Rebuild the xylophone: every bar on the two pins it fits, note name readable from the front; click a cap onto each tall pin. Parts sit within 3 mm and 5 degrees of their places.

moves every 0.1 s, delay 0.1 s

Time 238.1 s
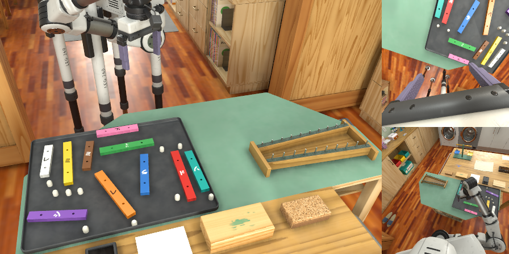C539 R469617471500600500436500424110e399601510

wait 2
R500501500e499499500
Re498497500
Re496495500
Re496493500
Re495493500
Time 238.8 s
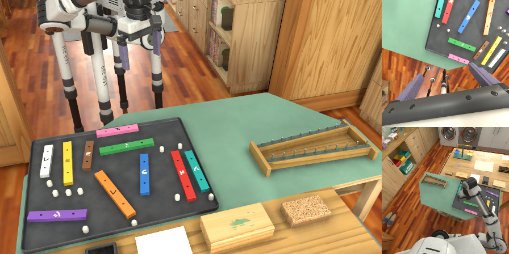C539 R469617471500600500436500423110e398600510

Re495492499
Re495491500
Re495491500
Re495491500
Re495490500
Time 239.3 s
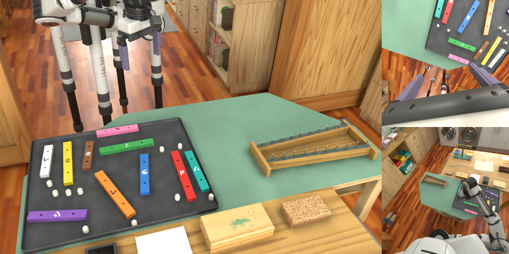C539 R469617471500600500436500423110e396595510

Re496491500
Re497492500
R500499500e497494500
Re498494500
hold
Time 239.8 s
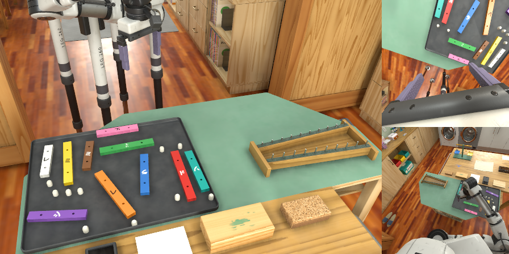C539 R469617471500600500436500424110e394590510

Re499498500
hold
hold
hold
hold
B500500499
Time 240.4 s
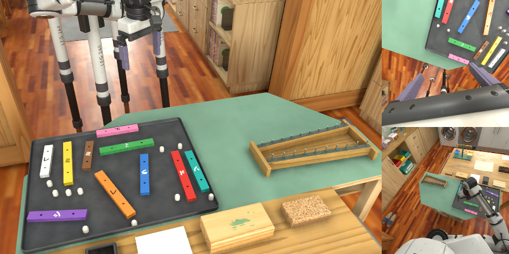C539 R469617471500600500436500424110e393589510

B503504493
B510510482
B517517468
B524523456
B529529445
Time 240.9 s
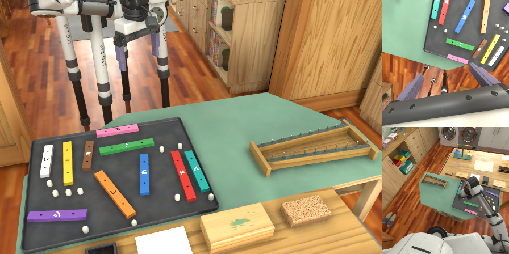C539 R467617469500600500430500428110e394589512

B534533437
B537535431
B539536428
B540537428
B539536430
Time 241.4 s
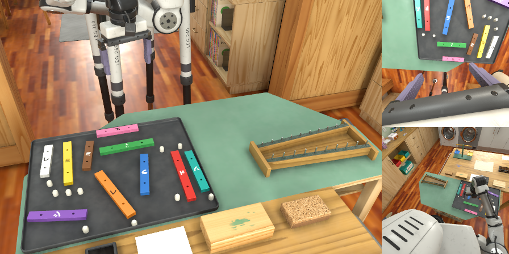C539 R459617460500600500415500448110e399589520

B536534434
B531530440
B526526449
B521521460
B514514473
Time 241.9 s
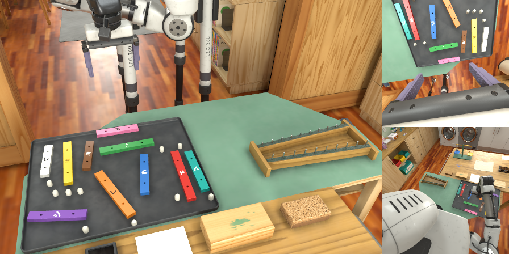C539 R451617455500600500405500468110e406589527

B507507486
hold
hold
hold
hold
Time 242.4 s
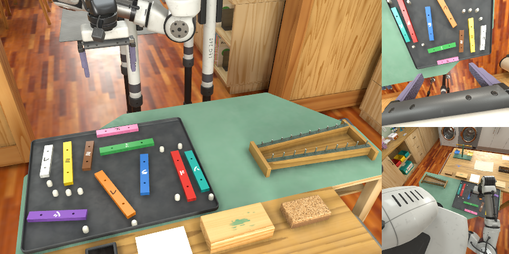C539 R450617454500600500404500471110e408589528

R501501499500500500460
R507505496500500500460e503491498
R514512490500500500460e505484495
R526522483e505489482
R536532476e505499466
R542538471500500500460e507503455
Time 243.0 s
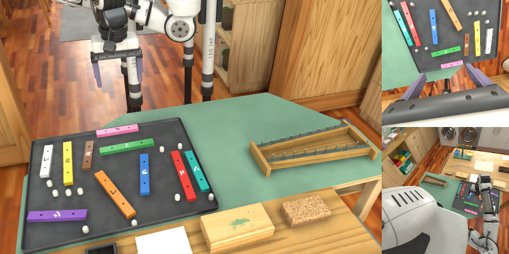C539 R458624449500600501404500472089e409585524

R545540468499501500460e510506449
R546541467499501499466
R546541467e516521444
R545542469
R544544472499500500500
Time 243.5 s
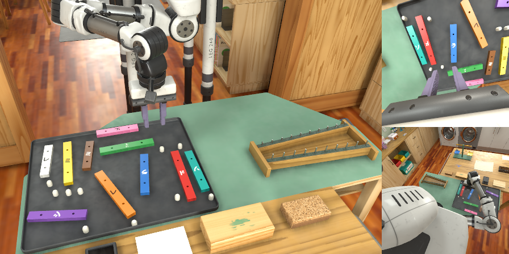C539 R482646431500600501404500472033e415590496

R539547475
R532549479e520523466
R519541487e512519480
R508528494e505515491
R502513497e502506497
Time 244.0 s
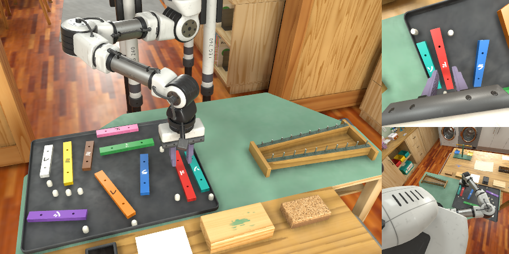C539 R498669421500600500404500472033e426602475

R501504499e501501499
Re500500500
hold
hold
hold
R500504500
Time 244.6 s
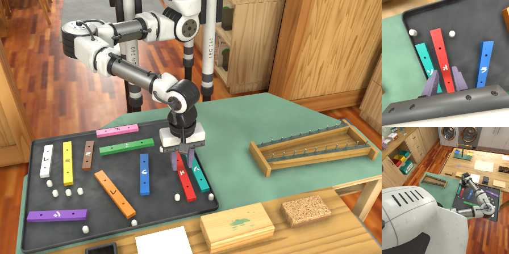C539 R498671420500600500404500472033e426603475

R500509499
R500514499
R500516499
R500513500
R500509500
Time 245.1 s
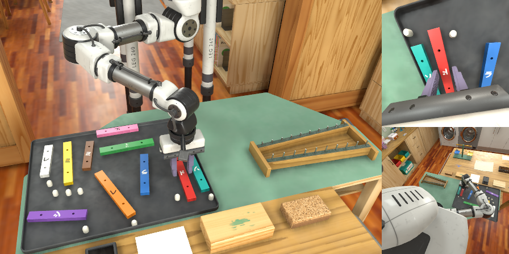C539 R498678420500600500404500472033e427606474

hold
hold
hold
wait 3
R500492500
R500483500
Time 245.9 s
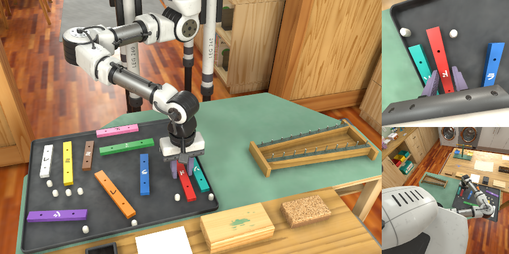C539 R498679420500600500404500472033e427608474

R500480500
R501482500501501500500e500488501
R501489500
R500496500
hold
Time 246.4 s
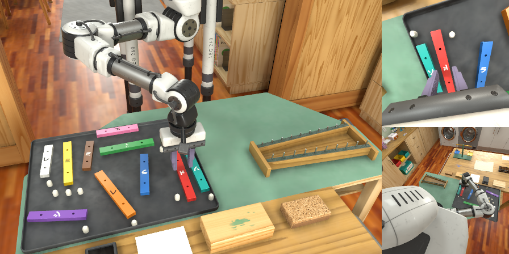C539 R499671420500600500404500473033e427603474

hold
hold
R500505500
R500510500
R500515500
R500518500
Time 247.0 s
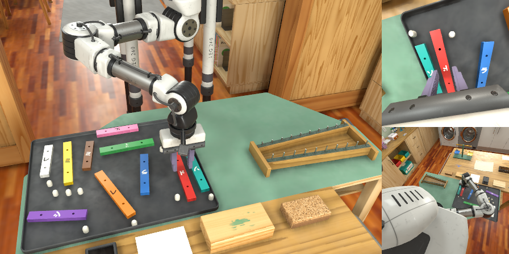C539 R498672420500600501404500473033e427604474

R500515500499499500500
R500509500
R500504500500500500500
hold
hold
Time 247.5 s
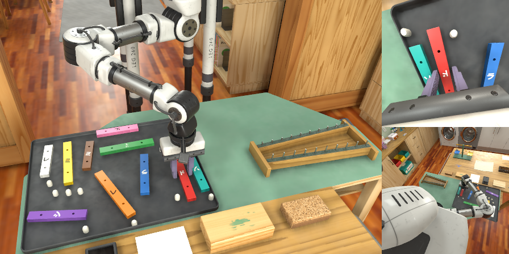C539 R498679420500600500404500473033e427608474

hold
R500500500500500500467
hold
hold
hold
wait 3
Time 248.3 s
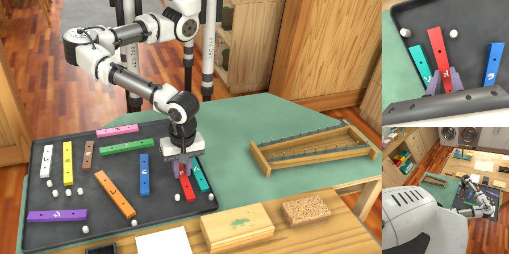C539 R498679420500600500404500473023e427608474

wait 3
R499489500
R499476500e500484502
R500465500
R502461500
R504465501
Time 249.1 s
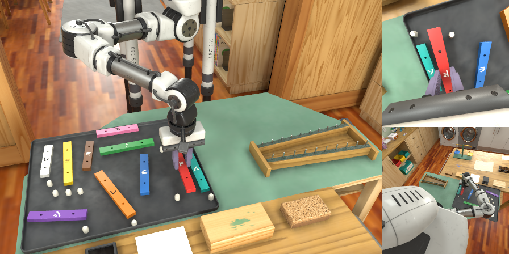C539 R498668420500600500404500473023e427603474

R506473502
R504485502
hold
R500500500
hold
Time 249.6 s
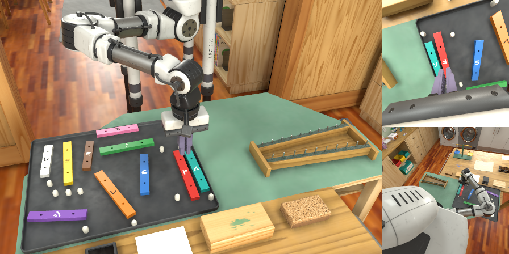C539 R500658421500600500404500473000e428598474

R500501500500500500531
R501506501e500499500
R502512501
R502522502500499500500
R501529502
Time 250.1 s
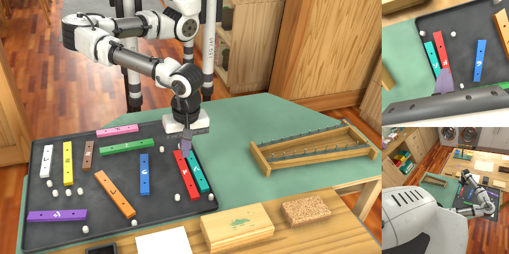C539 R501662421500600500404500473000e428598474

R500525501
R500516500
R500507500
R500502500
hold
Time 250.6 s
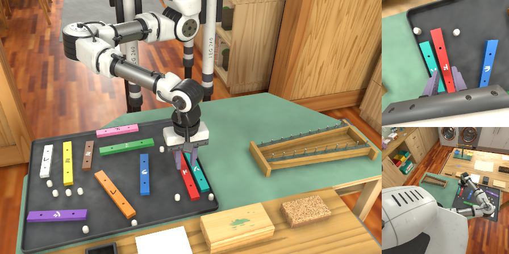C539 R501671421500600500404500472031e427604473

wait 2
R497503499
R494506497e497499503
R492510496
R491512496
R494511498
R497508499
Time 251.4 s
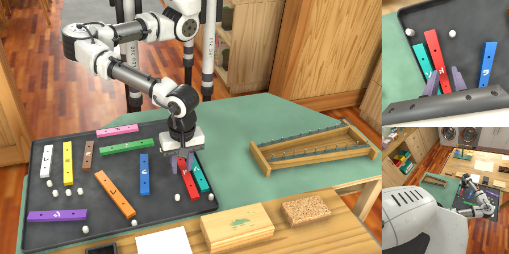C539 R498675420500600500404500472031e426605474

R499505500
R499504500
R499502500
R498502499
R496502499
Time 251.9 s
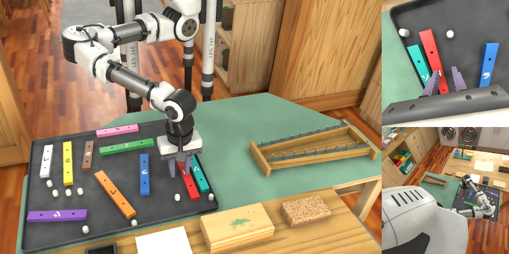C539 R497677420500600500404500472031e426607475

R494502498
R495502499
R496501499
R497498499
R499494500
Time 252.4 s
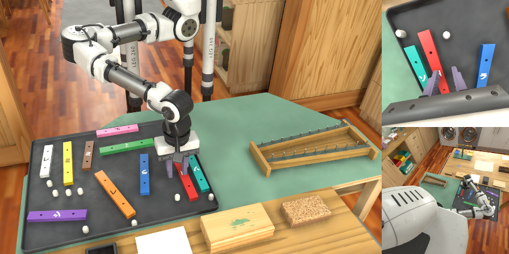C539 R495677419500600500404501472031e425607476

R504491501
R508491503
R509493503
R507496502
R504498501
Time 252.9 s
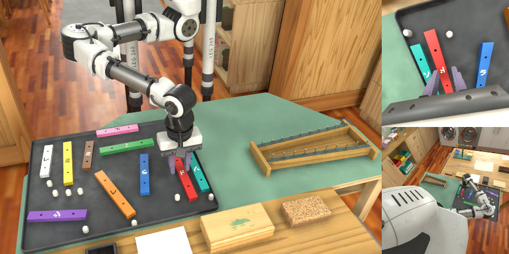C539 R497674420500600500404500472031e426605475

hold
hold
hold
R502507500500497500500e502500498
R504512501500496500500
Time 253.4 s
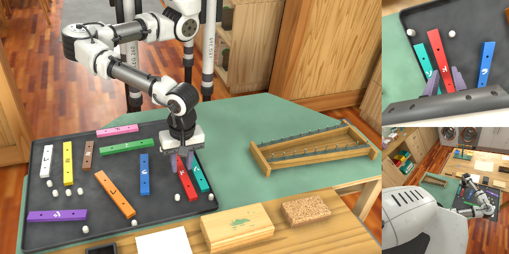C539 R498673420500600500404500472031e426605474

R503513500500497500500
R501511500
R500507500
hold
hold
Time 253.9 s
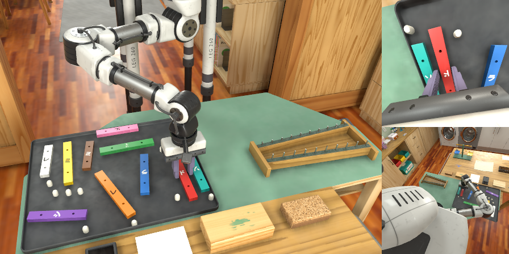C539 R499679420500600500405500468031e427607473

hold
R500500500500500500469
hold
hold
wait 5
R500489500
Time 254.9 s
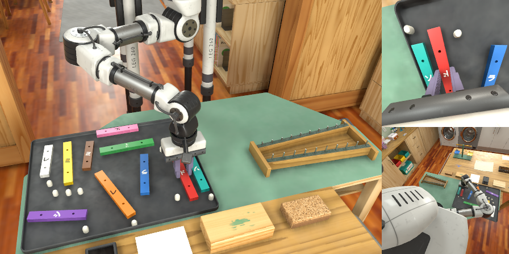C539 R499679420500600500405500468023e427607473

R500476500
R500464501e500480503
R502459501e501476503
R504463502
R506472502
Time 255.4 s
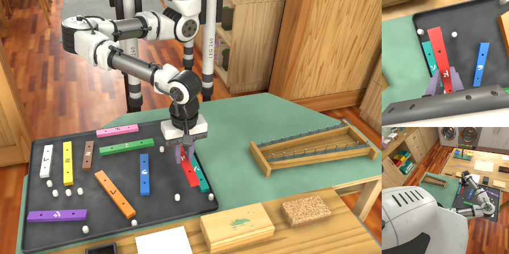C539 R500663421500600500405500468023e427600474

R504485501
hold
hold
R500500500
R502500500
R509499502500496500500
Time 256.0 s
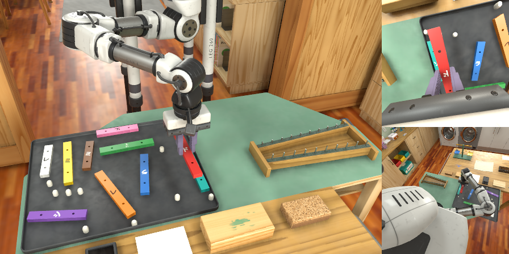C539 R501657421500600500405500468023e428597474

R519499506500489500500
R537500511500476500500e517500482
R552500514500465500500e528500473
R560500516500459500500e537502468
R562500517500457500500e541504468
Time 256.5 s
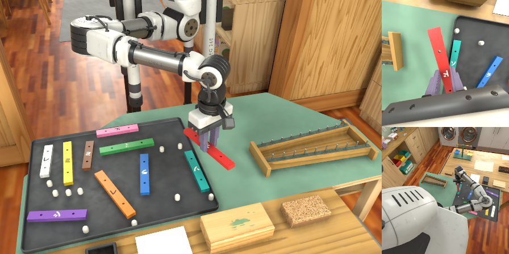C539 R519657426500600500426500433023e436597466

R564501518500456499500e546505469
R565501518500456499500e550506471
R565500519500456500500e554504474
R565499519500456500500e557503478
R565499520500456499500e560505482
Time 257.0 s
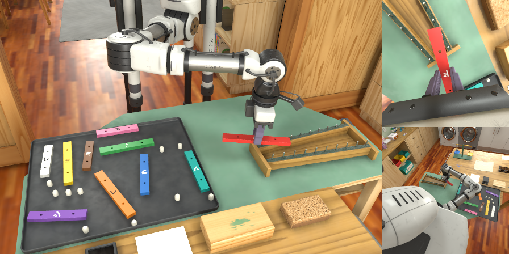C539 R554657435499600500500500400023e462599450

R565500520500455499500e562507486
R565500519499455499500e563506491
R565500518499456499500e565503497
R565501518500456499500e566503502
R566501519500456500500e565505507
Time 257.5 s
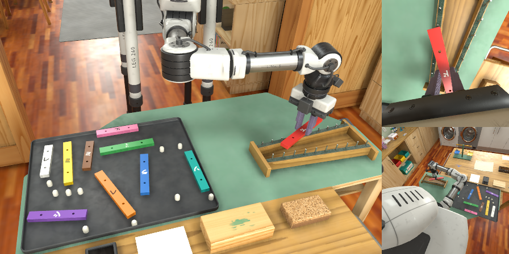C539 R590657445500600500575500433023e496602443

R566501519500456499500e565506512
R565502519500456499500e564504518
R562503517499458499500e560505522
R556504515499462499500e553507524
R540508510500474499500e537506519
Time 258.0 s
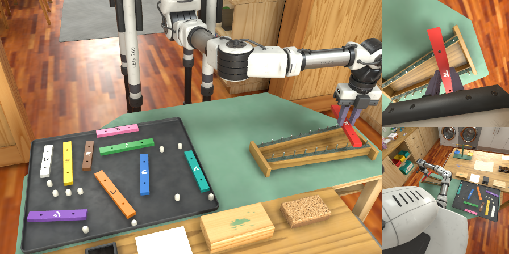C539 R625659455499600500600501509023e532604450

R524510505500486499500
R510507500
hold
R500500499
hold
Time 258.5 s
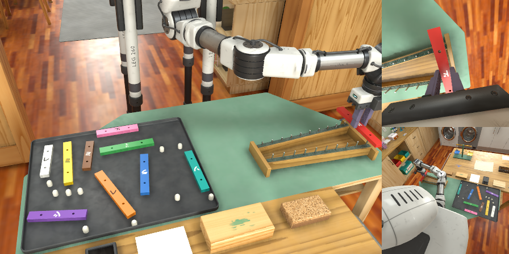C539 R634662457500600500596500527023e544607456

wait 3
R500501500499499500500
R501503500
R501504500
R501504500
R500505501
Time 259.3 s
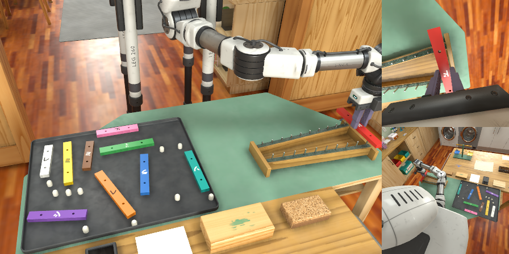C539 R634663457500600499596500528023e544607456

R500506501
R500508500
R500508500
R500507500
R500505500
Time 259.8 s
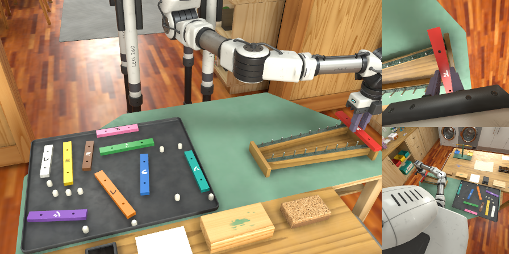C539 R634667458500600499596500528023e544609456

R500507500
R500508500
R500506500
hold
hold
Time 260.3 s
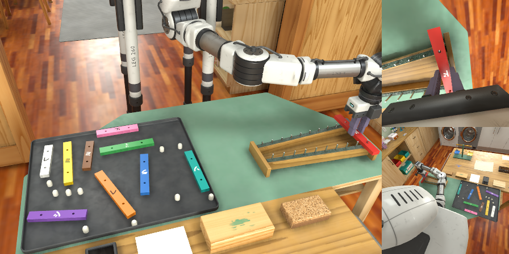C539 R634670458500600500596500528023e544611456

R500501500500500500514
R500501500500500500505
hold
hold
hold
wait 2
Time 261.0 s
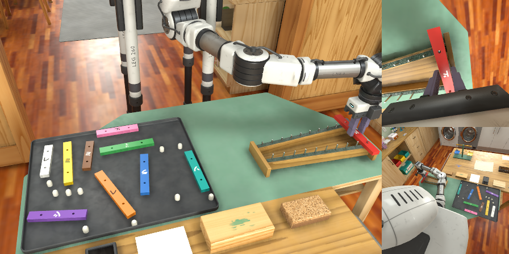C539 R634670458500600500596500528028e544611456

hold
R499490500500501500508
R495481499500503500500e494487497
R479475495500509500500e478485488
R460477489500516500500e462485480
R445486482501523500500e446492475
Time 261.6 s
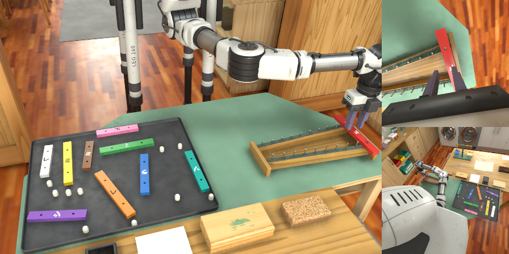C539 R628662456500600499598500519036e540607454

R437495478501527500500e438496476
R434498477500529500500e434498480
R433500478500529501500e434498486
R433501478501529501500e434497492
R433501478501529501500e434498497
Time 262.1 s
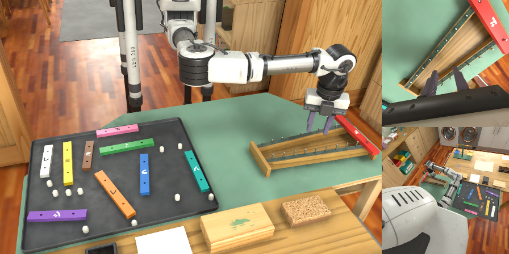C539 R594660445501600499595499469036e507604443

R433500479501529501500e435498502
R433499480501529501500e436498507
R433499479500529500500e437500512
R433498478500529500500e438498517
R433498479501529501500e441498521
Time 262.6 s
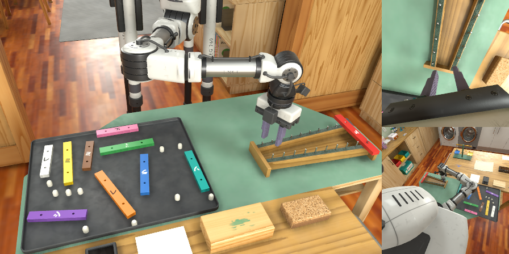C539 R558659434501600499565499424036e472603446

R434500479501528501500e446499524
R434500479500528501500e449500527
R433499478500528501500e452498530
R433498479500528500500e456498532
R433499480500529500500e462498532
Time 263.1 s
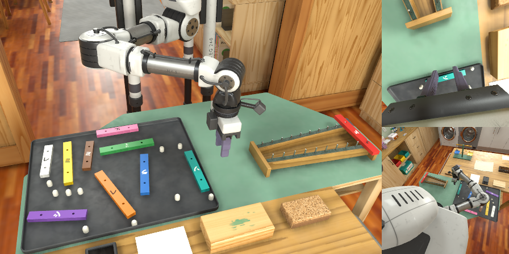C539 R522659423500600500517500401036e442603460

R434500481500529500500e466499532
R434500480500528501500e471500530
R434501480500528501500e476502527
R435503479500528500500e480501525
R436504479500528500500e484499522
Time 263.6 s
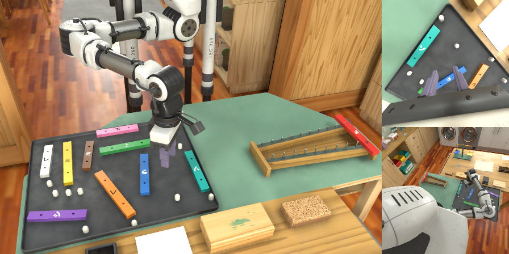C539 R486659413500600500464500407036e424603477

R437504480500528501500
R441513481500527501500
R449523483500524500500e494513507
R468526489500517500500e497512503
R486522495499509501500e499510500
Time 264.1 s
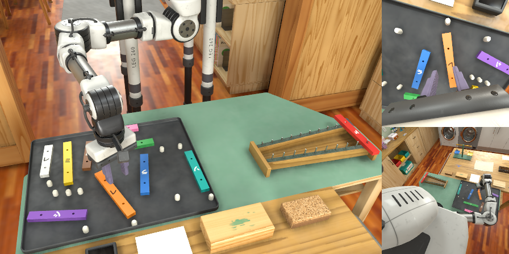C539 R455666403501600501424501435036e418606485

R497514499e500506499
hold
R501500500500500500500
hold
R500500500
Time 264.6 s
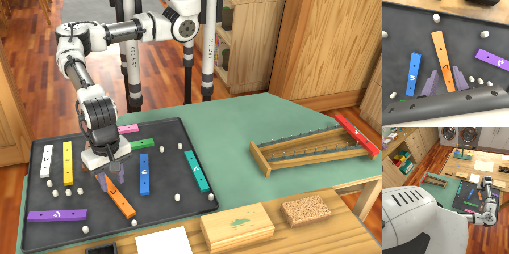C539 R453671403500600500421500438036e418609486

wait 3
R500504500
R500509500
R500515500
R501518500
R501515499
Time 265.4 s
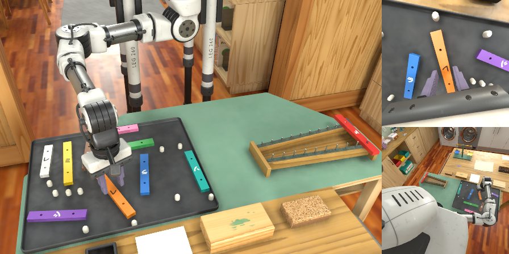C539 R453674403500600500421500438036e418611486

R500509499
R500504500
hold
hold
R500500500500500500464
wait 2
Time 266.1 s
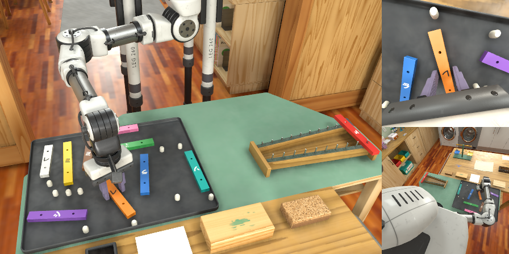C539 R453679402500600500421500438036e418614485

hold
hold
hold
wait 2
R500489500
R501476500
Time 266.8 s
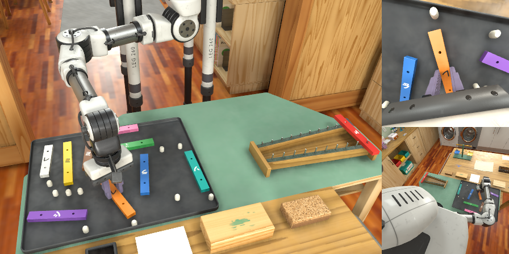C539 R453679402500600500421500438023e418614485

R502464500e501477500
R502459501
R504463502
R505471502
R504484501
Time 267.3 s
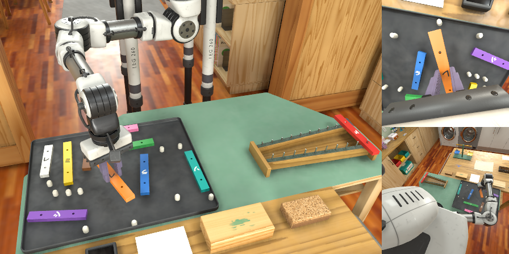C539 R454662403500600500421500438023e418604486

hold
hold
hold
R508500503500497500500
R519500506500493500500e501496499
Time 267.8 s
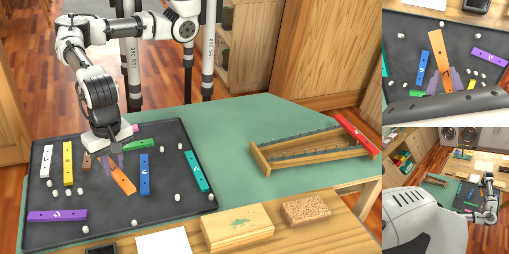C539 R456658403500600500421500438023e419603486

R536499511500485500500
R551498516500477500500
R559500519500472500500e511500484
R561500520500471500500e514499481
R563500520501470500500e518499477
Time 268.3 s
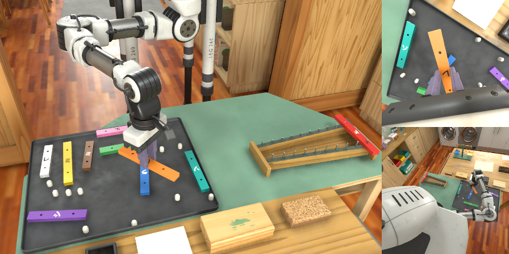C539 R480657410499600500450499413023e421602481

R564501519501470499500e523500473
R564500519500470499500e526500472
R563500521500470500500e529501471
R563500521500470500500e533502470
R563501520500470499500e538501470
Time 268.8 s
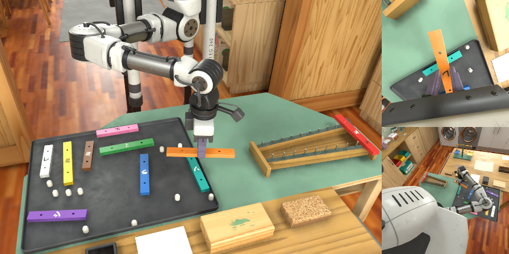C539 R514657421499600500505500400023e434602467

R562500519500471499500e542500471
R562500520500471500500e546500472
R563500520500470500500e549501474
R563501519500470499500e552503477
R562500519500470499500e553502481
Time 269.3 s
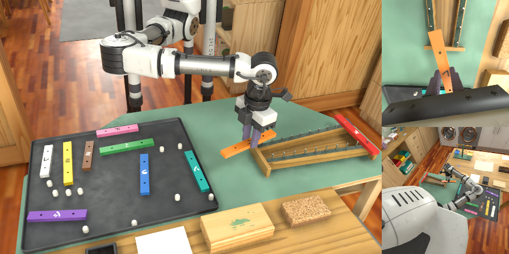C539 R549658431499600500558500418023e458602451

R561499520500470499500e557503484
R562498521500470500500e559502488
R563500521500471499500e561502492
R564501521500471499500e562502497
R564500520500470499500e563502502
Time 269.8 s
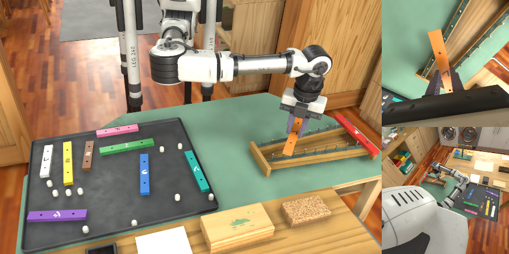C539 R583657442500600501592501462023e489603443

R564499520499470499500e564503507
R564499520499471499500e563501512
R561502520500472499500e560502516
R555506518500475500500e554504519
R539510513499483499500
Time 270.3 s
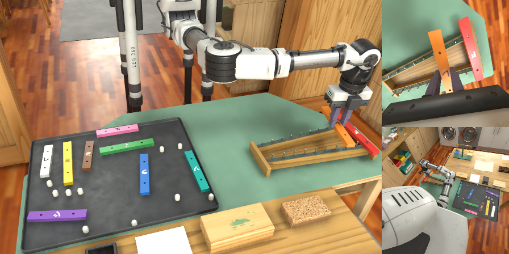C539 R617658453500600501599500516023e524604447

R522511507499491499500
R508507501
R502502500
hold
hold
hold
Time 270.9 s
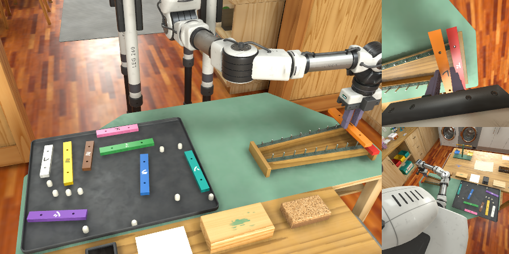C539 R626661456500600500596500528023e535607452

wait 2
R501503499
R501505499
R500505499
R500504499
R500506499
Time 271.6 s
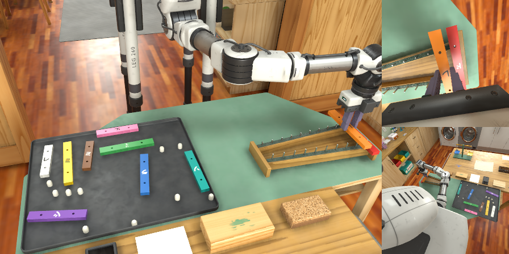C539 R626663455500600500596500528023e535607452

R500507499
R500508499
R499509500
R499508499
R498506499
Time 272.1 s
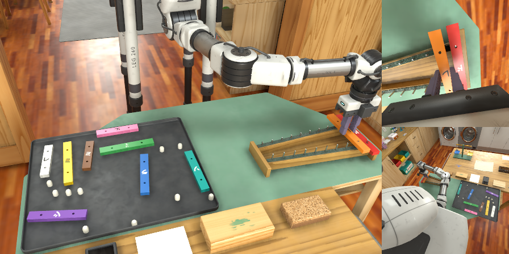C539 R626667455500600500596500528023e535610452

R498506499
R499509499
R499507499
R499503499500500501500
hold
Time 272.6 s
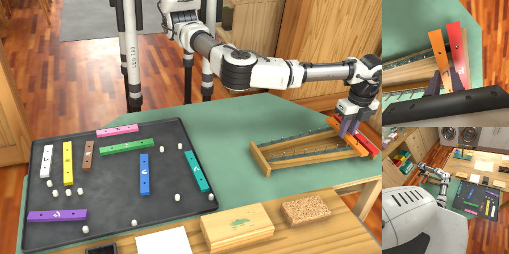C539 R626670455500600500596500528023e535612451

hold
R499501499500500500514
R499501499500500500505
hold
R499501499500500501500
hold
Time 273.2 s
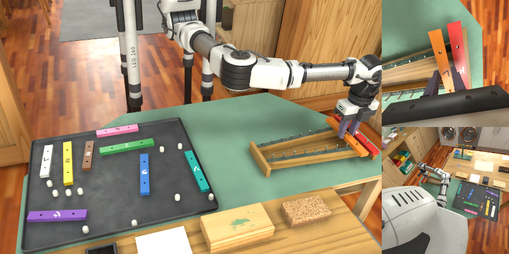C539 R625670455500600500596500528034e535612451

hold
hold
hold
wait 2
R500491500500501500508e499492500
R497481499500502500500e497487499
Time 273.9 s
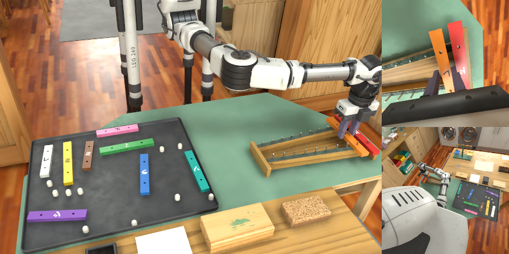C539 R626670455500600500596500528028e535612452

R481475498500508500500e481485492
R462475497500516500500e463486485
R446481494500523500500e446490481
R437492493500527500500e439493483
R433499492501528500500e435496487
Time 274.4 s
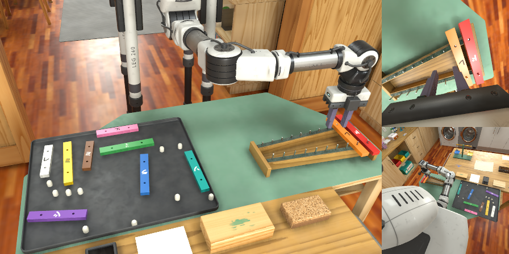C539 R611659453500600500600500506036e521605446

R432500492501528501500e434498492
R431500492501528501500e432499497
R431501492501529501500e431498503
R431501491501529501500e430498509
R431501491500529501500e433501514
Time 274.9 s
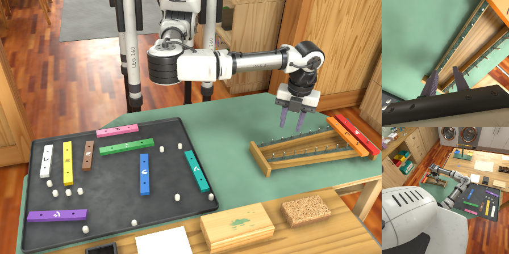C539 R575659449501600500589499455036e484603443

R433500492500528501500e432499520
R434500493501528500500e435499526
R434500492501529500500e436499532
R433499492500529501500e441500536
R433500492500528501500e445499541
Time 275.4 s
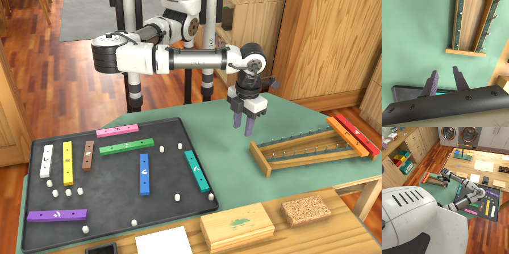C539 R539659445501600500554499416036e448603456

R434500490500528501500e447501545
R433501490501528500500e453500549
R432501491501528500500
R432500492500528501500
R433499493500528501500e470499551
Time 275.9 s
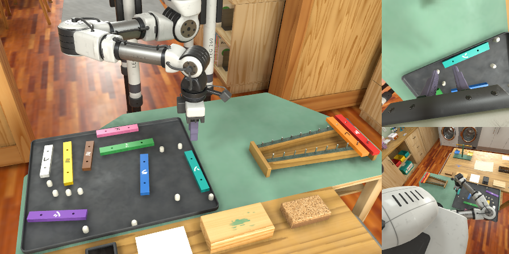C539 R502659441501600500504500400036e421604482

R433499492500528501500e476498548
R434499492500528501500e482500543
R434500493500528500500e485501542
R433500493500528500500e489501537
R433499492500528501500e492500531
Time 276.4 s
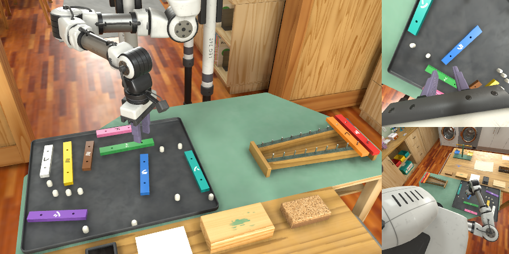C539 R466659437500600500452500412036e409604507

R434499490500528501500e495500523
R434501490500528501500e497499517
R436505490500528500500e498500512
R442514491500527500500e498507509
R450523494500524501500e499510503
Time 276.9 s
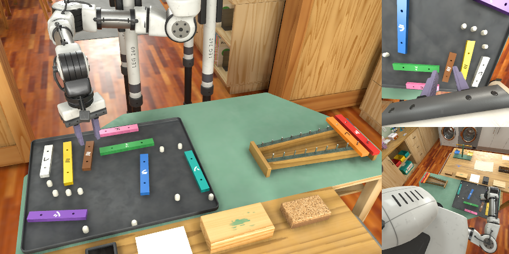C539 R430660433501600500414501448036e406605520

R469526497500516501500
R486522498500508501500
R497512499
hold
hold
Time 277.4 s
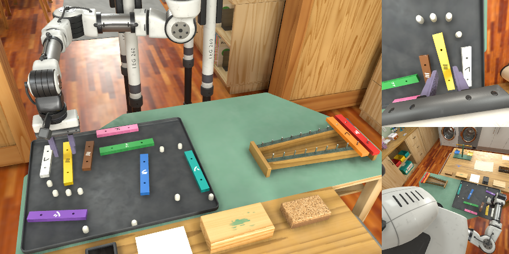C539 R415670431500600501404500472036e406610521

hold
hold
R500505500
R500510500
R500515499
R500518499
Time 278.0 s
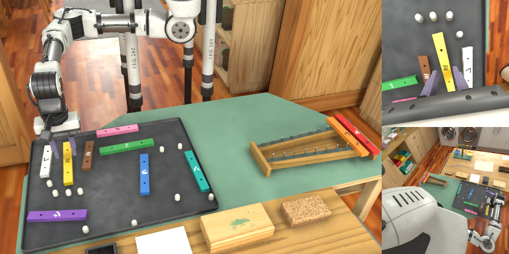C539 R415672431500600501404500472036e406611521

R500515500
R500509500
R500504500
hold
hold
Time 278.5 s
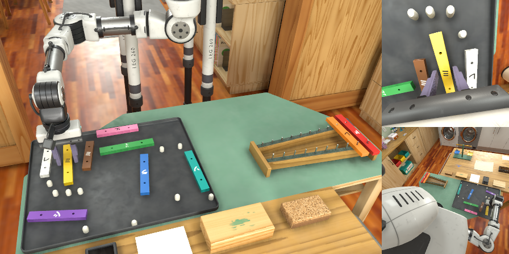C539 R415679431500600501404500472036e406615521

hold
R500500500499500500464
hold
R500500500500500500500
hold
hold
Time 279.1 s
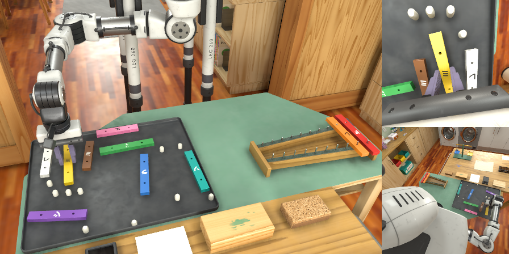C539 R415679431500600500404500472023e405615521

hold
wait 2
R500489500e499491500
R500476500
R500464501
R501460502e501478500
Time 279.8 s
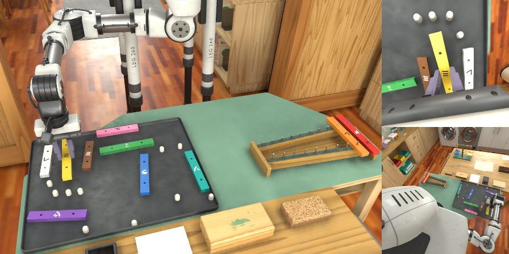C539 R415672431500600500404500472023e405612521

R503463501
R506471501
R504484501
hold
R500500500
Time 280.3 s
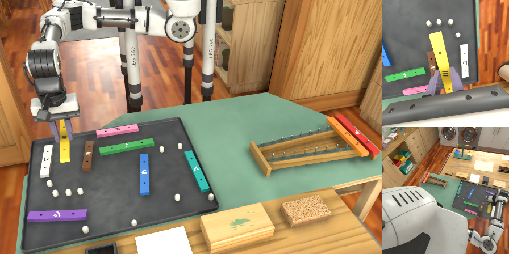C539 R417657432500600500404500472023e406603521

hold
R502500500500499500500
R510500501500497500500
R521501502500493500500
R539502504500484500500e501498495
R555502505500475500500e501499492
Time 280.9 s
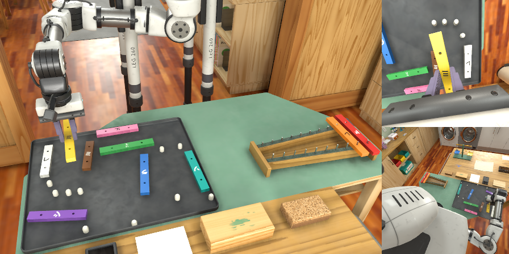C539 R421657432500600500406500467023e406604521

R565500506500470500500e503501483
R569500506500469499500e504500479
R569500507501469499500e506499473
R569500508501469499500e508501468
R569499509500469499500e512500463
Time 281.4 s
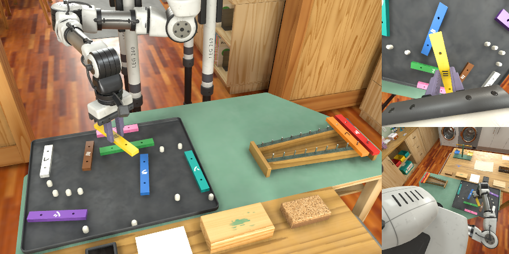C539 R455658435499600500436500424023e408603512

R569498509500468500500e514498460
R568499509500468500500e519499455
R567501509500469499500e524501453
R568501510500469499500e529500451
R568499510500469499500e536499449
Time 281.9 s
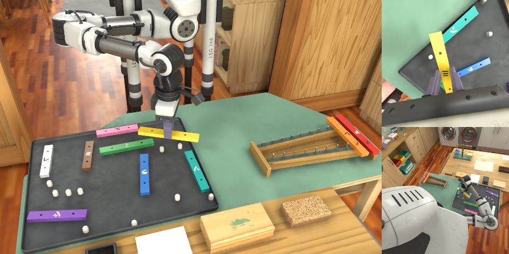C539 R492657439499600500489500401023e417603489

R569499509500469500500e544499447
R570500508500469500500e551500448
R570500507500469499500e555500453
R570499507500469499500e559500458
R569500507500469499500e564502463
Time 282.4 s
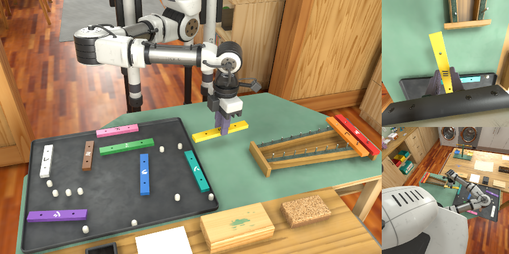C539 R530657444500600500547500412023e442602461

R569500508500468500500e565501469
R569500509500468499500e568500476
R570499508499469499500e569500482
R570498507499469499500e569501488
R569498506500469499500e568504493
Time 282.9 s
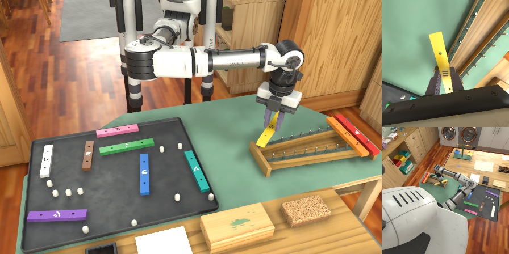C539 R568657448499600500588501453023e478602444

R568499506500469499500e567505499
R568501507499469499500e566504505
R566504507499471499500e564504510
R561506506500474499500e559504514
R544510504500482499500
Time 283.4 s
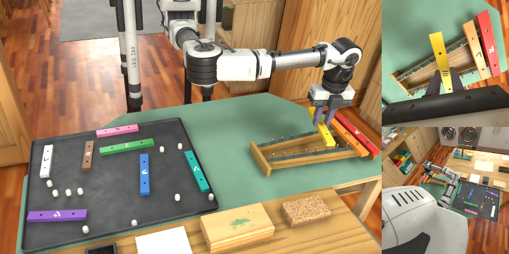C539 R605657452500600500600500510023e515604445

R525511501499490499500
R510507498
hold
hold
hold
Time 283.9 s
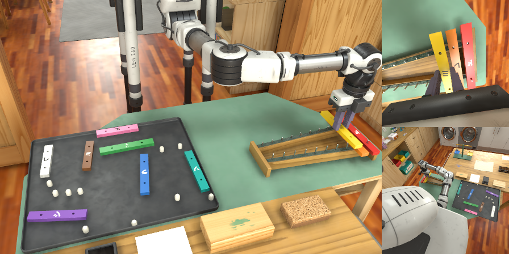C539 R618661453500600500596500528023e528607448

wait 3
R500502500
R500504499
R500505499
R500504500
R499505500
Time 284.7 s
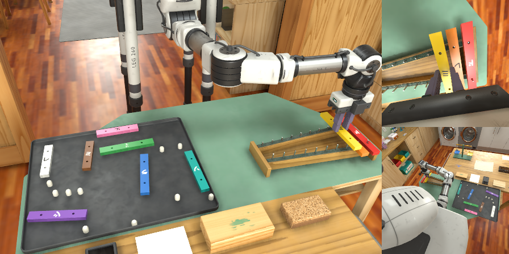C539 R618663453500600500596500528023e528607448

R499507500
R499508500
R499508500
R499507500
R499506499
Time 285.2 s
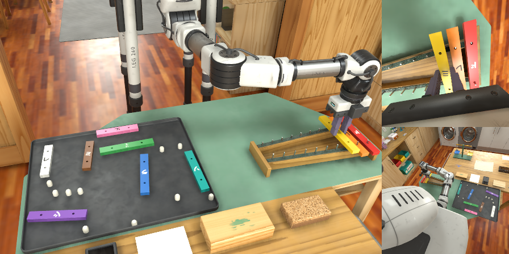C539 R618666453500600500596500528023e527610448

R499507499501500501500
R499509499
R499507500e499501500
Re499496500
hold
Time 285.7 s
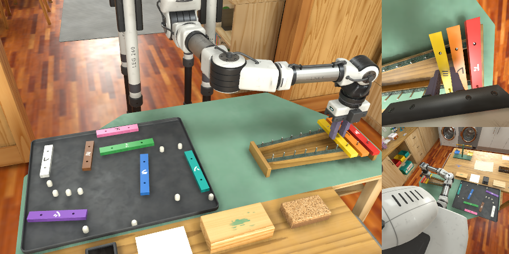C539 R618670453500600501596500528023e527611448

hold
hold
R499501499500500500515
R499501499500500500505
hold
hold
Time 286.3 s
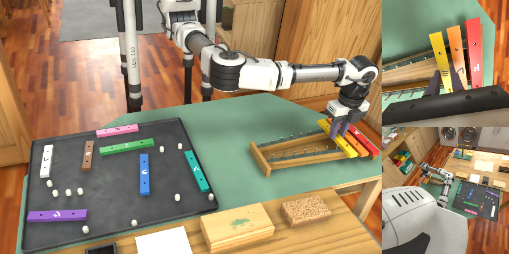C539 R618670453500600501596500528027e527611448

hold
hold
hold
hold
hold
R499490500499500500508
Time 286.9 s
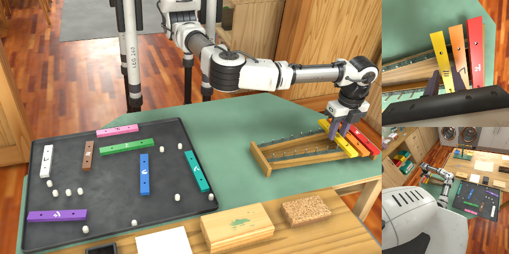C539 R617670453500600501596500528028e527611448

R496480499499501500500
R478473499500506500500
R459475498500512500500e460487488
R442485497500516501500e445488487
R434495498501518501500e435495489
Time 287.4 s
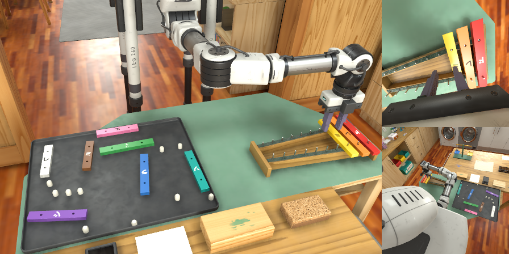C539 R608661452500600500598500519036e518606445

R430501498501519500500e431499494
R430500499501519500500
R430500499500519501500
R430499498500519501500e431498511
R429499497501519501500e428497518
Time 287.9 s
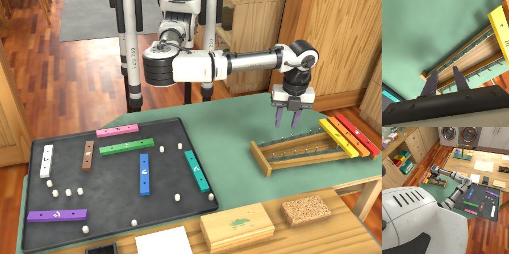C539 R572659452501600499599499484036e481605444

R429499496501519500500e428499525
R429501497501519500500e429503532
R428502499501519501500e431504539
R427502500500519501500e435503547
R428500499500519501500e437503554
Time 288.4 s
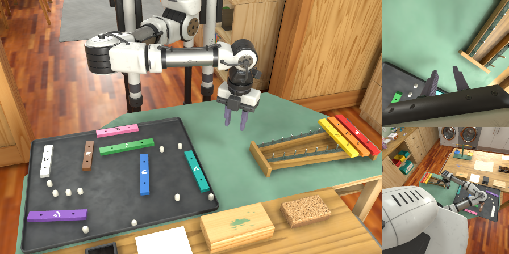C539 R533659451501600500587499451036e443605459

R428500498501519500500e444504560
R429501498501519500500e452504563
R430501498500519501500e458505565
R430500498500519501500e468504564
R430501498500519501500e474506563
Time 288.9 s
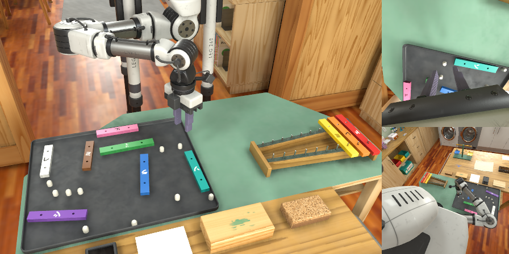C539 R495659450501600500565499424036e415608492

R431504498500519501500e481505559
R436513498500518500500e488507551
R445522498500516500500
R465524498500511501500
R484522499500506501500
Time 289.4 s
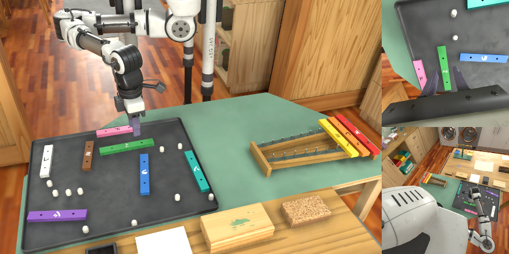C539 R460665450501600500536500407036e405613522

R495513499
hold
hold
hold
hold
R500505499
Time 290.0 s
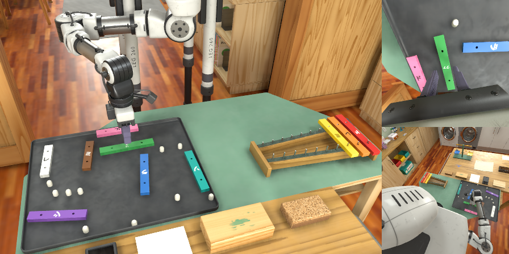C539 R456670449500600500531500405036e405616524

R499510499
R499515499
R499517499
R500514500
R500509500
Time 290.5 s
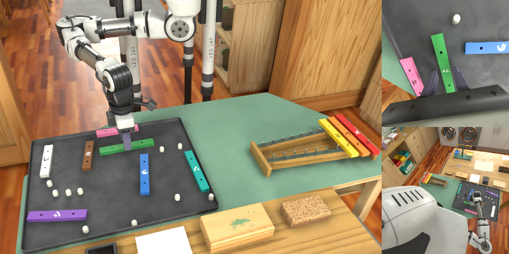C539 R455677449500600500531500405036e405619524

hold
R499501500
hold
R500500500
R500500500500501500464
hold
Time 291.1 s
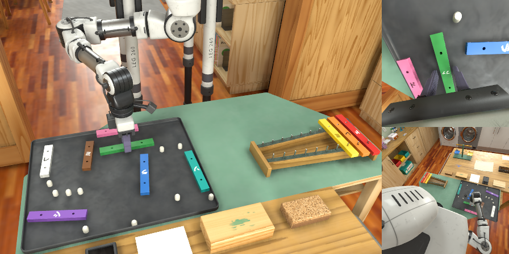C539 R455679449500600500531500405036e405620525

R500500500500500500500
hold
hold
hold
hold
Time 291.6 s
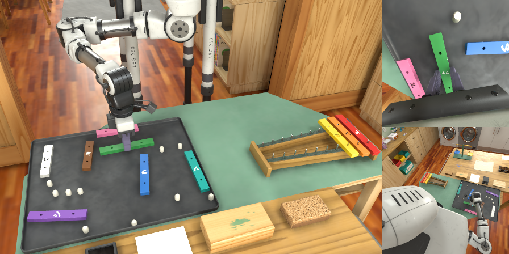C539 R455679449500600500530500405023e405620525

hold
R501489500
R501477501e499486500
R500466500e499478498
R500461499
R503464499
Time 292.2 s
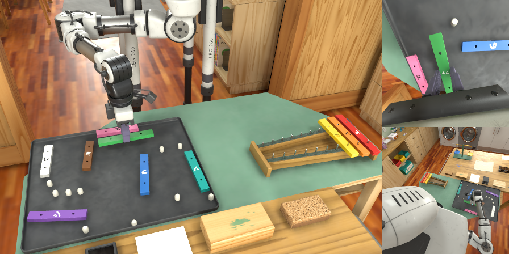C539 R455668449500600500530500405023e405615524

R505471500
R504485500
R502495500
hold
hold
R509501500500498500500
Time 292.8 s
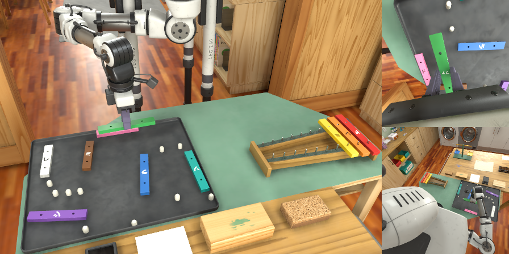C539 R457658449500600500530500405023e405609523

R521501499500495500500
R540501499500489500500
R556500500500484500500e510497456
R565500501500482500500e515494447
R567501502500481500500e522492442
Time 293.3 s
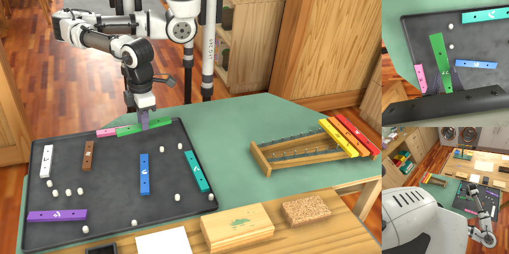C539 R473658449500600500544500410023e408609510

R568501502500480499500e528494440
R569500502500480499500e535497438
R568499502500480499500e543495439
R567499502500480499500e548496443
R566498501500480499500e554498447
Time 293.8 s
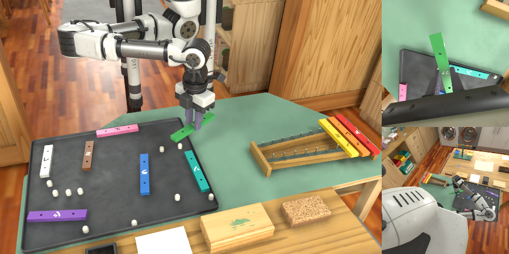C539 R510658449500600500574500432023e424605477

R566498501500480500500e557496452
R566499501500480500500e561496458
R566499501500480499500e563498465
R567499501500480499500e565501470
R568499500499480499500e567500476
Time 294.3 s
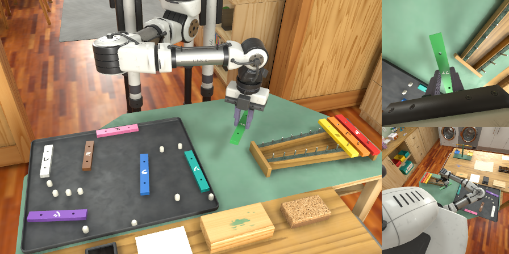C539 R546657450499600500594501465023e456603452

R568500500499480499500e568499483
R568501499500480499500e568500489
R567500500500481499500
R567501501499481499500
R565503501499481499500e563503504
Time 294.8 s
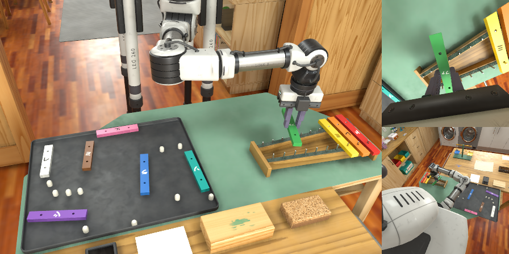C539 R583657450500600501600500501023e493604443

R560506500500483499500e557503508
R543509498499488499500
R524511498499494499500
R509506498500498499500
R502502498
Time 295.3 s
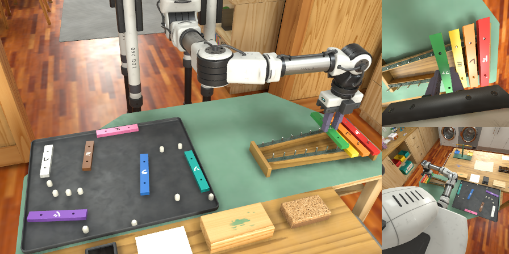C539 R609661450500600500596500527023e519606446

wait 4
R500500500
hold
hold
R501502500
R501504500500500501500
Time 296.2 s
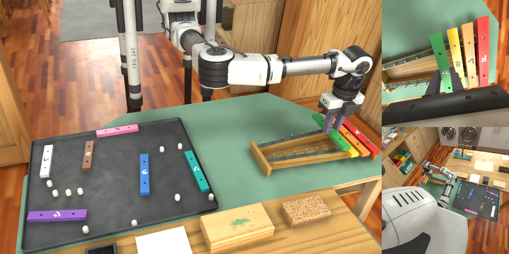C539 R610662450500600500596500527023e519607446

R501505500
R501504500
R500505500
R500507500
R500509499
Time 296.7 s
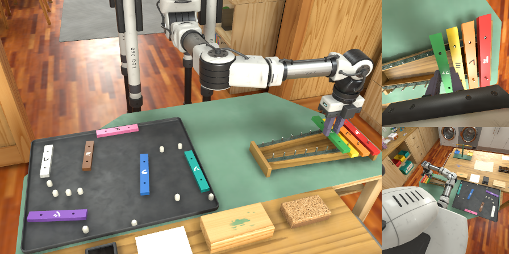C539 R610665450500600500596500527023e520608446

R499509499
R498507500
R498505500
R499507500
R499509500500500500500e500500500
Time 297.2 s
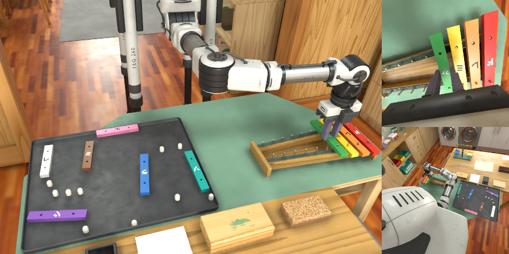C539 R610668450500600500596500528023e520611446

R499507500e500498500
Re500500500
hold
hold
R499501500500500501515
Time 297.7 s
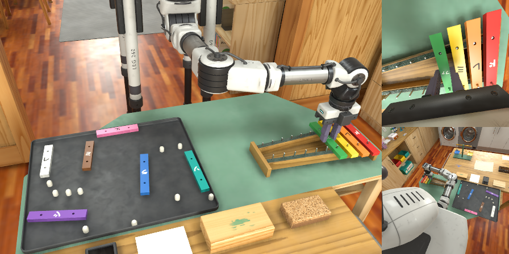C539 R610670450500600500596500528023e519611446

R499501500500500501505
hold
R499502500500500500500
R500501500
hold
hold
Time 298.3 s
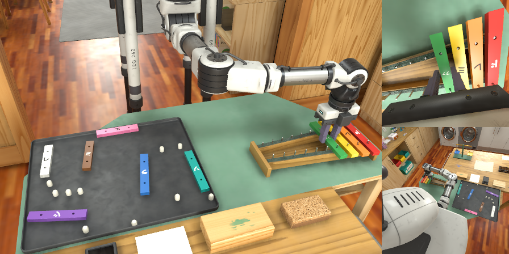C539 R610671450500600500596500528028e519611445

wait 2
R500491500500500500503
R497482499
R482475495
R465475490
R451482486e452488492
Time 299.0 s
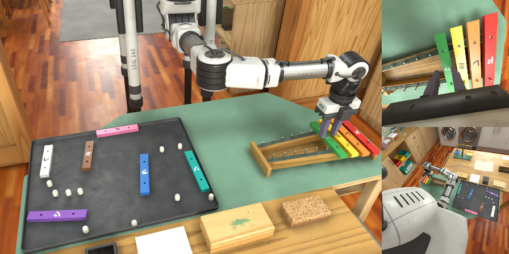C539 R607664449500600500596500528031e516608445

R444491486500499500500e445492494
R439497485e440500497
R437500484e438501502
R437500484e439502506
R437501485e441504510
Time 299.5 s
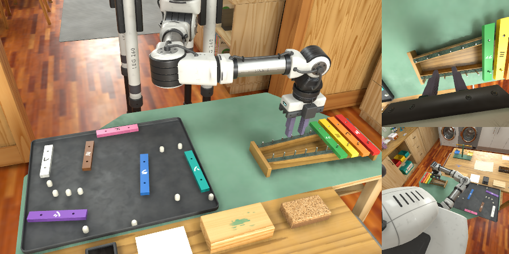C539 R576659441501600499596500528031e486605443

R438503484e440502515
R438505484501499501500
R438503483
R438501483e450504525
R438501483e451501529
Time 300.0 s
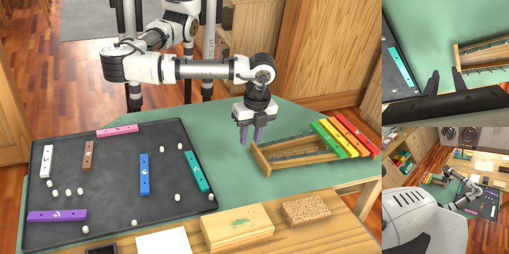C539 R542660433500600500596500529031e454608452

R439504484500499500500e455502531
R445513486
R454521488
R471523492
R487519496
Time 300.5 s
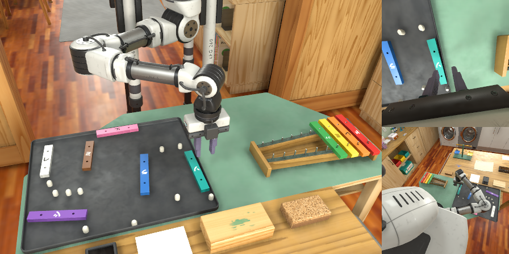C539 R512665425501600500595499530031e432612468

R497512499
hold
hold
hold
hold
R497503499
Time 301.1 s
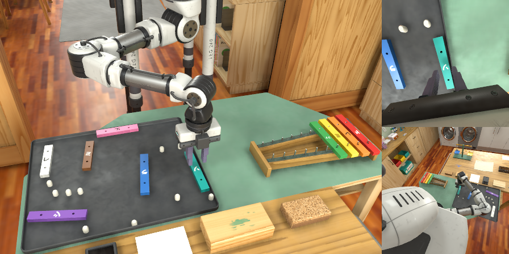C539 R509671424500600500595500530031e430615469

R493506498
R490511497
R490515496e494503506
R493513497e496502504
R496508499e497503503
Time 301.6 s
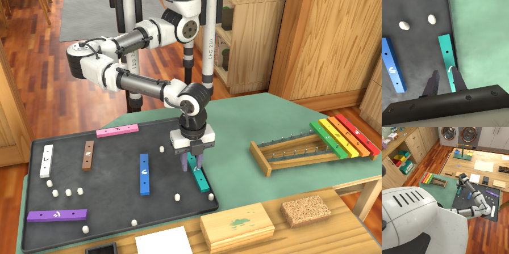C539 R505676423500600500595500530031e429617471

R499505500
R500504500
R499502500
R497502499
R495502498
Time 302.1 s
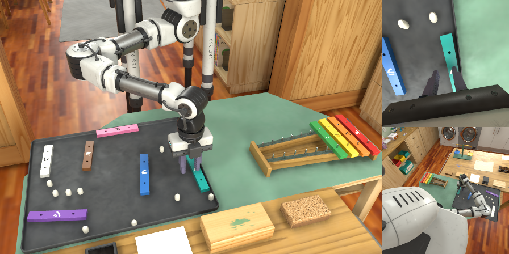C539 R504677423501600500595499530031e428618472

R494502498
R494502498
R495501498
R497499499
R500495500
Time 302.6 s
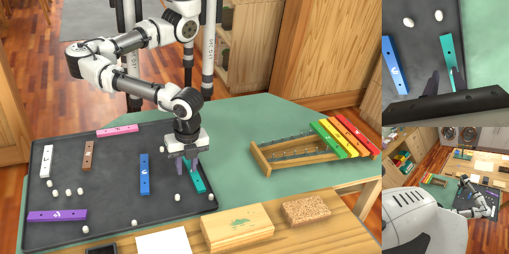C539 R501677422501600500595499530031e427618473

R504491501
R508489503
R509493503
R507496503
hold
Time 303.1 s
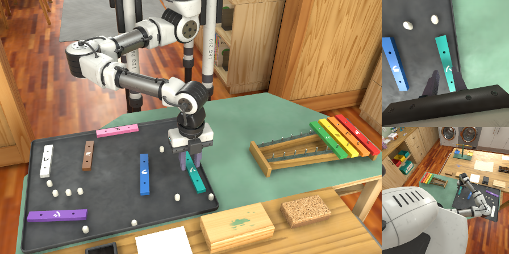C539 R504674423500600500595500530031e428616472

hold
R500500500
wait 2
R502506500
R503512500500499500500
R503513500
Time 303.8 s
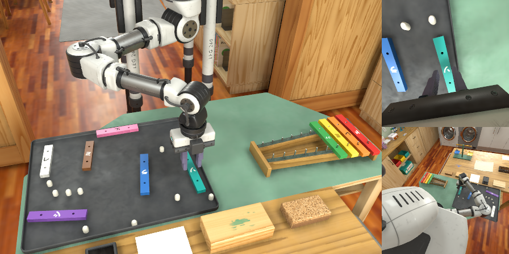C539 R505675423500600500595500530031e429617471

R501510500
R500506500
hold
hold
hold
R500500500500500500469
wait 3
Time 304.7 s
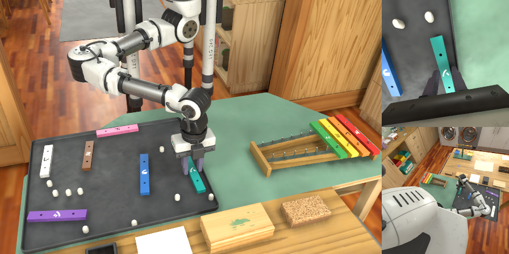C539 R506679423500600500595500531031e429619471

hold
hold
hold
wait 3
R500489500e499490500
R499476501
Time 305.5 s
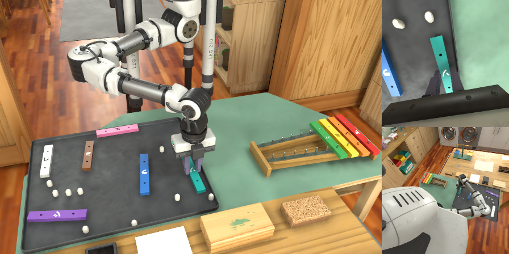C539 R506678423500600500595500531023e429619471

R500464501
R502460501
R504464501
R506473501e505483496
R505485500e502489498
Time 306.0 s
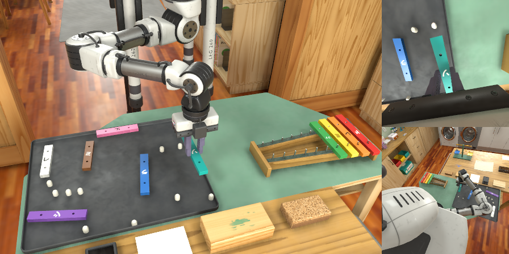C539 R507660424500600500595500531023e429611471

hold
hold
hold
R509500503
R521500506
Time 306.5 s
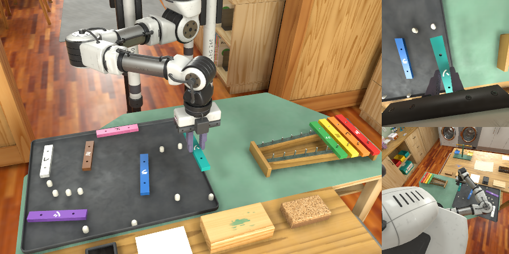C539 R508658424500600500595500531023e430608470

R540500510
R557500514e537495470
R565500517499501500500e544494468
R565501518e548495470
R564500518e551496473
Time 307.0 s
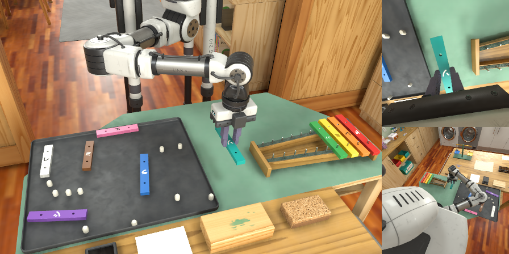C539 R535658431500600500595501530023e446606457

R565498517500501499500e555495476
R567499517e560497479
R568500517e564498483
R567501517500501500500e566499488
R566500518e565497494
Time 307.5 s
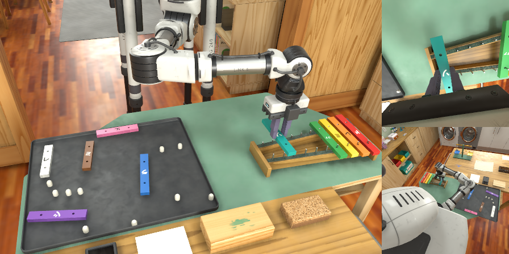C539 R571657440500600500596500529023e477604444

R563503517e563499499
R558505515e558502503
R543509511e542504504
R526510506
R511506502500501499500
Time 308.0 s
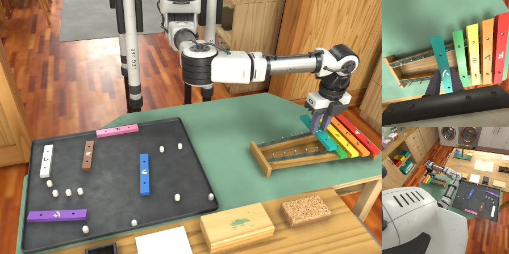C539 R600660447499600500596501528023e509604444

hold
hold
R499500499
hold
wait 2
R501502500
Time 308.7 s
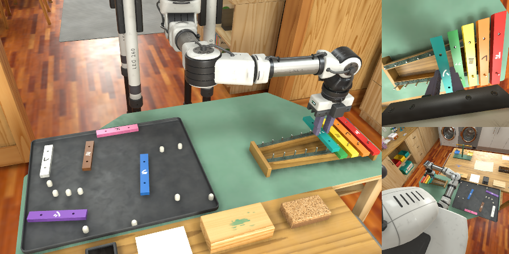C539 R601661447500600500596500527023e511605444

R502504501
R501505501
R500504500
R500504500
R501506500
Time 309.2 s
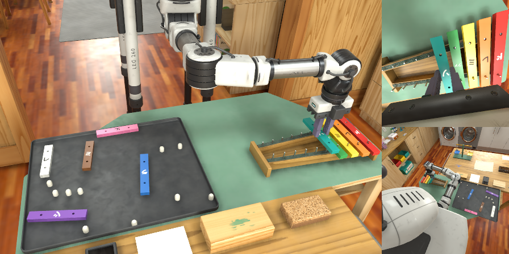C539 R602663448500600500596500527023e512607444

R501508500
R500509500
R499507500
R498506500
R499507500
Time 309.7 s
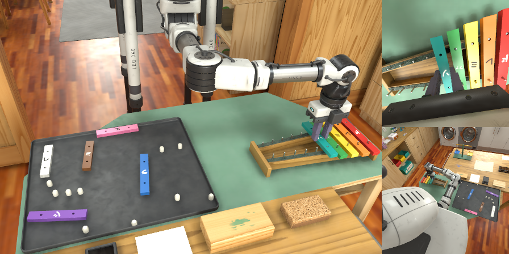C539 R602667448500600500596500527023e512609444

R499509500
R499506499
R499502499
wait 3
R499501500500500501514
R499501500500500500505
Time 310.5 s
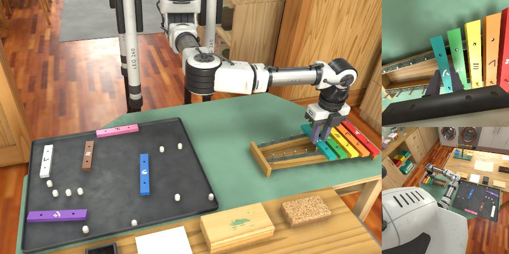C539 R602670448500600500596500527023e511611444

hold
hold
hold
hold
hold
hold
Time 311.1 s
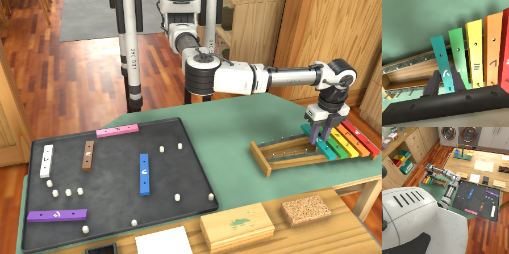C539 R601670448500600500596500527028e511611444

R500490500500500501508
R495479499e496486500
R477474495500501500500e476485497
R456477491e457486496
R441486487500502500500e441494497
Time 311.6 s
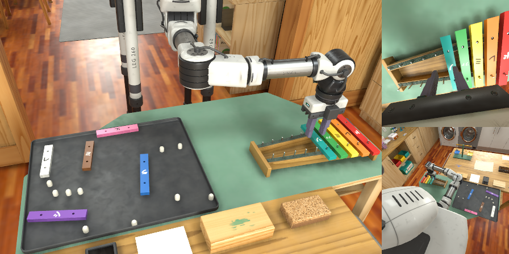C539 R595662446500600500596500527036e507606443

R433495485500503500500e434499501
R431500484e432501506
R431501485501502500500e433501512
R432500486501503500500e436503517
R432500485500503501500e437503522
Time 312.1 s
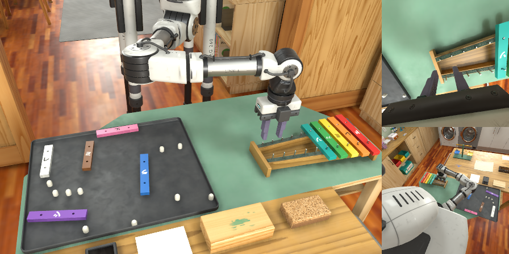C539 R559659439501600500597499522036e472605446

R432500484500502501500e439501527
R432500484500502501500e442503531
R432501484500502500500e448504534
R432501485500503500500e452504537
R432500485501503501500e458504537
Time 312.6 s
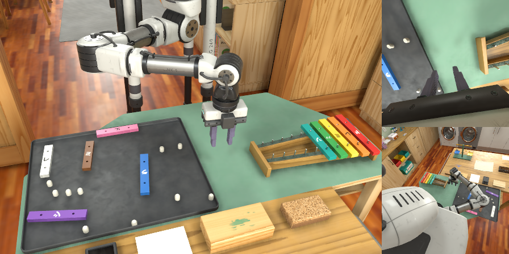C539 R522660431501600499598499518036e440607461

R432500484501502501500e462505538
R432501483500502500500e466503539
R433504485500503500500e472503537
R437513487500503501500e477508533
R444522489500502501500e482513528
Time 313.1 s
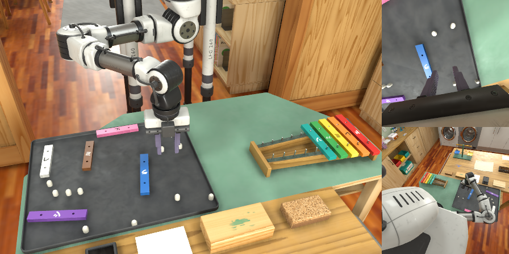C539 R485661423501600500599499513036e420609482

R463525493
R483523497
R496513499
R500504500
hold
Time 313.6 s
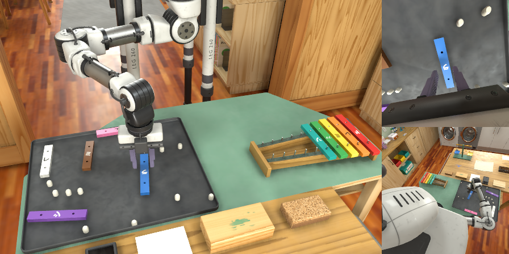C539 R472671421500600500599500512036e415615491

hold
R500500500500501500500
hold
hold
R500504500
R501509500
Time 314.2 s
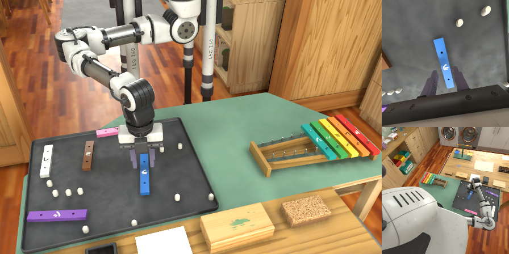C539 R472671421500600500599500511036e415615491

R500515500
R500517500
R500514500
R500509500
R500505500
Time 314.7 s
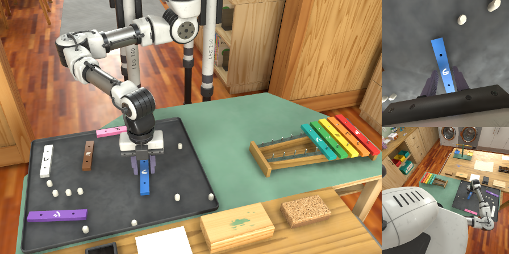C539 R472678421500600500599500511036e415619491

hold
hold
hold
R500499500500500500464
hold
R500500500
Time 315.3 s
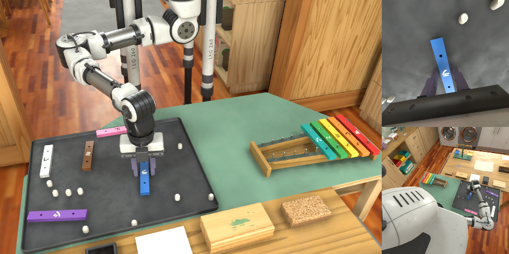C539 R472679421500600500599500511036e415620491

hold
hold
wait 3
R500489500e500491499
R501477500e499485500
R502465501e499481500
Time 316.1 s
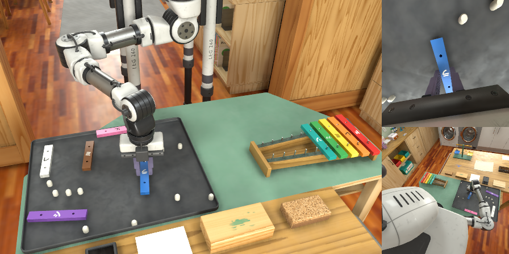C539 R472677421500600500599500511023e415619491

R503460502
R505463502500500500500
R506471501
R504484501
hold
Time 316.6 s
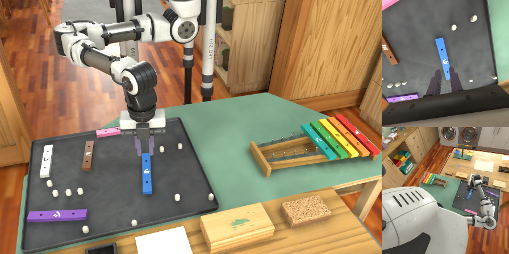C539 R474659421500600500599500511013e416610490

hold
hold
R499510496500500500536e501503498
R499520492e502506496
R499525493
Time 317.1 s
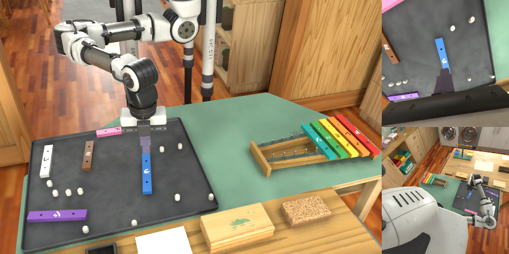C539 R474659421500600500599500511000e416610489

R499523497500499500500
R499514499
hold
hold
hold
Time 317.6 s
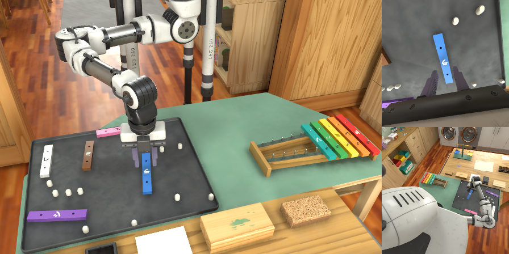C539 R473668419500600500599500512036e416614489

hold
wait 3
R500505502
R500511505
R500519506
R500523506
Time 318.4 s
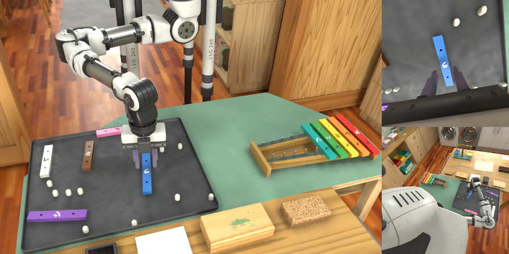C539 R474671420500600500599500512036e416615489

R500520504
R499512502e499502502
R499506500
hold
hold
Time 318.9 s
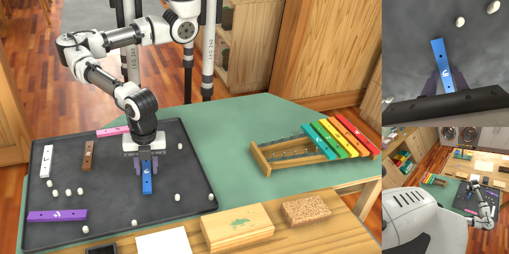C539 R473679422500600500599500512036e415619491

hold
R500500501500500500464
hold
R500500500
hold
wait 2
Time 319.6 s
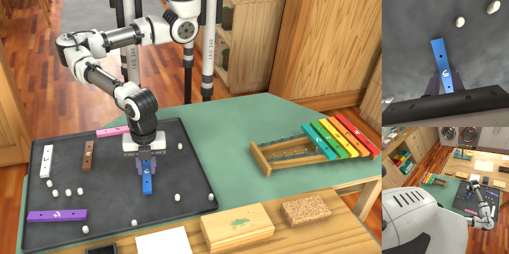C539 R473679422500600500599500512023e415619491

hold
hold
R501489500
R501476499
R501465500
R502460501
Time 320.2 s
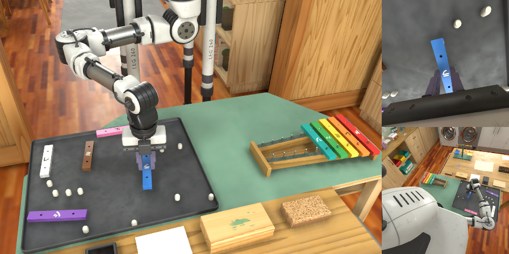C539 R474672422500600500599500512023e415617491

R505463501e502479497
R507472501
R505485501
hold
hold
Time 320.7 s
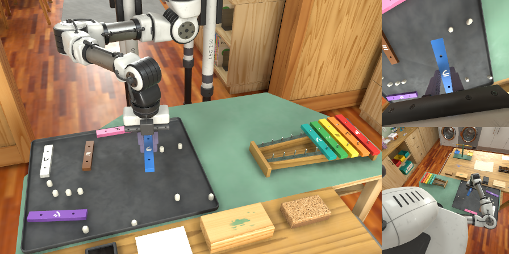C539 R476657422500600500599500512023e416608489

hold
R509500501
R520500503
R537501507500499500500e511497482
R550501511500498500500e517497474
R559500514500497500500e522496469
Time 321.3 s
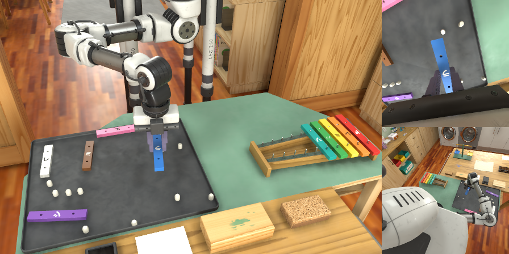C539 R485658424500600500599500512023e419608485

R562500514500497500500e527496466
R562500514500497500500e533495464
R563499514500497499500e537496464
R565499514500498499500e544497463
R566500514500498500500e548497464
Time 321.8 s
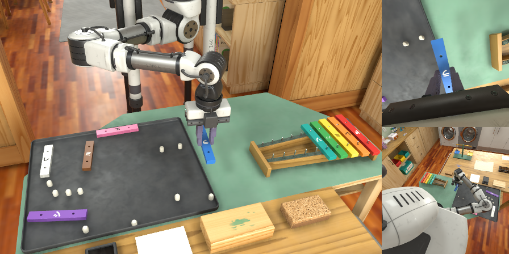C539 R518658431500600500598500518023e435605466

R566501513500497500500e552496467
R565500513500497499500e556497471
R565499513500497499500e559499475
R564499513500497499500e560497480
R564500513500497500500e561498484
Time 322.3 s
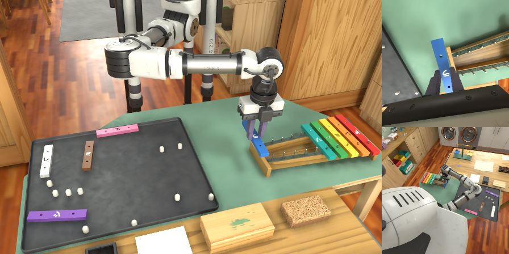C539 R553658438500600500597500523023e464604448

R563501514e562498489
R562504514499498499500e560500494
R556506513499497499500e554503498
R541508509e538505500
R524509505e523504501
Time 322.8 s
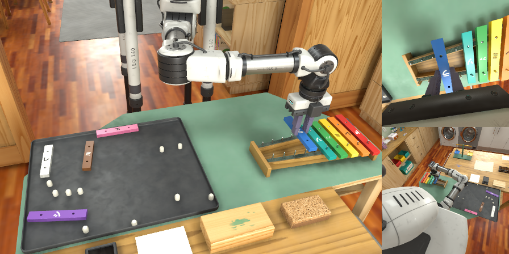C539 R587659445499600500596501527023e497603443

R510505501
R502502500
hold
R500500500
hold
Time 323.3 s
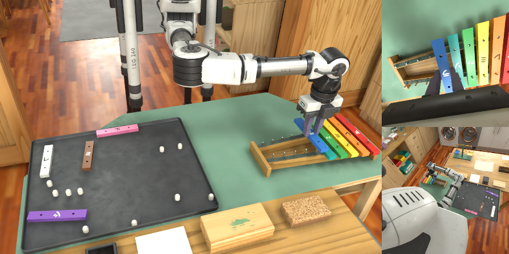C539 R594662446500600499596500528023e503605443

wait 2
R500502499
R501503499
R501504499
R500504500
R499505500
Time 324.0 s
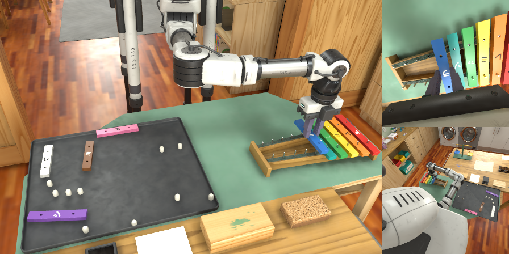C539 R594663446500600499596500528023e504605443

R499507500
R500508500
R500509500
R499507500
R498505500
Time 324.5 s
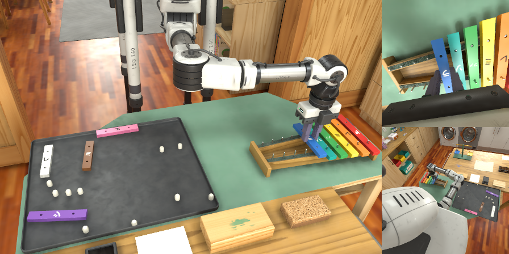C539 R593667446500600499596500528023e503608443

R499506500
R499509500
hold
hold
R499501500
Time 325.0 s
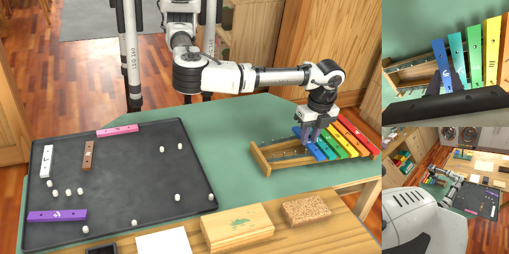C539 R593670446500600499596500528023e503609443

hold
R499501500501500500515
R499501500501500500505
hold
R500501500500500501500
R501500500
hold
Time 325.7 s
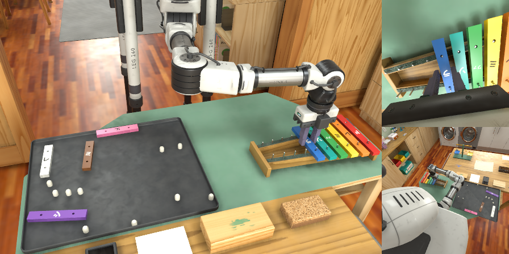C539 R593670446500600500596500528028e503610443

hold
hold
hold
R500491500500500500508
R497481498500501500500e495489500
R481475492500506500500e481483500
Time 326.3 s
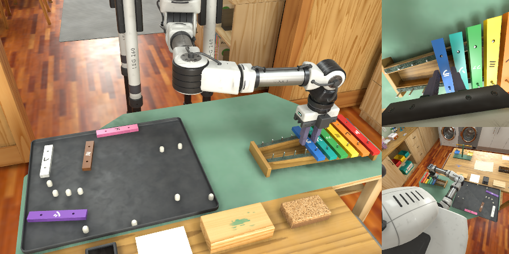C539 R593669446500600500596500528028e503609443

R462476486500511500500e462485500
R448484482500515500500e447491502
R441493479500517500500e441496505
R437498478500518500500e441500509
R436499477501519500500e442501513
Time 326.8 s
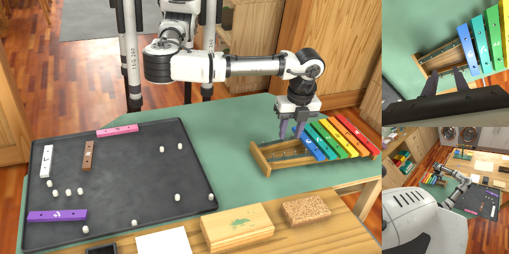C539 R572659438500600499600500507036e482603444

R437500477501519501500e444500517
R439501477500519501500e448499520
R440501477500518501500e452501522
R439500477500518500500e456501524
R437500478500518500500e457501527
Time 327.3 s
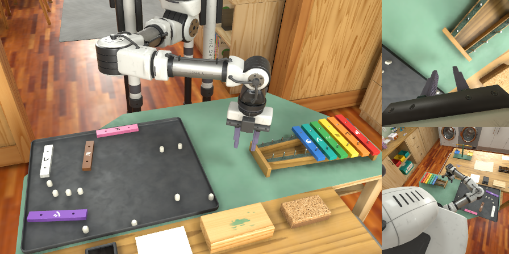C539 R538659426500600500596500472036e452604454

R436500477500519501500e461499528
R437500477500519501500e468499526
R438500477500518500500e471500526
R438499477500518500500e475501524
R438499476500519501500e480500521
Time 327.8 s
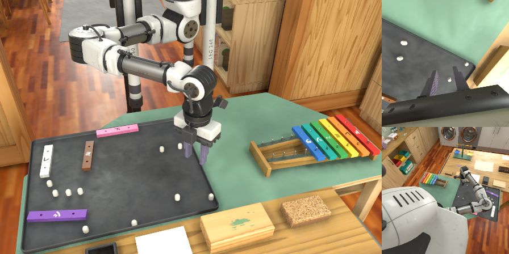C539 R504659414500600500581500441036e432604469

R438498475500519501500e485499517
R437498474500518500500e487499516
R437500475499518500500e490501512
R437502477499519501500e492502510
R437501477500519501500e496501505
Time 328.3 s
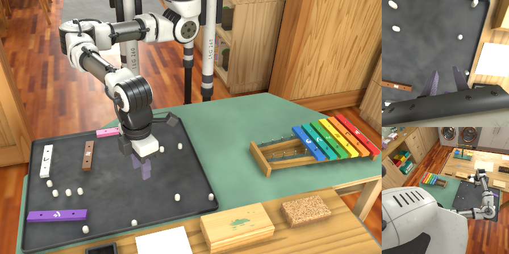C539 R470658401500600500555500417036e423604479

R437500477500518500500e499500501
R437502477500518500500e502502497
R438507478499518501500e504505493
R444517479499518501500e507510488
R453525481500516501500e511513485
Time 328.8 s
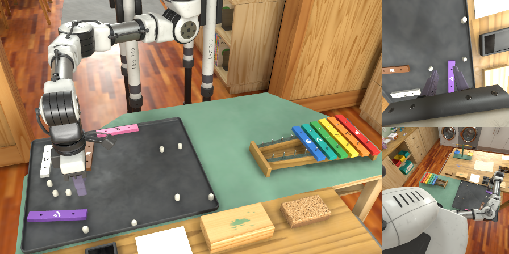C539 R435660389500600500523500403036e423606479

R471527488500510501500
R489522494499505501500
R499512497
hold
R501501500500500500500
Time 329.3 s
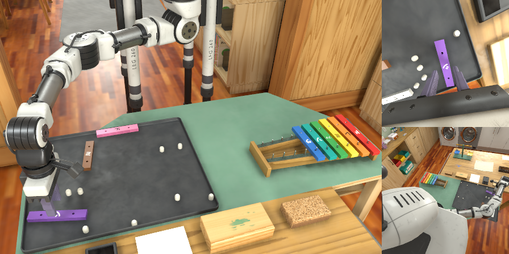C539 R421671384500600500506500400036e426612474

hold
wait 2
R500504499
R500509499
R500515500e500503499
R500517501
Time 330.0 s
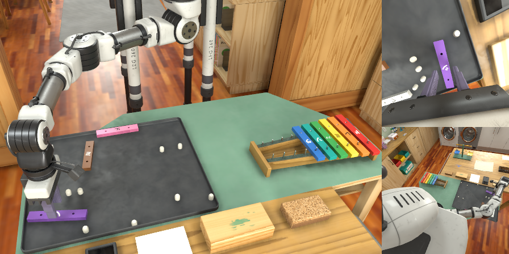C539 R421673384500600500506500400036e426613474

R500514500
R500510500
hold
hold
R500500500
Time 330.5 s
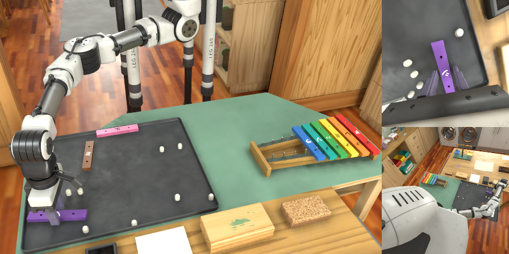C539 R421679384500600500506500400036e426615474

hold
R500500500500500500464
hold
hold
hold
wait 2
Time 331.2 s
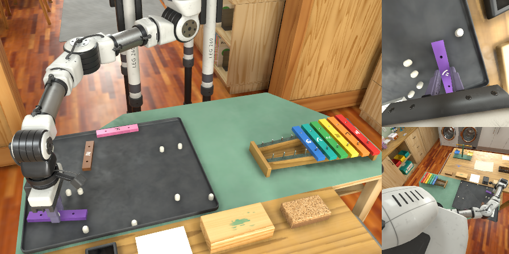C539 R421679384500600500506500400023e426615474

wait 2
R500489500
R500477500
R500465500
R501461501
R503464501e501480500
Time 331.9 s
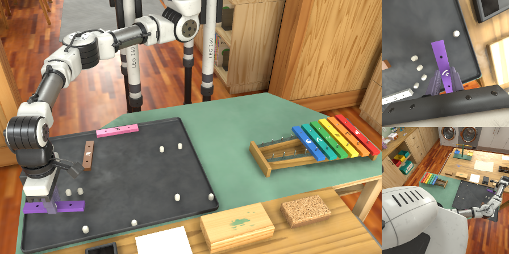C539 R421668384500600500506500400023e426611474

R505473502e501482500
R504485501e501490499
Re500499500
hold
hold
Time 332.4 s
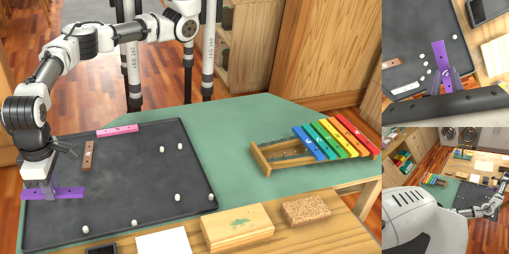C539 R423658384500600500506500400023e426605475

R509499504500498500500
R521499508500495500500
R538498513500489500500
R552498518500483500500e492496511
R562499522500480500500e494496508
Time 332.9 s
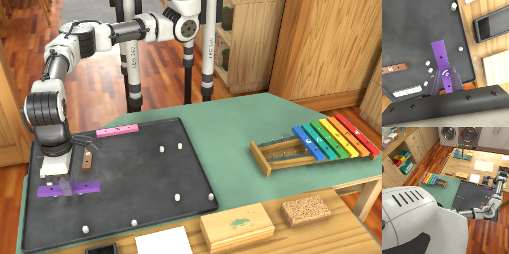C539 R435658388500600500518500402023e424605478

R565501524501479500500e497498505
R566501524501479499500e501498499
R565499525501479499500e504498495
R566498526501479499500e507499491
R567498526500479500500e510498488
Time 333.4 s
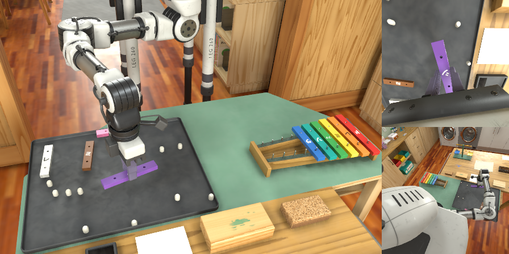C539 R470657401499600500554500416023e423603479

R566499526500479500500e514500483
R565499526501478499500e518498480
R566500525501479499500e523499476
R566501523500479500500e528500473
R566501523500479500500e533500471
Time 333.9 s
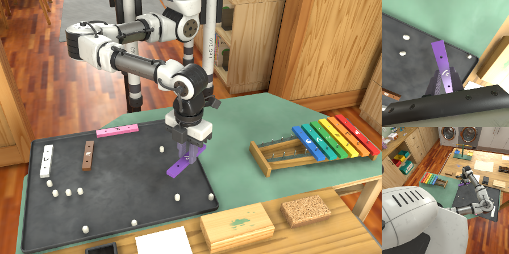C539 R505657415499600500582500443023e431602469

R564501524500479499500e536500472
R565501524500479499500e538501473
R566501524500479499500e546502472
R567501525500479500500e549499474
R566500525500479500500e553498477
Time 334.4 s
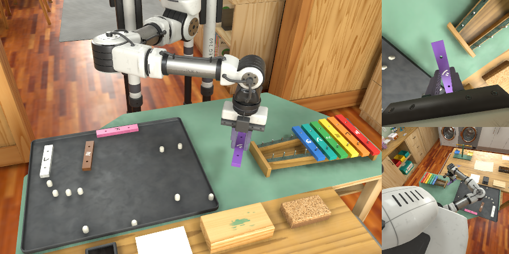C539 R541658427500600499598500480023e452602454

R565499525500479500500e557500480
R563500524501479499500e558503484
R561502522500480499500e557502489
R556504521500482499500e554503493
R541508516500488500500e540506496
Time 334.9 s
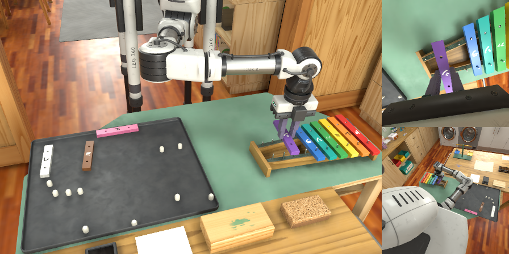C539 R576658440500600500598500519023e483602444

R524510509500494500500e524504499
R511508504500497499500e509503500
Re501502500
hold
hold
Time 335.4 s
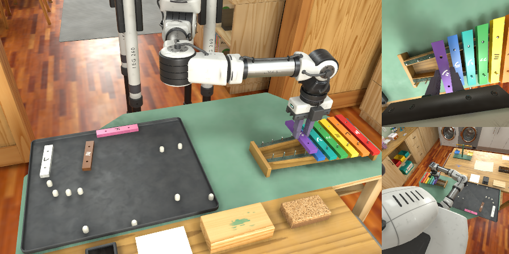C539 R585661444500600500596500528023e495604443

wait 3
R500502499
R500505499500501500500
R501505499
R501504500
R500505500
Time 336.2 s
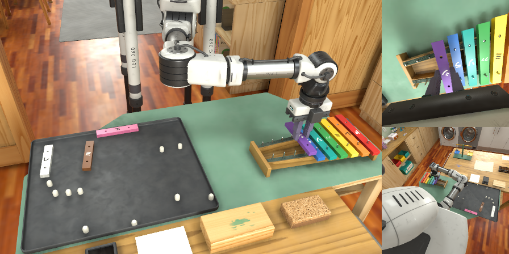C539 R585663443500600500596500527023e495605443

R500508501
R500509500
R500509500
R499507499
R498505500
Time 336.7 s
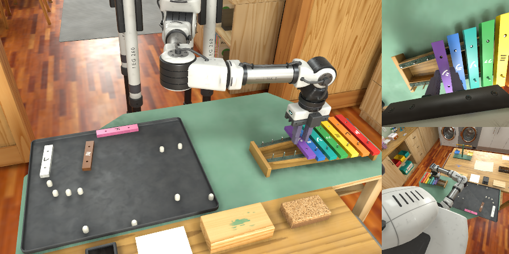C539 R585667443500600500596500527023e495607442

R498506500
R499508500
R499507500
hold
hold
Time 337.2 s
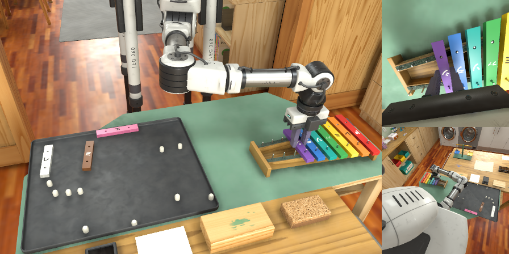C539 R585670443500600500596500527023e495609442

hold
R499501499500500501515
R499501499499500501505
hold
hold
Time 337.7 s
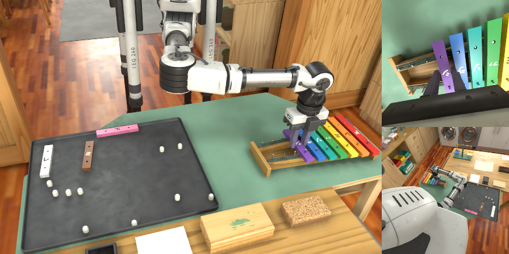C539 R584670443499600499596501527034e495609442

hold
hold
hold
hold
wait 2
Re500505500
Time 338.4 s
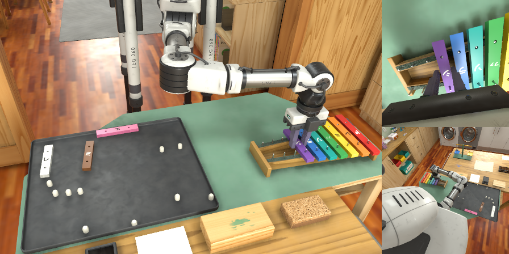C539 R585671443499600499596501527028e495609442

Re499519499
Re499531500
R501500500e503536502
R501501500500500500500e504535503
Re504532504
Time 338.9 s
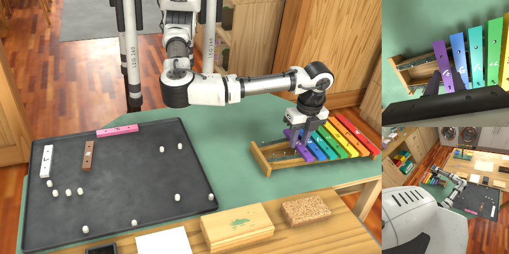C539 R585670443500600499596500527028e495620442

R499500500500500500503e505531505
R499491500e503510502
R497483500500501500500e498483497
R482476502500506500500e480465495
R462475505500512500500e458458497
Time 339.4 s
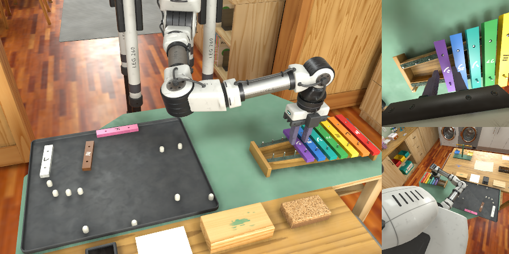C539 R584666443500600500597500526031e496628443

R445482508500517500500e444471503
R437492510501520500500e439498509
R433498511501521500500
R431500511501522501500
R431499511500522501500
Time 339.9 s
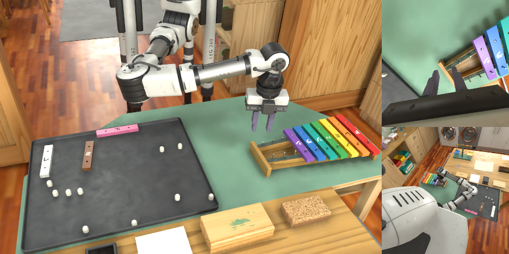C539 R553659448500600499600500492031e468619447

R431500511500521500500e435507536
R431501510501521500500e436507543
R431502510501522501500e438508550
R432502510501522501500e443509556
R433500510501521500500e448507563
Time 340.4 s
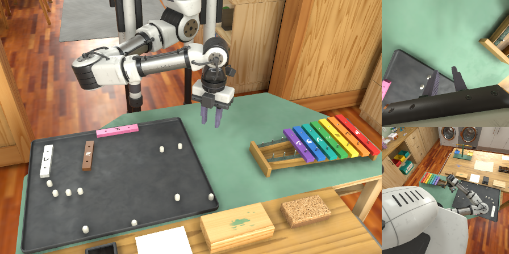C539 R516659454500600499588500453031e433624468

R433500510501521500500
R433501511500521501500
R432501512500521501500
R432500512501522500500
R431500514501522500500e485506576
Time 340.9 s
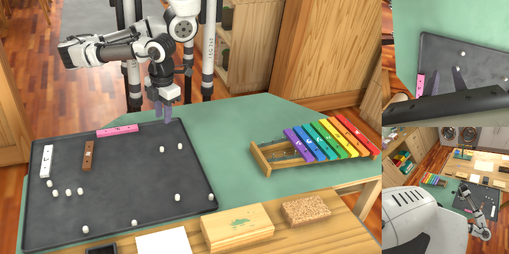C539 R480659460500600499564499423031e410629505

R431502514500521501500e491505574
R437511514500520501500e499510565
R458514510500514501500
R482509504501506501500
hold
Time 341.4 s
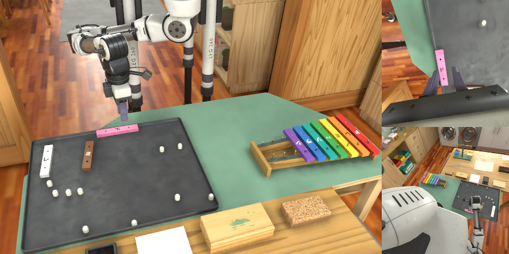C539 R451663467500600500536500407031e407634540

hold
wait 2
R501500499 B500500498
R503500498499499500500 B500502495
R505500497499498500500 B500504490
R507500496500497500500 B500506486
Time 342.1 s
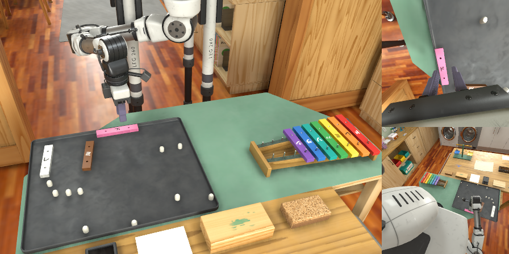C539 R450664466499600500536500407031e407634540

R508500495500497500500 B500507483
R509500495500496500500 B500508481
R509500494500496500500 B500508479
R509500494500496500500 B500508479
R509500494500496500500 B500508480
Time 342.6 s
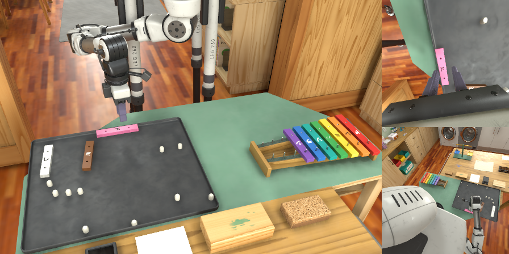C539 R450664467499600500536500407031e407634540

R508500495500496500500 B500508482
R507500496500497499500 B500507485
R505500497500498499500 B500505489
R504500497500499500500 B500503493
hold
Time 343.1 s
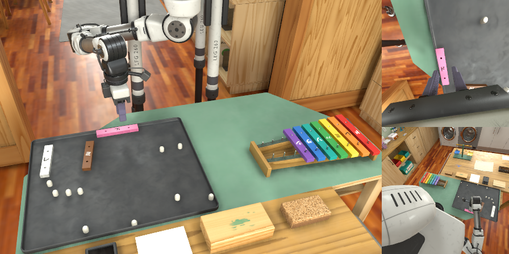C539 R450664467500600500536500407031e407634541

hold
hold
R498507498500501500500e499493503
R495515496500503500500e498486507
R492524494500505500500e497483510
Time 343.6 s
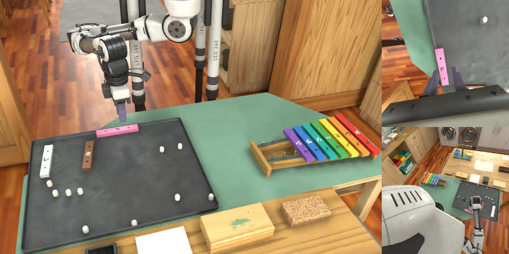C539 R450665466500600500535500406031e407632541

R492530494500506500500e499490506
R494525496e500500505
R496515498
R498507499500501500500
R500504499
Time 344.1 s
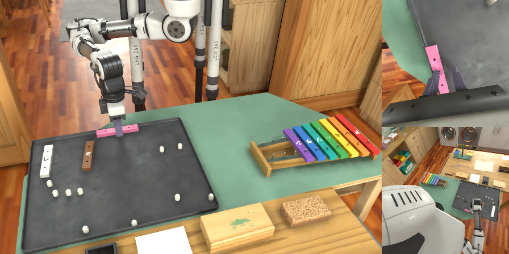C539 R447677464500600500528500404031e407629544

R501502498
R502502496
R503502493
R503502492
R502502492
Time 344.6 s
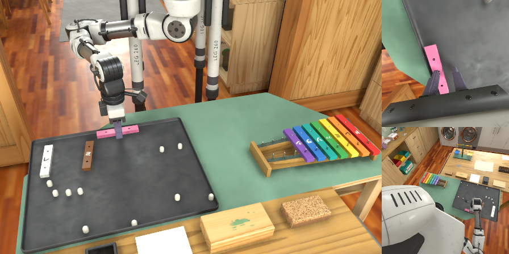C539 R447677462499600501527501404031e406629542

R502501493
R502499496
R501495499
R499491504
R497490508
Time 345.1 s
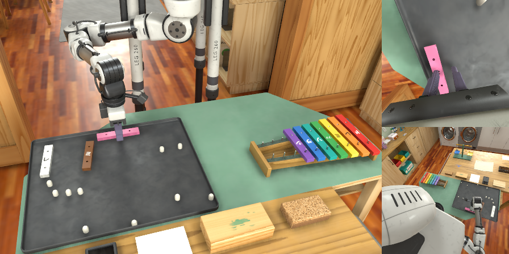C539 R448677460500600501528501404031e406629539

R497493509
R498496507
R499499504
hold
hold
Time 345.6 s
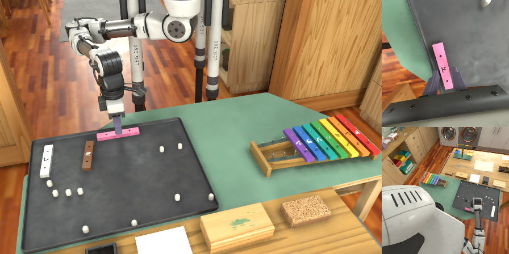C539 R447673463500600500528500404031e406628543

hold
R499505502
R499511503
R499512502
R499511501
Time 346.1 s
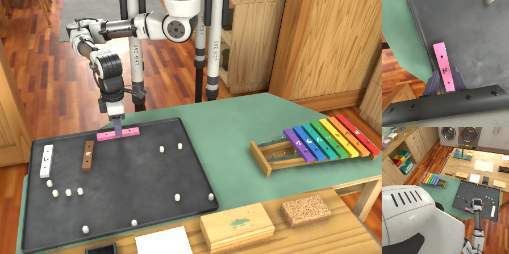C539 R446677464500600500528500404031e407629544

R499507500
hold
R500500500
hold
R500500500500500500469
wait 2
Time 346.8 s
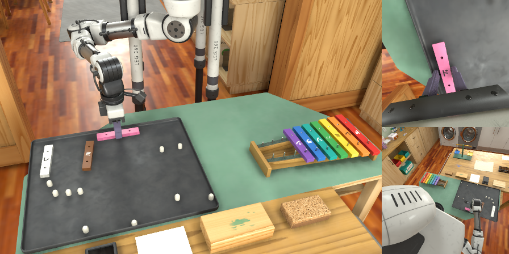C539 R446679464500600500528501404031e407631545

hold
hold
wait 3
R500489500e498491500
R500477501e496475499
R501466501e495463498
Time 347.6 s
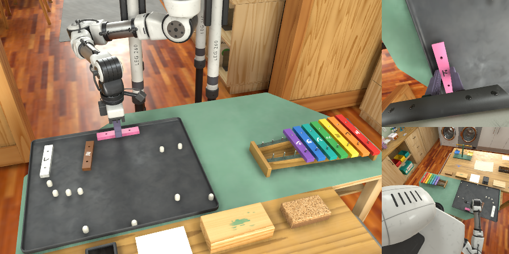C539 R446677464500600500528500404023e407629545

R502460500e496466497
R504464500e498475495
R506473500
R504485500
hold
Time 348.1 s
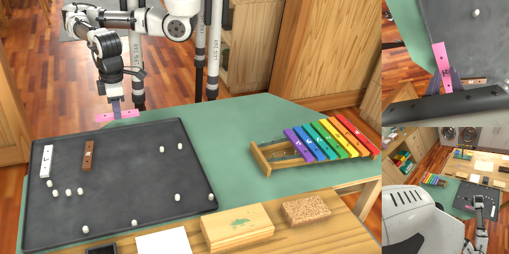C539 R448659464499600500528500404023e405614543

hold
hold
R509500498499502500500
R519500496499505500500
R535500493500511500500
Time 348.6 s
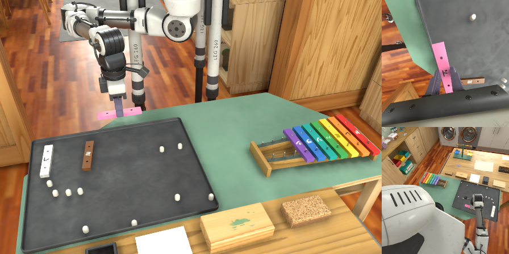C539 R451658464500600500525500403023e405614541

R548500491501517500500
R558500489500521500500e505485441
R564499488500522499500e510480435
R565499489500523499500
R564500490500523499500
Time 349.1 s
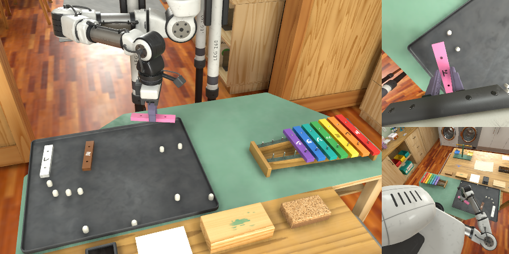C539 R479658458499600500491500400023e406608515

R564501490499523499500
R565500489500523500500e537484432
R566500488500523500500e546483434
R566500489500523499500e551486441
R565500489499523499500
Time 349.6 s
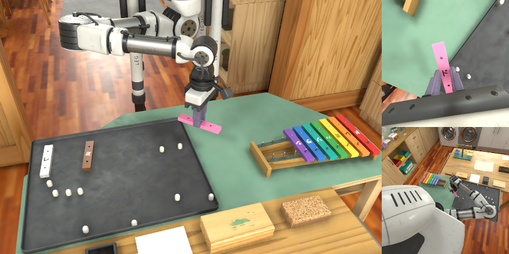C539 R514658452499600501451500413023e425599478

R564499489499523499500
R564499489500523499500
R564500489500523499500e562491467
R565500489500523500500
R565501488499523500500
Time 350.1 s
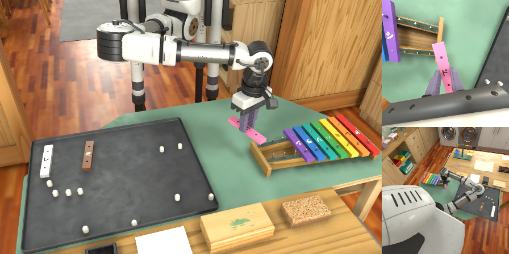C539 R549658446499600501419500442023e456595453

R562502488499522499500
R555504490499520499500e553501489
R539507493500514499500e538501494
R522509494500507499500
R509507496
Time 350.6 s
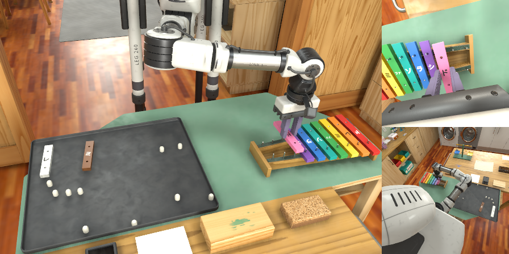C539 R576660442499600501404500471023e486594445

hold
hold
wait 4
R499501499
R499502499499501500500
R499503499
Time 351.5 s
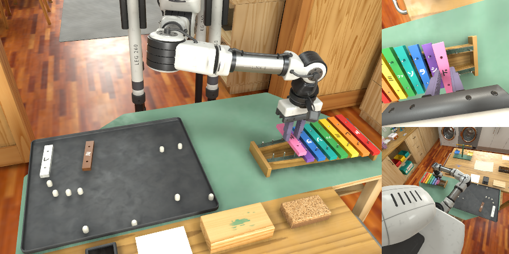C539 R578662441500600501404500472023e488596444

R499504499
R500505499
R500507500
R500509500
R499511499
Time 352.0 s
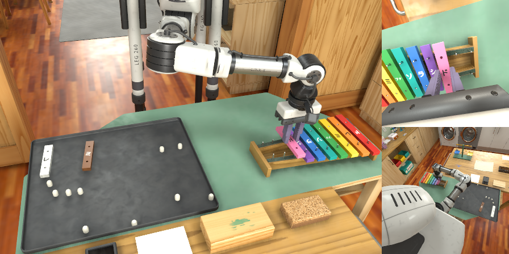C539 R577664441500600500404500473023e487596444

R499508499
R498505499
R498507499
R499510499500500501500
R499507499
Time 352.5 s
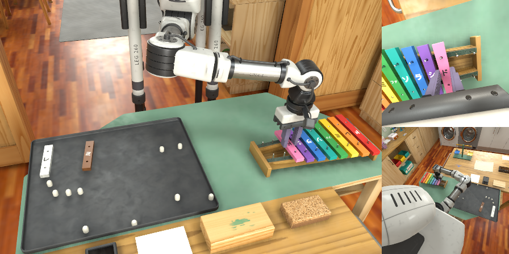C539 R577668441501600500404500473023e487599444

hold
hold
R499502499500500500514
R499502499500500500505
hold
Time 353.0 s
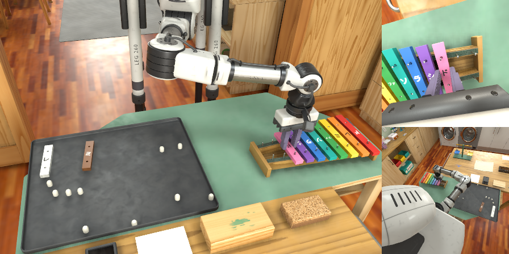C539 R577670441500600500404500472023e487600443

hold
hold
hold
hold
hold
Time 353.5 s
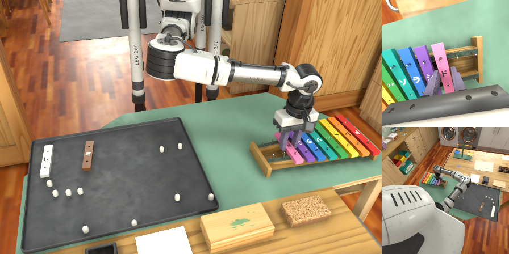C539 R577670440500600500404500472028e487600443

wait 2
R500490500500500500508
R496480500e496486503
R477476498
R456477497500501500500
R440485496e442491514
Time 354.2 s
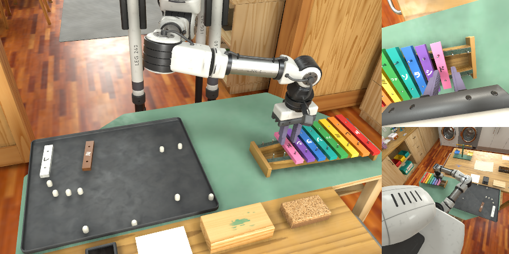C539 R573663440500600500404500472028e483596445

R432494496e437494520
R429499495e436497526
R429501495500501501500e437500531
R430501496e440502536
R430501497501501500500e442503542
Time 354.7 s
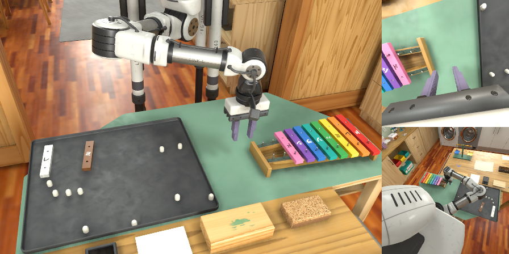C539 R537659438500600500403500474036e449593457

R430500497501501500500e449503545
R431499496e453503548
R431499496500501501500e459504549
R430500496e465504550
R429500496e470506550
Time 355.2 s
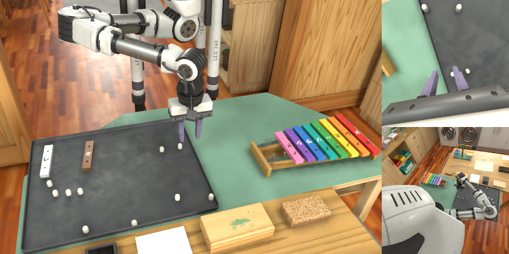C539 R500659437500600500403500475036e422595483

R428500496500501501500e475506549
R428499496e480504547
R429500496500501500500e485504542
R430500497e489505537
R431501498500501501500e492506531
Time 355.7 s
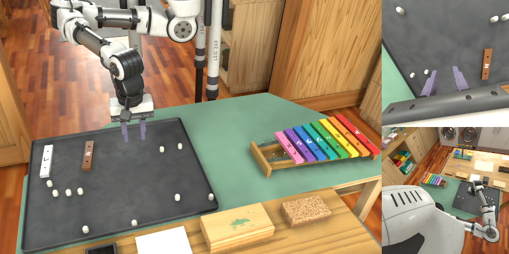C539 R461659435500600500403500477036e409598509

R431501498e494505527
R431500496500501501500e496503520
R431501495e498503512
R432504495500501501500e498507508
R437513495e499509502
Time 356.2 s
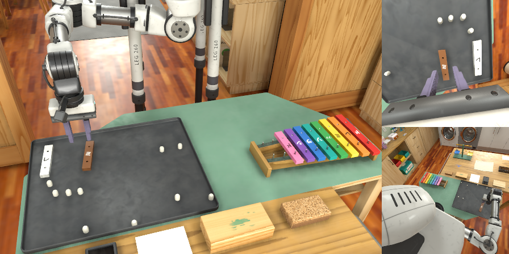C539 R423659434500600500402500478036e406601522

R445522496500501500500e499511499
R465525497e499513498
R485522498
R497514499
R500505499
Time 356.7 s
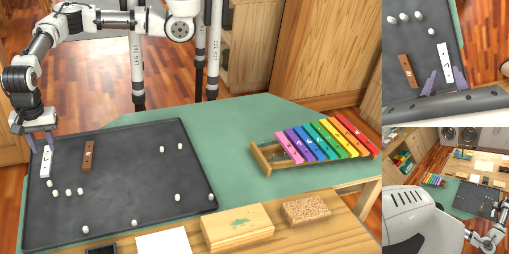C539 R400669433501600501402501479036e405607522

hold
hold
hold
R501504500
R501509499
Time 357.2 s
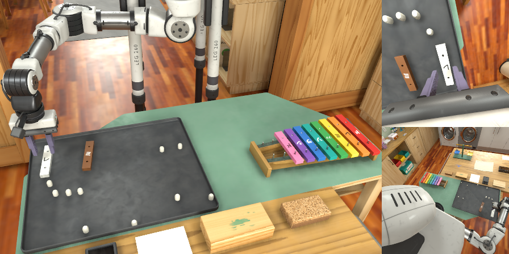C539 R399671432500600500402500479036e405608522

R500515499
R500518499
R500515500
R500510500
hold
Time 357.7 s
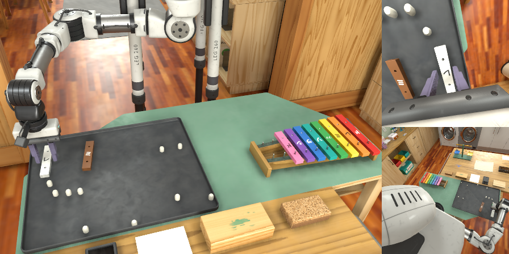C539 R400678432500600500402500479036e405612522

R500501500
hold
hold
R500500500500500500464
hold
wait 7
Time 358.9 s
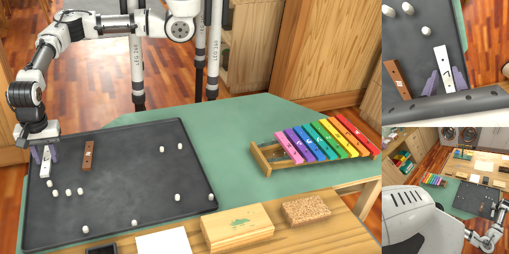C539 R400679432500600500402500479026e405613522

hold
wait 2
R500489500
R500476500e500486500
R501465500e501478500
R503461499
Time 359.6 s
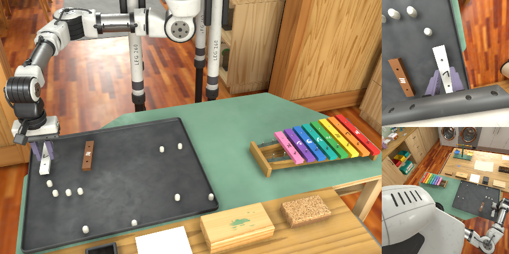C539 R400674432500600500402500479023e405610522

R505464500
R505470501
R503485501
R502496500
hold
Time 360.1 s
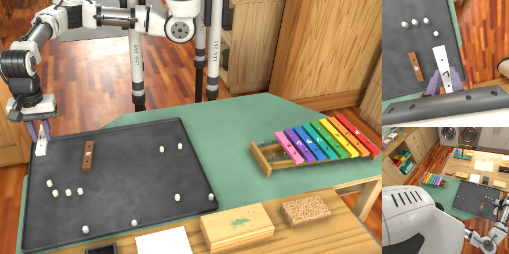C539 R402658432500600500402500479023e406602522

hold
R508500500500496500500
R520500501500491500500
R538500501500481500500e500498500
R553500501500471500500e501496496
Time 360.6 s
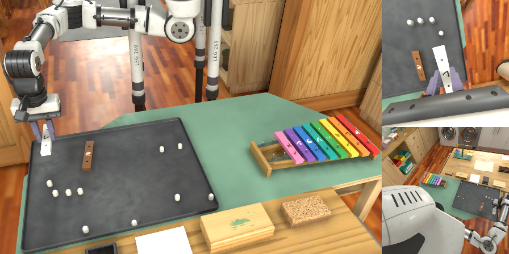C539 R406658432500600500404500473023e406602523

R563499503500465500500e501498493
R566499504500463500500e501502490
R567499504500462499500e503502482
R567500503501462499500e504502477
R567499503500462500500e506501472
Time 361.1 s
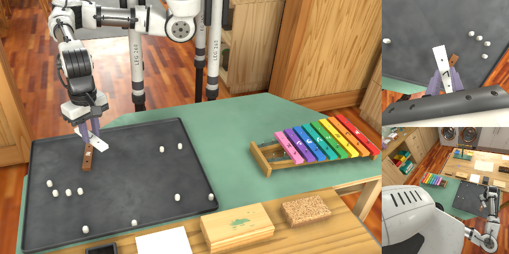C539 R439658434499600500438499421023e406602518

R567499503500462500500e508500468
R567500503500462499500e513500461
R568501502500462499500e516501457
R569501503500462499500e521501453
R570501504500463500500e525503450
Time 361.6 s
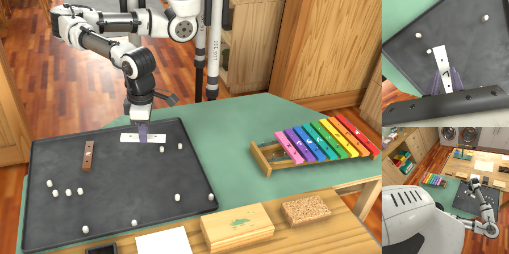C539 R475658435499600500506500400023e412602499

R569500505500463500500e531501449
R569500505500462499500e536500450
R568500505500462499500e541502451
R567499504500463499500e546502453
R567499504500463500500e549503456
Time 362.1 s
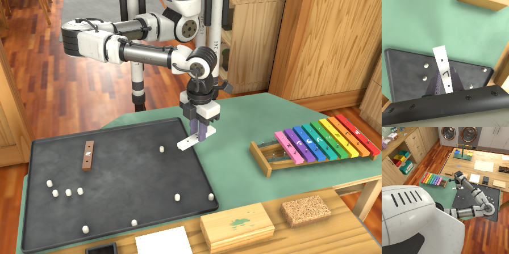C539 R513658437500600500570500429023e429602471

R567499505500462500500e553502460
R567499505500462499500e557501465
R566499504500463499500e560502470
R564502504499465499500e559504476
R560506503499468499500e555505482
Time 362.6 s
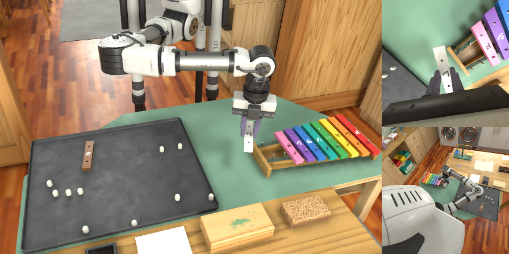C539 R549657439500600500600500492023e460603450

R543509502500478499500e540505489
R524511500500488499500e524507494
R510507499
hold
R499501500
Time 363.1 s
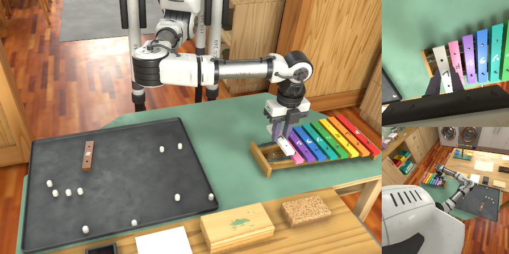C539 R569661440501600500596499528023e479606444

R499500500
hold
hold
hold
R500502499500500501500
R500505499
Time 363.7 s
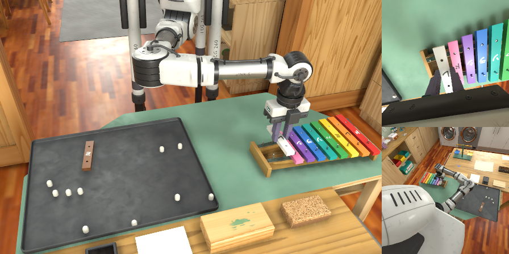C539 R569661440501600500596499527023e478606444

R500506499
R500505499
R500505499
R500507499
R500509500
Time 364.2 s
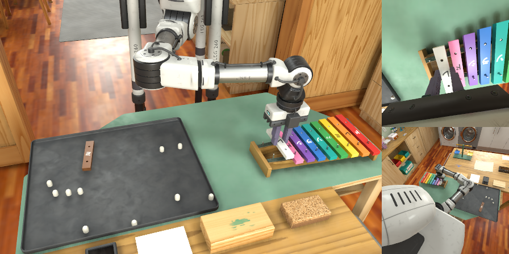C539 R569665439500600500596500527023e479607444

R500509500
R499506500
R498505499
R499506500
R499509500
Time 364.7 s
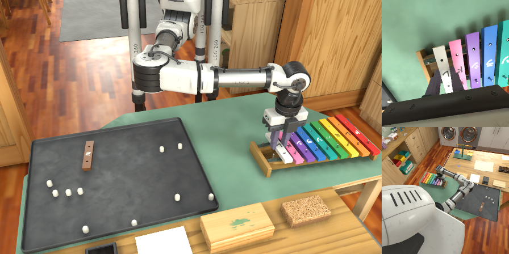C539 R569668439500600500596500527023e478610444

hold
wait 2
R499502499500500500515
R499502499500500500505
R499501500
hold
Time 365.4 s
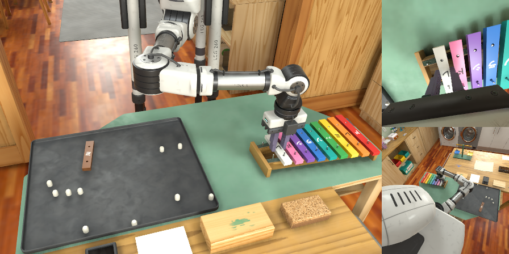C539 R569670439501600500596499527023e478611444

hold
hold
hold
hold
R500490500500501500508e502492500
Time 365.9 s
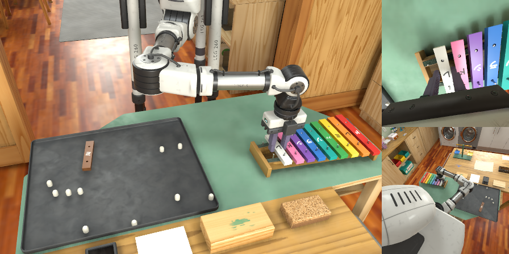C539 R569671439500600500596500527028e478611444

R497481500500503500500e499486501
R481476499500514500500e481484505
R462476499500526500500
R445483499500536500500
R436493500500542500500e440495523
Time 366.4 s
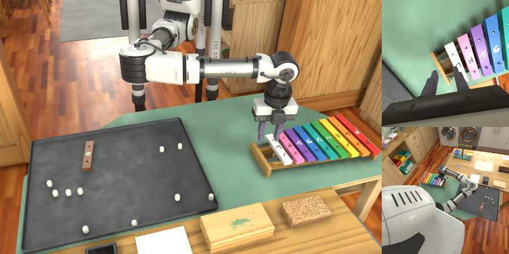C539 R557660439500600499600500500036e470605446

R432499499501544500500e438495530
R431500498501544500500e440495536
R430500499501545501500e440498542
R430500500500545501500e444497547
R431501500500544500500e452496550
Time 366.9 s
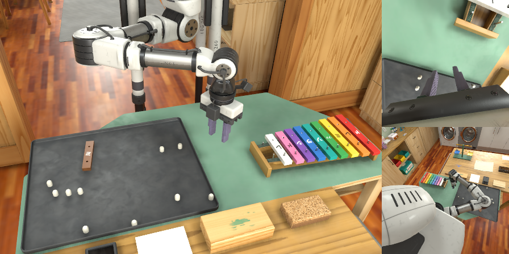C539 R520659439500600500567500426036e437603464

R433502499500544500500e457497552
R434501498501545501500e464497551
R433500498501545501500e470497551
R433501498500544500500e474499552
R433501498500544500500e479498550
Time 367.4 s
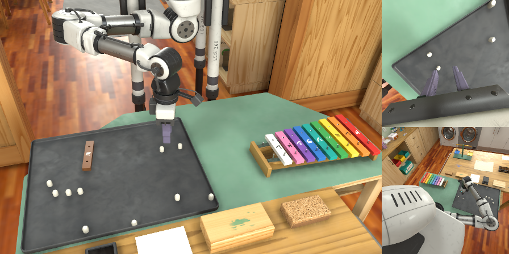C539 R484660438500600500489500401036e415602492

R433501498500544501500e485499544
R433500498500544501500e489496541
R434501499500544500500e492497537
R435504500500544500500e494500532
R439514501500542500500e496504525
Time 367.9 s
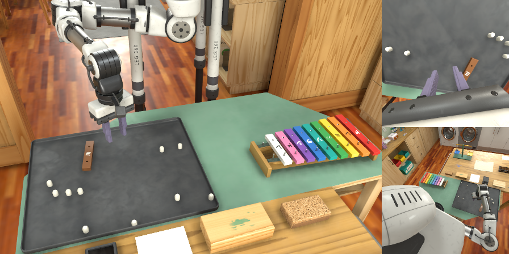C539 R448660438500600500419500441036e407601517

R447522501500538501500
R466525501500526501500
R485521500500513501500
R496512499500505500500
hold
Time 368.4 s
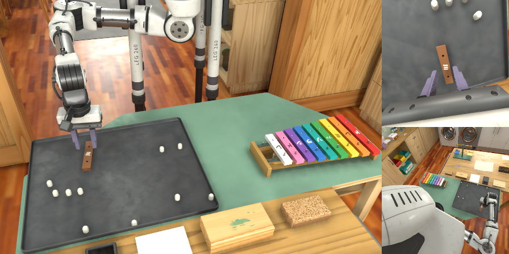C539 R428671439500600500401500487036e405605526

hold
hold
hold
R500504500
R499509500
R499514500
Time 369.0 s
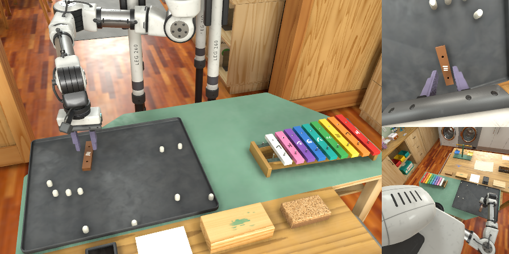C539 R428672439500600500401500488036e405606526

R499516500
R500514501
R500509500e500500500
R500504500e500498500
hold
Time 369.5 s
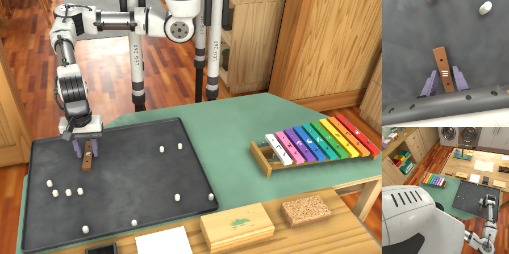C539 R428679439500600500401500488036e405610525

hold
hold
R500500500500500500464
hold
hold
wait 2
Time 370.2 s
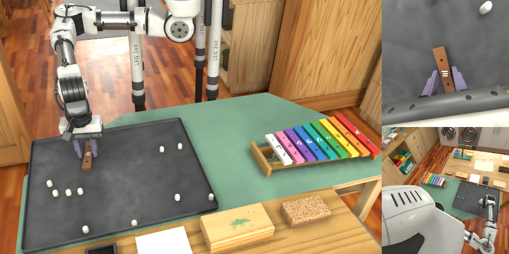C539 R428679439500600500401500488025e405609525

hold
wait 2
R500489500
R500477500
R501466501
R503460500e502479500
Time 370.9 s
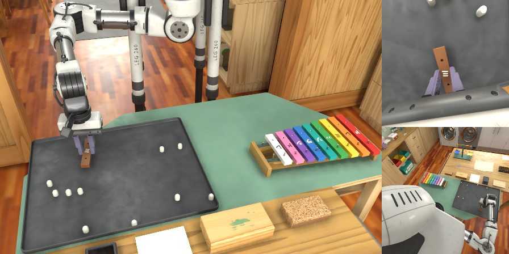C539 R428674439500600500401500488023e405607526

R505463500e502480500
R507472500e502485499
R505486500
hold
hold
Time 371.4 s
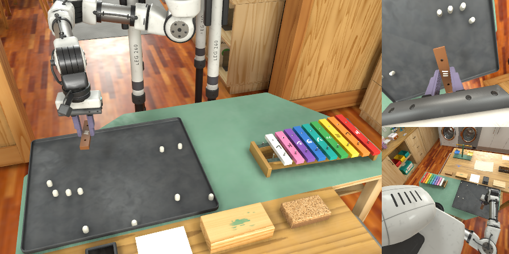C539 R430658439500600500401500488023e406599526

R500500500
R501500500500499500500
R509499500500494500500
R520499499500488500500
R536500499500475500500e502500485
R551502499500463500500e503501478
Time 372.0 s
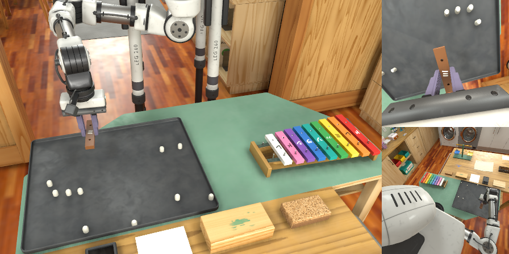C539 R434658438500600500402500479023e406599524

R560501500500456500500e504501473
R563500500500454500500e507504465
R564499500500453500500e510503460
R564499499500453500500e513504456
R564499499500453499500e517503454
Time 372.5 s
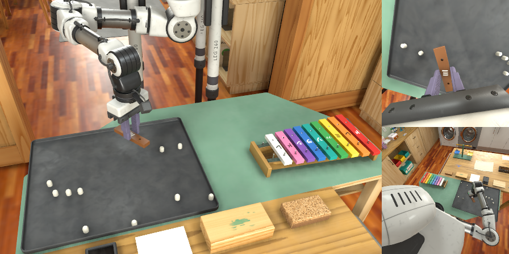C539 R466658438499600500447499415024e409600508

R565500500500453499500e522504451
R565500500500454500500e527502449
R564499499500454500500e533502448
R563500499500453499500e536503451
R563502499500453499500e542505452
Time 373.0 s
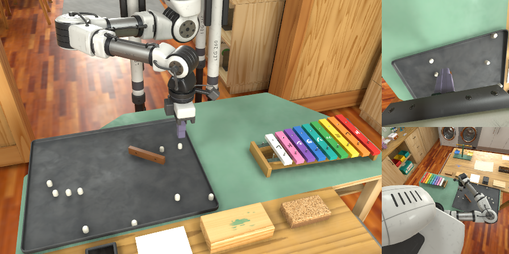C539 R501658437499600500532500405000e422601481

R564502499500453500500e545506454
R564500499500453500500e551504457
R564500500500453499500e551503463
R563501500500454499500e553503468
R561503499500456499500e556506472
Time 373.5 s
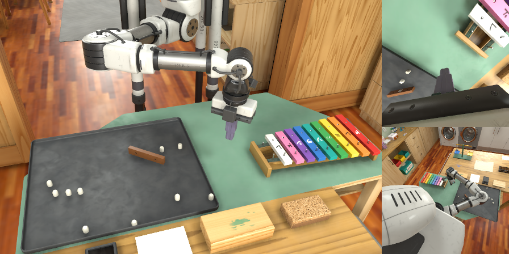C539 R535658437500600500594500466000e448603456

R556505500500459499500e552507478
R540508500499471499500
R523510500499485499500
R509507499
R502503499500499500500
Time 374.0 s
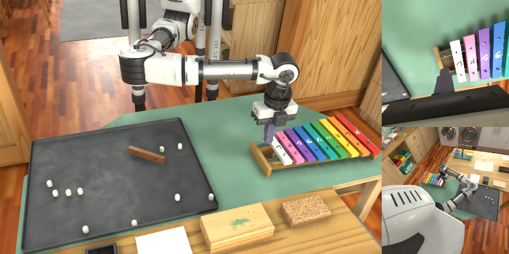C539 R560661436500600500596500527000e471607446

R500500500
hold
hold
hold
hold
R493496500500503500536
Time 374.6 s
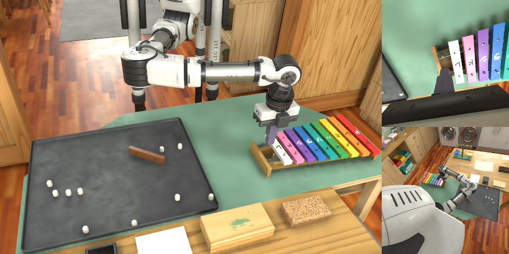C539 R561662436500600500596500528000e471607446

R483493500500509500500
R463494500500524500500e465495512
R445497500500537500500e447495521
R436498499500545500500e442495528
R435499499500547500500e441496534
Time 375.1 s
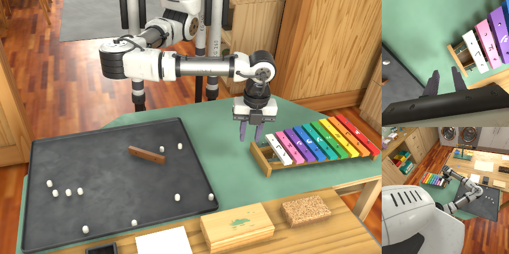C539 R543660436500600499599500486036e457605451

R433500499500548500500e445495539
R432501499501549500500e447497544
R432502499501549501500e451498547
R432502500501548501500e456499550
R432502500500548501500e461499552
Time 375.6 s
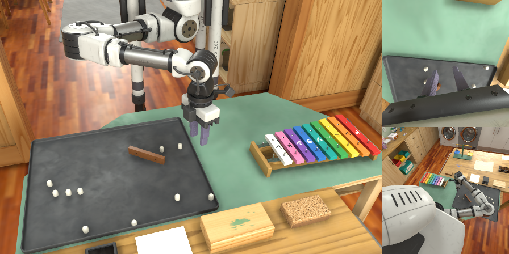C539 R506660436500600499550499413036e427604473

R433503499500548500500e469497551
R437509500501546500500
R443515501501542500500
R463519501500529501500
R482519500500516501500
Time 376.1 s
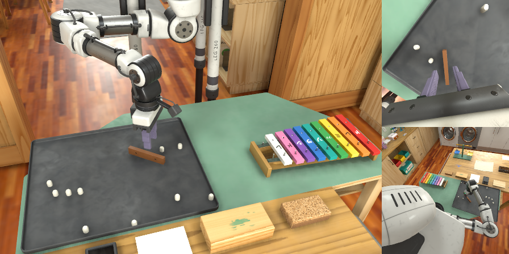C539 R473665437500600500469500405036e411605500

R495512499500506501500
hold
hold
hold
hold
R500508499e501500498
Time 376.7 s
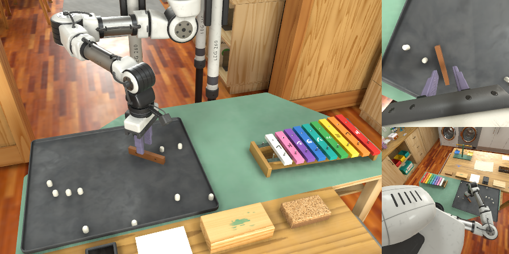C539 R471669437499600500460500408036e410608503

R500516498
R500518498
R500515498
R499508497
R498502496
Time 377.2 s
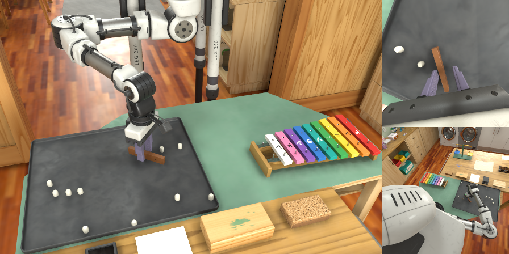C539 R471676436499600500461500408036e410610502

R498499495
R498497495
R498497495
R498498496
R499499496
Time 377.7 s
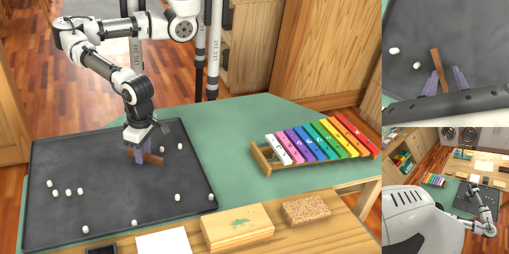C539 R470676433499600500461500408036e410610501

R499499496
R500499499
R501498502
R502498504
R501498504
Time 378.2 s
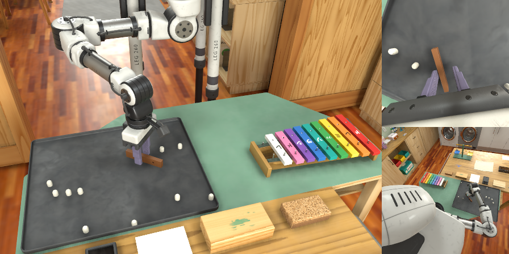C539 R469675433499600500461500408036e410610501

hold
R500499501
hold
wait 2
R501504502
R502507503
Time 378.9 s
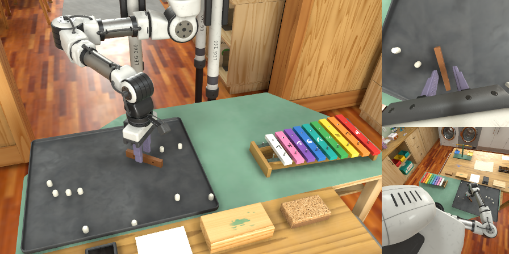C539 R470674434499600500461500408036e410610501

hold
R500502501
hold
R500500500
R500500500500500500464
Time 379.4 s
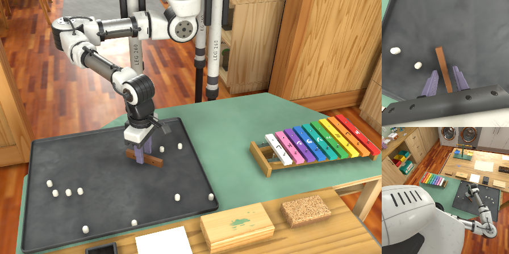C539 R470676435499600500461500408036e410611502

hold
R500500500
hold
hold
hold
hold
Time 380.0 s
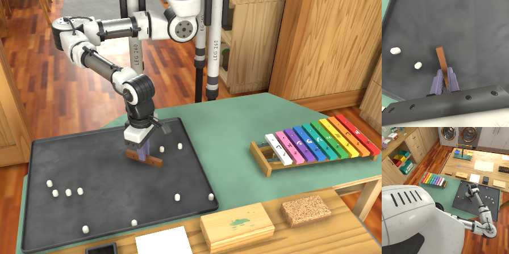C539 R470676435499600500461500408011e410611502

hold
R500499499504500498500
R499498499509500496500
R499498498513500495500
R499498498515500494500
R499499498517500493500e508503480
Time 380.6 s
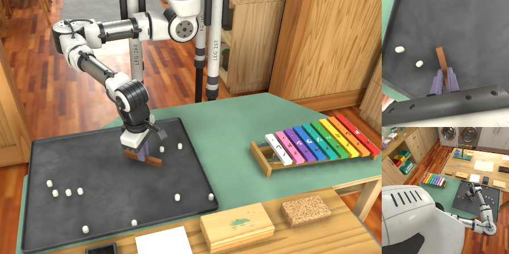C539 R470675434506599515461516409011e411612498

R499500497518500492500
R499500497518500493500
R499501498517500493500
R499501498515500494500e511498481
R499501498513500495500e511492482
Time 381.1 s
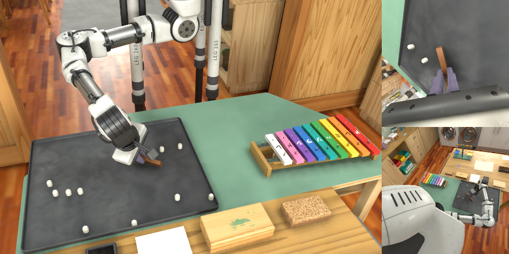C539 R469676433519587545466549420011e417616488

R499500498510500496500e509491485
R500500498507500497500
R500501499
hold
R499500500500500500500e500497499
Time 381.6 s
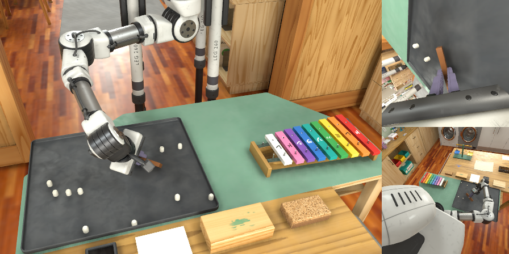C539 R469676432524579556469561427011e421614481

hold
hold
R501500500500500500515
R501500500500500500513
hold
hold
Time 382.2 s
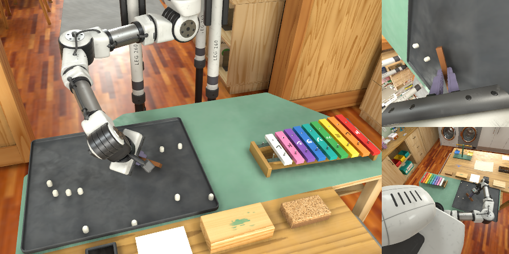C539 R469676432524579556469561427016e421613481

hold
hold
hold
hold
R499498499500500500512
R499496497
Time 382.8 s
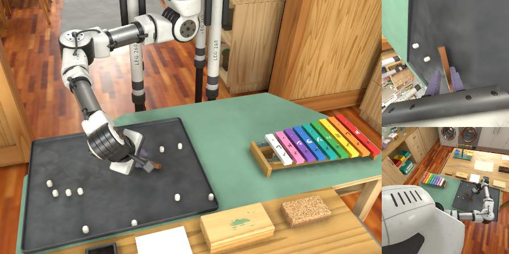C539 R469676432524579556469561427024e421613481

R499494496e503492496
R499494496e502490498
R499495498497500501500e499490502
R500497500493500503500
R501499501488500505500
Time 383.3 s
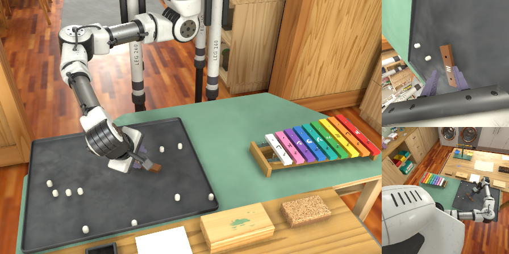C539 R469673430523581554468559425036e421609480

R501498500484500506500
R500497500483500507500
R500497500482500508500e491482519
R500498500482500507500
R499499500482500507500
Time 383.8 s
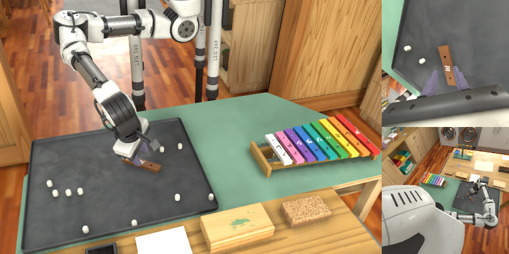C539 R469672430511596527462529412036e416602489

R499499500484500506500
R500499500486500506500e495488515
R500499500489500504500
R500499500493500503500
hold
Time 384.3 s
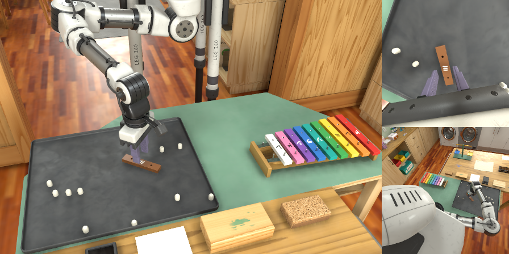C539 R469672430501600502461502408036e413596498

R500500500499500500500
hold
R500500500500500500500
R500500500
hold
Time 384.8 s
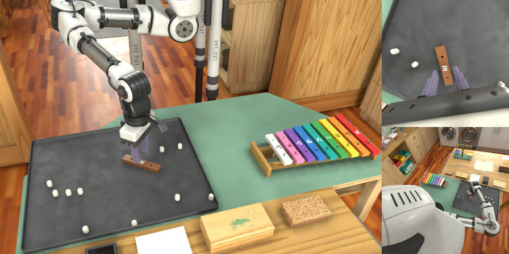C539 R469671430500600500461500408036e413595499

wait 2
R499504500
R499508501
R499513501
R500516501
R500514501e501504497
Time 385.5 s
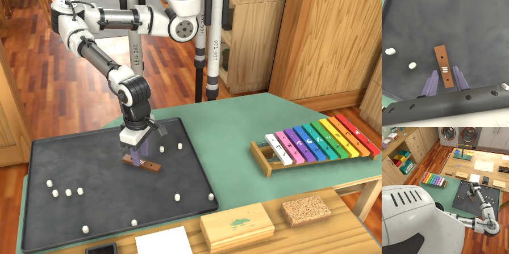C539 R468676431500600500461500408036e412597499

R500509501
R500504500
hold
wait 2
R500500500500500500464
hold
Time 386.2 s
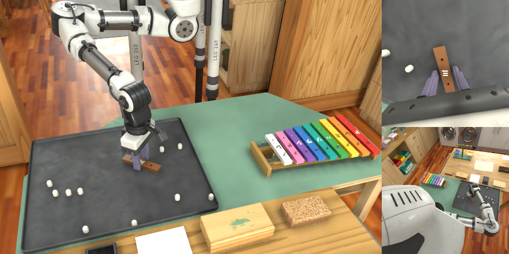C539 R468679431500600500461500408036e412599498

hold
hold
hold
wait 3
R499489500
R499477501
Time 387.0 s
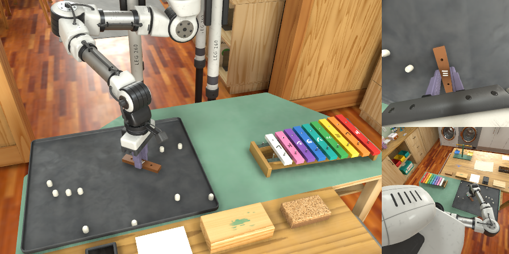C539 R468679431500600500461500408023e412599498

R500466501
R502461500e503479505
R505463500e505479502
R507471501e504485501
R505485501
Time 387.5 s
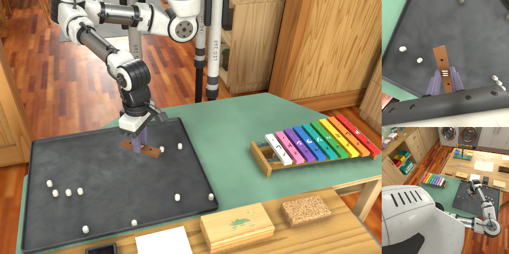C539 R469662431500600500461500408023e413590501

hold
hold
R500500500
R502500500
R509500500500495500500
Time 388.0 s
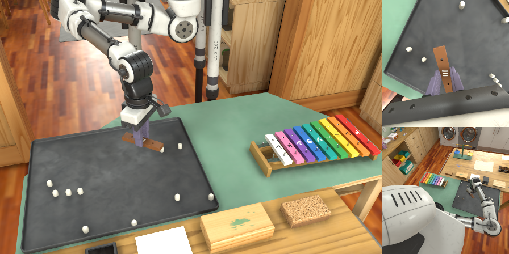C539 R470658431500600500461500408023e414588501

R520499501500487500500
R537499503500474500500e510501477
R552499504500462500500e516502467
R560499504500456500500e522505459
R562500504500454500500e525508457
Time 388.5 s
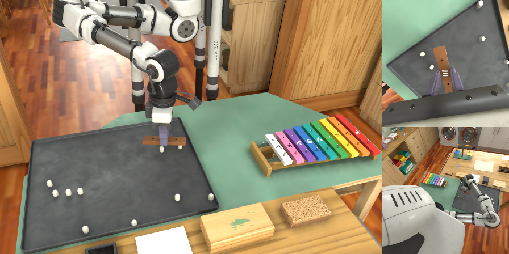C539 R489658432500600500505500400023e418589491

R565500504500453500500e532506454
R567500504500453499500e538506454
R567499505500453499500e543506456
R566499506500453499500e546508459
R565499505499453500500e549509462
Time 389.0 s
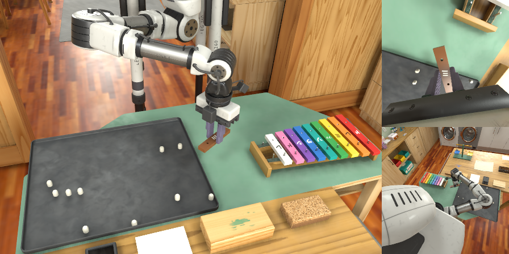C539 R525657434500600500581500441023e437592466

R564501504499453500500e552509466
R562503502500454499500e554509471
R557506501500458499500e552509477
R541509501500471499500
R524511501500485500500
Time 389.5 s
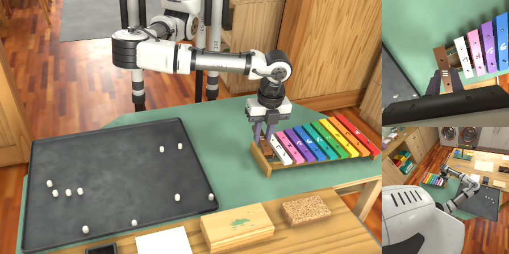C539 R557659436500600500598500519023e466597449

R510507501
R503503501500499499500
R500500500
hold
hold
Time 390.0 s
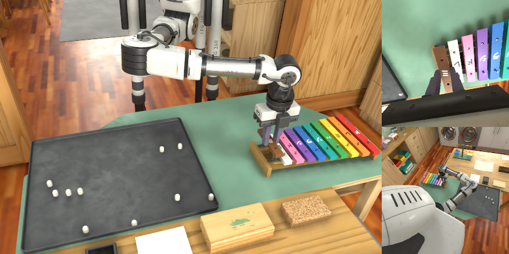C539 R561662436501600500596499527023e471600446

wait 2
R499502500
R500504500499500501500
R500504500
R500504500
R500506500
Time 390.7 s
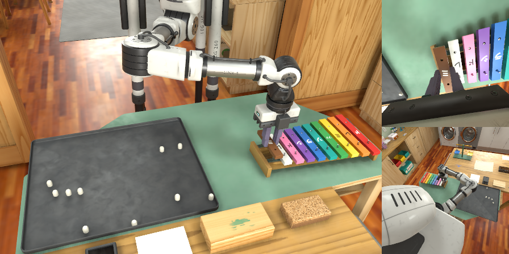C539 R561663436500600499596500527023e472600446

R500507500
R500508500
R499509500
R498508500
R498506500
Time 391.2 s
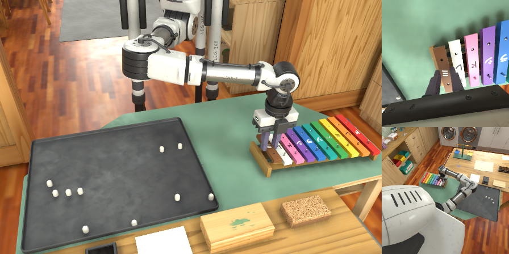C539 R561667436500600499596500527023e472602446

R499506500
R500508500e499500500
R500506500
R500502500500500500500
hold
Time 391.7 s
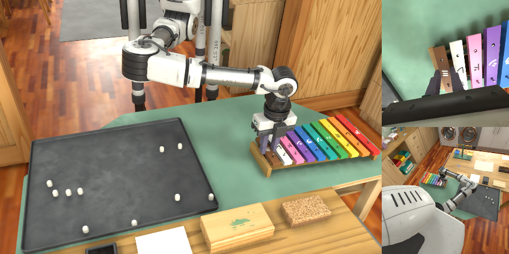C539 R561670436500600499596500527023e471603446

hold
R500501500500500500515
R500501500500500500505
hold
hold
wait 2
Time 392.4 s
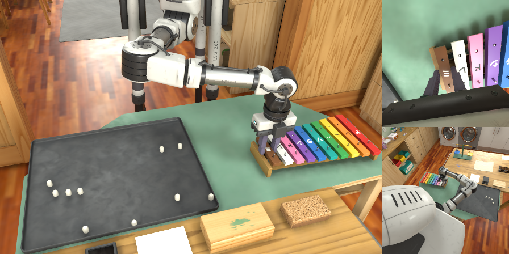C539 R561671436500600499596500528028e471603446

hold
hold
hold
R500492500
R498483498500502500500
R488476490500512500500
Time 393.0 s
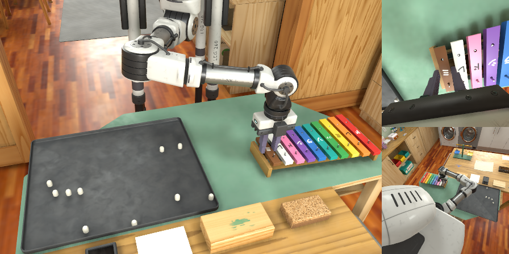C539 R561668436500600499596500527028e471603446

R476474480500524500500e480486508
R466481470500534500500e473486511
R459491464501541500500e472491512
R456498461501544500500e473496512
R455501461500544500500e475497512
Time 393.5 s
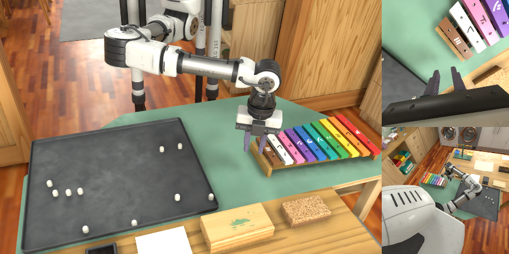C539 R544659422500600500596500471028e460597451

R454503461499544500500e479497511
R455506461500544500500e481500510
R459515465500542500500e486504507
R466523472500538501500
R479524484500526501500
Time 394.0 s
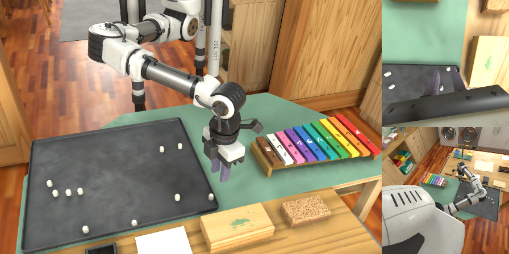C539 R521664402500600500545500411028e449597456

R491520494499513500500
R497512499499505500500
hold
hold
hold
hold
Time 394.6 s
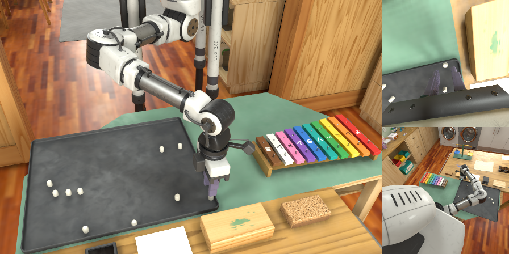C539 R517671400500600500527500404028e447601457

R501504500
R501510499
R500516499
R499519499
R500516500e501504499
R500510501e501502499
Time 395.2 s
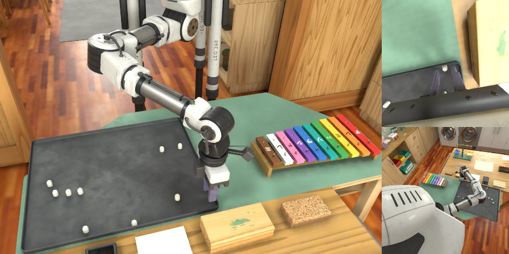C539 R517677399500600500527500404028e448605456

R500505501e501502499
hold
R500500500
hold
hold
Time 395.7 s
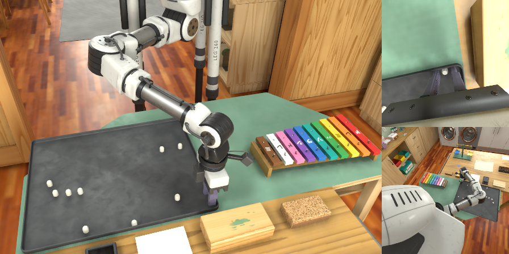C539 R517680399500600500527500404028e448605456

hold
R500500500500500500472
hold
hold
hold
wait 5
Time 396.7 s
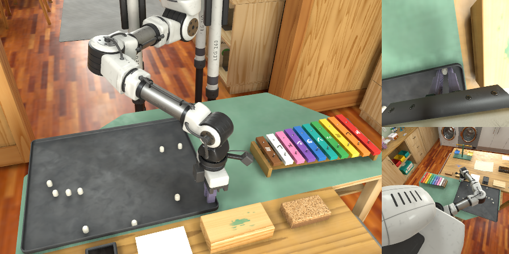C539 R517680399500600500527500404013e448605456

hold
R500489500
R501476500
R501464501
R502459502e501478503
R503463503e502478503
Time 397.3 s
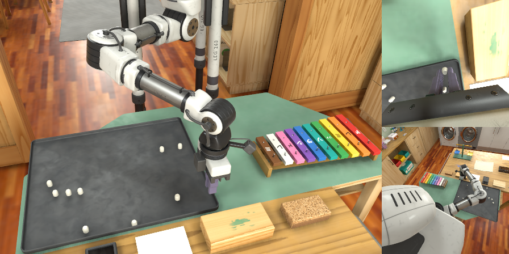C539 R517668400500600499527499404013e447602457

R505471503e504484501
R504484502
hold
hold
hold
hold
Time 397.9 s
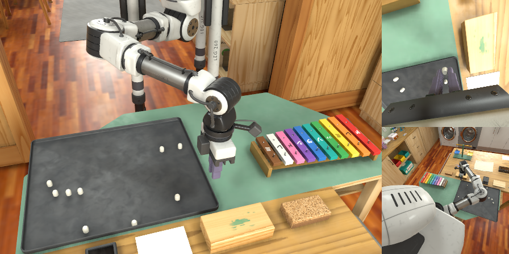C539 R519658401500600500527500404013e448594457

R509500503500503500500
R520499507500507500500
R538498514500513500500e520496490
R552499520500519500500e531492486
R562500523500523500500e540492484
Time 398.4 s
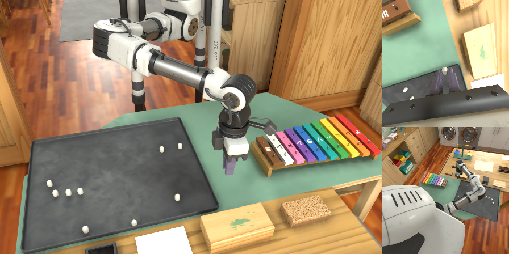C539 R531657405500600500513500401013e453594455

R565501524500524500500e545495484
R565502524500525500500e548496486
R564502524500525499500e550497488
R564501525500525499500e552498491
R564499525500525499500e553497495
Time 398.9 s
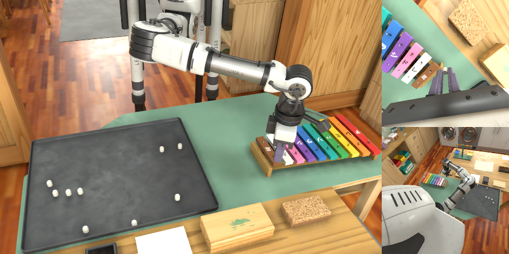C539 R565658418499600500467500405013e478591447

R564499525500525499500e556498498
R564499524500525500500e558500502
R565499524500525500500e561502506
R566499524500525499500e560502511
R565499524499525499500e561505515
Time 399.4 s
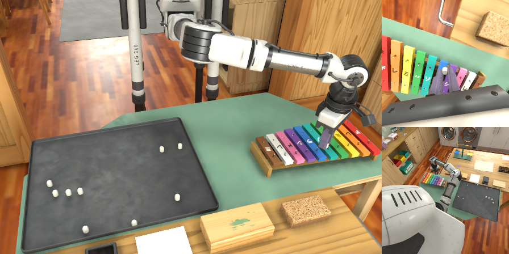C539 R601658431499600501428500431013e509590446

R564499525499525500500e562507521
R561502525500524500500e560509525
R556505522500521499500e554511527
R540507516499515499500
R523508510499509499500
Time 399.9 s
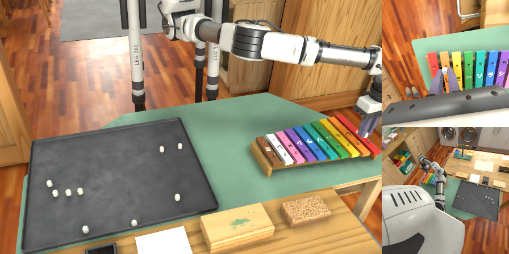C539 R633659443499600501406500467013e542595458

R511506504
R505504501500501500500
R502503500
R500503500
R500502500
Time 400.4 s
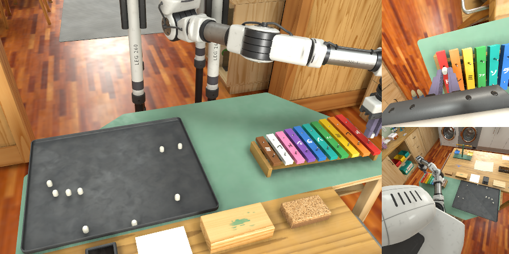C539 R638661445500600500404500472013e549598462

hold
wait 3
R500503502
R501506503
R501506502
R500505501
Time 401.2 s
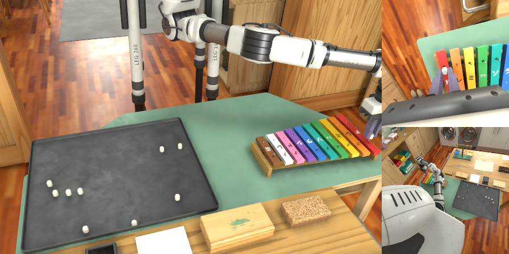C539 R638663446500600500404500472013e549599462

R500505501
R500505500
R500505500
R500506500
hold
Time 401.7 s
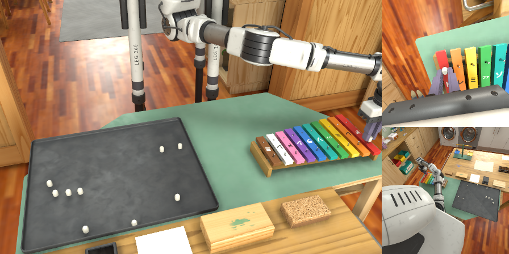C539 R638666446500600500404500472013e550600462

hold
R500500500
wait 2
R500503500
R500506500
R501507500
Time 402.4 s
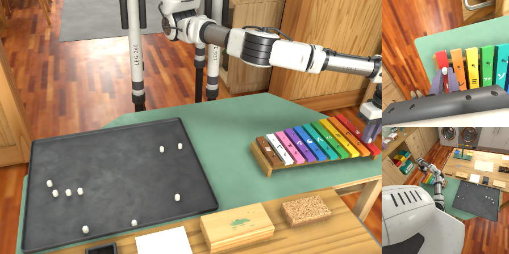C539 R638667446500600500404500472013e550601462

R501509500
hold
hold
R500505500
R500502500
R500501500
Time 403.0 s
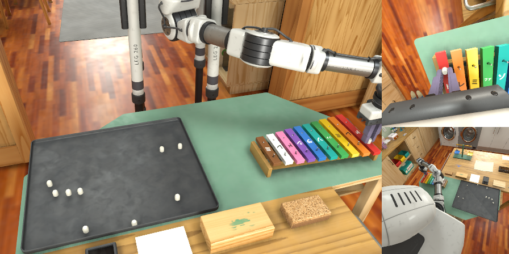C539 R638667446500600500404500472013e550601462

R501501500e501496502
Re501496502
R501500500
hold
hold
R501500500500500499514
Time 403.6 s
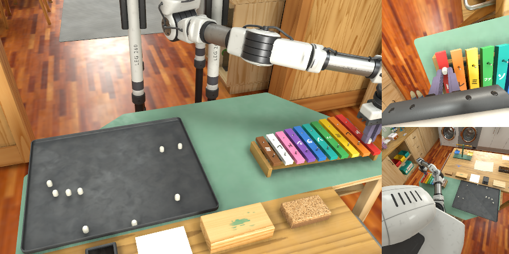C539 R638667446499600500404499472013e550600462

R501500500500500499509
hold
hold
hold
hold
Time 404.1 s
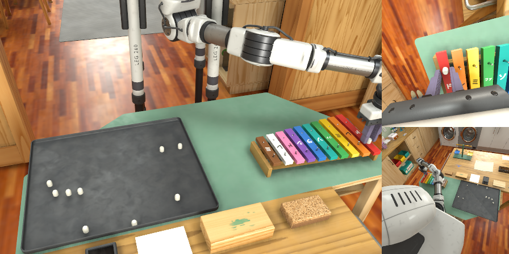C539 R639667446500600500404500472022e550600462

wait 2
R499491501500500500506
R496481501
R478479501
R456485502
R440493501e441476472
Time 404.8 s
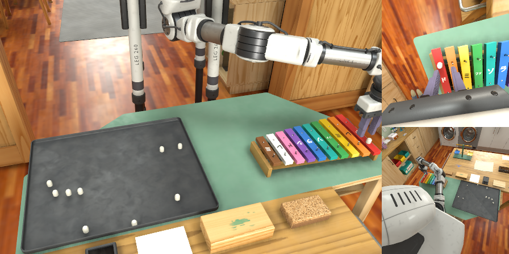C539 R632661447500600500404500472028e545596459

R433499502e436478476
R431501501e434482481
R431500500e434488486
R431500501e433500488
R431500501
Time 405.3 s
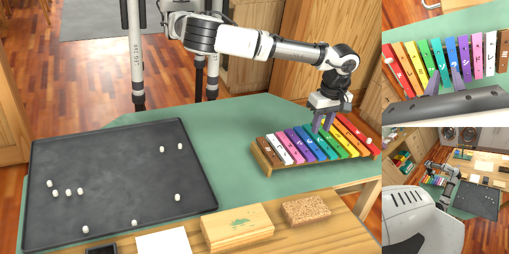C539 R597659447501600499404501472028e511586448

R432500500
R432500501e435493507
R431500502e434499511
R431500502e431512514
R431501501
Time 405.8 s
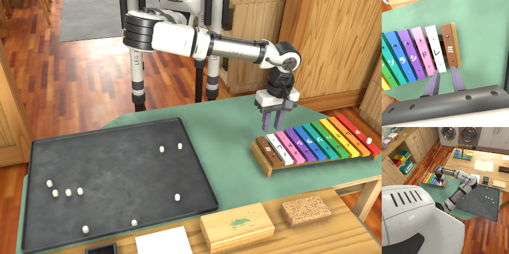C539 R560659448501600500404501472028e474585449

R431500501
R431500502e437502536
R431501502e439501543
R430502502e441503550
R430504502e446506555
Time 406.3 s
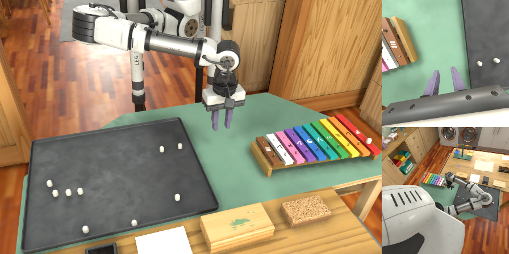C539 R523659449501600500404501472028e438589466

R436514501e455511552
R447524500
R467526499
R485521500500501501500
R496512500
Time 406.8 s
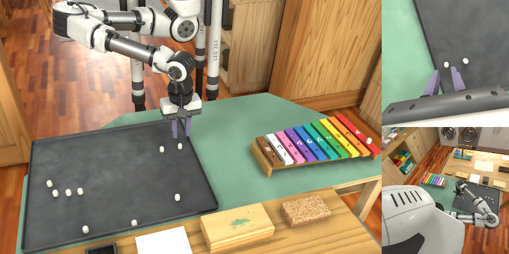C539 R496669450501600500404501472028e417595491

hold
R500501500
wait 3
R500504500
R500509500
R501516500
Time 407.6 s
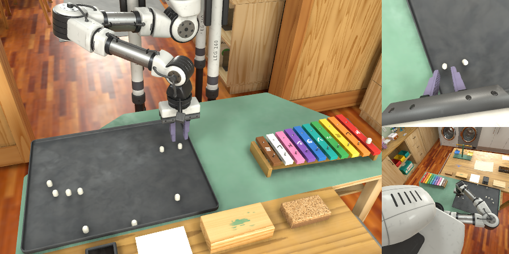C539 R496672450500600500404500473028e417597491

R501519499
R500515499
R499509500e502502498
R500504500
R500501500
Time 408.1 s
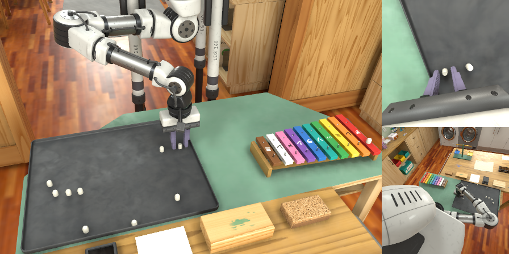C539 R496679450500600500404500473028e417601489

hold
hold
R500500500500500500472
hold
hold
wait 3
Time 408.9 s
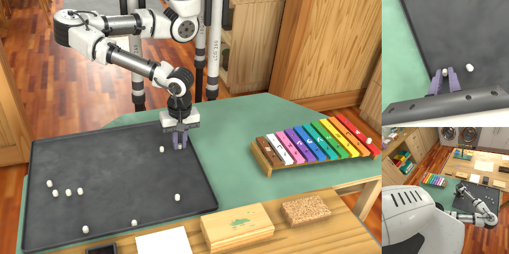C539 R496679450500600500404500473013e417601489

hold
hold
R500489500
R500476500
R501464500
R502458500e502479505
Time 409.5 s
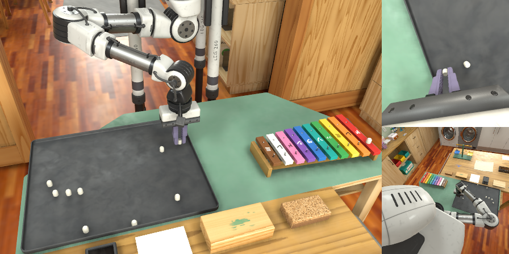C539 R496673450500600500404500473013e417599490

R505463500e504479502
R506472500e504484500
R504485500
hold
hold
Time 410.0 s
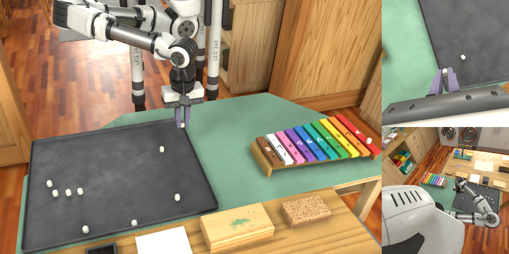C539 R498658450500600500404500473013e418590491

hold
hold
R509499499
R521499499
R537500498
R551500497e536494455
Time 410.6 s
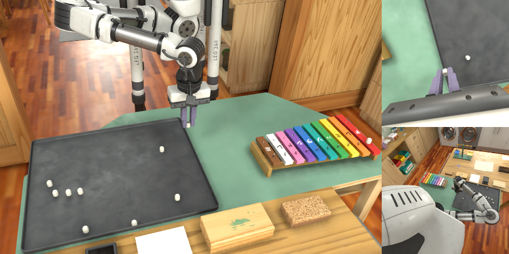C539 R504658450500600500404500473013e421590487

R562500497e548492449
R566500498e554494451
R567500498e558498455
R567500498e560499461
R566500498e562498468
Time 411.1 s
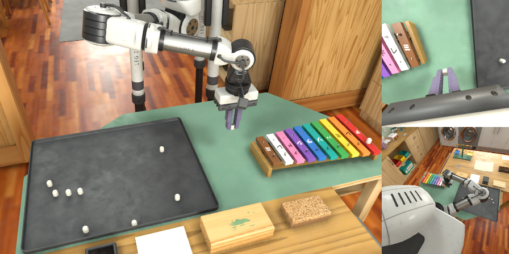C539 R538658448499600500404499473013e446587461

R566500497e561500474
R566501497e563503479
R566501497e564505484
R566500497e563507489
R566500497e563508494
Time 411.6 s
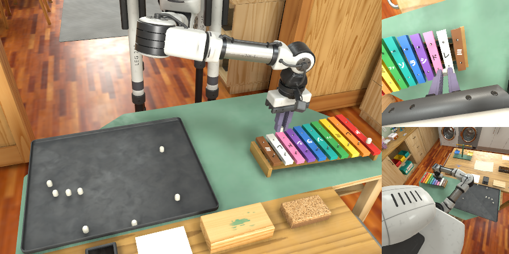C539 R574658446499600501404499473013e481588447

R566501497e564509499
R567501496e564511504
R567500495e565510510
R565500495e564512515
R560502495499499499500e559511519
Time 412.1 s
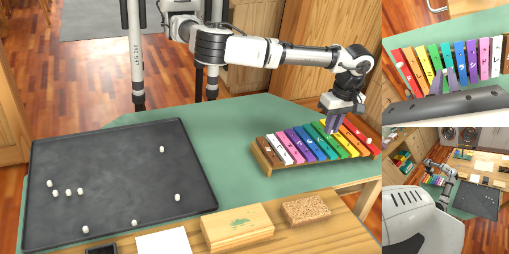C539 R610658444499600501404499473013e517593447

R551506495
R534508496
R518507497
R507505497
R503503498
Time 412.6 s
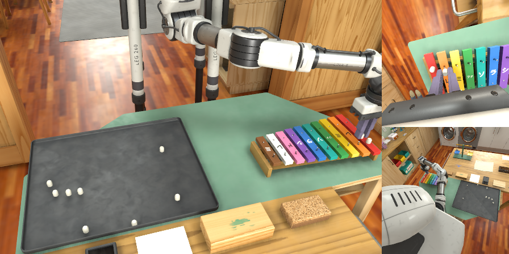C539 R630661443500600500404500472013e541599456

R501503498
hold
R499501500
hold
hold
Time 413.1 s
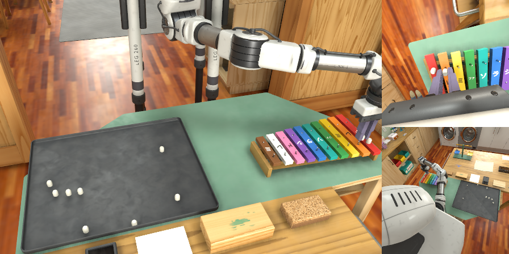C539 R631662443500600500404500472013e541600456

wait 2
R499503500
R499506500
R499507501
R500505501
R500504500
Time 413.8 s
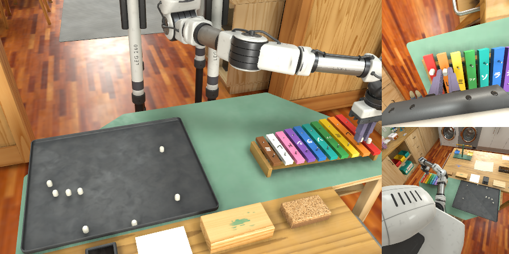C539 R630664443500600500404500472013e541600456

R500504500
R500505500
R500506500
R500506499
hold
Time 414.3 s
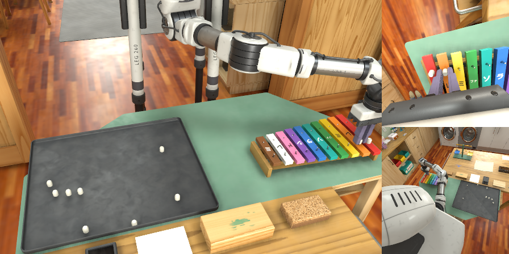C539 R630666443500600500404500472013e541602456

R500500499500500500500
hold
R500501499
R500504499
R500507499
R500508499
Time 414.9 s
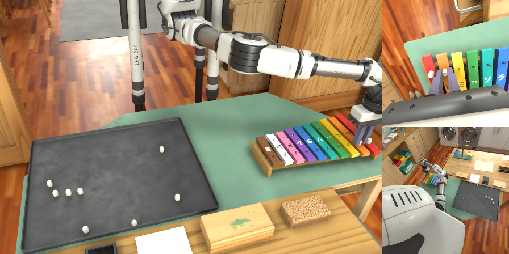C539 R630667443500600500404500472013e541603456

R500509499
R500509499e499501500
hold
R500506499
R500503499
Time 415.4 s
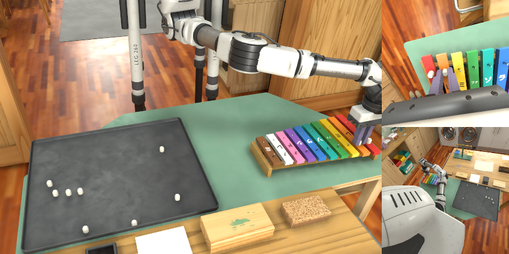C539 R630667443500600500404500472013e541602455

R500502499
R500501499
hold
R500500499
hold
hold
R500500499500500500514
R500500499500500500509
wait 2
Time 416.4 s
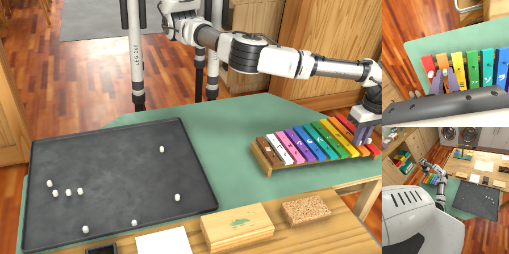C539 R630667443500600501404500472013e541602455

hold
R500500500
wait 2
R500491500500500500506
R496482499
R478481494e478485490
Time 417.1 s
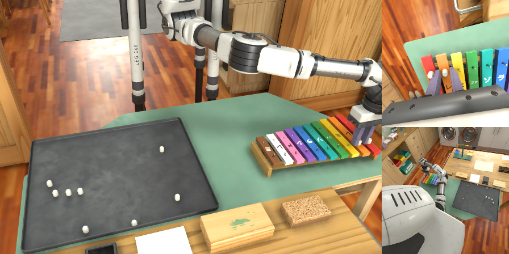C539 R630666443500600500404500472022e541602456

R458486487e458485481
R443492480e444487478
R437496478e438490480
R435498478e437491485
R436499479e438493490
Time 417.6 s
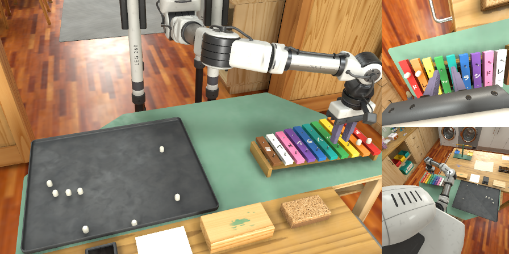C539 R608659435500600500404500472028e518595447

R435500480e440494495
R436500480e441496499
R437499479e443497503
R438499477e446499506
R436501476e447499510
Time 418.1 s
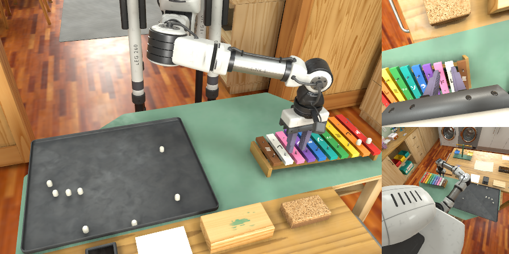C539 R573659425500600500404500472028e485592445

R434502475e448500513
R434502476e450500516
R435501478e454500518
R435501479e456502520
R435502480e460502521
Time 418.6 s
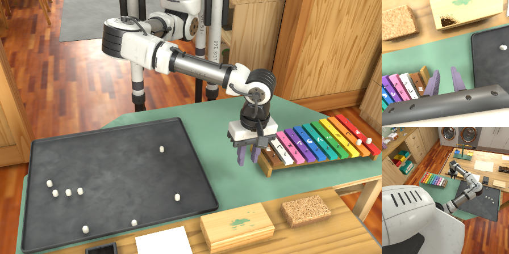C539 R538659412500600500404500472028e458592453

R436503479e464504521
R438505478e470505519
R442514480e475509516
R450523485
R469526491
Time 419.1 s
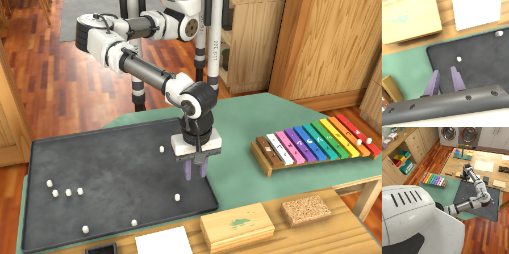C539 R504663401500600501404500472028e439595464

R488522496
R498512499
R500504500
hold
hold
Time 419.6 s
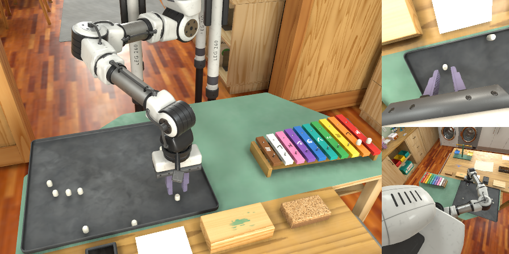C539 R495672399500600501404500472028e436600466

hold
R500504501
R500508501
R499514500
R499518500e500506499
R500515500
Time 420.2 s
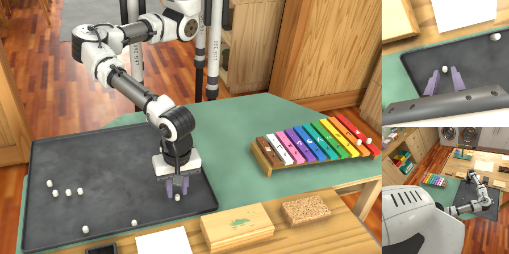C539 R495676399500600500404500472028e435602465

R500509500
R500504500
hold
hold
R500500500500500500472
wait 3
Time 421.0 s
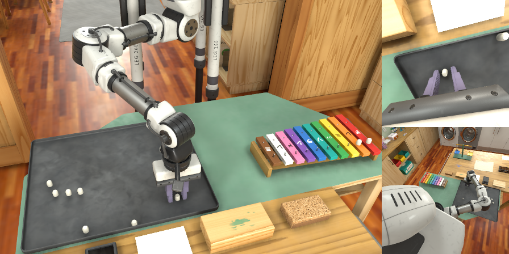C539 R495680399500600500404500472028e436604465

hold
hold
hold
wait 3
R500489500
R500476500
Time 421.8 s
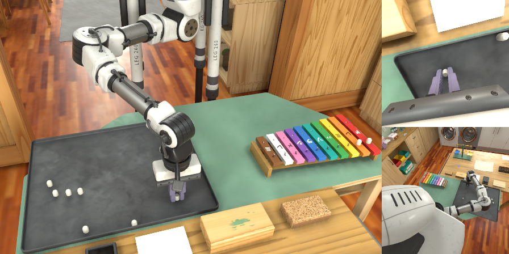C539 R495679399500600501404500472013e436604465

R500465500
R501460501e501478504
R504462502e503477503
R506470503
R505484502
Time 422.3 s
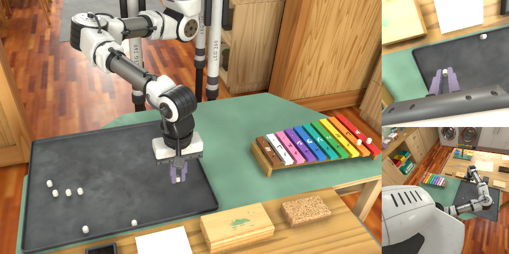C539 R496660400500600500404500472013e436595467

hold
hold
hold
R509500502
R520500505
R535500511e514496490
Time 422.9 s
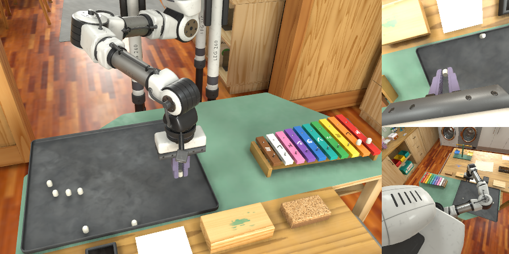C539 R498658400500600501404500472013e437593466

R548500516e520495486
R558500519e527496482
R561500519e532497480
R562501520e537498479
R563502521e540499480
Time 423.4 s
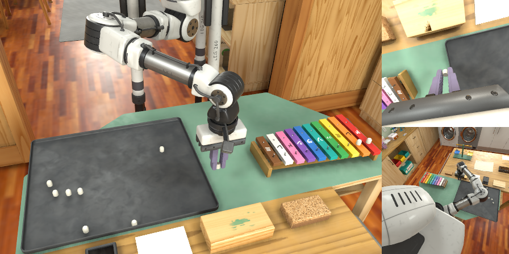C539 R525658408500600500404500472013e450591458

R562501521e541500482
R561499521e543500484
R561499522e546499486
R562501523e550501488
R563501521e553502491
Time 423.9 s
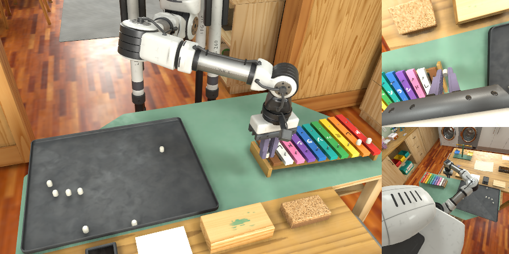C539 R558658420500600501404500472013e473590448

R564500520e556503494
R563499521e556503498
R561499522e555503502
R561500522e557504506
R561502522
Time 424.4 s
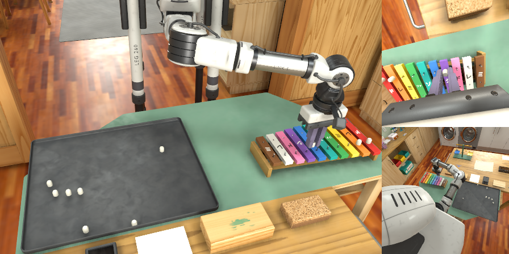C539 R593658431500600501404500472013e504592445

R556505520
R548506516499500499500
R533506510e532506511
R518505504e518502507
R508504501
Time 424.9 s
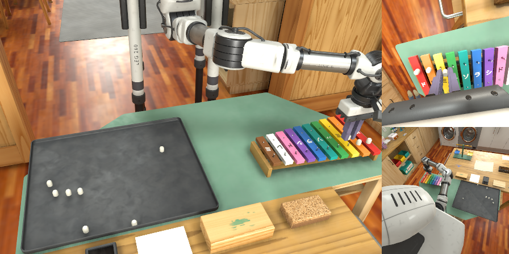C539 R620661440500600500404500472013e530597451

R503504499
R501503499
R500502500
R500501500
hold
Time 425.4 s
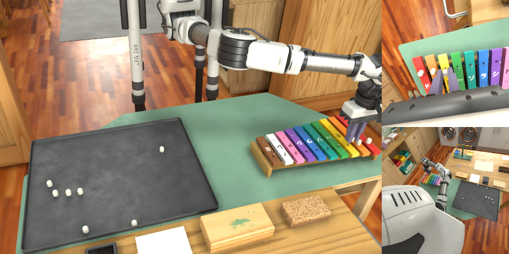C539 R622662440500600500404500472013e532598452

hold
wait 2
R499502501
R498505502
R499506501
R500505500
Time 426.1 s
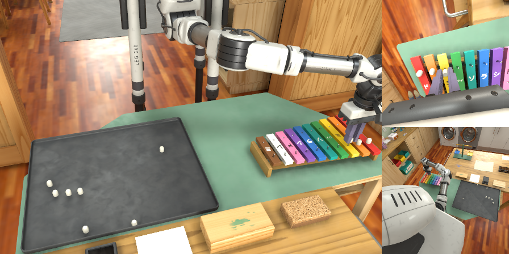C539 R622664441500600500404500472013e532598451

R500504500
R500504500
R500504500
R500505500
R499505499
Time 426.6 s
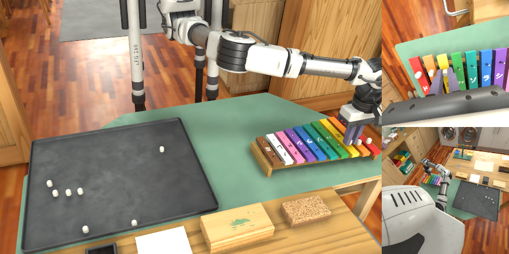C539 R622666441500600500404500472013e532599451

hold
hold
R500504500
R500507500
R500508500
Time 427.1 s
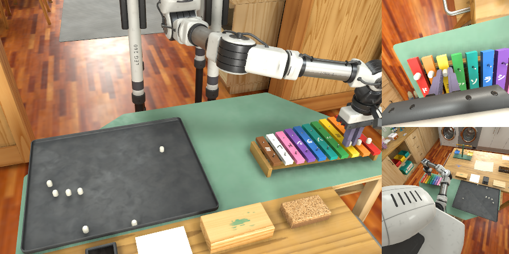C539 R622667441500600500404500472013e532600451

R500507499
R500508499
R500507499
R500505499
R500502499
R500500499
hold
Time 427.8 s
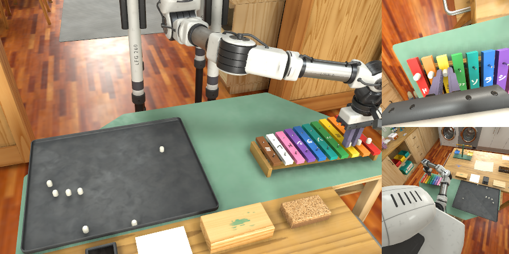C539 R622668441500600500404500472013e532601451

hold
R500500499499500500515
R500500499499500500509
hold
hold
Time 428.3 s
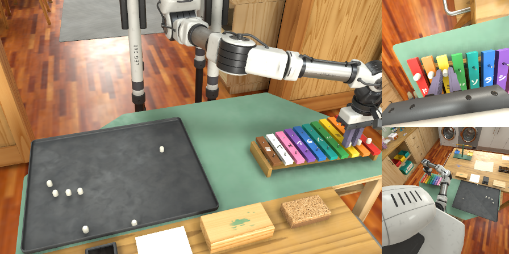C539 R622668441500600500404500472023e532601451

hold
hold
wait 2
R500490500500500500506e501493501
R496481501e497488500
R478480502e478484493
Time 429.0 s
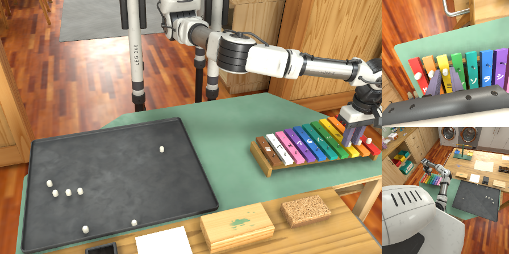C539 R622665441500600499404500472022e532600451

R457485502e457485486
R443492501e443485485
R436497501e437488488
R433499501501500501500e435490492
R432499501e435491497
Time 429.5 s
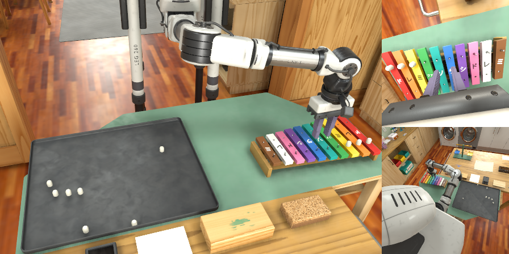C539 R596659442501600499404500472028e509592446

R432499501e434491503
R431499502e433493508
R432500503e434494513
R433501503e436495518
R433501502e436496524
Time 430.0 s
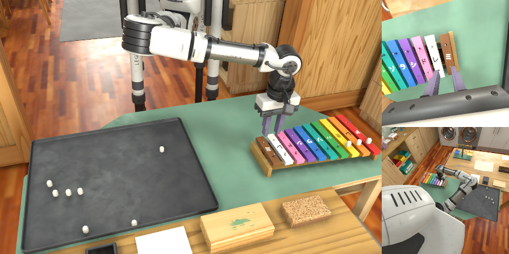C539 R559659443500600499404500472028e473587449

R432500501e438499529
R432500502e438501535
R432501502e440501541
R432501502e444502546
R433500501e448504550
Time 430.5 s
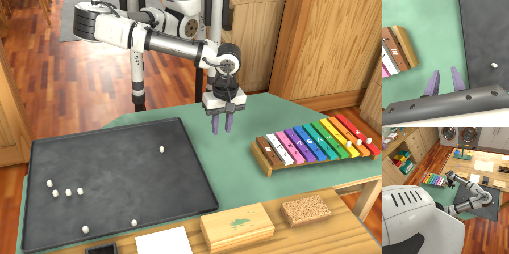C539 R523659445500600500404500472028e440587466

R433501500e454505553
R434505500e460507554
R439515500e467513549
R448524501e476515540
R467526501e486513523
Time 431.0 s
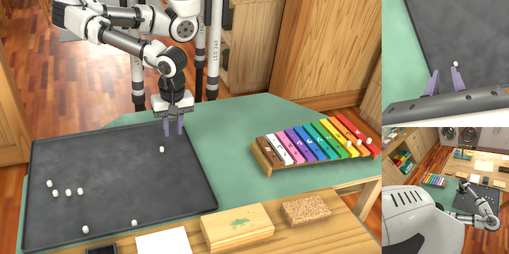C539 R488664445500600500404500472028e416591494

R486521501e494509508
R497512500
hold
R500500500
R500500500
hold
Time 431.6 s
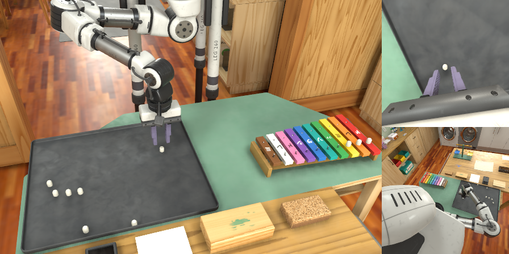C539 R482671446500600500404500472028e412596501

hold
R500505500
R501510501
R501515501
R500518501
R500515501
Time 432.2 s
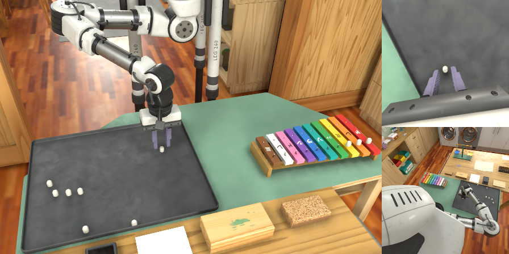C539 R483676446500600500404500472028e412598500

R500510500
hold
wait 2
R500500500500500500472
hold
hold
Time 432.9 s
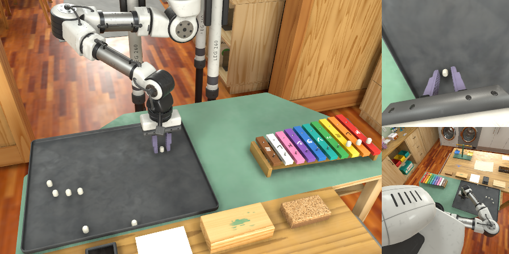C539 R483680446500600500404500472028e412600499

hold
hold
hold
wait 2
R500489500
R499476500e501484505
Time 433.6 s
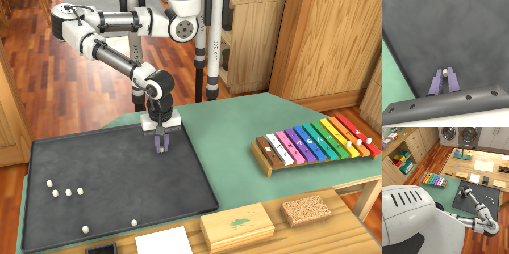C539 R483679446500600500404500472013e412601499

R500464500
R502459500
R504462499
R506471499
R505484499e502491499
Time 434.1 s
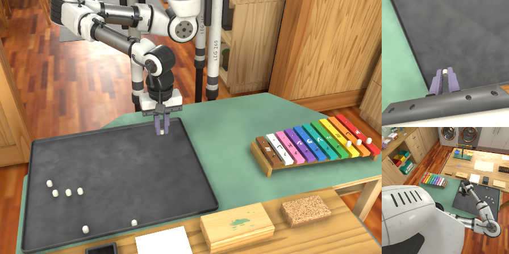C539 R484660446500600500404500472013e413592502

Re501494500
R500500500
hold
R501500500
R509500499
R521500499
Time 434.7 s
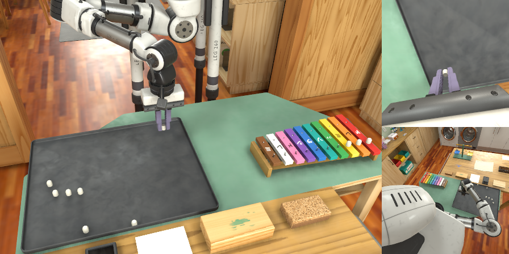C539 R485658446500600500404500472013e414589501

R541500499
R558499498e531492450
R568499497e541491443
R571499497e548493444
R572499498e554496447
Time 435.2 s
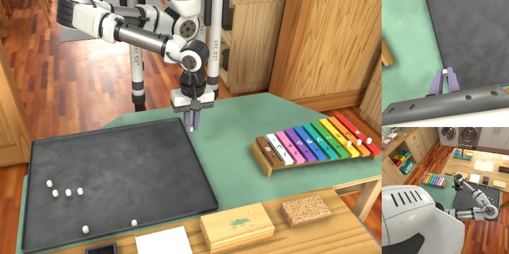C539 R508657444499600500404499472013e427586480

R572499498e558498452
R571500497e561499458
R570501496e563501465
R570502496e564503471
R569501496e565505477
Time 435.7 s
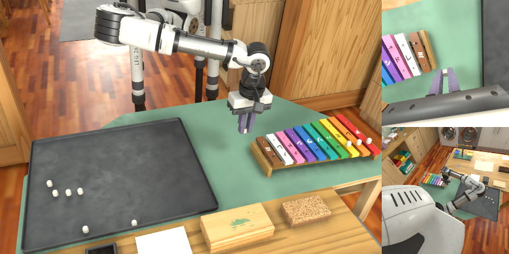C539 R547657443499600500404499472013e459585455

R570501495e566506482
R571501495e567507488
R570501495e567508494
R568501494e565511499
R566503494e564512504
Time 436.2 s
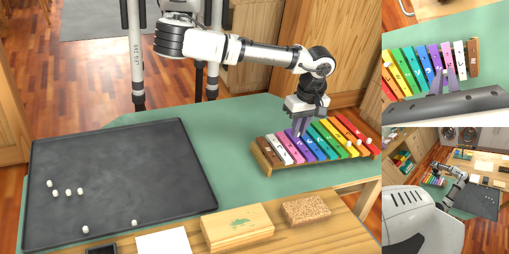C539 R585658440499600500404499472013e496588446

R562505496e560514508
R546506497e544511509
R527507497
R512506497
R504504498
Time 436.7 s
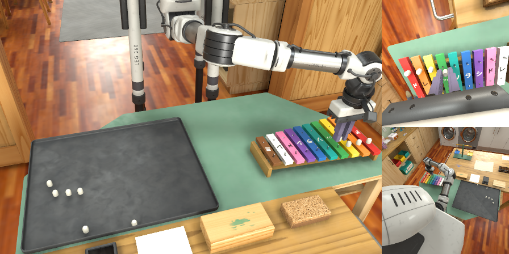C539 R613660439499600500404500472013e524594449

R501503499
R500503499
hold
R500501500
hold
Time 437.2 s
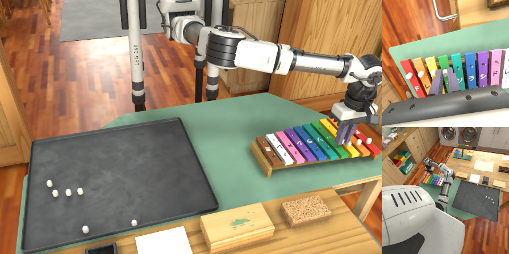C539 R614662438500600500404500472013e525595449

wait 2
R499502502
R499505503
R499506502
R499505501
R500504500
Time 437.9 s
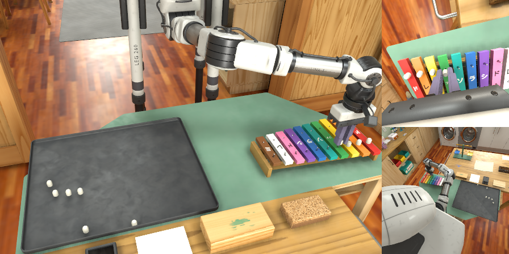C539 R614664439500600500404500472013e524596449

R500504500
R500504500
R500505500
hold
hold
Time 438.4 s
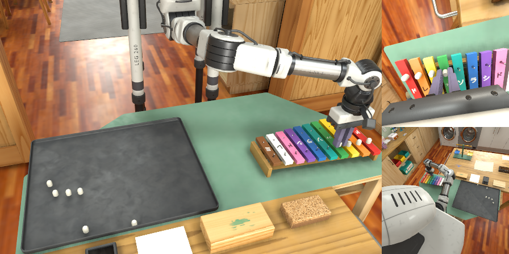C539 R614666439500600500404500472013e524597449

hold
R500505500
R501508500
R500508500
R500509500
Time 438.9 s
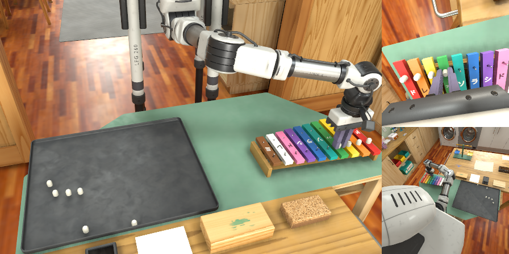C539 R614667439500600500404500472013e525598448

hold
hold
R500506500
R499503500
R500502500
R500501500
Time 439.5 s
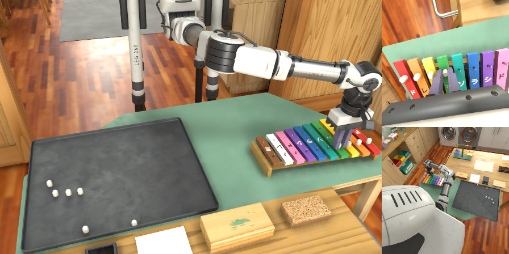C539 R614667439500600500404500472013e524599448

hold
hold
R500501500500500500515
R500501500500500500509
hold
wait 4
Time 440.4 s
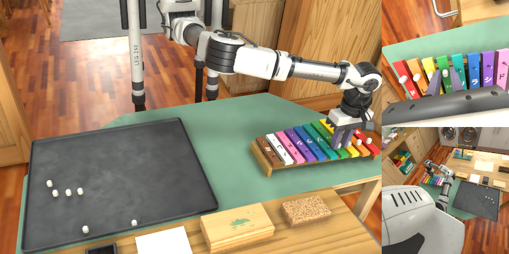C539 R614668439500600500404500472022e524599448

hold
R500491500500500500506e499493501
R497482499e496488501
R480480491e479487496
R460485482e461488491
R446491475e449490490
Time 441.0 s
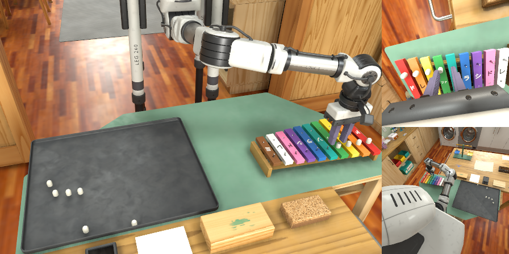C539 R608661437500600500404500472028e521595448

R441496474e445494492
R439498474e443495496
R437499474e443495500
R435499474e444495504
R436499475e446498507
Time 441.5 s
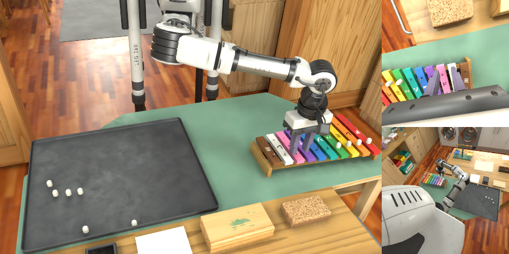C539 R575659423500600500404500472028e491591445

R438501475e450500509
R439502474e454501511
R439502473e459502512
R439502472e461503514
R439501472e464503515
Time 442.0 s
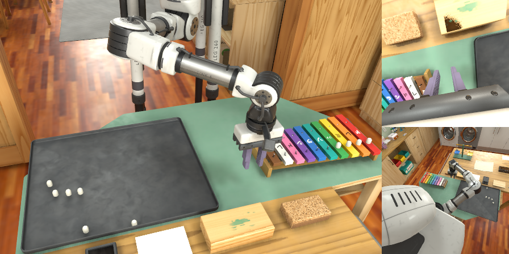C539 R541660409500600500404500472028e464591451

R438500473e466503516
R437499474e469503516
R437500474e473504515
R438501474e477504514
R438502473e481506512
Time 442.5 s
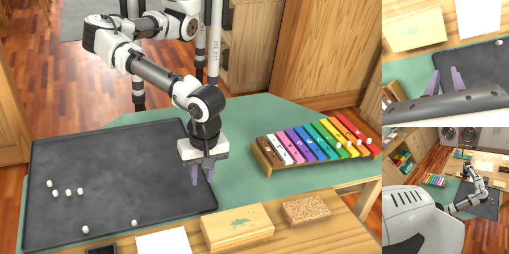C539 R507660395500600500404500472028e446593459

R438503473e485507509
R438505473e489508506
R444513476e492513503
R452522481e494517501
R470525488e497515499
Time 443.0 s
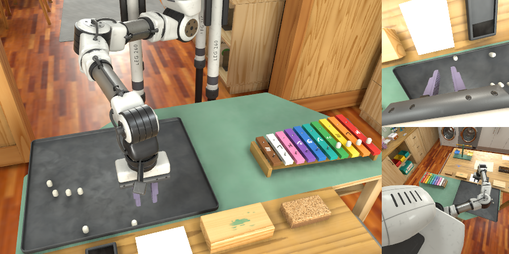C539 R475664382500600500404500472028e438597464

R488521494
R498512498
hold
hold
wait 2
R501504500
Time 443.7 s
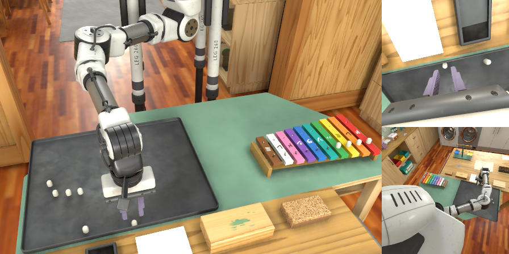C539 R469671379500600500404500472028e438603464

R501509500
R501516500
R500519500
R500516500
R500510500
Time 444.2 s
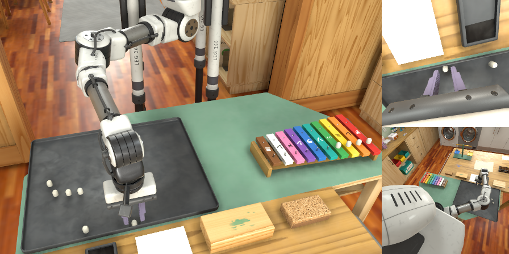C539 R470677379500600500404500472028e438606463

hold
hold
hold
R500500500500500500472
hold
hold
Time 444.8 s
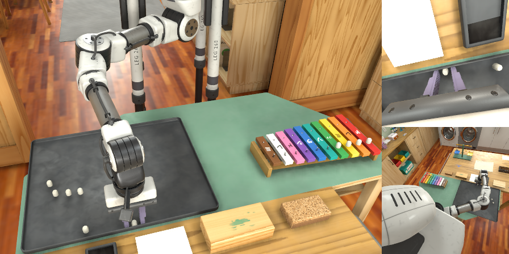C539 R470680379500600500404500472028e438608463

hold
hold
hold
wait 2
R500489500e500492501
R500476500e501485500
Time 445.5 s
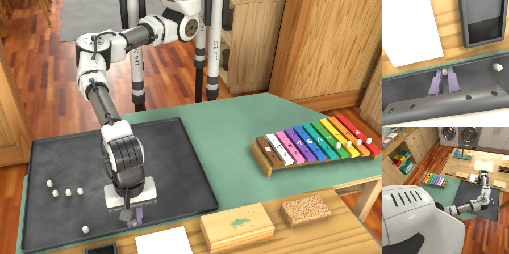C539 R470679379500600500404500472013e438608463

R501464500e501480502
R502459500e501480503
R503462501e502482502
R505470503e502484502
R504483502
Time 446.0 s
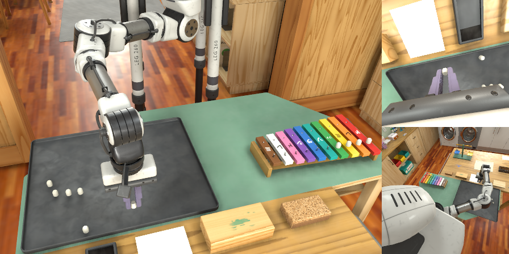C539 R471660380500600500404500472013e438598464

hold
hold
hold
R509500504
R521500509
R538500516
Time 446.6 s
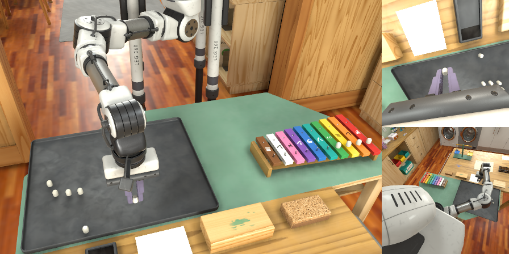C539 R473658381500600500404500472013e438596464

R552500523e506493497
R560499526e511490494
R562498527e515492491
R564499528e519495488
R563500529e522494487
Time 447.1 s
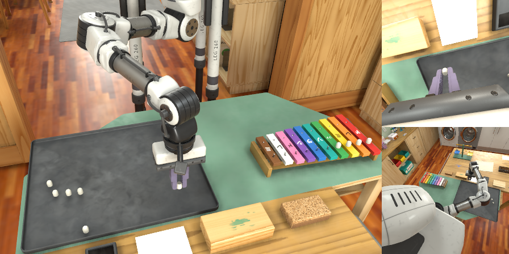C539 R500657392499600499404499472013e443592462

R564500529e526496485
R565501528e531496484
R564502529e534497484
R563501530e538497484
R563501528e542499484
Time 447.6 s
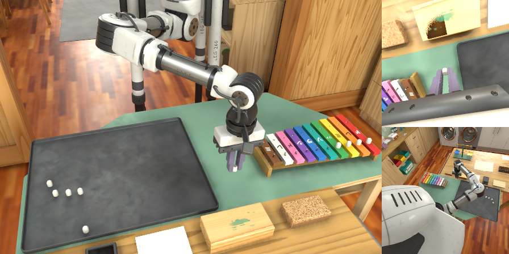C539 R535658407499600500404499472013e458589454

R564501527e547500485
R565500527e549500488
R565499529e551500491
R563499529e553501494
R562500528e554503497
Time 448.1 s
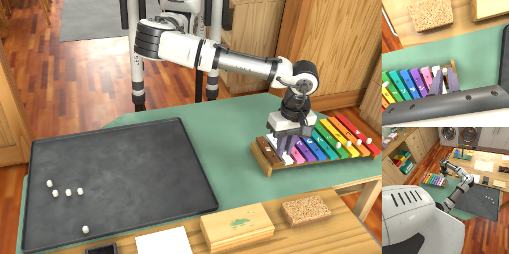C539 R570658422499600500404499472013e484589446

R562502527e555506500
R559505526e554508503
R545507520e542506505
R529508512e527505504
R514506506
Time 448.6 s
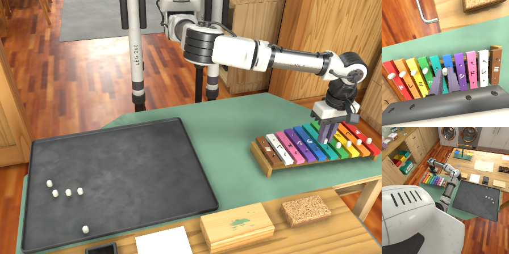C539 R601660436499600500404499472013e512592446

R505505502
R501503500
R500502500
R500501500
hold
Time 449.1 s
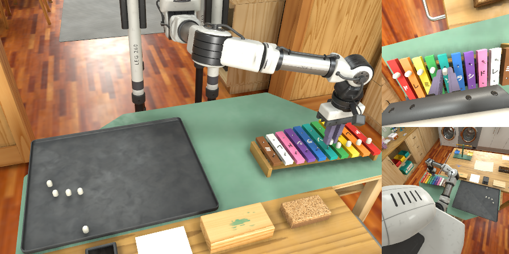C539 R605662438500600500404500472013e516593447

hold
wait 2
R500503501
R500505501
R500505501
R500504501
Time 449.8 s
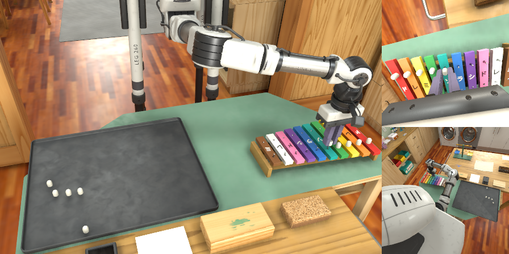C539 R605663438500600500404500472013e516594447

R500504500
R500504500
R500505500
R500505500
hold
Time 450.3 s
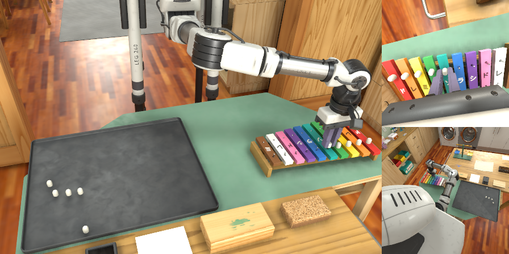C539 R605666438500600500404500472013e516595446

R500501500
hold
hold
R500504500
R500508500
R500508499
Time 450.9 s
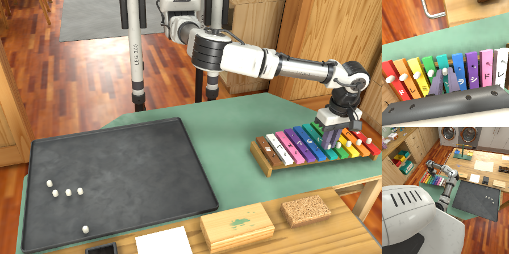C539 R605667438500600500404500472013e516596446

R500507499
hold
hold
R500504500
R500501500
R499500500
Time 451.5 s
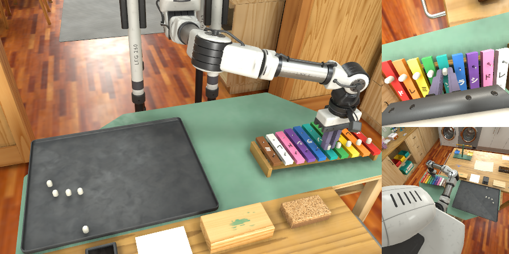C539 R605668438500600500404500472013e516597446

R499499500
hold
R500498500
hold
hold
R499498500500500500515
R499498500500500500509
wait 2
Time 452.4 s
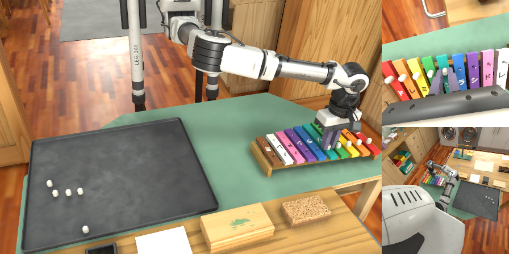C539 R605668438500600500404500472013e516597446

hold
R500499500
hold
hold
hold
R500491499500500500506e500492502
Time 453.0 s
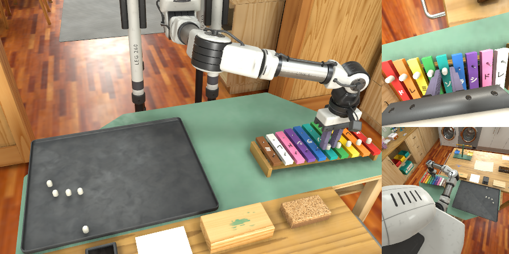C539 R605667438500600500404500472022e516596446

R497482498
R477481494500497500500
R453486490500494500500e453489494
R438492487500493500500e439488496
R433497486501492500500e435491500
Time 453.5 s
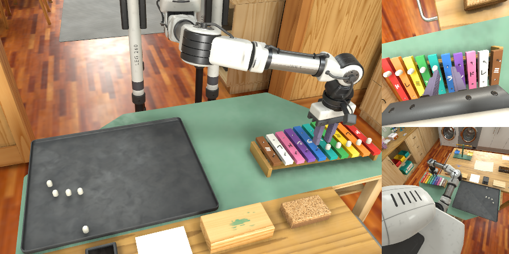C539 R595660436500600500405500468028e505591445

R432500486501491501500e435496504
R431499487500491501500e436499508
R431499487500491500500e437499513
R432499487501491500500e440498518
R431500487501492501500e442500522
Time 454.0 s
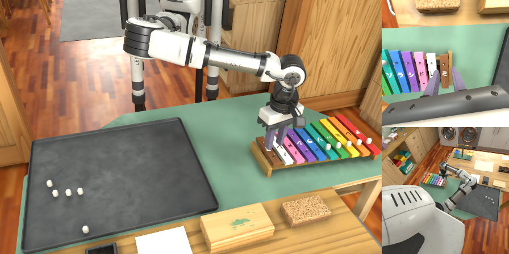C539 R559659429501600499412500453028e471589449

R430501487500492501500e444501526
R430501485500491500500e449503528
R431501484500491500500e453505530
R432502485500491501500e457506531
R432502487500491501500e462506532
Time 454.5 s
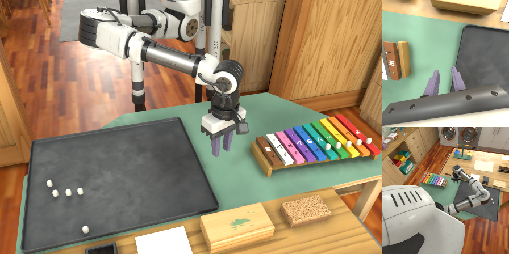C539 R521659422501600500421501439028e441590464

R432501486500492501500e466506532
R432501485500492501500e471507530
R433501484500491500500e476505528
R433501485500491500500e479505527
R431499486500491501500e483506523
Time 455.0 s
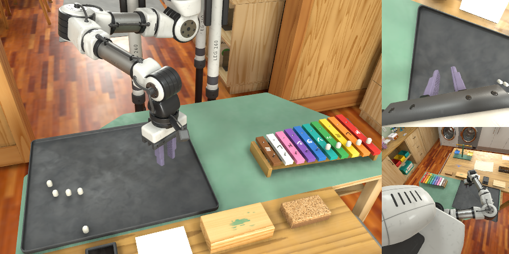C539 R484660414501600500432500427028e423594481

R430498486500491501500e486506520
R431499485500492500500e489505517
R432503486500492500500e491509513
R437513486500491501500e494514506
R446524487500492501500e497517500
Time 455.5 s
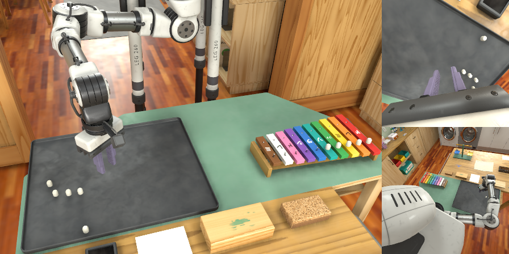C539 R446660407501600500444501417028e416597492

R466527491499495501500e498516499
R486523496499497501500e499512498
R497513498
hold
hold
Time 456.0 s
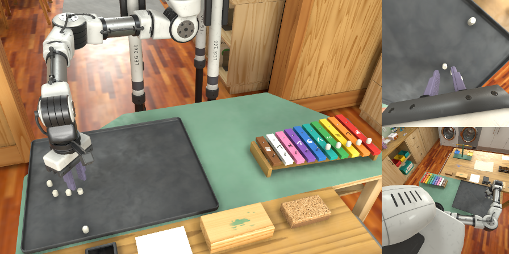C539 R430671403500600500452500412028e415605492

hold
hold
R500505501
R500510502
R500515501
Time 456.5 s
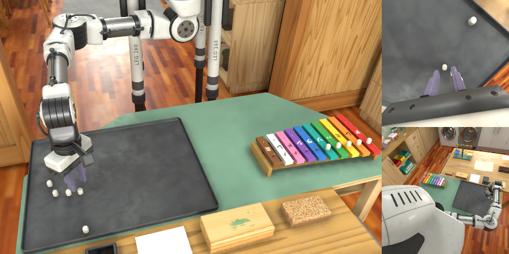C539 R430672403500600500452500412028e415605492

R500518501
R500515501
R500509501
R501504500
hold
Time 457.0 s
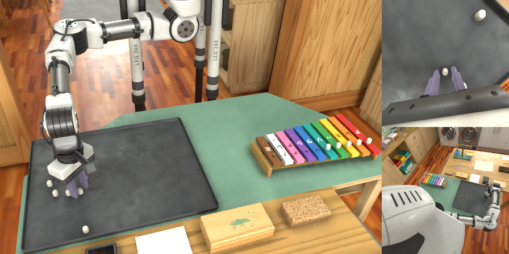C539 R430679404500600500452500412028e414609492

hold
hold
R500500500500500500472
hold
hold
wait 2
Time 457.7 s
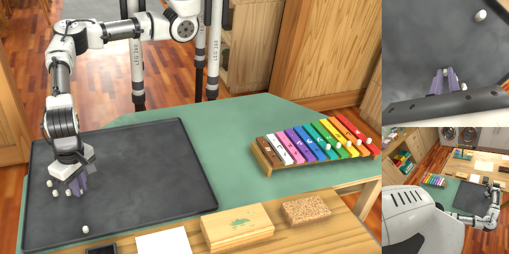C539 R430679404500600500452500412013e414609492

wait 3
R499489500
R499476500e500484503
R501464500e501479502
R503458499e502480501
R505462500e503481499
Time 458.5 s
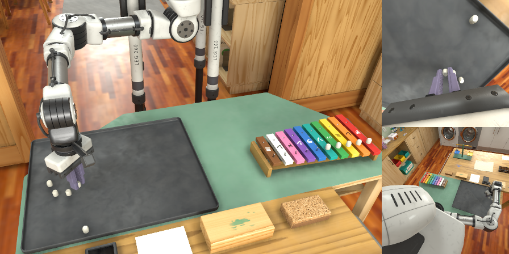C539 R430670404500600500452500412013e414604492

R506470500e503484499
R505483500
hold
R500500500
hold
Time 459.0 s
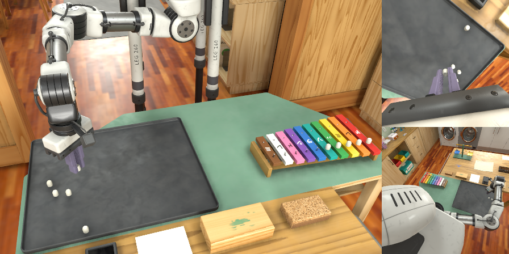C539 R433657404500600500452500412013e415598492

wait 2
R509501502500501500500
R521501505500502500500
R538500507500505500500e503494497
R553500509500508500500e506492492
R563500512500509500500e507493490
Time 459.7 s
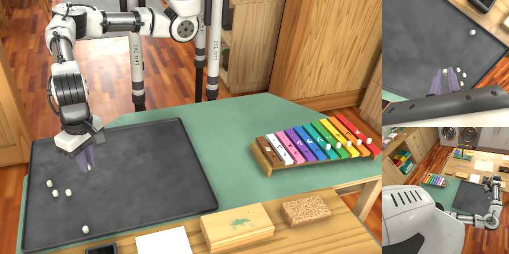C539 R442657405500600500448500414013e416597492

R567500515500509499500e510494485
R568500514500509499500e513493482
R568500513501509499500e517493477
R567500513501509499500e520494474
R567499513500509499500e523492473
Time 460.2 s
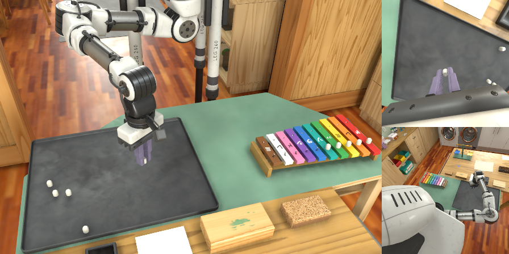C539 R477657412499600500434500424013e422593483

R568499514500510500500
R567499515500510500500
R567499514500509499500e535495469
R567499513500509499500e539493470
R568499513500509500500e544494470
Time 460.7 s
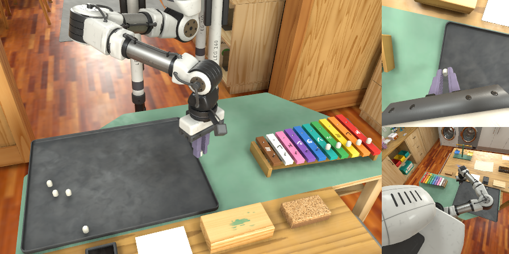C539 R514657419500600500422500437013e438589467

R568500513500510500500e549496471
R569501513500510499500e553498473
R569502513500509499500e555501476
R567502513500509500500e556499481
R565501513500509500500e557501485
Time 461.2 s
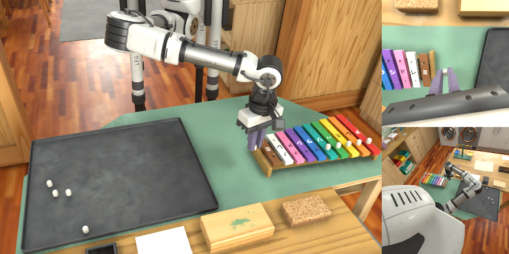C539 R551657426500600500412500452013e465587451

R565500512499509499500e558502489
R564501512499509499500e559504493
R560502512500509499500e556505497
R553505511500507499500e550507500
R535507507500504500500e534507501
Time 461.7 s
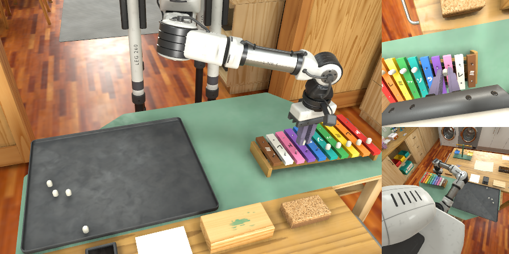C539 R586658432500600500405500468013e497589446

R519507504500502500500e518505501
R508505501
R503504500
R501503500
R500503500
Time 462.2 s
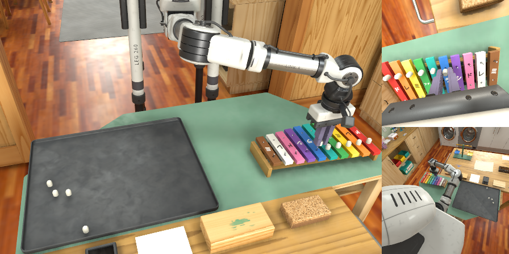C539 R597661434500600500404500472013e508591446

hold
hold
hold
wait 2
R501502502
R501505503
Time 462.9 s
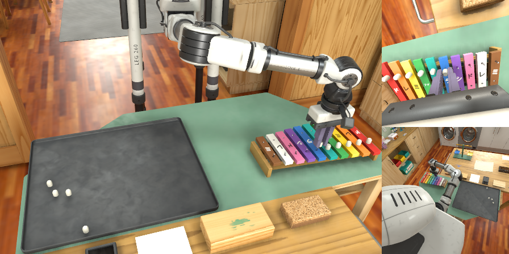C539 R597662435500600500404500472013e508592446

R500506502
R499505501
R499504501
R500504501
R500504500
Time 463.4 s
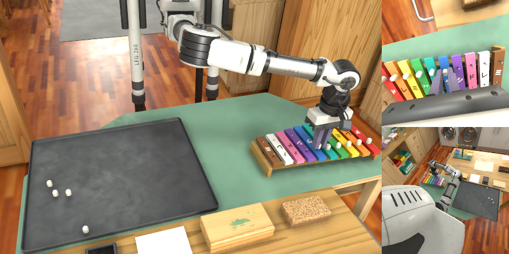C539 R597664435500600500404500472013e508593445

R500504500
R500503500
hold
hold
hold
R500503500
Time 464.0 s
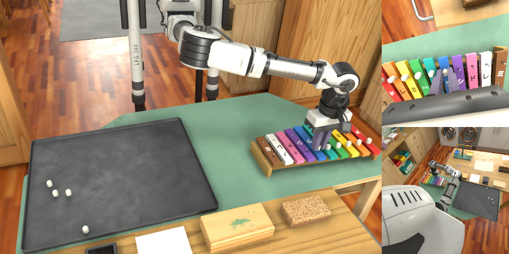C539 R597666435500600500404500472013e508594445

R500507500
R500508500
R500507500
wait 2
R500504500
R499501500
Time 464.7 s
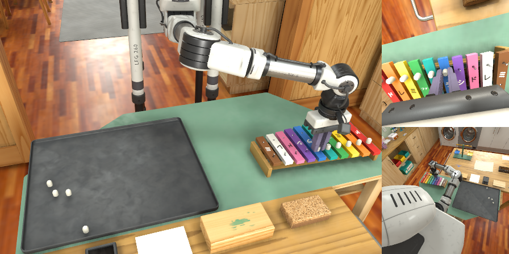C539 R597667436500600500404500472013e508595445

R500499500
hold
hold
R500498500499500500514
R500498500499500500509
hold
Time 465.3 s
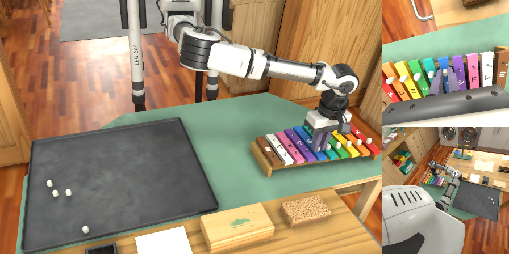C539 R597667436500600500404500472013e508595445

hold
hold
hold
hold
hold
R500492500501500500506e499493502
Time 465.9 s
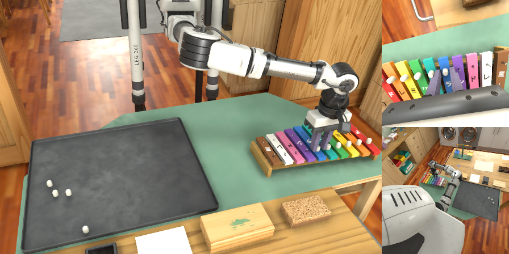C539 R597667436500600500404500472022e508594445

R497483499
R480481492
R460486484
R446493477e449491500
R441499474e445492503
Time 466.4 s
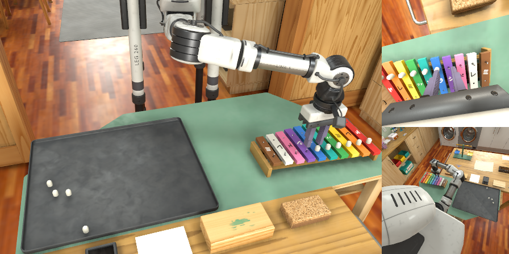C539 R588660432500600500404500472028e500590445

R439501474500500500500e446497505
R439501476e448499508
R439501476e451499511
R438500474e453500513
R438500474e456501515
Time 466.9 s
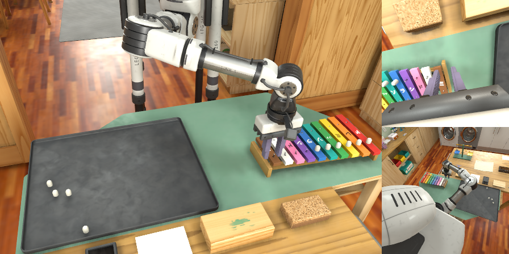C539 R556660419500600500404500472028e471588449

R438501475e459501517
R439501476e463503517
R439500475e466504517
R439500475e470504517
R439500476e473504517
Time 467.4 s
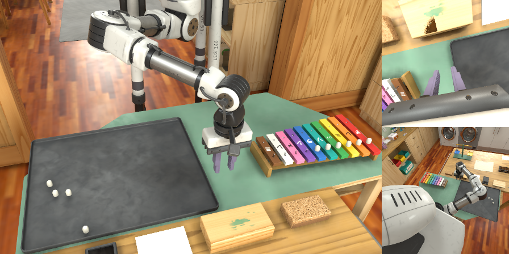C539 R522660406500600500404500472028e449589458

R438499475e476505516
R438499474e480505514
R439499474e485505511
R441499474e489506508
R440500474e492507505
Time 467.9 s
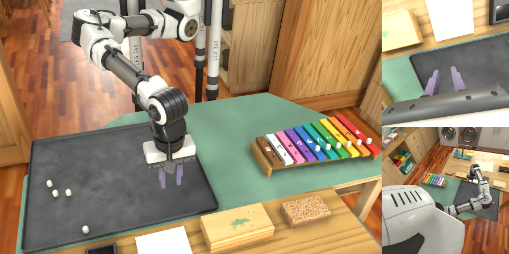C539 R488659392500600500404501472028e437592466

R439501474e495508502
R438502474e498510499
R439505476e501512496
R444515478e504517493
R452524481e506521492
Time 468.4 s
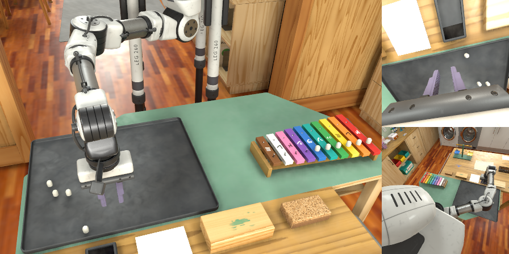C539 R455660379501600501404501472028e435598467

R470526489e504517494
R488522496e501511498
R498512499
R500504499
hold
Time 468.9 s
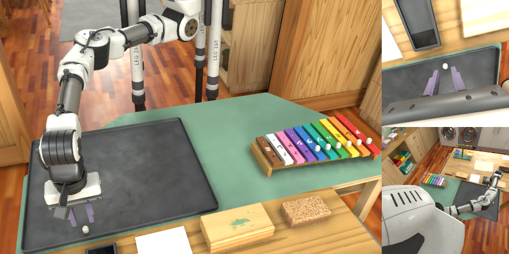C539 R441671374500600500404500472028e437605464

hold
hold
R501504500
R501509499
R500516499
R499520500
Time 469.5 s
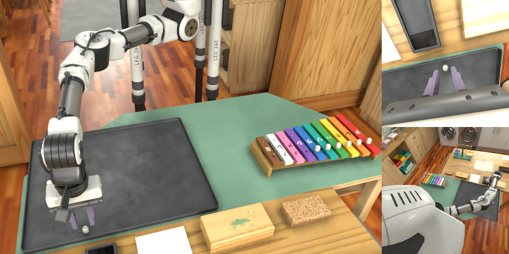C539 R441674374500600500404500472028e437606464

R500516500
R500509499
R501504500
hold
R500500500
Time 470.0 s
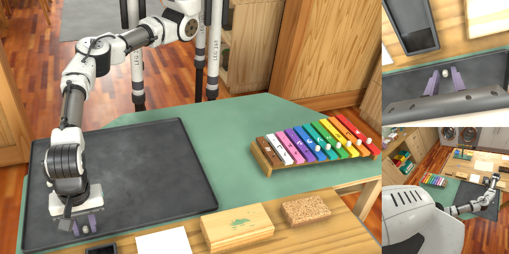C539 R441680374500600500404500472028e437610463

hold
R500500500500500500472
hold
hold
hold
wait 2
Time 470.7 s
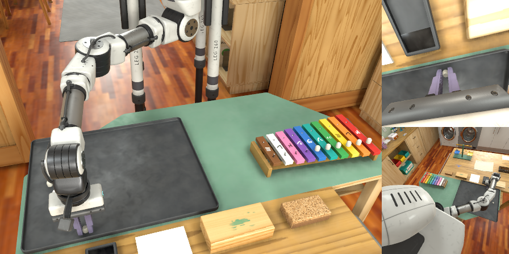C539 R441680374500600500404500472013e437610463

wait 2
R500488500
R500476501
R501463501e500479502
R502458501e501476503
R504461502e501480502
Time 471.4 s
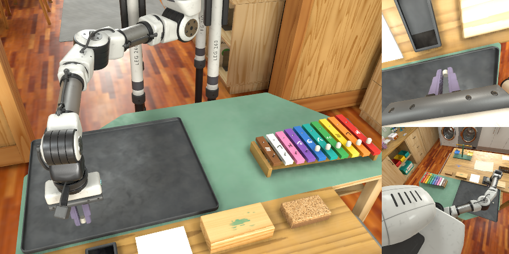C539 R441668374500600500404500472013e436605464

R505471502e502483502
R504484501e501492502
Re501498499
hold
hold
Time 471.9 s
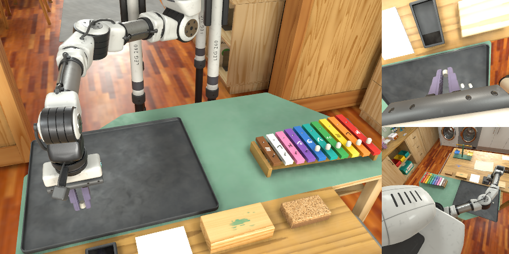C539 R443657375500600500404500472013e437598465

R509500504
R521501509
R537500516
R550500522e493490509
R559500526e497487506
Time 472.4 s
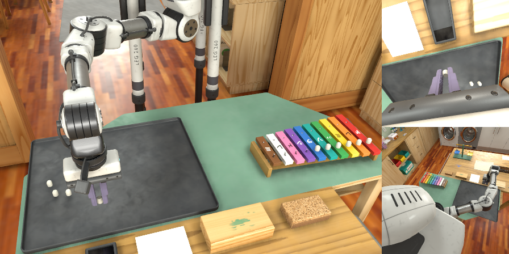C539 R455658379500600500404500472013e435597467

R563500527e501490502
R565500527e506491497
R566500526e510492494
R567500527e514493490
R566501527e518494487
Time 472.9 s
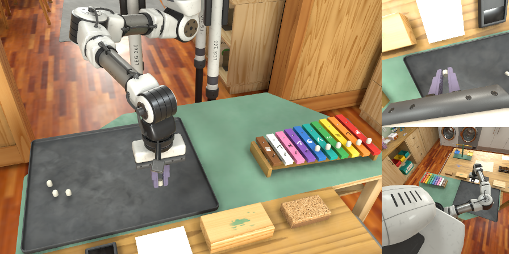C539 R489658393499600500404499472013e436591468

R565501526e522494485
R564501526e525495484
R563499526e528495483
R563498527e531494483
R564498528e535496482
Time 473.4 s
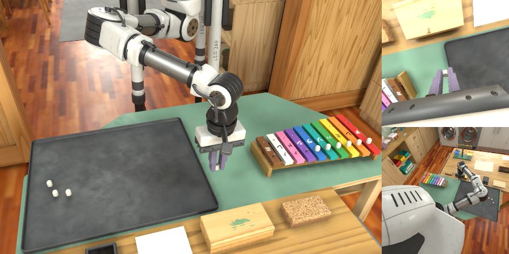C539 R524658407500600500404500472013e449588459

R565499527e540497482
R564500526e543499483
R563499526e546499485
R563499526e549500487
R563500525e552502489
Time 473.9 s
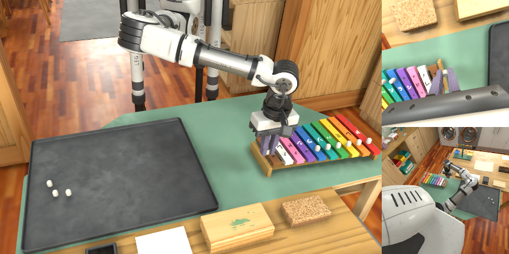C539 R559657422500600500404500472013e471586450

R561502524e552504492
R556504522e550506495
R540507516e536506498
R524509509e522505499
R512507504
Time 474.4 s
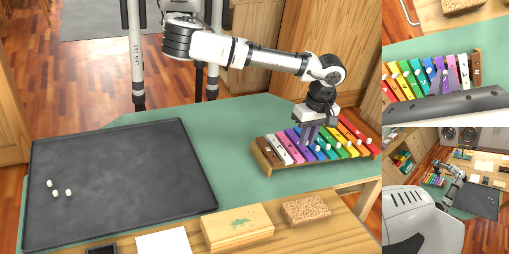C539 R587660432499600500404499472013e497588446

R505505501
R501504499
R500502499
R500501500
hold
hold
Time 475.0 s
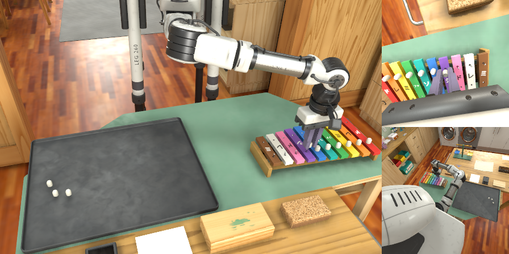C539 R589662433500600500404500472013e500590445

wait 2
R500503500
R500507501
R500507502
R499505501
R499504500
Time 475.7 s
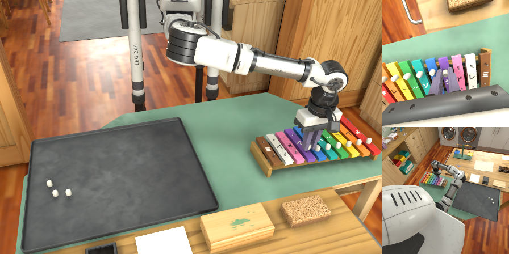C539 R589664433500600500404500472013e500591445

R500504500
R501505501
R501505501
R500504500
hold
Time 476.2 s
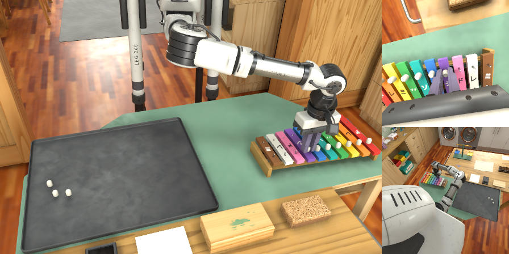C539 R589667434500600500404500472013e500592445

hold
hold
R500504500
R500507500
R500507500
R500507500
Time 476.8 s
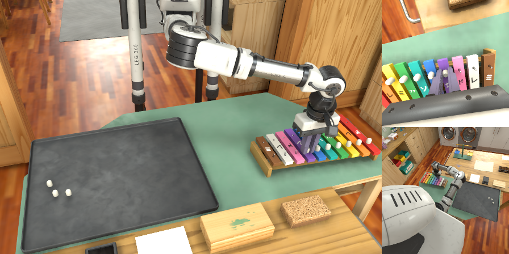C539 R589668434500600500404500472013e500593445

hold
hold
R500505500
R500502500
R500501500
R500499500
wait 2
R500499500500500500515
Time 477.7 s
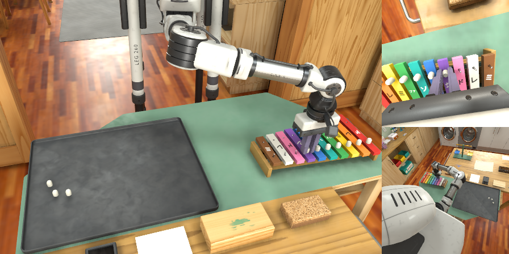C539 R589668434500600500404500472013e500594444

R500499500500500500509
hold
hold
hold
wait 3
R500491500500500500506e500492502
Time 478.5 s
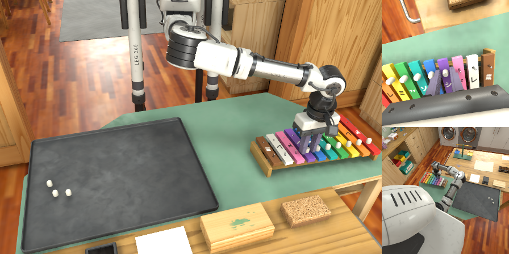C539 R589667434500600500404500472022e500593444

R496483500e496487503
R478481495500498500500e477486503
R458485490500496500500
R444491487500495500500
R438497487500494500500e442496508
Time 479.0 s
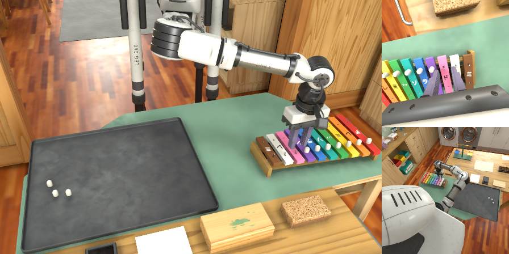C539 R576660431500600500405500468028e491588446

R435500487500494500500e442495513
R436500487500494500500e444497516
R435500487501493501500e446500519
R434501487501493501500e448501523
R434501488500494500500e450503526
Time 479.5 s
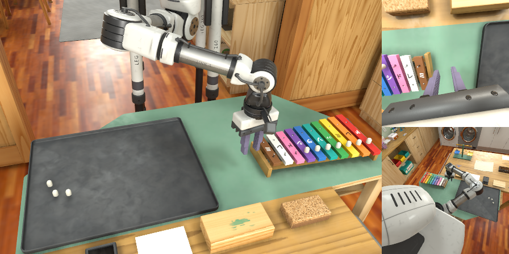C539 R541659424500600500410500457028e460587454

R435500488500494500500e454502528
R435500488500494501500e459502529
R436501488500494501500e462504530
R435500488500494500500e465505531
R433500488500493500500e469505531
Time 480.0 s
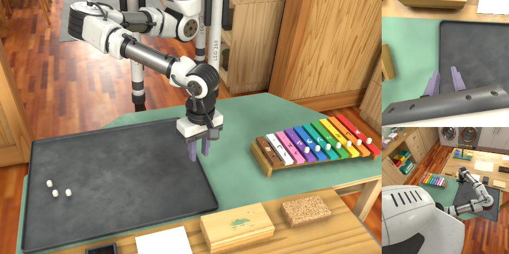C539 R506660418501600500415500447028e435588469

R433501487500493501500e473506529
R434501486500494501500e478506526
R434500486500494501500e481507524
R433499488500494500500e483507523
R433498488500494500500e486505521
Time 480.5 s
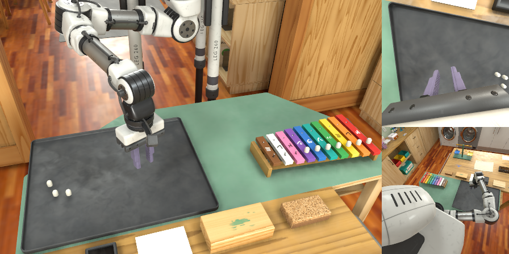C539 R469660411500600500423500437028e421592485

R434497487500493501500e490505515
R435500487500493501500e493507510
R436504487500494500500e495509505
R441515487500494500500e496516502
R451523488499495501500e498517497
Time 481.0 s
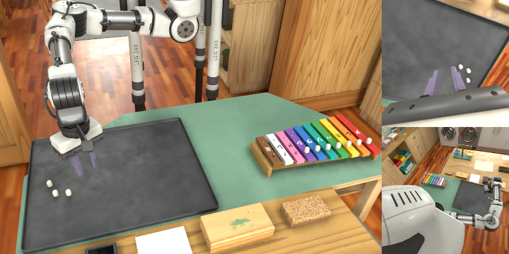C539 R434660405501600500431501428028e416596493

R470526492499496501500
R487521497
R497512499500499501500
hold
hold
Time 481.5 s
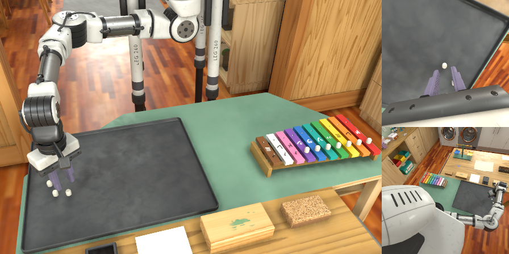C539 R422670402500600500435500424028e415603492

hold
hold
R501505500
R501511500
R501517500
R501519499
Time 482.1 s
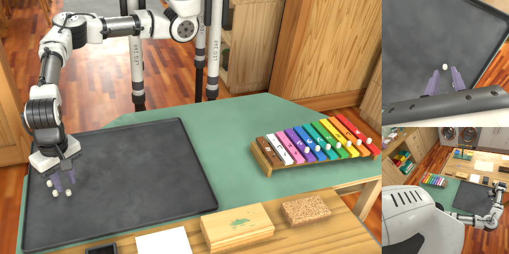C539 R423673402500600500435500424028e415605492

R501516499
R501510500e500503500
R500504500e500499501
Re500499501
hold
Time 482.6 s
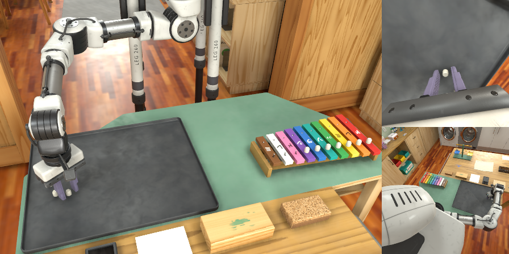C539 R423679402500600500435500424028e415608491

hold
R500500500500500500472
hold
R500500500
hold
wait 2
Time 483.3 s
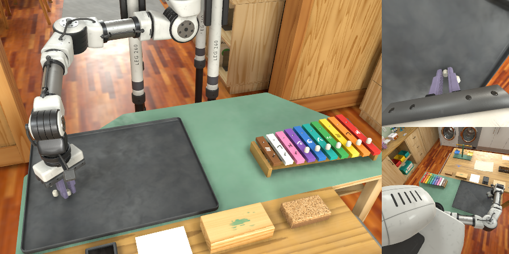C539 R423679402500600500435500424013e415608491

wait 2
R500488500
R501476500
R501464501e501480502
R502459502e501477505
R504462502e502480502
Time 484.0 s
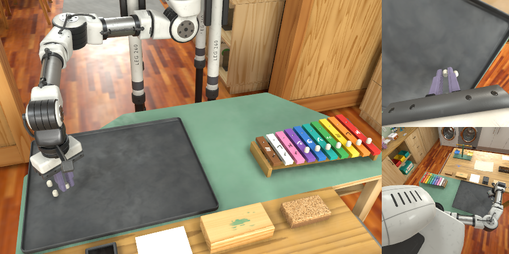C539 R423670402500600500435500424013e415603492

R506472501e502486502
R504485501
R502495500
hold
hold
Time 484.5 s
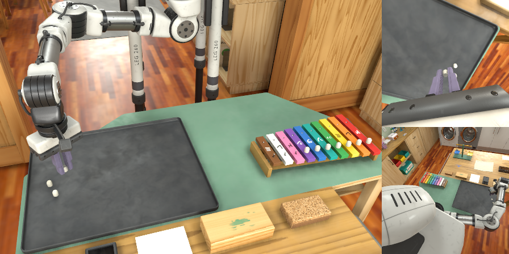C539 R425658403500600500435500424013e416597493

R509500502500501500500
R521500504500502500500
R540500507500504500500e502494498
R556500509500506500500e504491496
R565500511500507500500e506491493
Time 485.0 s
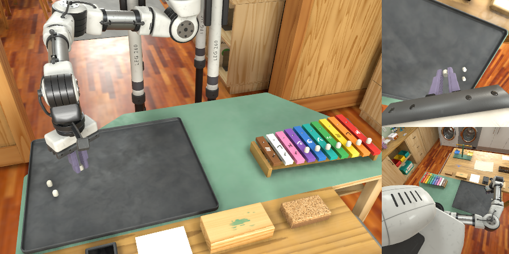C539 R438658405500600500431500427013e416595493

R568500513500507499500e508492489
R569501514500507499500e511492485
R569501514500507499500e514492481
R568501515501508500500e517494477
R567499515501508500500e520493475
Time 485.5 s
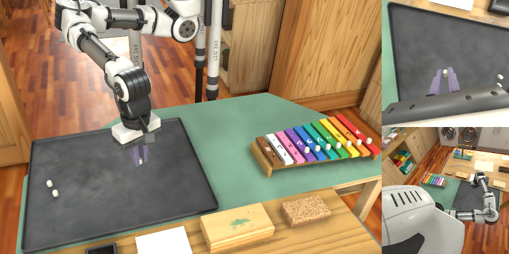C539 R475658412500600500422500438013e421590486

R568498514500507499500e525492472
R568497512500507499500e529493470
R568498511500507500500e533494468
R569500511500508500500e538495467
R569501512500508499500e542496468
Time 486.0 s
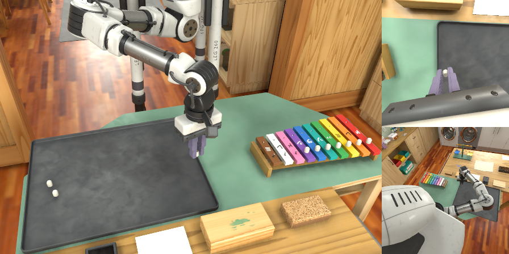C539 R512657418499600500414499449013e435587470

R568502513500507499500e545498470
R569502513500507500500e550499471
R571501513500507500500e555499473
R571500513500507499500e557501477
R569502513500508499500e558502482
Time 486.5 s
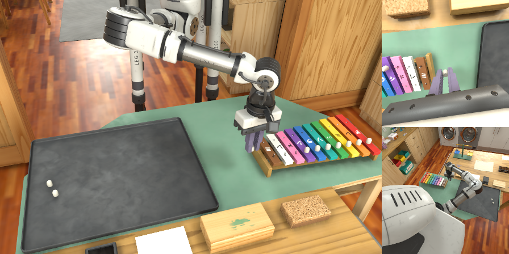C539 R550658425499600500408499461013e462585453

R565504513499507499500e558504486
R558504512499506500500e552504491
R541506509500504500500e537505495
R524507506500502499500
R511505502
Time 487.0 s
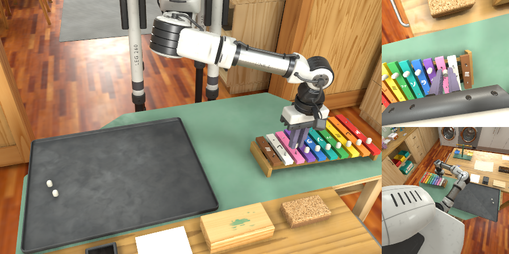C539 R579660431499600500404499472013e491587446

R504503500
R501503500
hold
R499501499
hold
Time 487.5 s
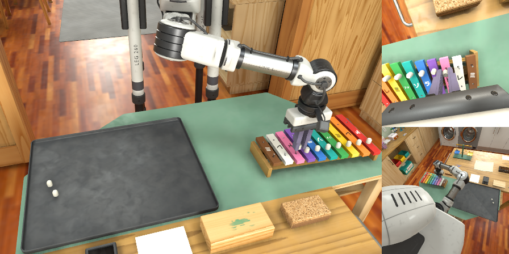C539 R581662431500600500404500472013e493589446

hold
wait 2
R500503501
R499505502
R499505501
R499505500
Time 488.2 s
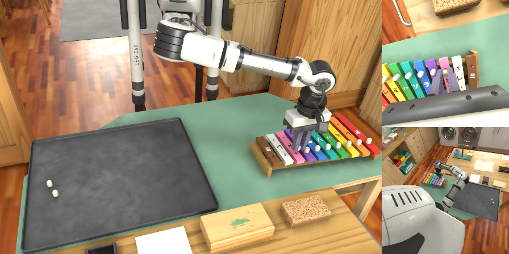C539 R581663431500600500404500472013e493589445

R500505500
R500504500
R500504500
R500505500
R500506500
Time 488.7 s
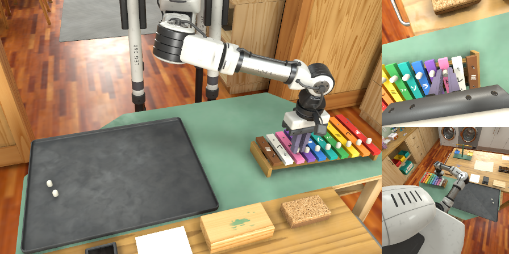C539 R581665431500600500404500472013e493590445

hold
R500500499
hold
R500500499
R500503499
R499507499
R499508499
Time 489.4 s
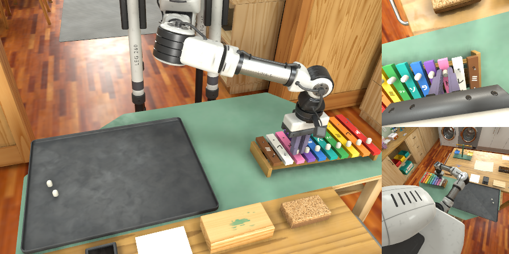C539 R581667431500600500404500472013e493591445

R499509499
hold
hold
R499505498
R499502498e500496501
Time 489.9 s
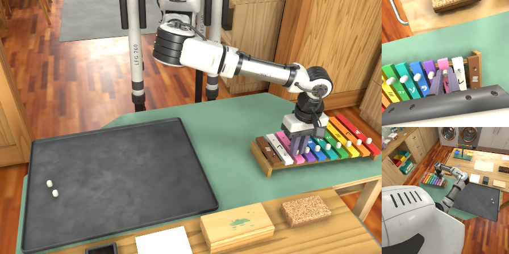C539 R581667432500600500404500472013e493592445

R499501498
R499500499
hold
hold
R499500499500500500515
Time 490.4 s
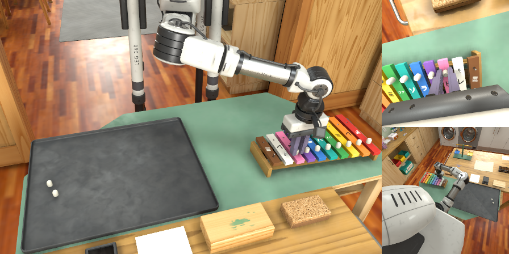C539 R581667432500600500404500472013e493591445

R499500499500500500509
hold
hold
hold
hold
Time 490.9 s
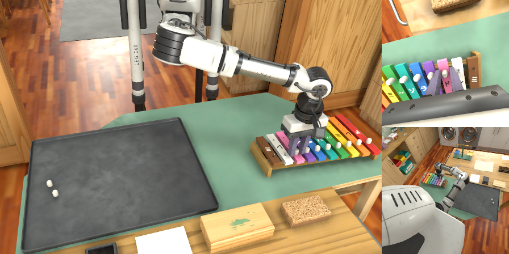C539 R580667431500600500404500472022e492591445

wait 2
R501490500500500501506
R498482500
R480481496
R458486490e460489506
R443492487e447490510
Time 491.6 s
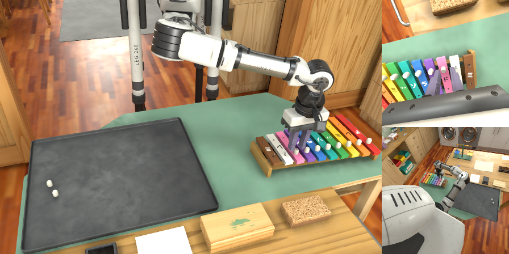C539 R577662431499600500404499472028e489588446

R437497488e442493514
R434500488500500500500e442496518
R433499487e445497521
R434499487e448498524
R435500487e452500526
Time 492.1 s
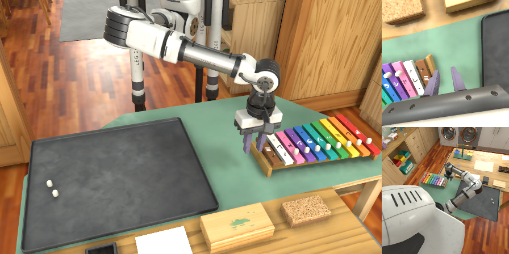C539 R543659424500600500404500472028e459585455

R434501487e455501529
R434500487e459502530
R435500487e463503530
R436502488e467504529
R436502488e470505529
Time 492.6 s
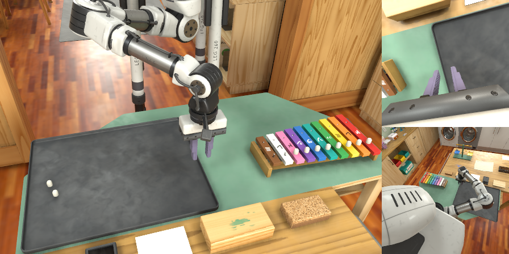C539 R508659418500600500404500472028e435585471

R435501488e474505528
R434500489e477504528
R434499488e480504526
R434499488e484505522
R434499489e486506520
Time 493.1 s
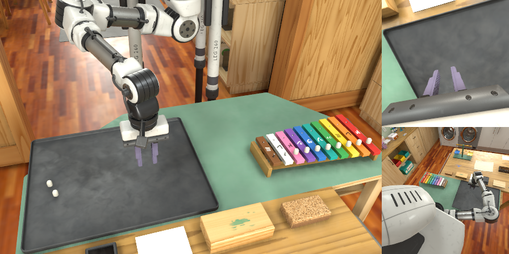C539 R472659412500600500404500472028e422588486

R434500489e489507516
R434500489e491508512
R435503488e494510506
R437507487e496513501
R442517488e498515497
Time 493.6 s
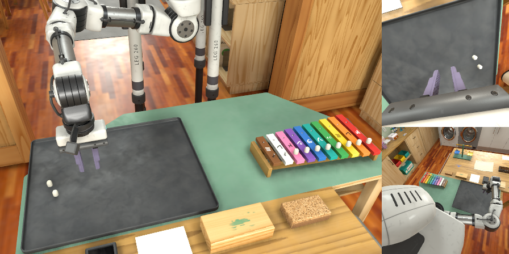C539 R436660406500600500404500472028e416593494

R450525490
R468525493
R487521497
R497512498
R500504499
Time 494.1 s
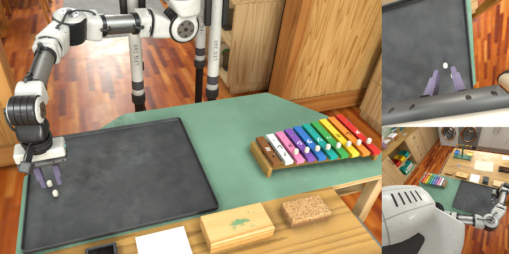C539 R414670402500600500404500472028e415602492

hold
R501499500500501500500
hold
R500500500
hold
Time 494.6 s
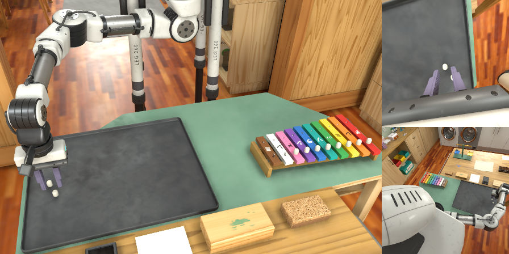C539 R414671402500600500404500473028e415602492

hold
R500504500
R501509499
R501515499
R501518500e500507498
R501515500e500505500
R500509500e500504499
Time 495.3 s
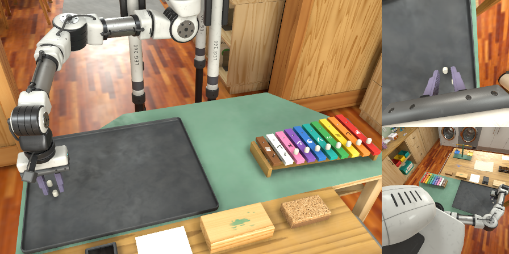C539 R415677402500600500404500473028e415605491

R500504500e500501500
hold
hold
hold
R500500500500500500472
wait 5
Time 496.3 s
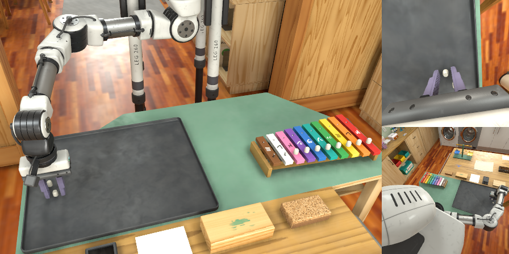C539 R415680402500600500404500473028e415606491

hold
hold
hold
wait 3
R500489500
R500476500
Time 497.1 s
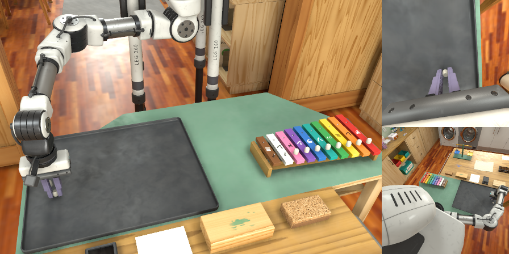C539 R415680402500600500404500473013e415606491

R500463500
R500458500e503477502
R503461501
R505470502
R504484502
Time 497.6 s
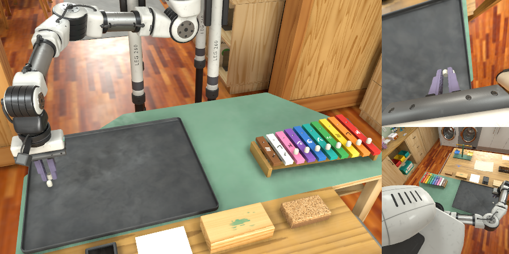C539 R415661402500600500404500473013e416596492

hold
hold
hold
R510501501
R523501503
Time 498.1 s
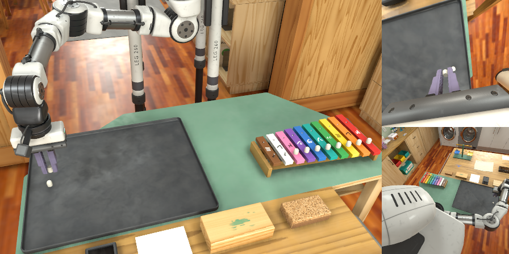C539 R417657402500600500404500473013e416595493

R541500506e501491502
R556500509e502489501
R565500512e503491499
R567501514e505492495
R568500513e508492490
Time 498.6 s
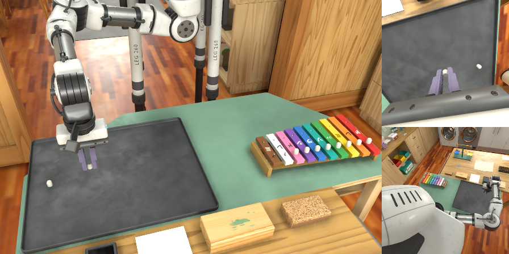C539 R444658407499600500404499473013e417591493

R568499512e511492485
R569501512e514494480
R570501512e518494476
R570499512e522493473
R569498512e525492472
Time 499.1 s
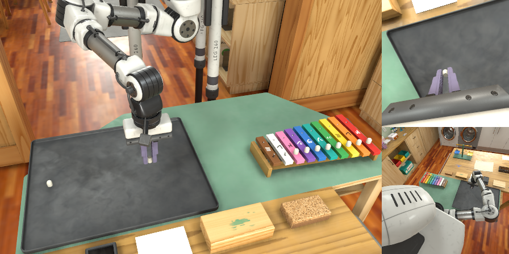C539 R481658413499600500404499473013e424587484

R569498513e528495470
R568499513
R568500514e531512466
R567500514
R567500514
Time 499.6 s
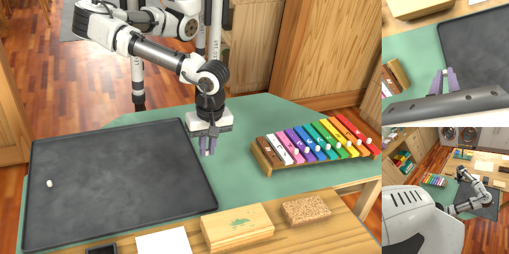C539 R518657420500600500404500473013e439586467

R568499514e548499471
R569500514e552498474
R569501513e556499477
R566503512e557503480
R561505511e552505485
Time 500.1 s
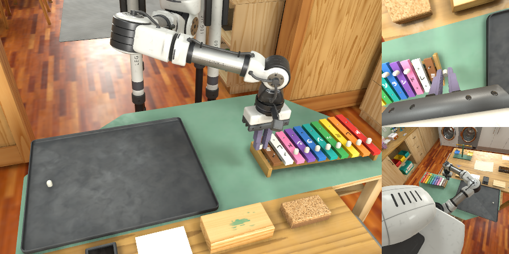C539 R555658427499600500404499473013e466587451

R544507508
R525508504
R511506501
R504504500
R501503500
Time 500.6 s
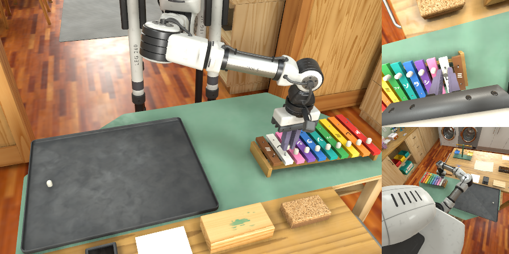C539 R572661430500600500404500473013e484590446

R500503500
hold
hold
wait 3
R499503500
R499505501
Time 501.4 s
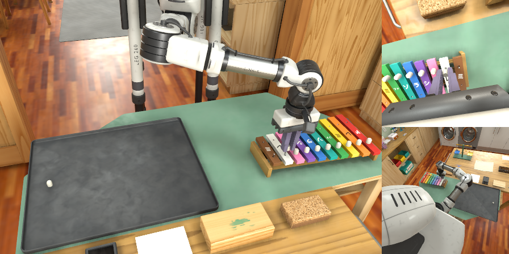C539 R573662430500600500404500473013e484591446

R499506501
R499505500
R500504500
R500504500
R500505500
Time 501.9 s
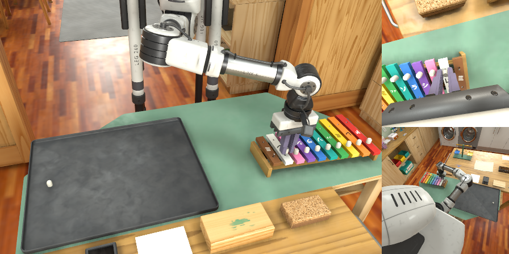C539 R572665430500600500404500473013e484592445

R500505500
R500503500
R500501500
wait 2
R500504500
R500508501
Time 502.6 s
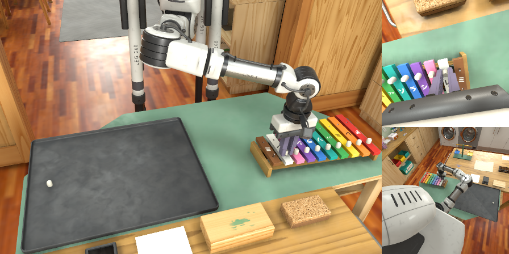C539 R572666430500600500404500473013e484593445

R500508500e501500500
R500508500
R500508499
hold
R500506499
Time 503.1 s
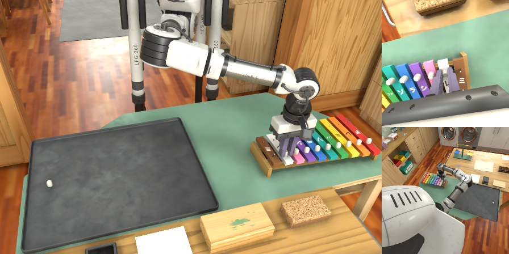C539 R572668430500600500404500473013e484593445

R499503499
R499501499
R499500500
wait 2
R500500500500500500514
R499500500500500500509
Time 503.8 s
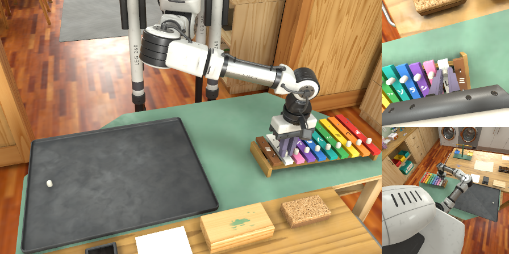C539 R572668430500600500404500473013e484593445

hold
hold
R501500500
hold
hold
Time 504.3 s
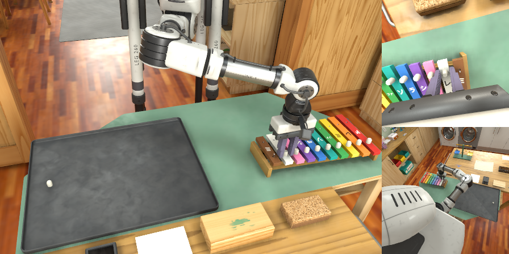C539 R572668430500600500404500473022e484593445

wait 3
R500491500500500500506
R496483500
R479481498
R460484495e463487510
R445491492e452490514
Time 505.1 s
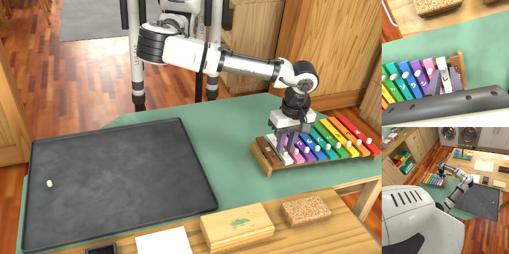C539 R568662430500600500404500473026e480591446

R438498492e447495518
R436501492e446498522
R435499491e449499525
R434499492e450500529
R434499492e453499532
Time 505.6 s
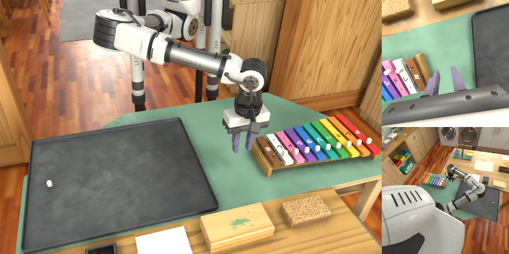C539 R536659425501600500404500473028e452588457

R435499491e458500533
R436499491500500501500e462503533
R436500491e466504533
R436501492e469504534
R435501492e472505534
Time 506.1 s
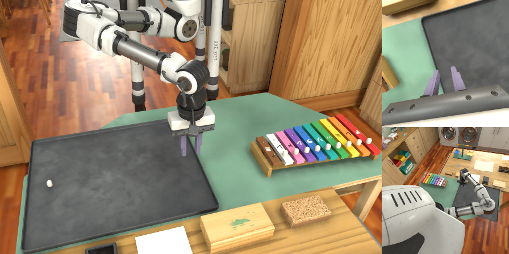C539 R500659421500600500404500472028e429589476

R434500492e476504533
R435500492e480504530
R436501492e484505526
R437501491e487505523
R437501491e490506518
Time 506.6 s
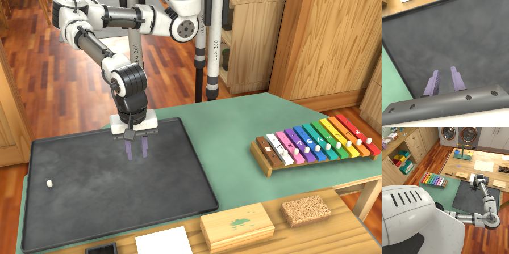C539 R465659417500600500404500472028e416592493

R436501490e491508516
R435501489e494507510
R436503489e496507506
R437507490e497509503
R442516492e497515501
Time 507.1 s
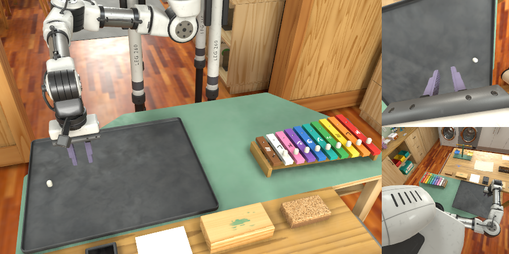C539 R430660412500600500404500472028e412596501

R451524494e498517497
R470526496
R487521497
R497512498
hold
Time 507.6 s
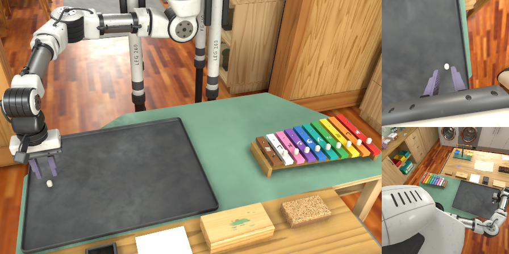C539 R409671410500600500404500473028e411603500

hold
hold
hold
R500504501
R499508501
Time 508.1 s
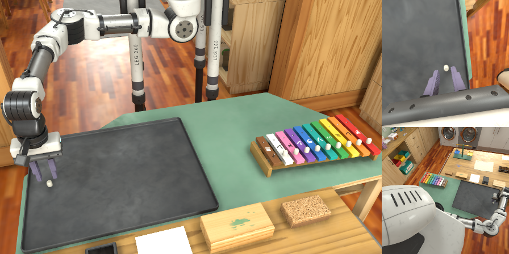C539 R409672410500600500404500473028e411604500

R499514501
R499517500
R499515501
R499509501
R500504500
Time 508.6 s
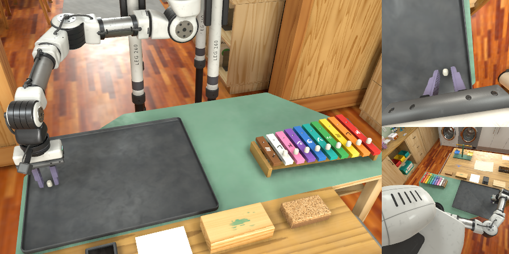C539 R408679410500600500404500473028e411608500

hold
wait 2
R500500501500500500472
hold
R500500500
hold
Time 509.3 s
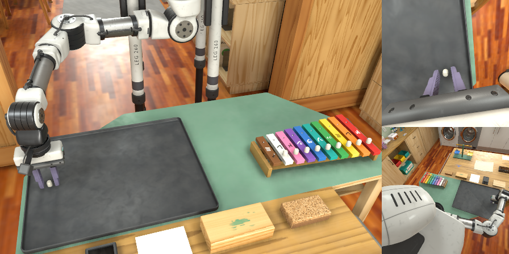C539 R408680410500600500404500473023e411609500

hold
hold
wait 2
R500489500e501490500
R499476500
R500464500
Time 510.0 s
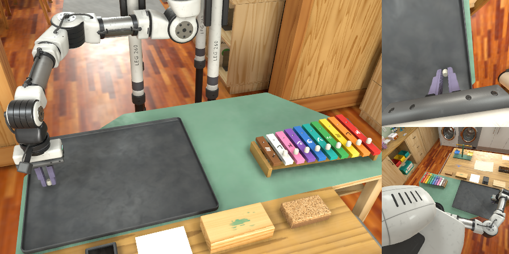C539 R408677410500600500404500473013e411607500

R501459501
R504463501e502480501
R505471501e502483501
R504485500e501492501
Re501497499
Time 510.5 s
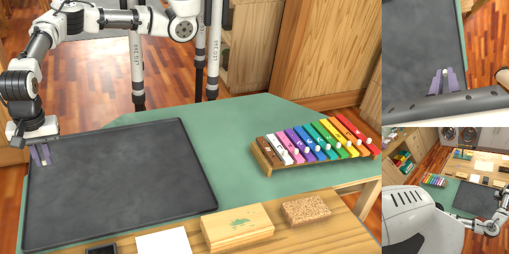C539 R410658410500600500404499473013e412597501

R500500500
hold
hold
hold
R509500501
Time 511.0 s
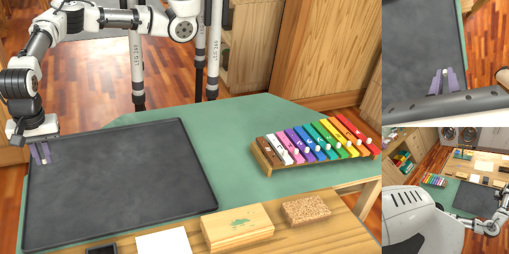C539 R410658410500600500404500473013e412596501

R522500502
R539499504
R554498506e502491499
R564498508e504490495
R568500509e505492492
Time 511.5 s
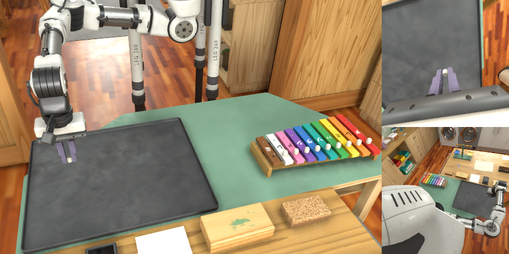C539 R429657412499600500404499473013e412595502

R569501509e507494487
R569500508e509494483
R569500508e512494478
R569500508e515495474
R568501508e518496471
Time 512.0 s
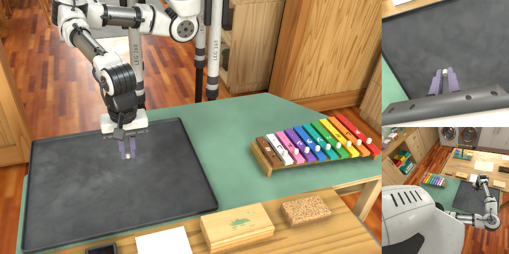C539 R466658417499600500404499473013e417590494

R568501507e522495468
R569500507e527495465
R569500509e531496464
R568499509e533496465
R567497509e538496465
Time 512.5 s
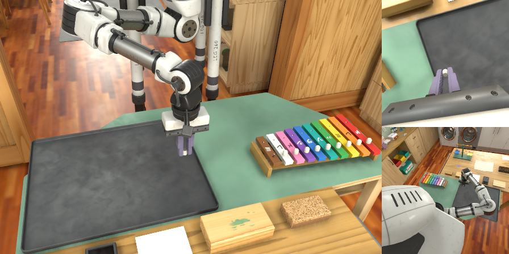C539 R504658421499600500404499473013e430588475

R567498509e542497466
R567501509e546499467
R567502509e550500469
R566502509e551501473
R563503509e551503477
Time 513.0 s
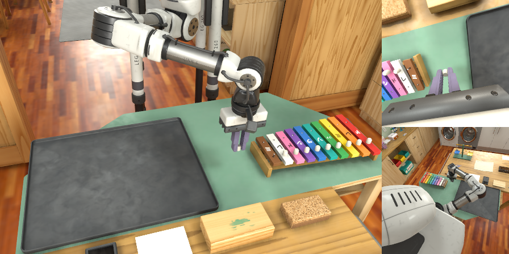C539 R540658425499600500404499473013e453586457

R557505509e548506481
R541507507e535505488
R523507504
R510505501
R504504500
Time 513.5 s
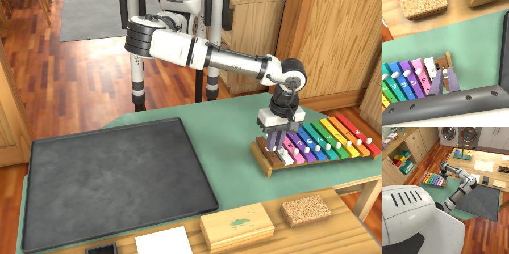C539 R563661428499600500404499473013e475588448

R502503500
R501502500
hold
hold
R500500499
hold
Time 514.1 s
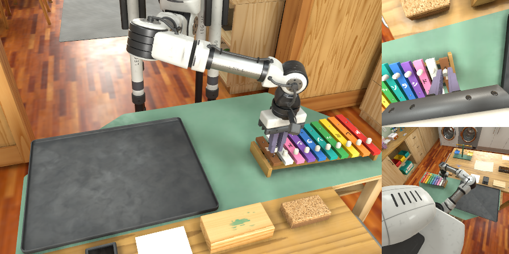C539 R563662428500600500404500473013e476589447

hold
hold
R501503500
R501506500
R501506500
R500505499
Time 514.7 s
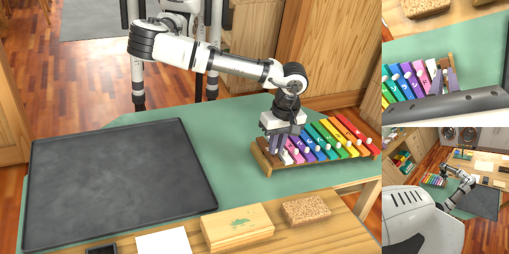C539 R564663428500600500404500473013e477590447

R500504499
R500504500
R499505501
R499506501
R499506500
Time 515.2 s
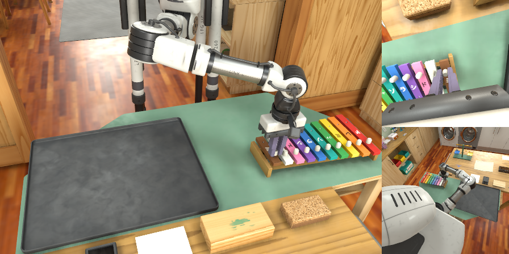C539 R564665428500600500404500473013e477591447

hold
hold
R500504499
R500507499
R500508499
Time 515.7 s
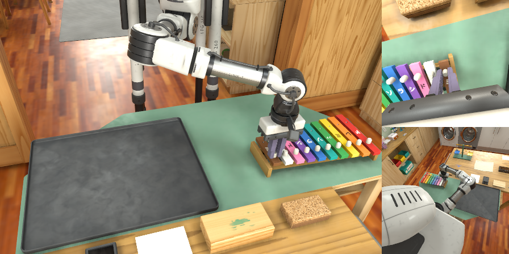C539 R564667428500600500404500473013e477592447

R499508499
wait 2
R499506499
R500503499e502498500
R500502499e500496501
R500501498
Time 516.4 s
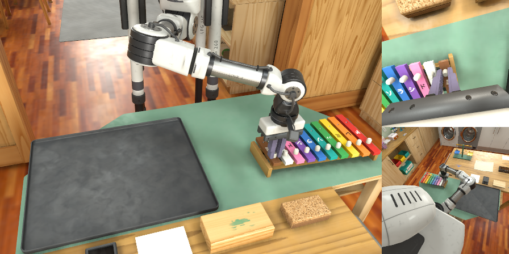C539 R564668428500600500404500472013e477593446

hold
hold
R500501499499500500514
R500501499499500500509
hold
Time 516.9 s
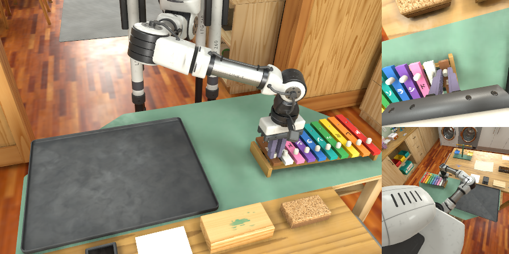C539 R564668428500600500404500472013e477592447

R500501499500500500500
hold
R500499500
hold
hold
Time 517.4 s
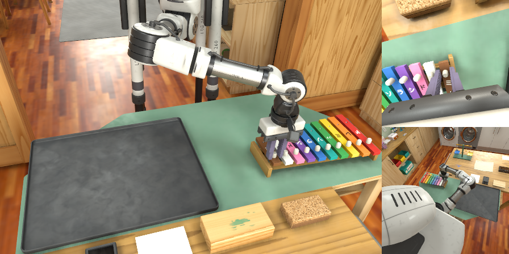C539 R564668428500600500404500472022e477592447

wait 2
R500491501500500500510
R499479502
R496462506
R493450512
R484451527e478486510
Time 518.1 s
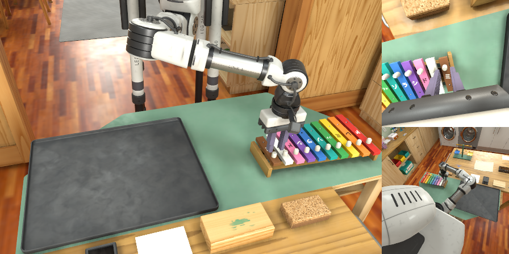C539 R563659429500600500404500472031e475588448

R474460541e468498510
R469469547e464502511
R469475546
R476482536
R484490523
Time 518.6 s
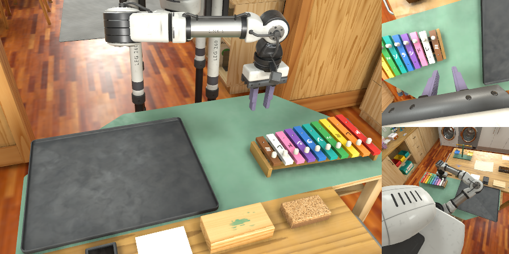C539 R550638449500600499404500472032e460584455

R493496511
R498499503
hold
hold
hold
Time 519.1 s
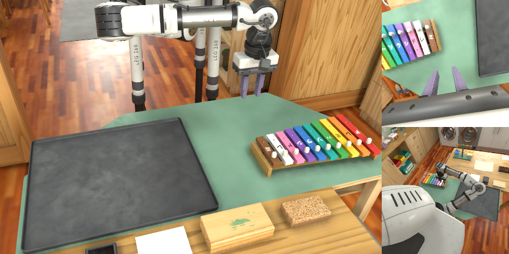C539 R546635455500600500404500472032e456583457

hold
hold
hold
hold
hold
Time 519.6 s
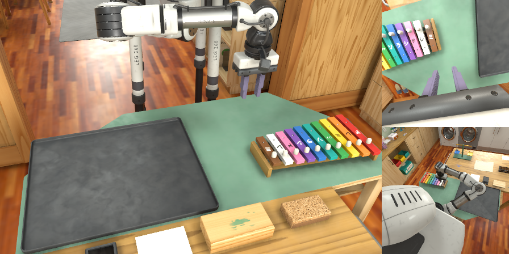C539 R546635455500600500404500472032e456583457

done
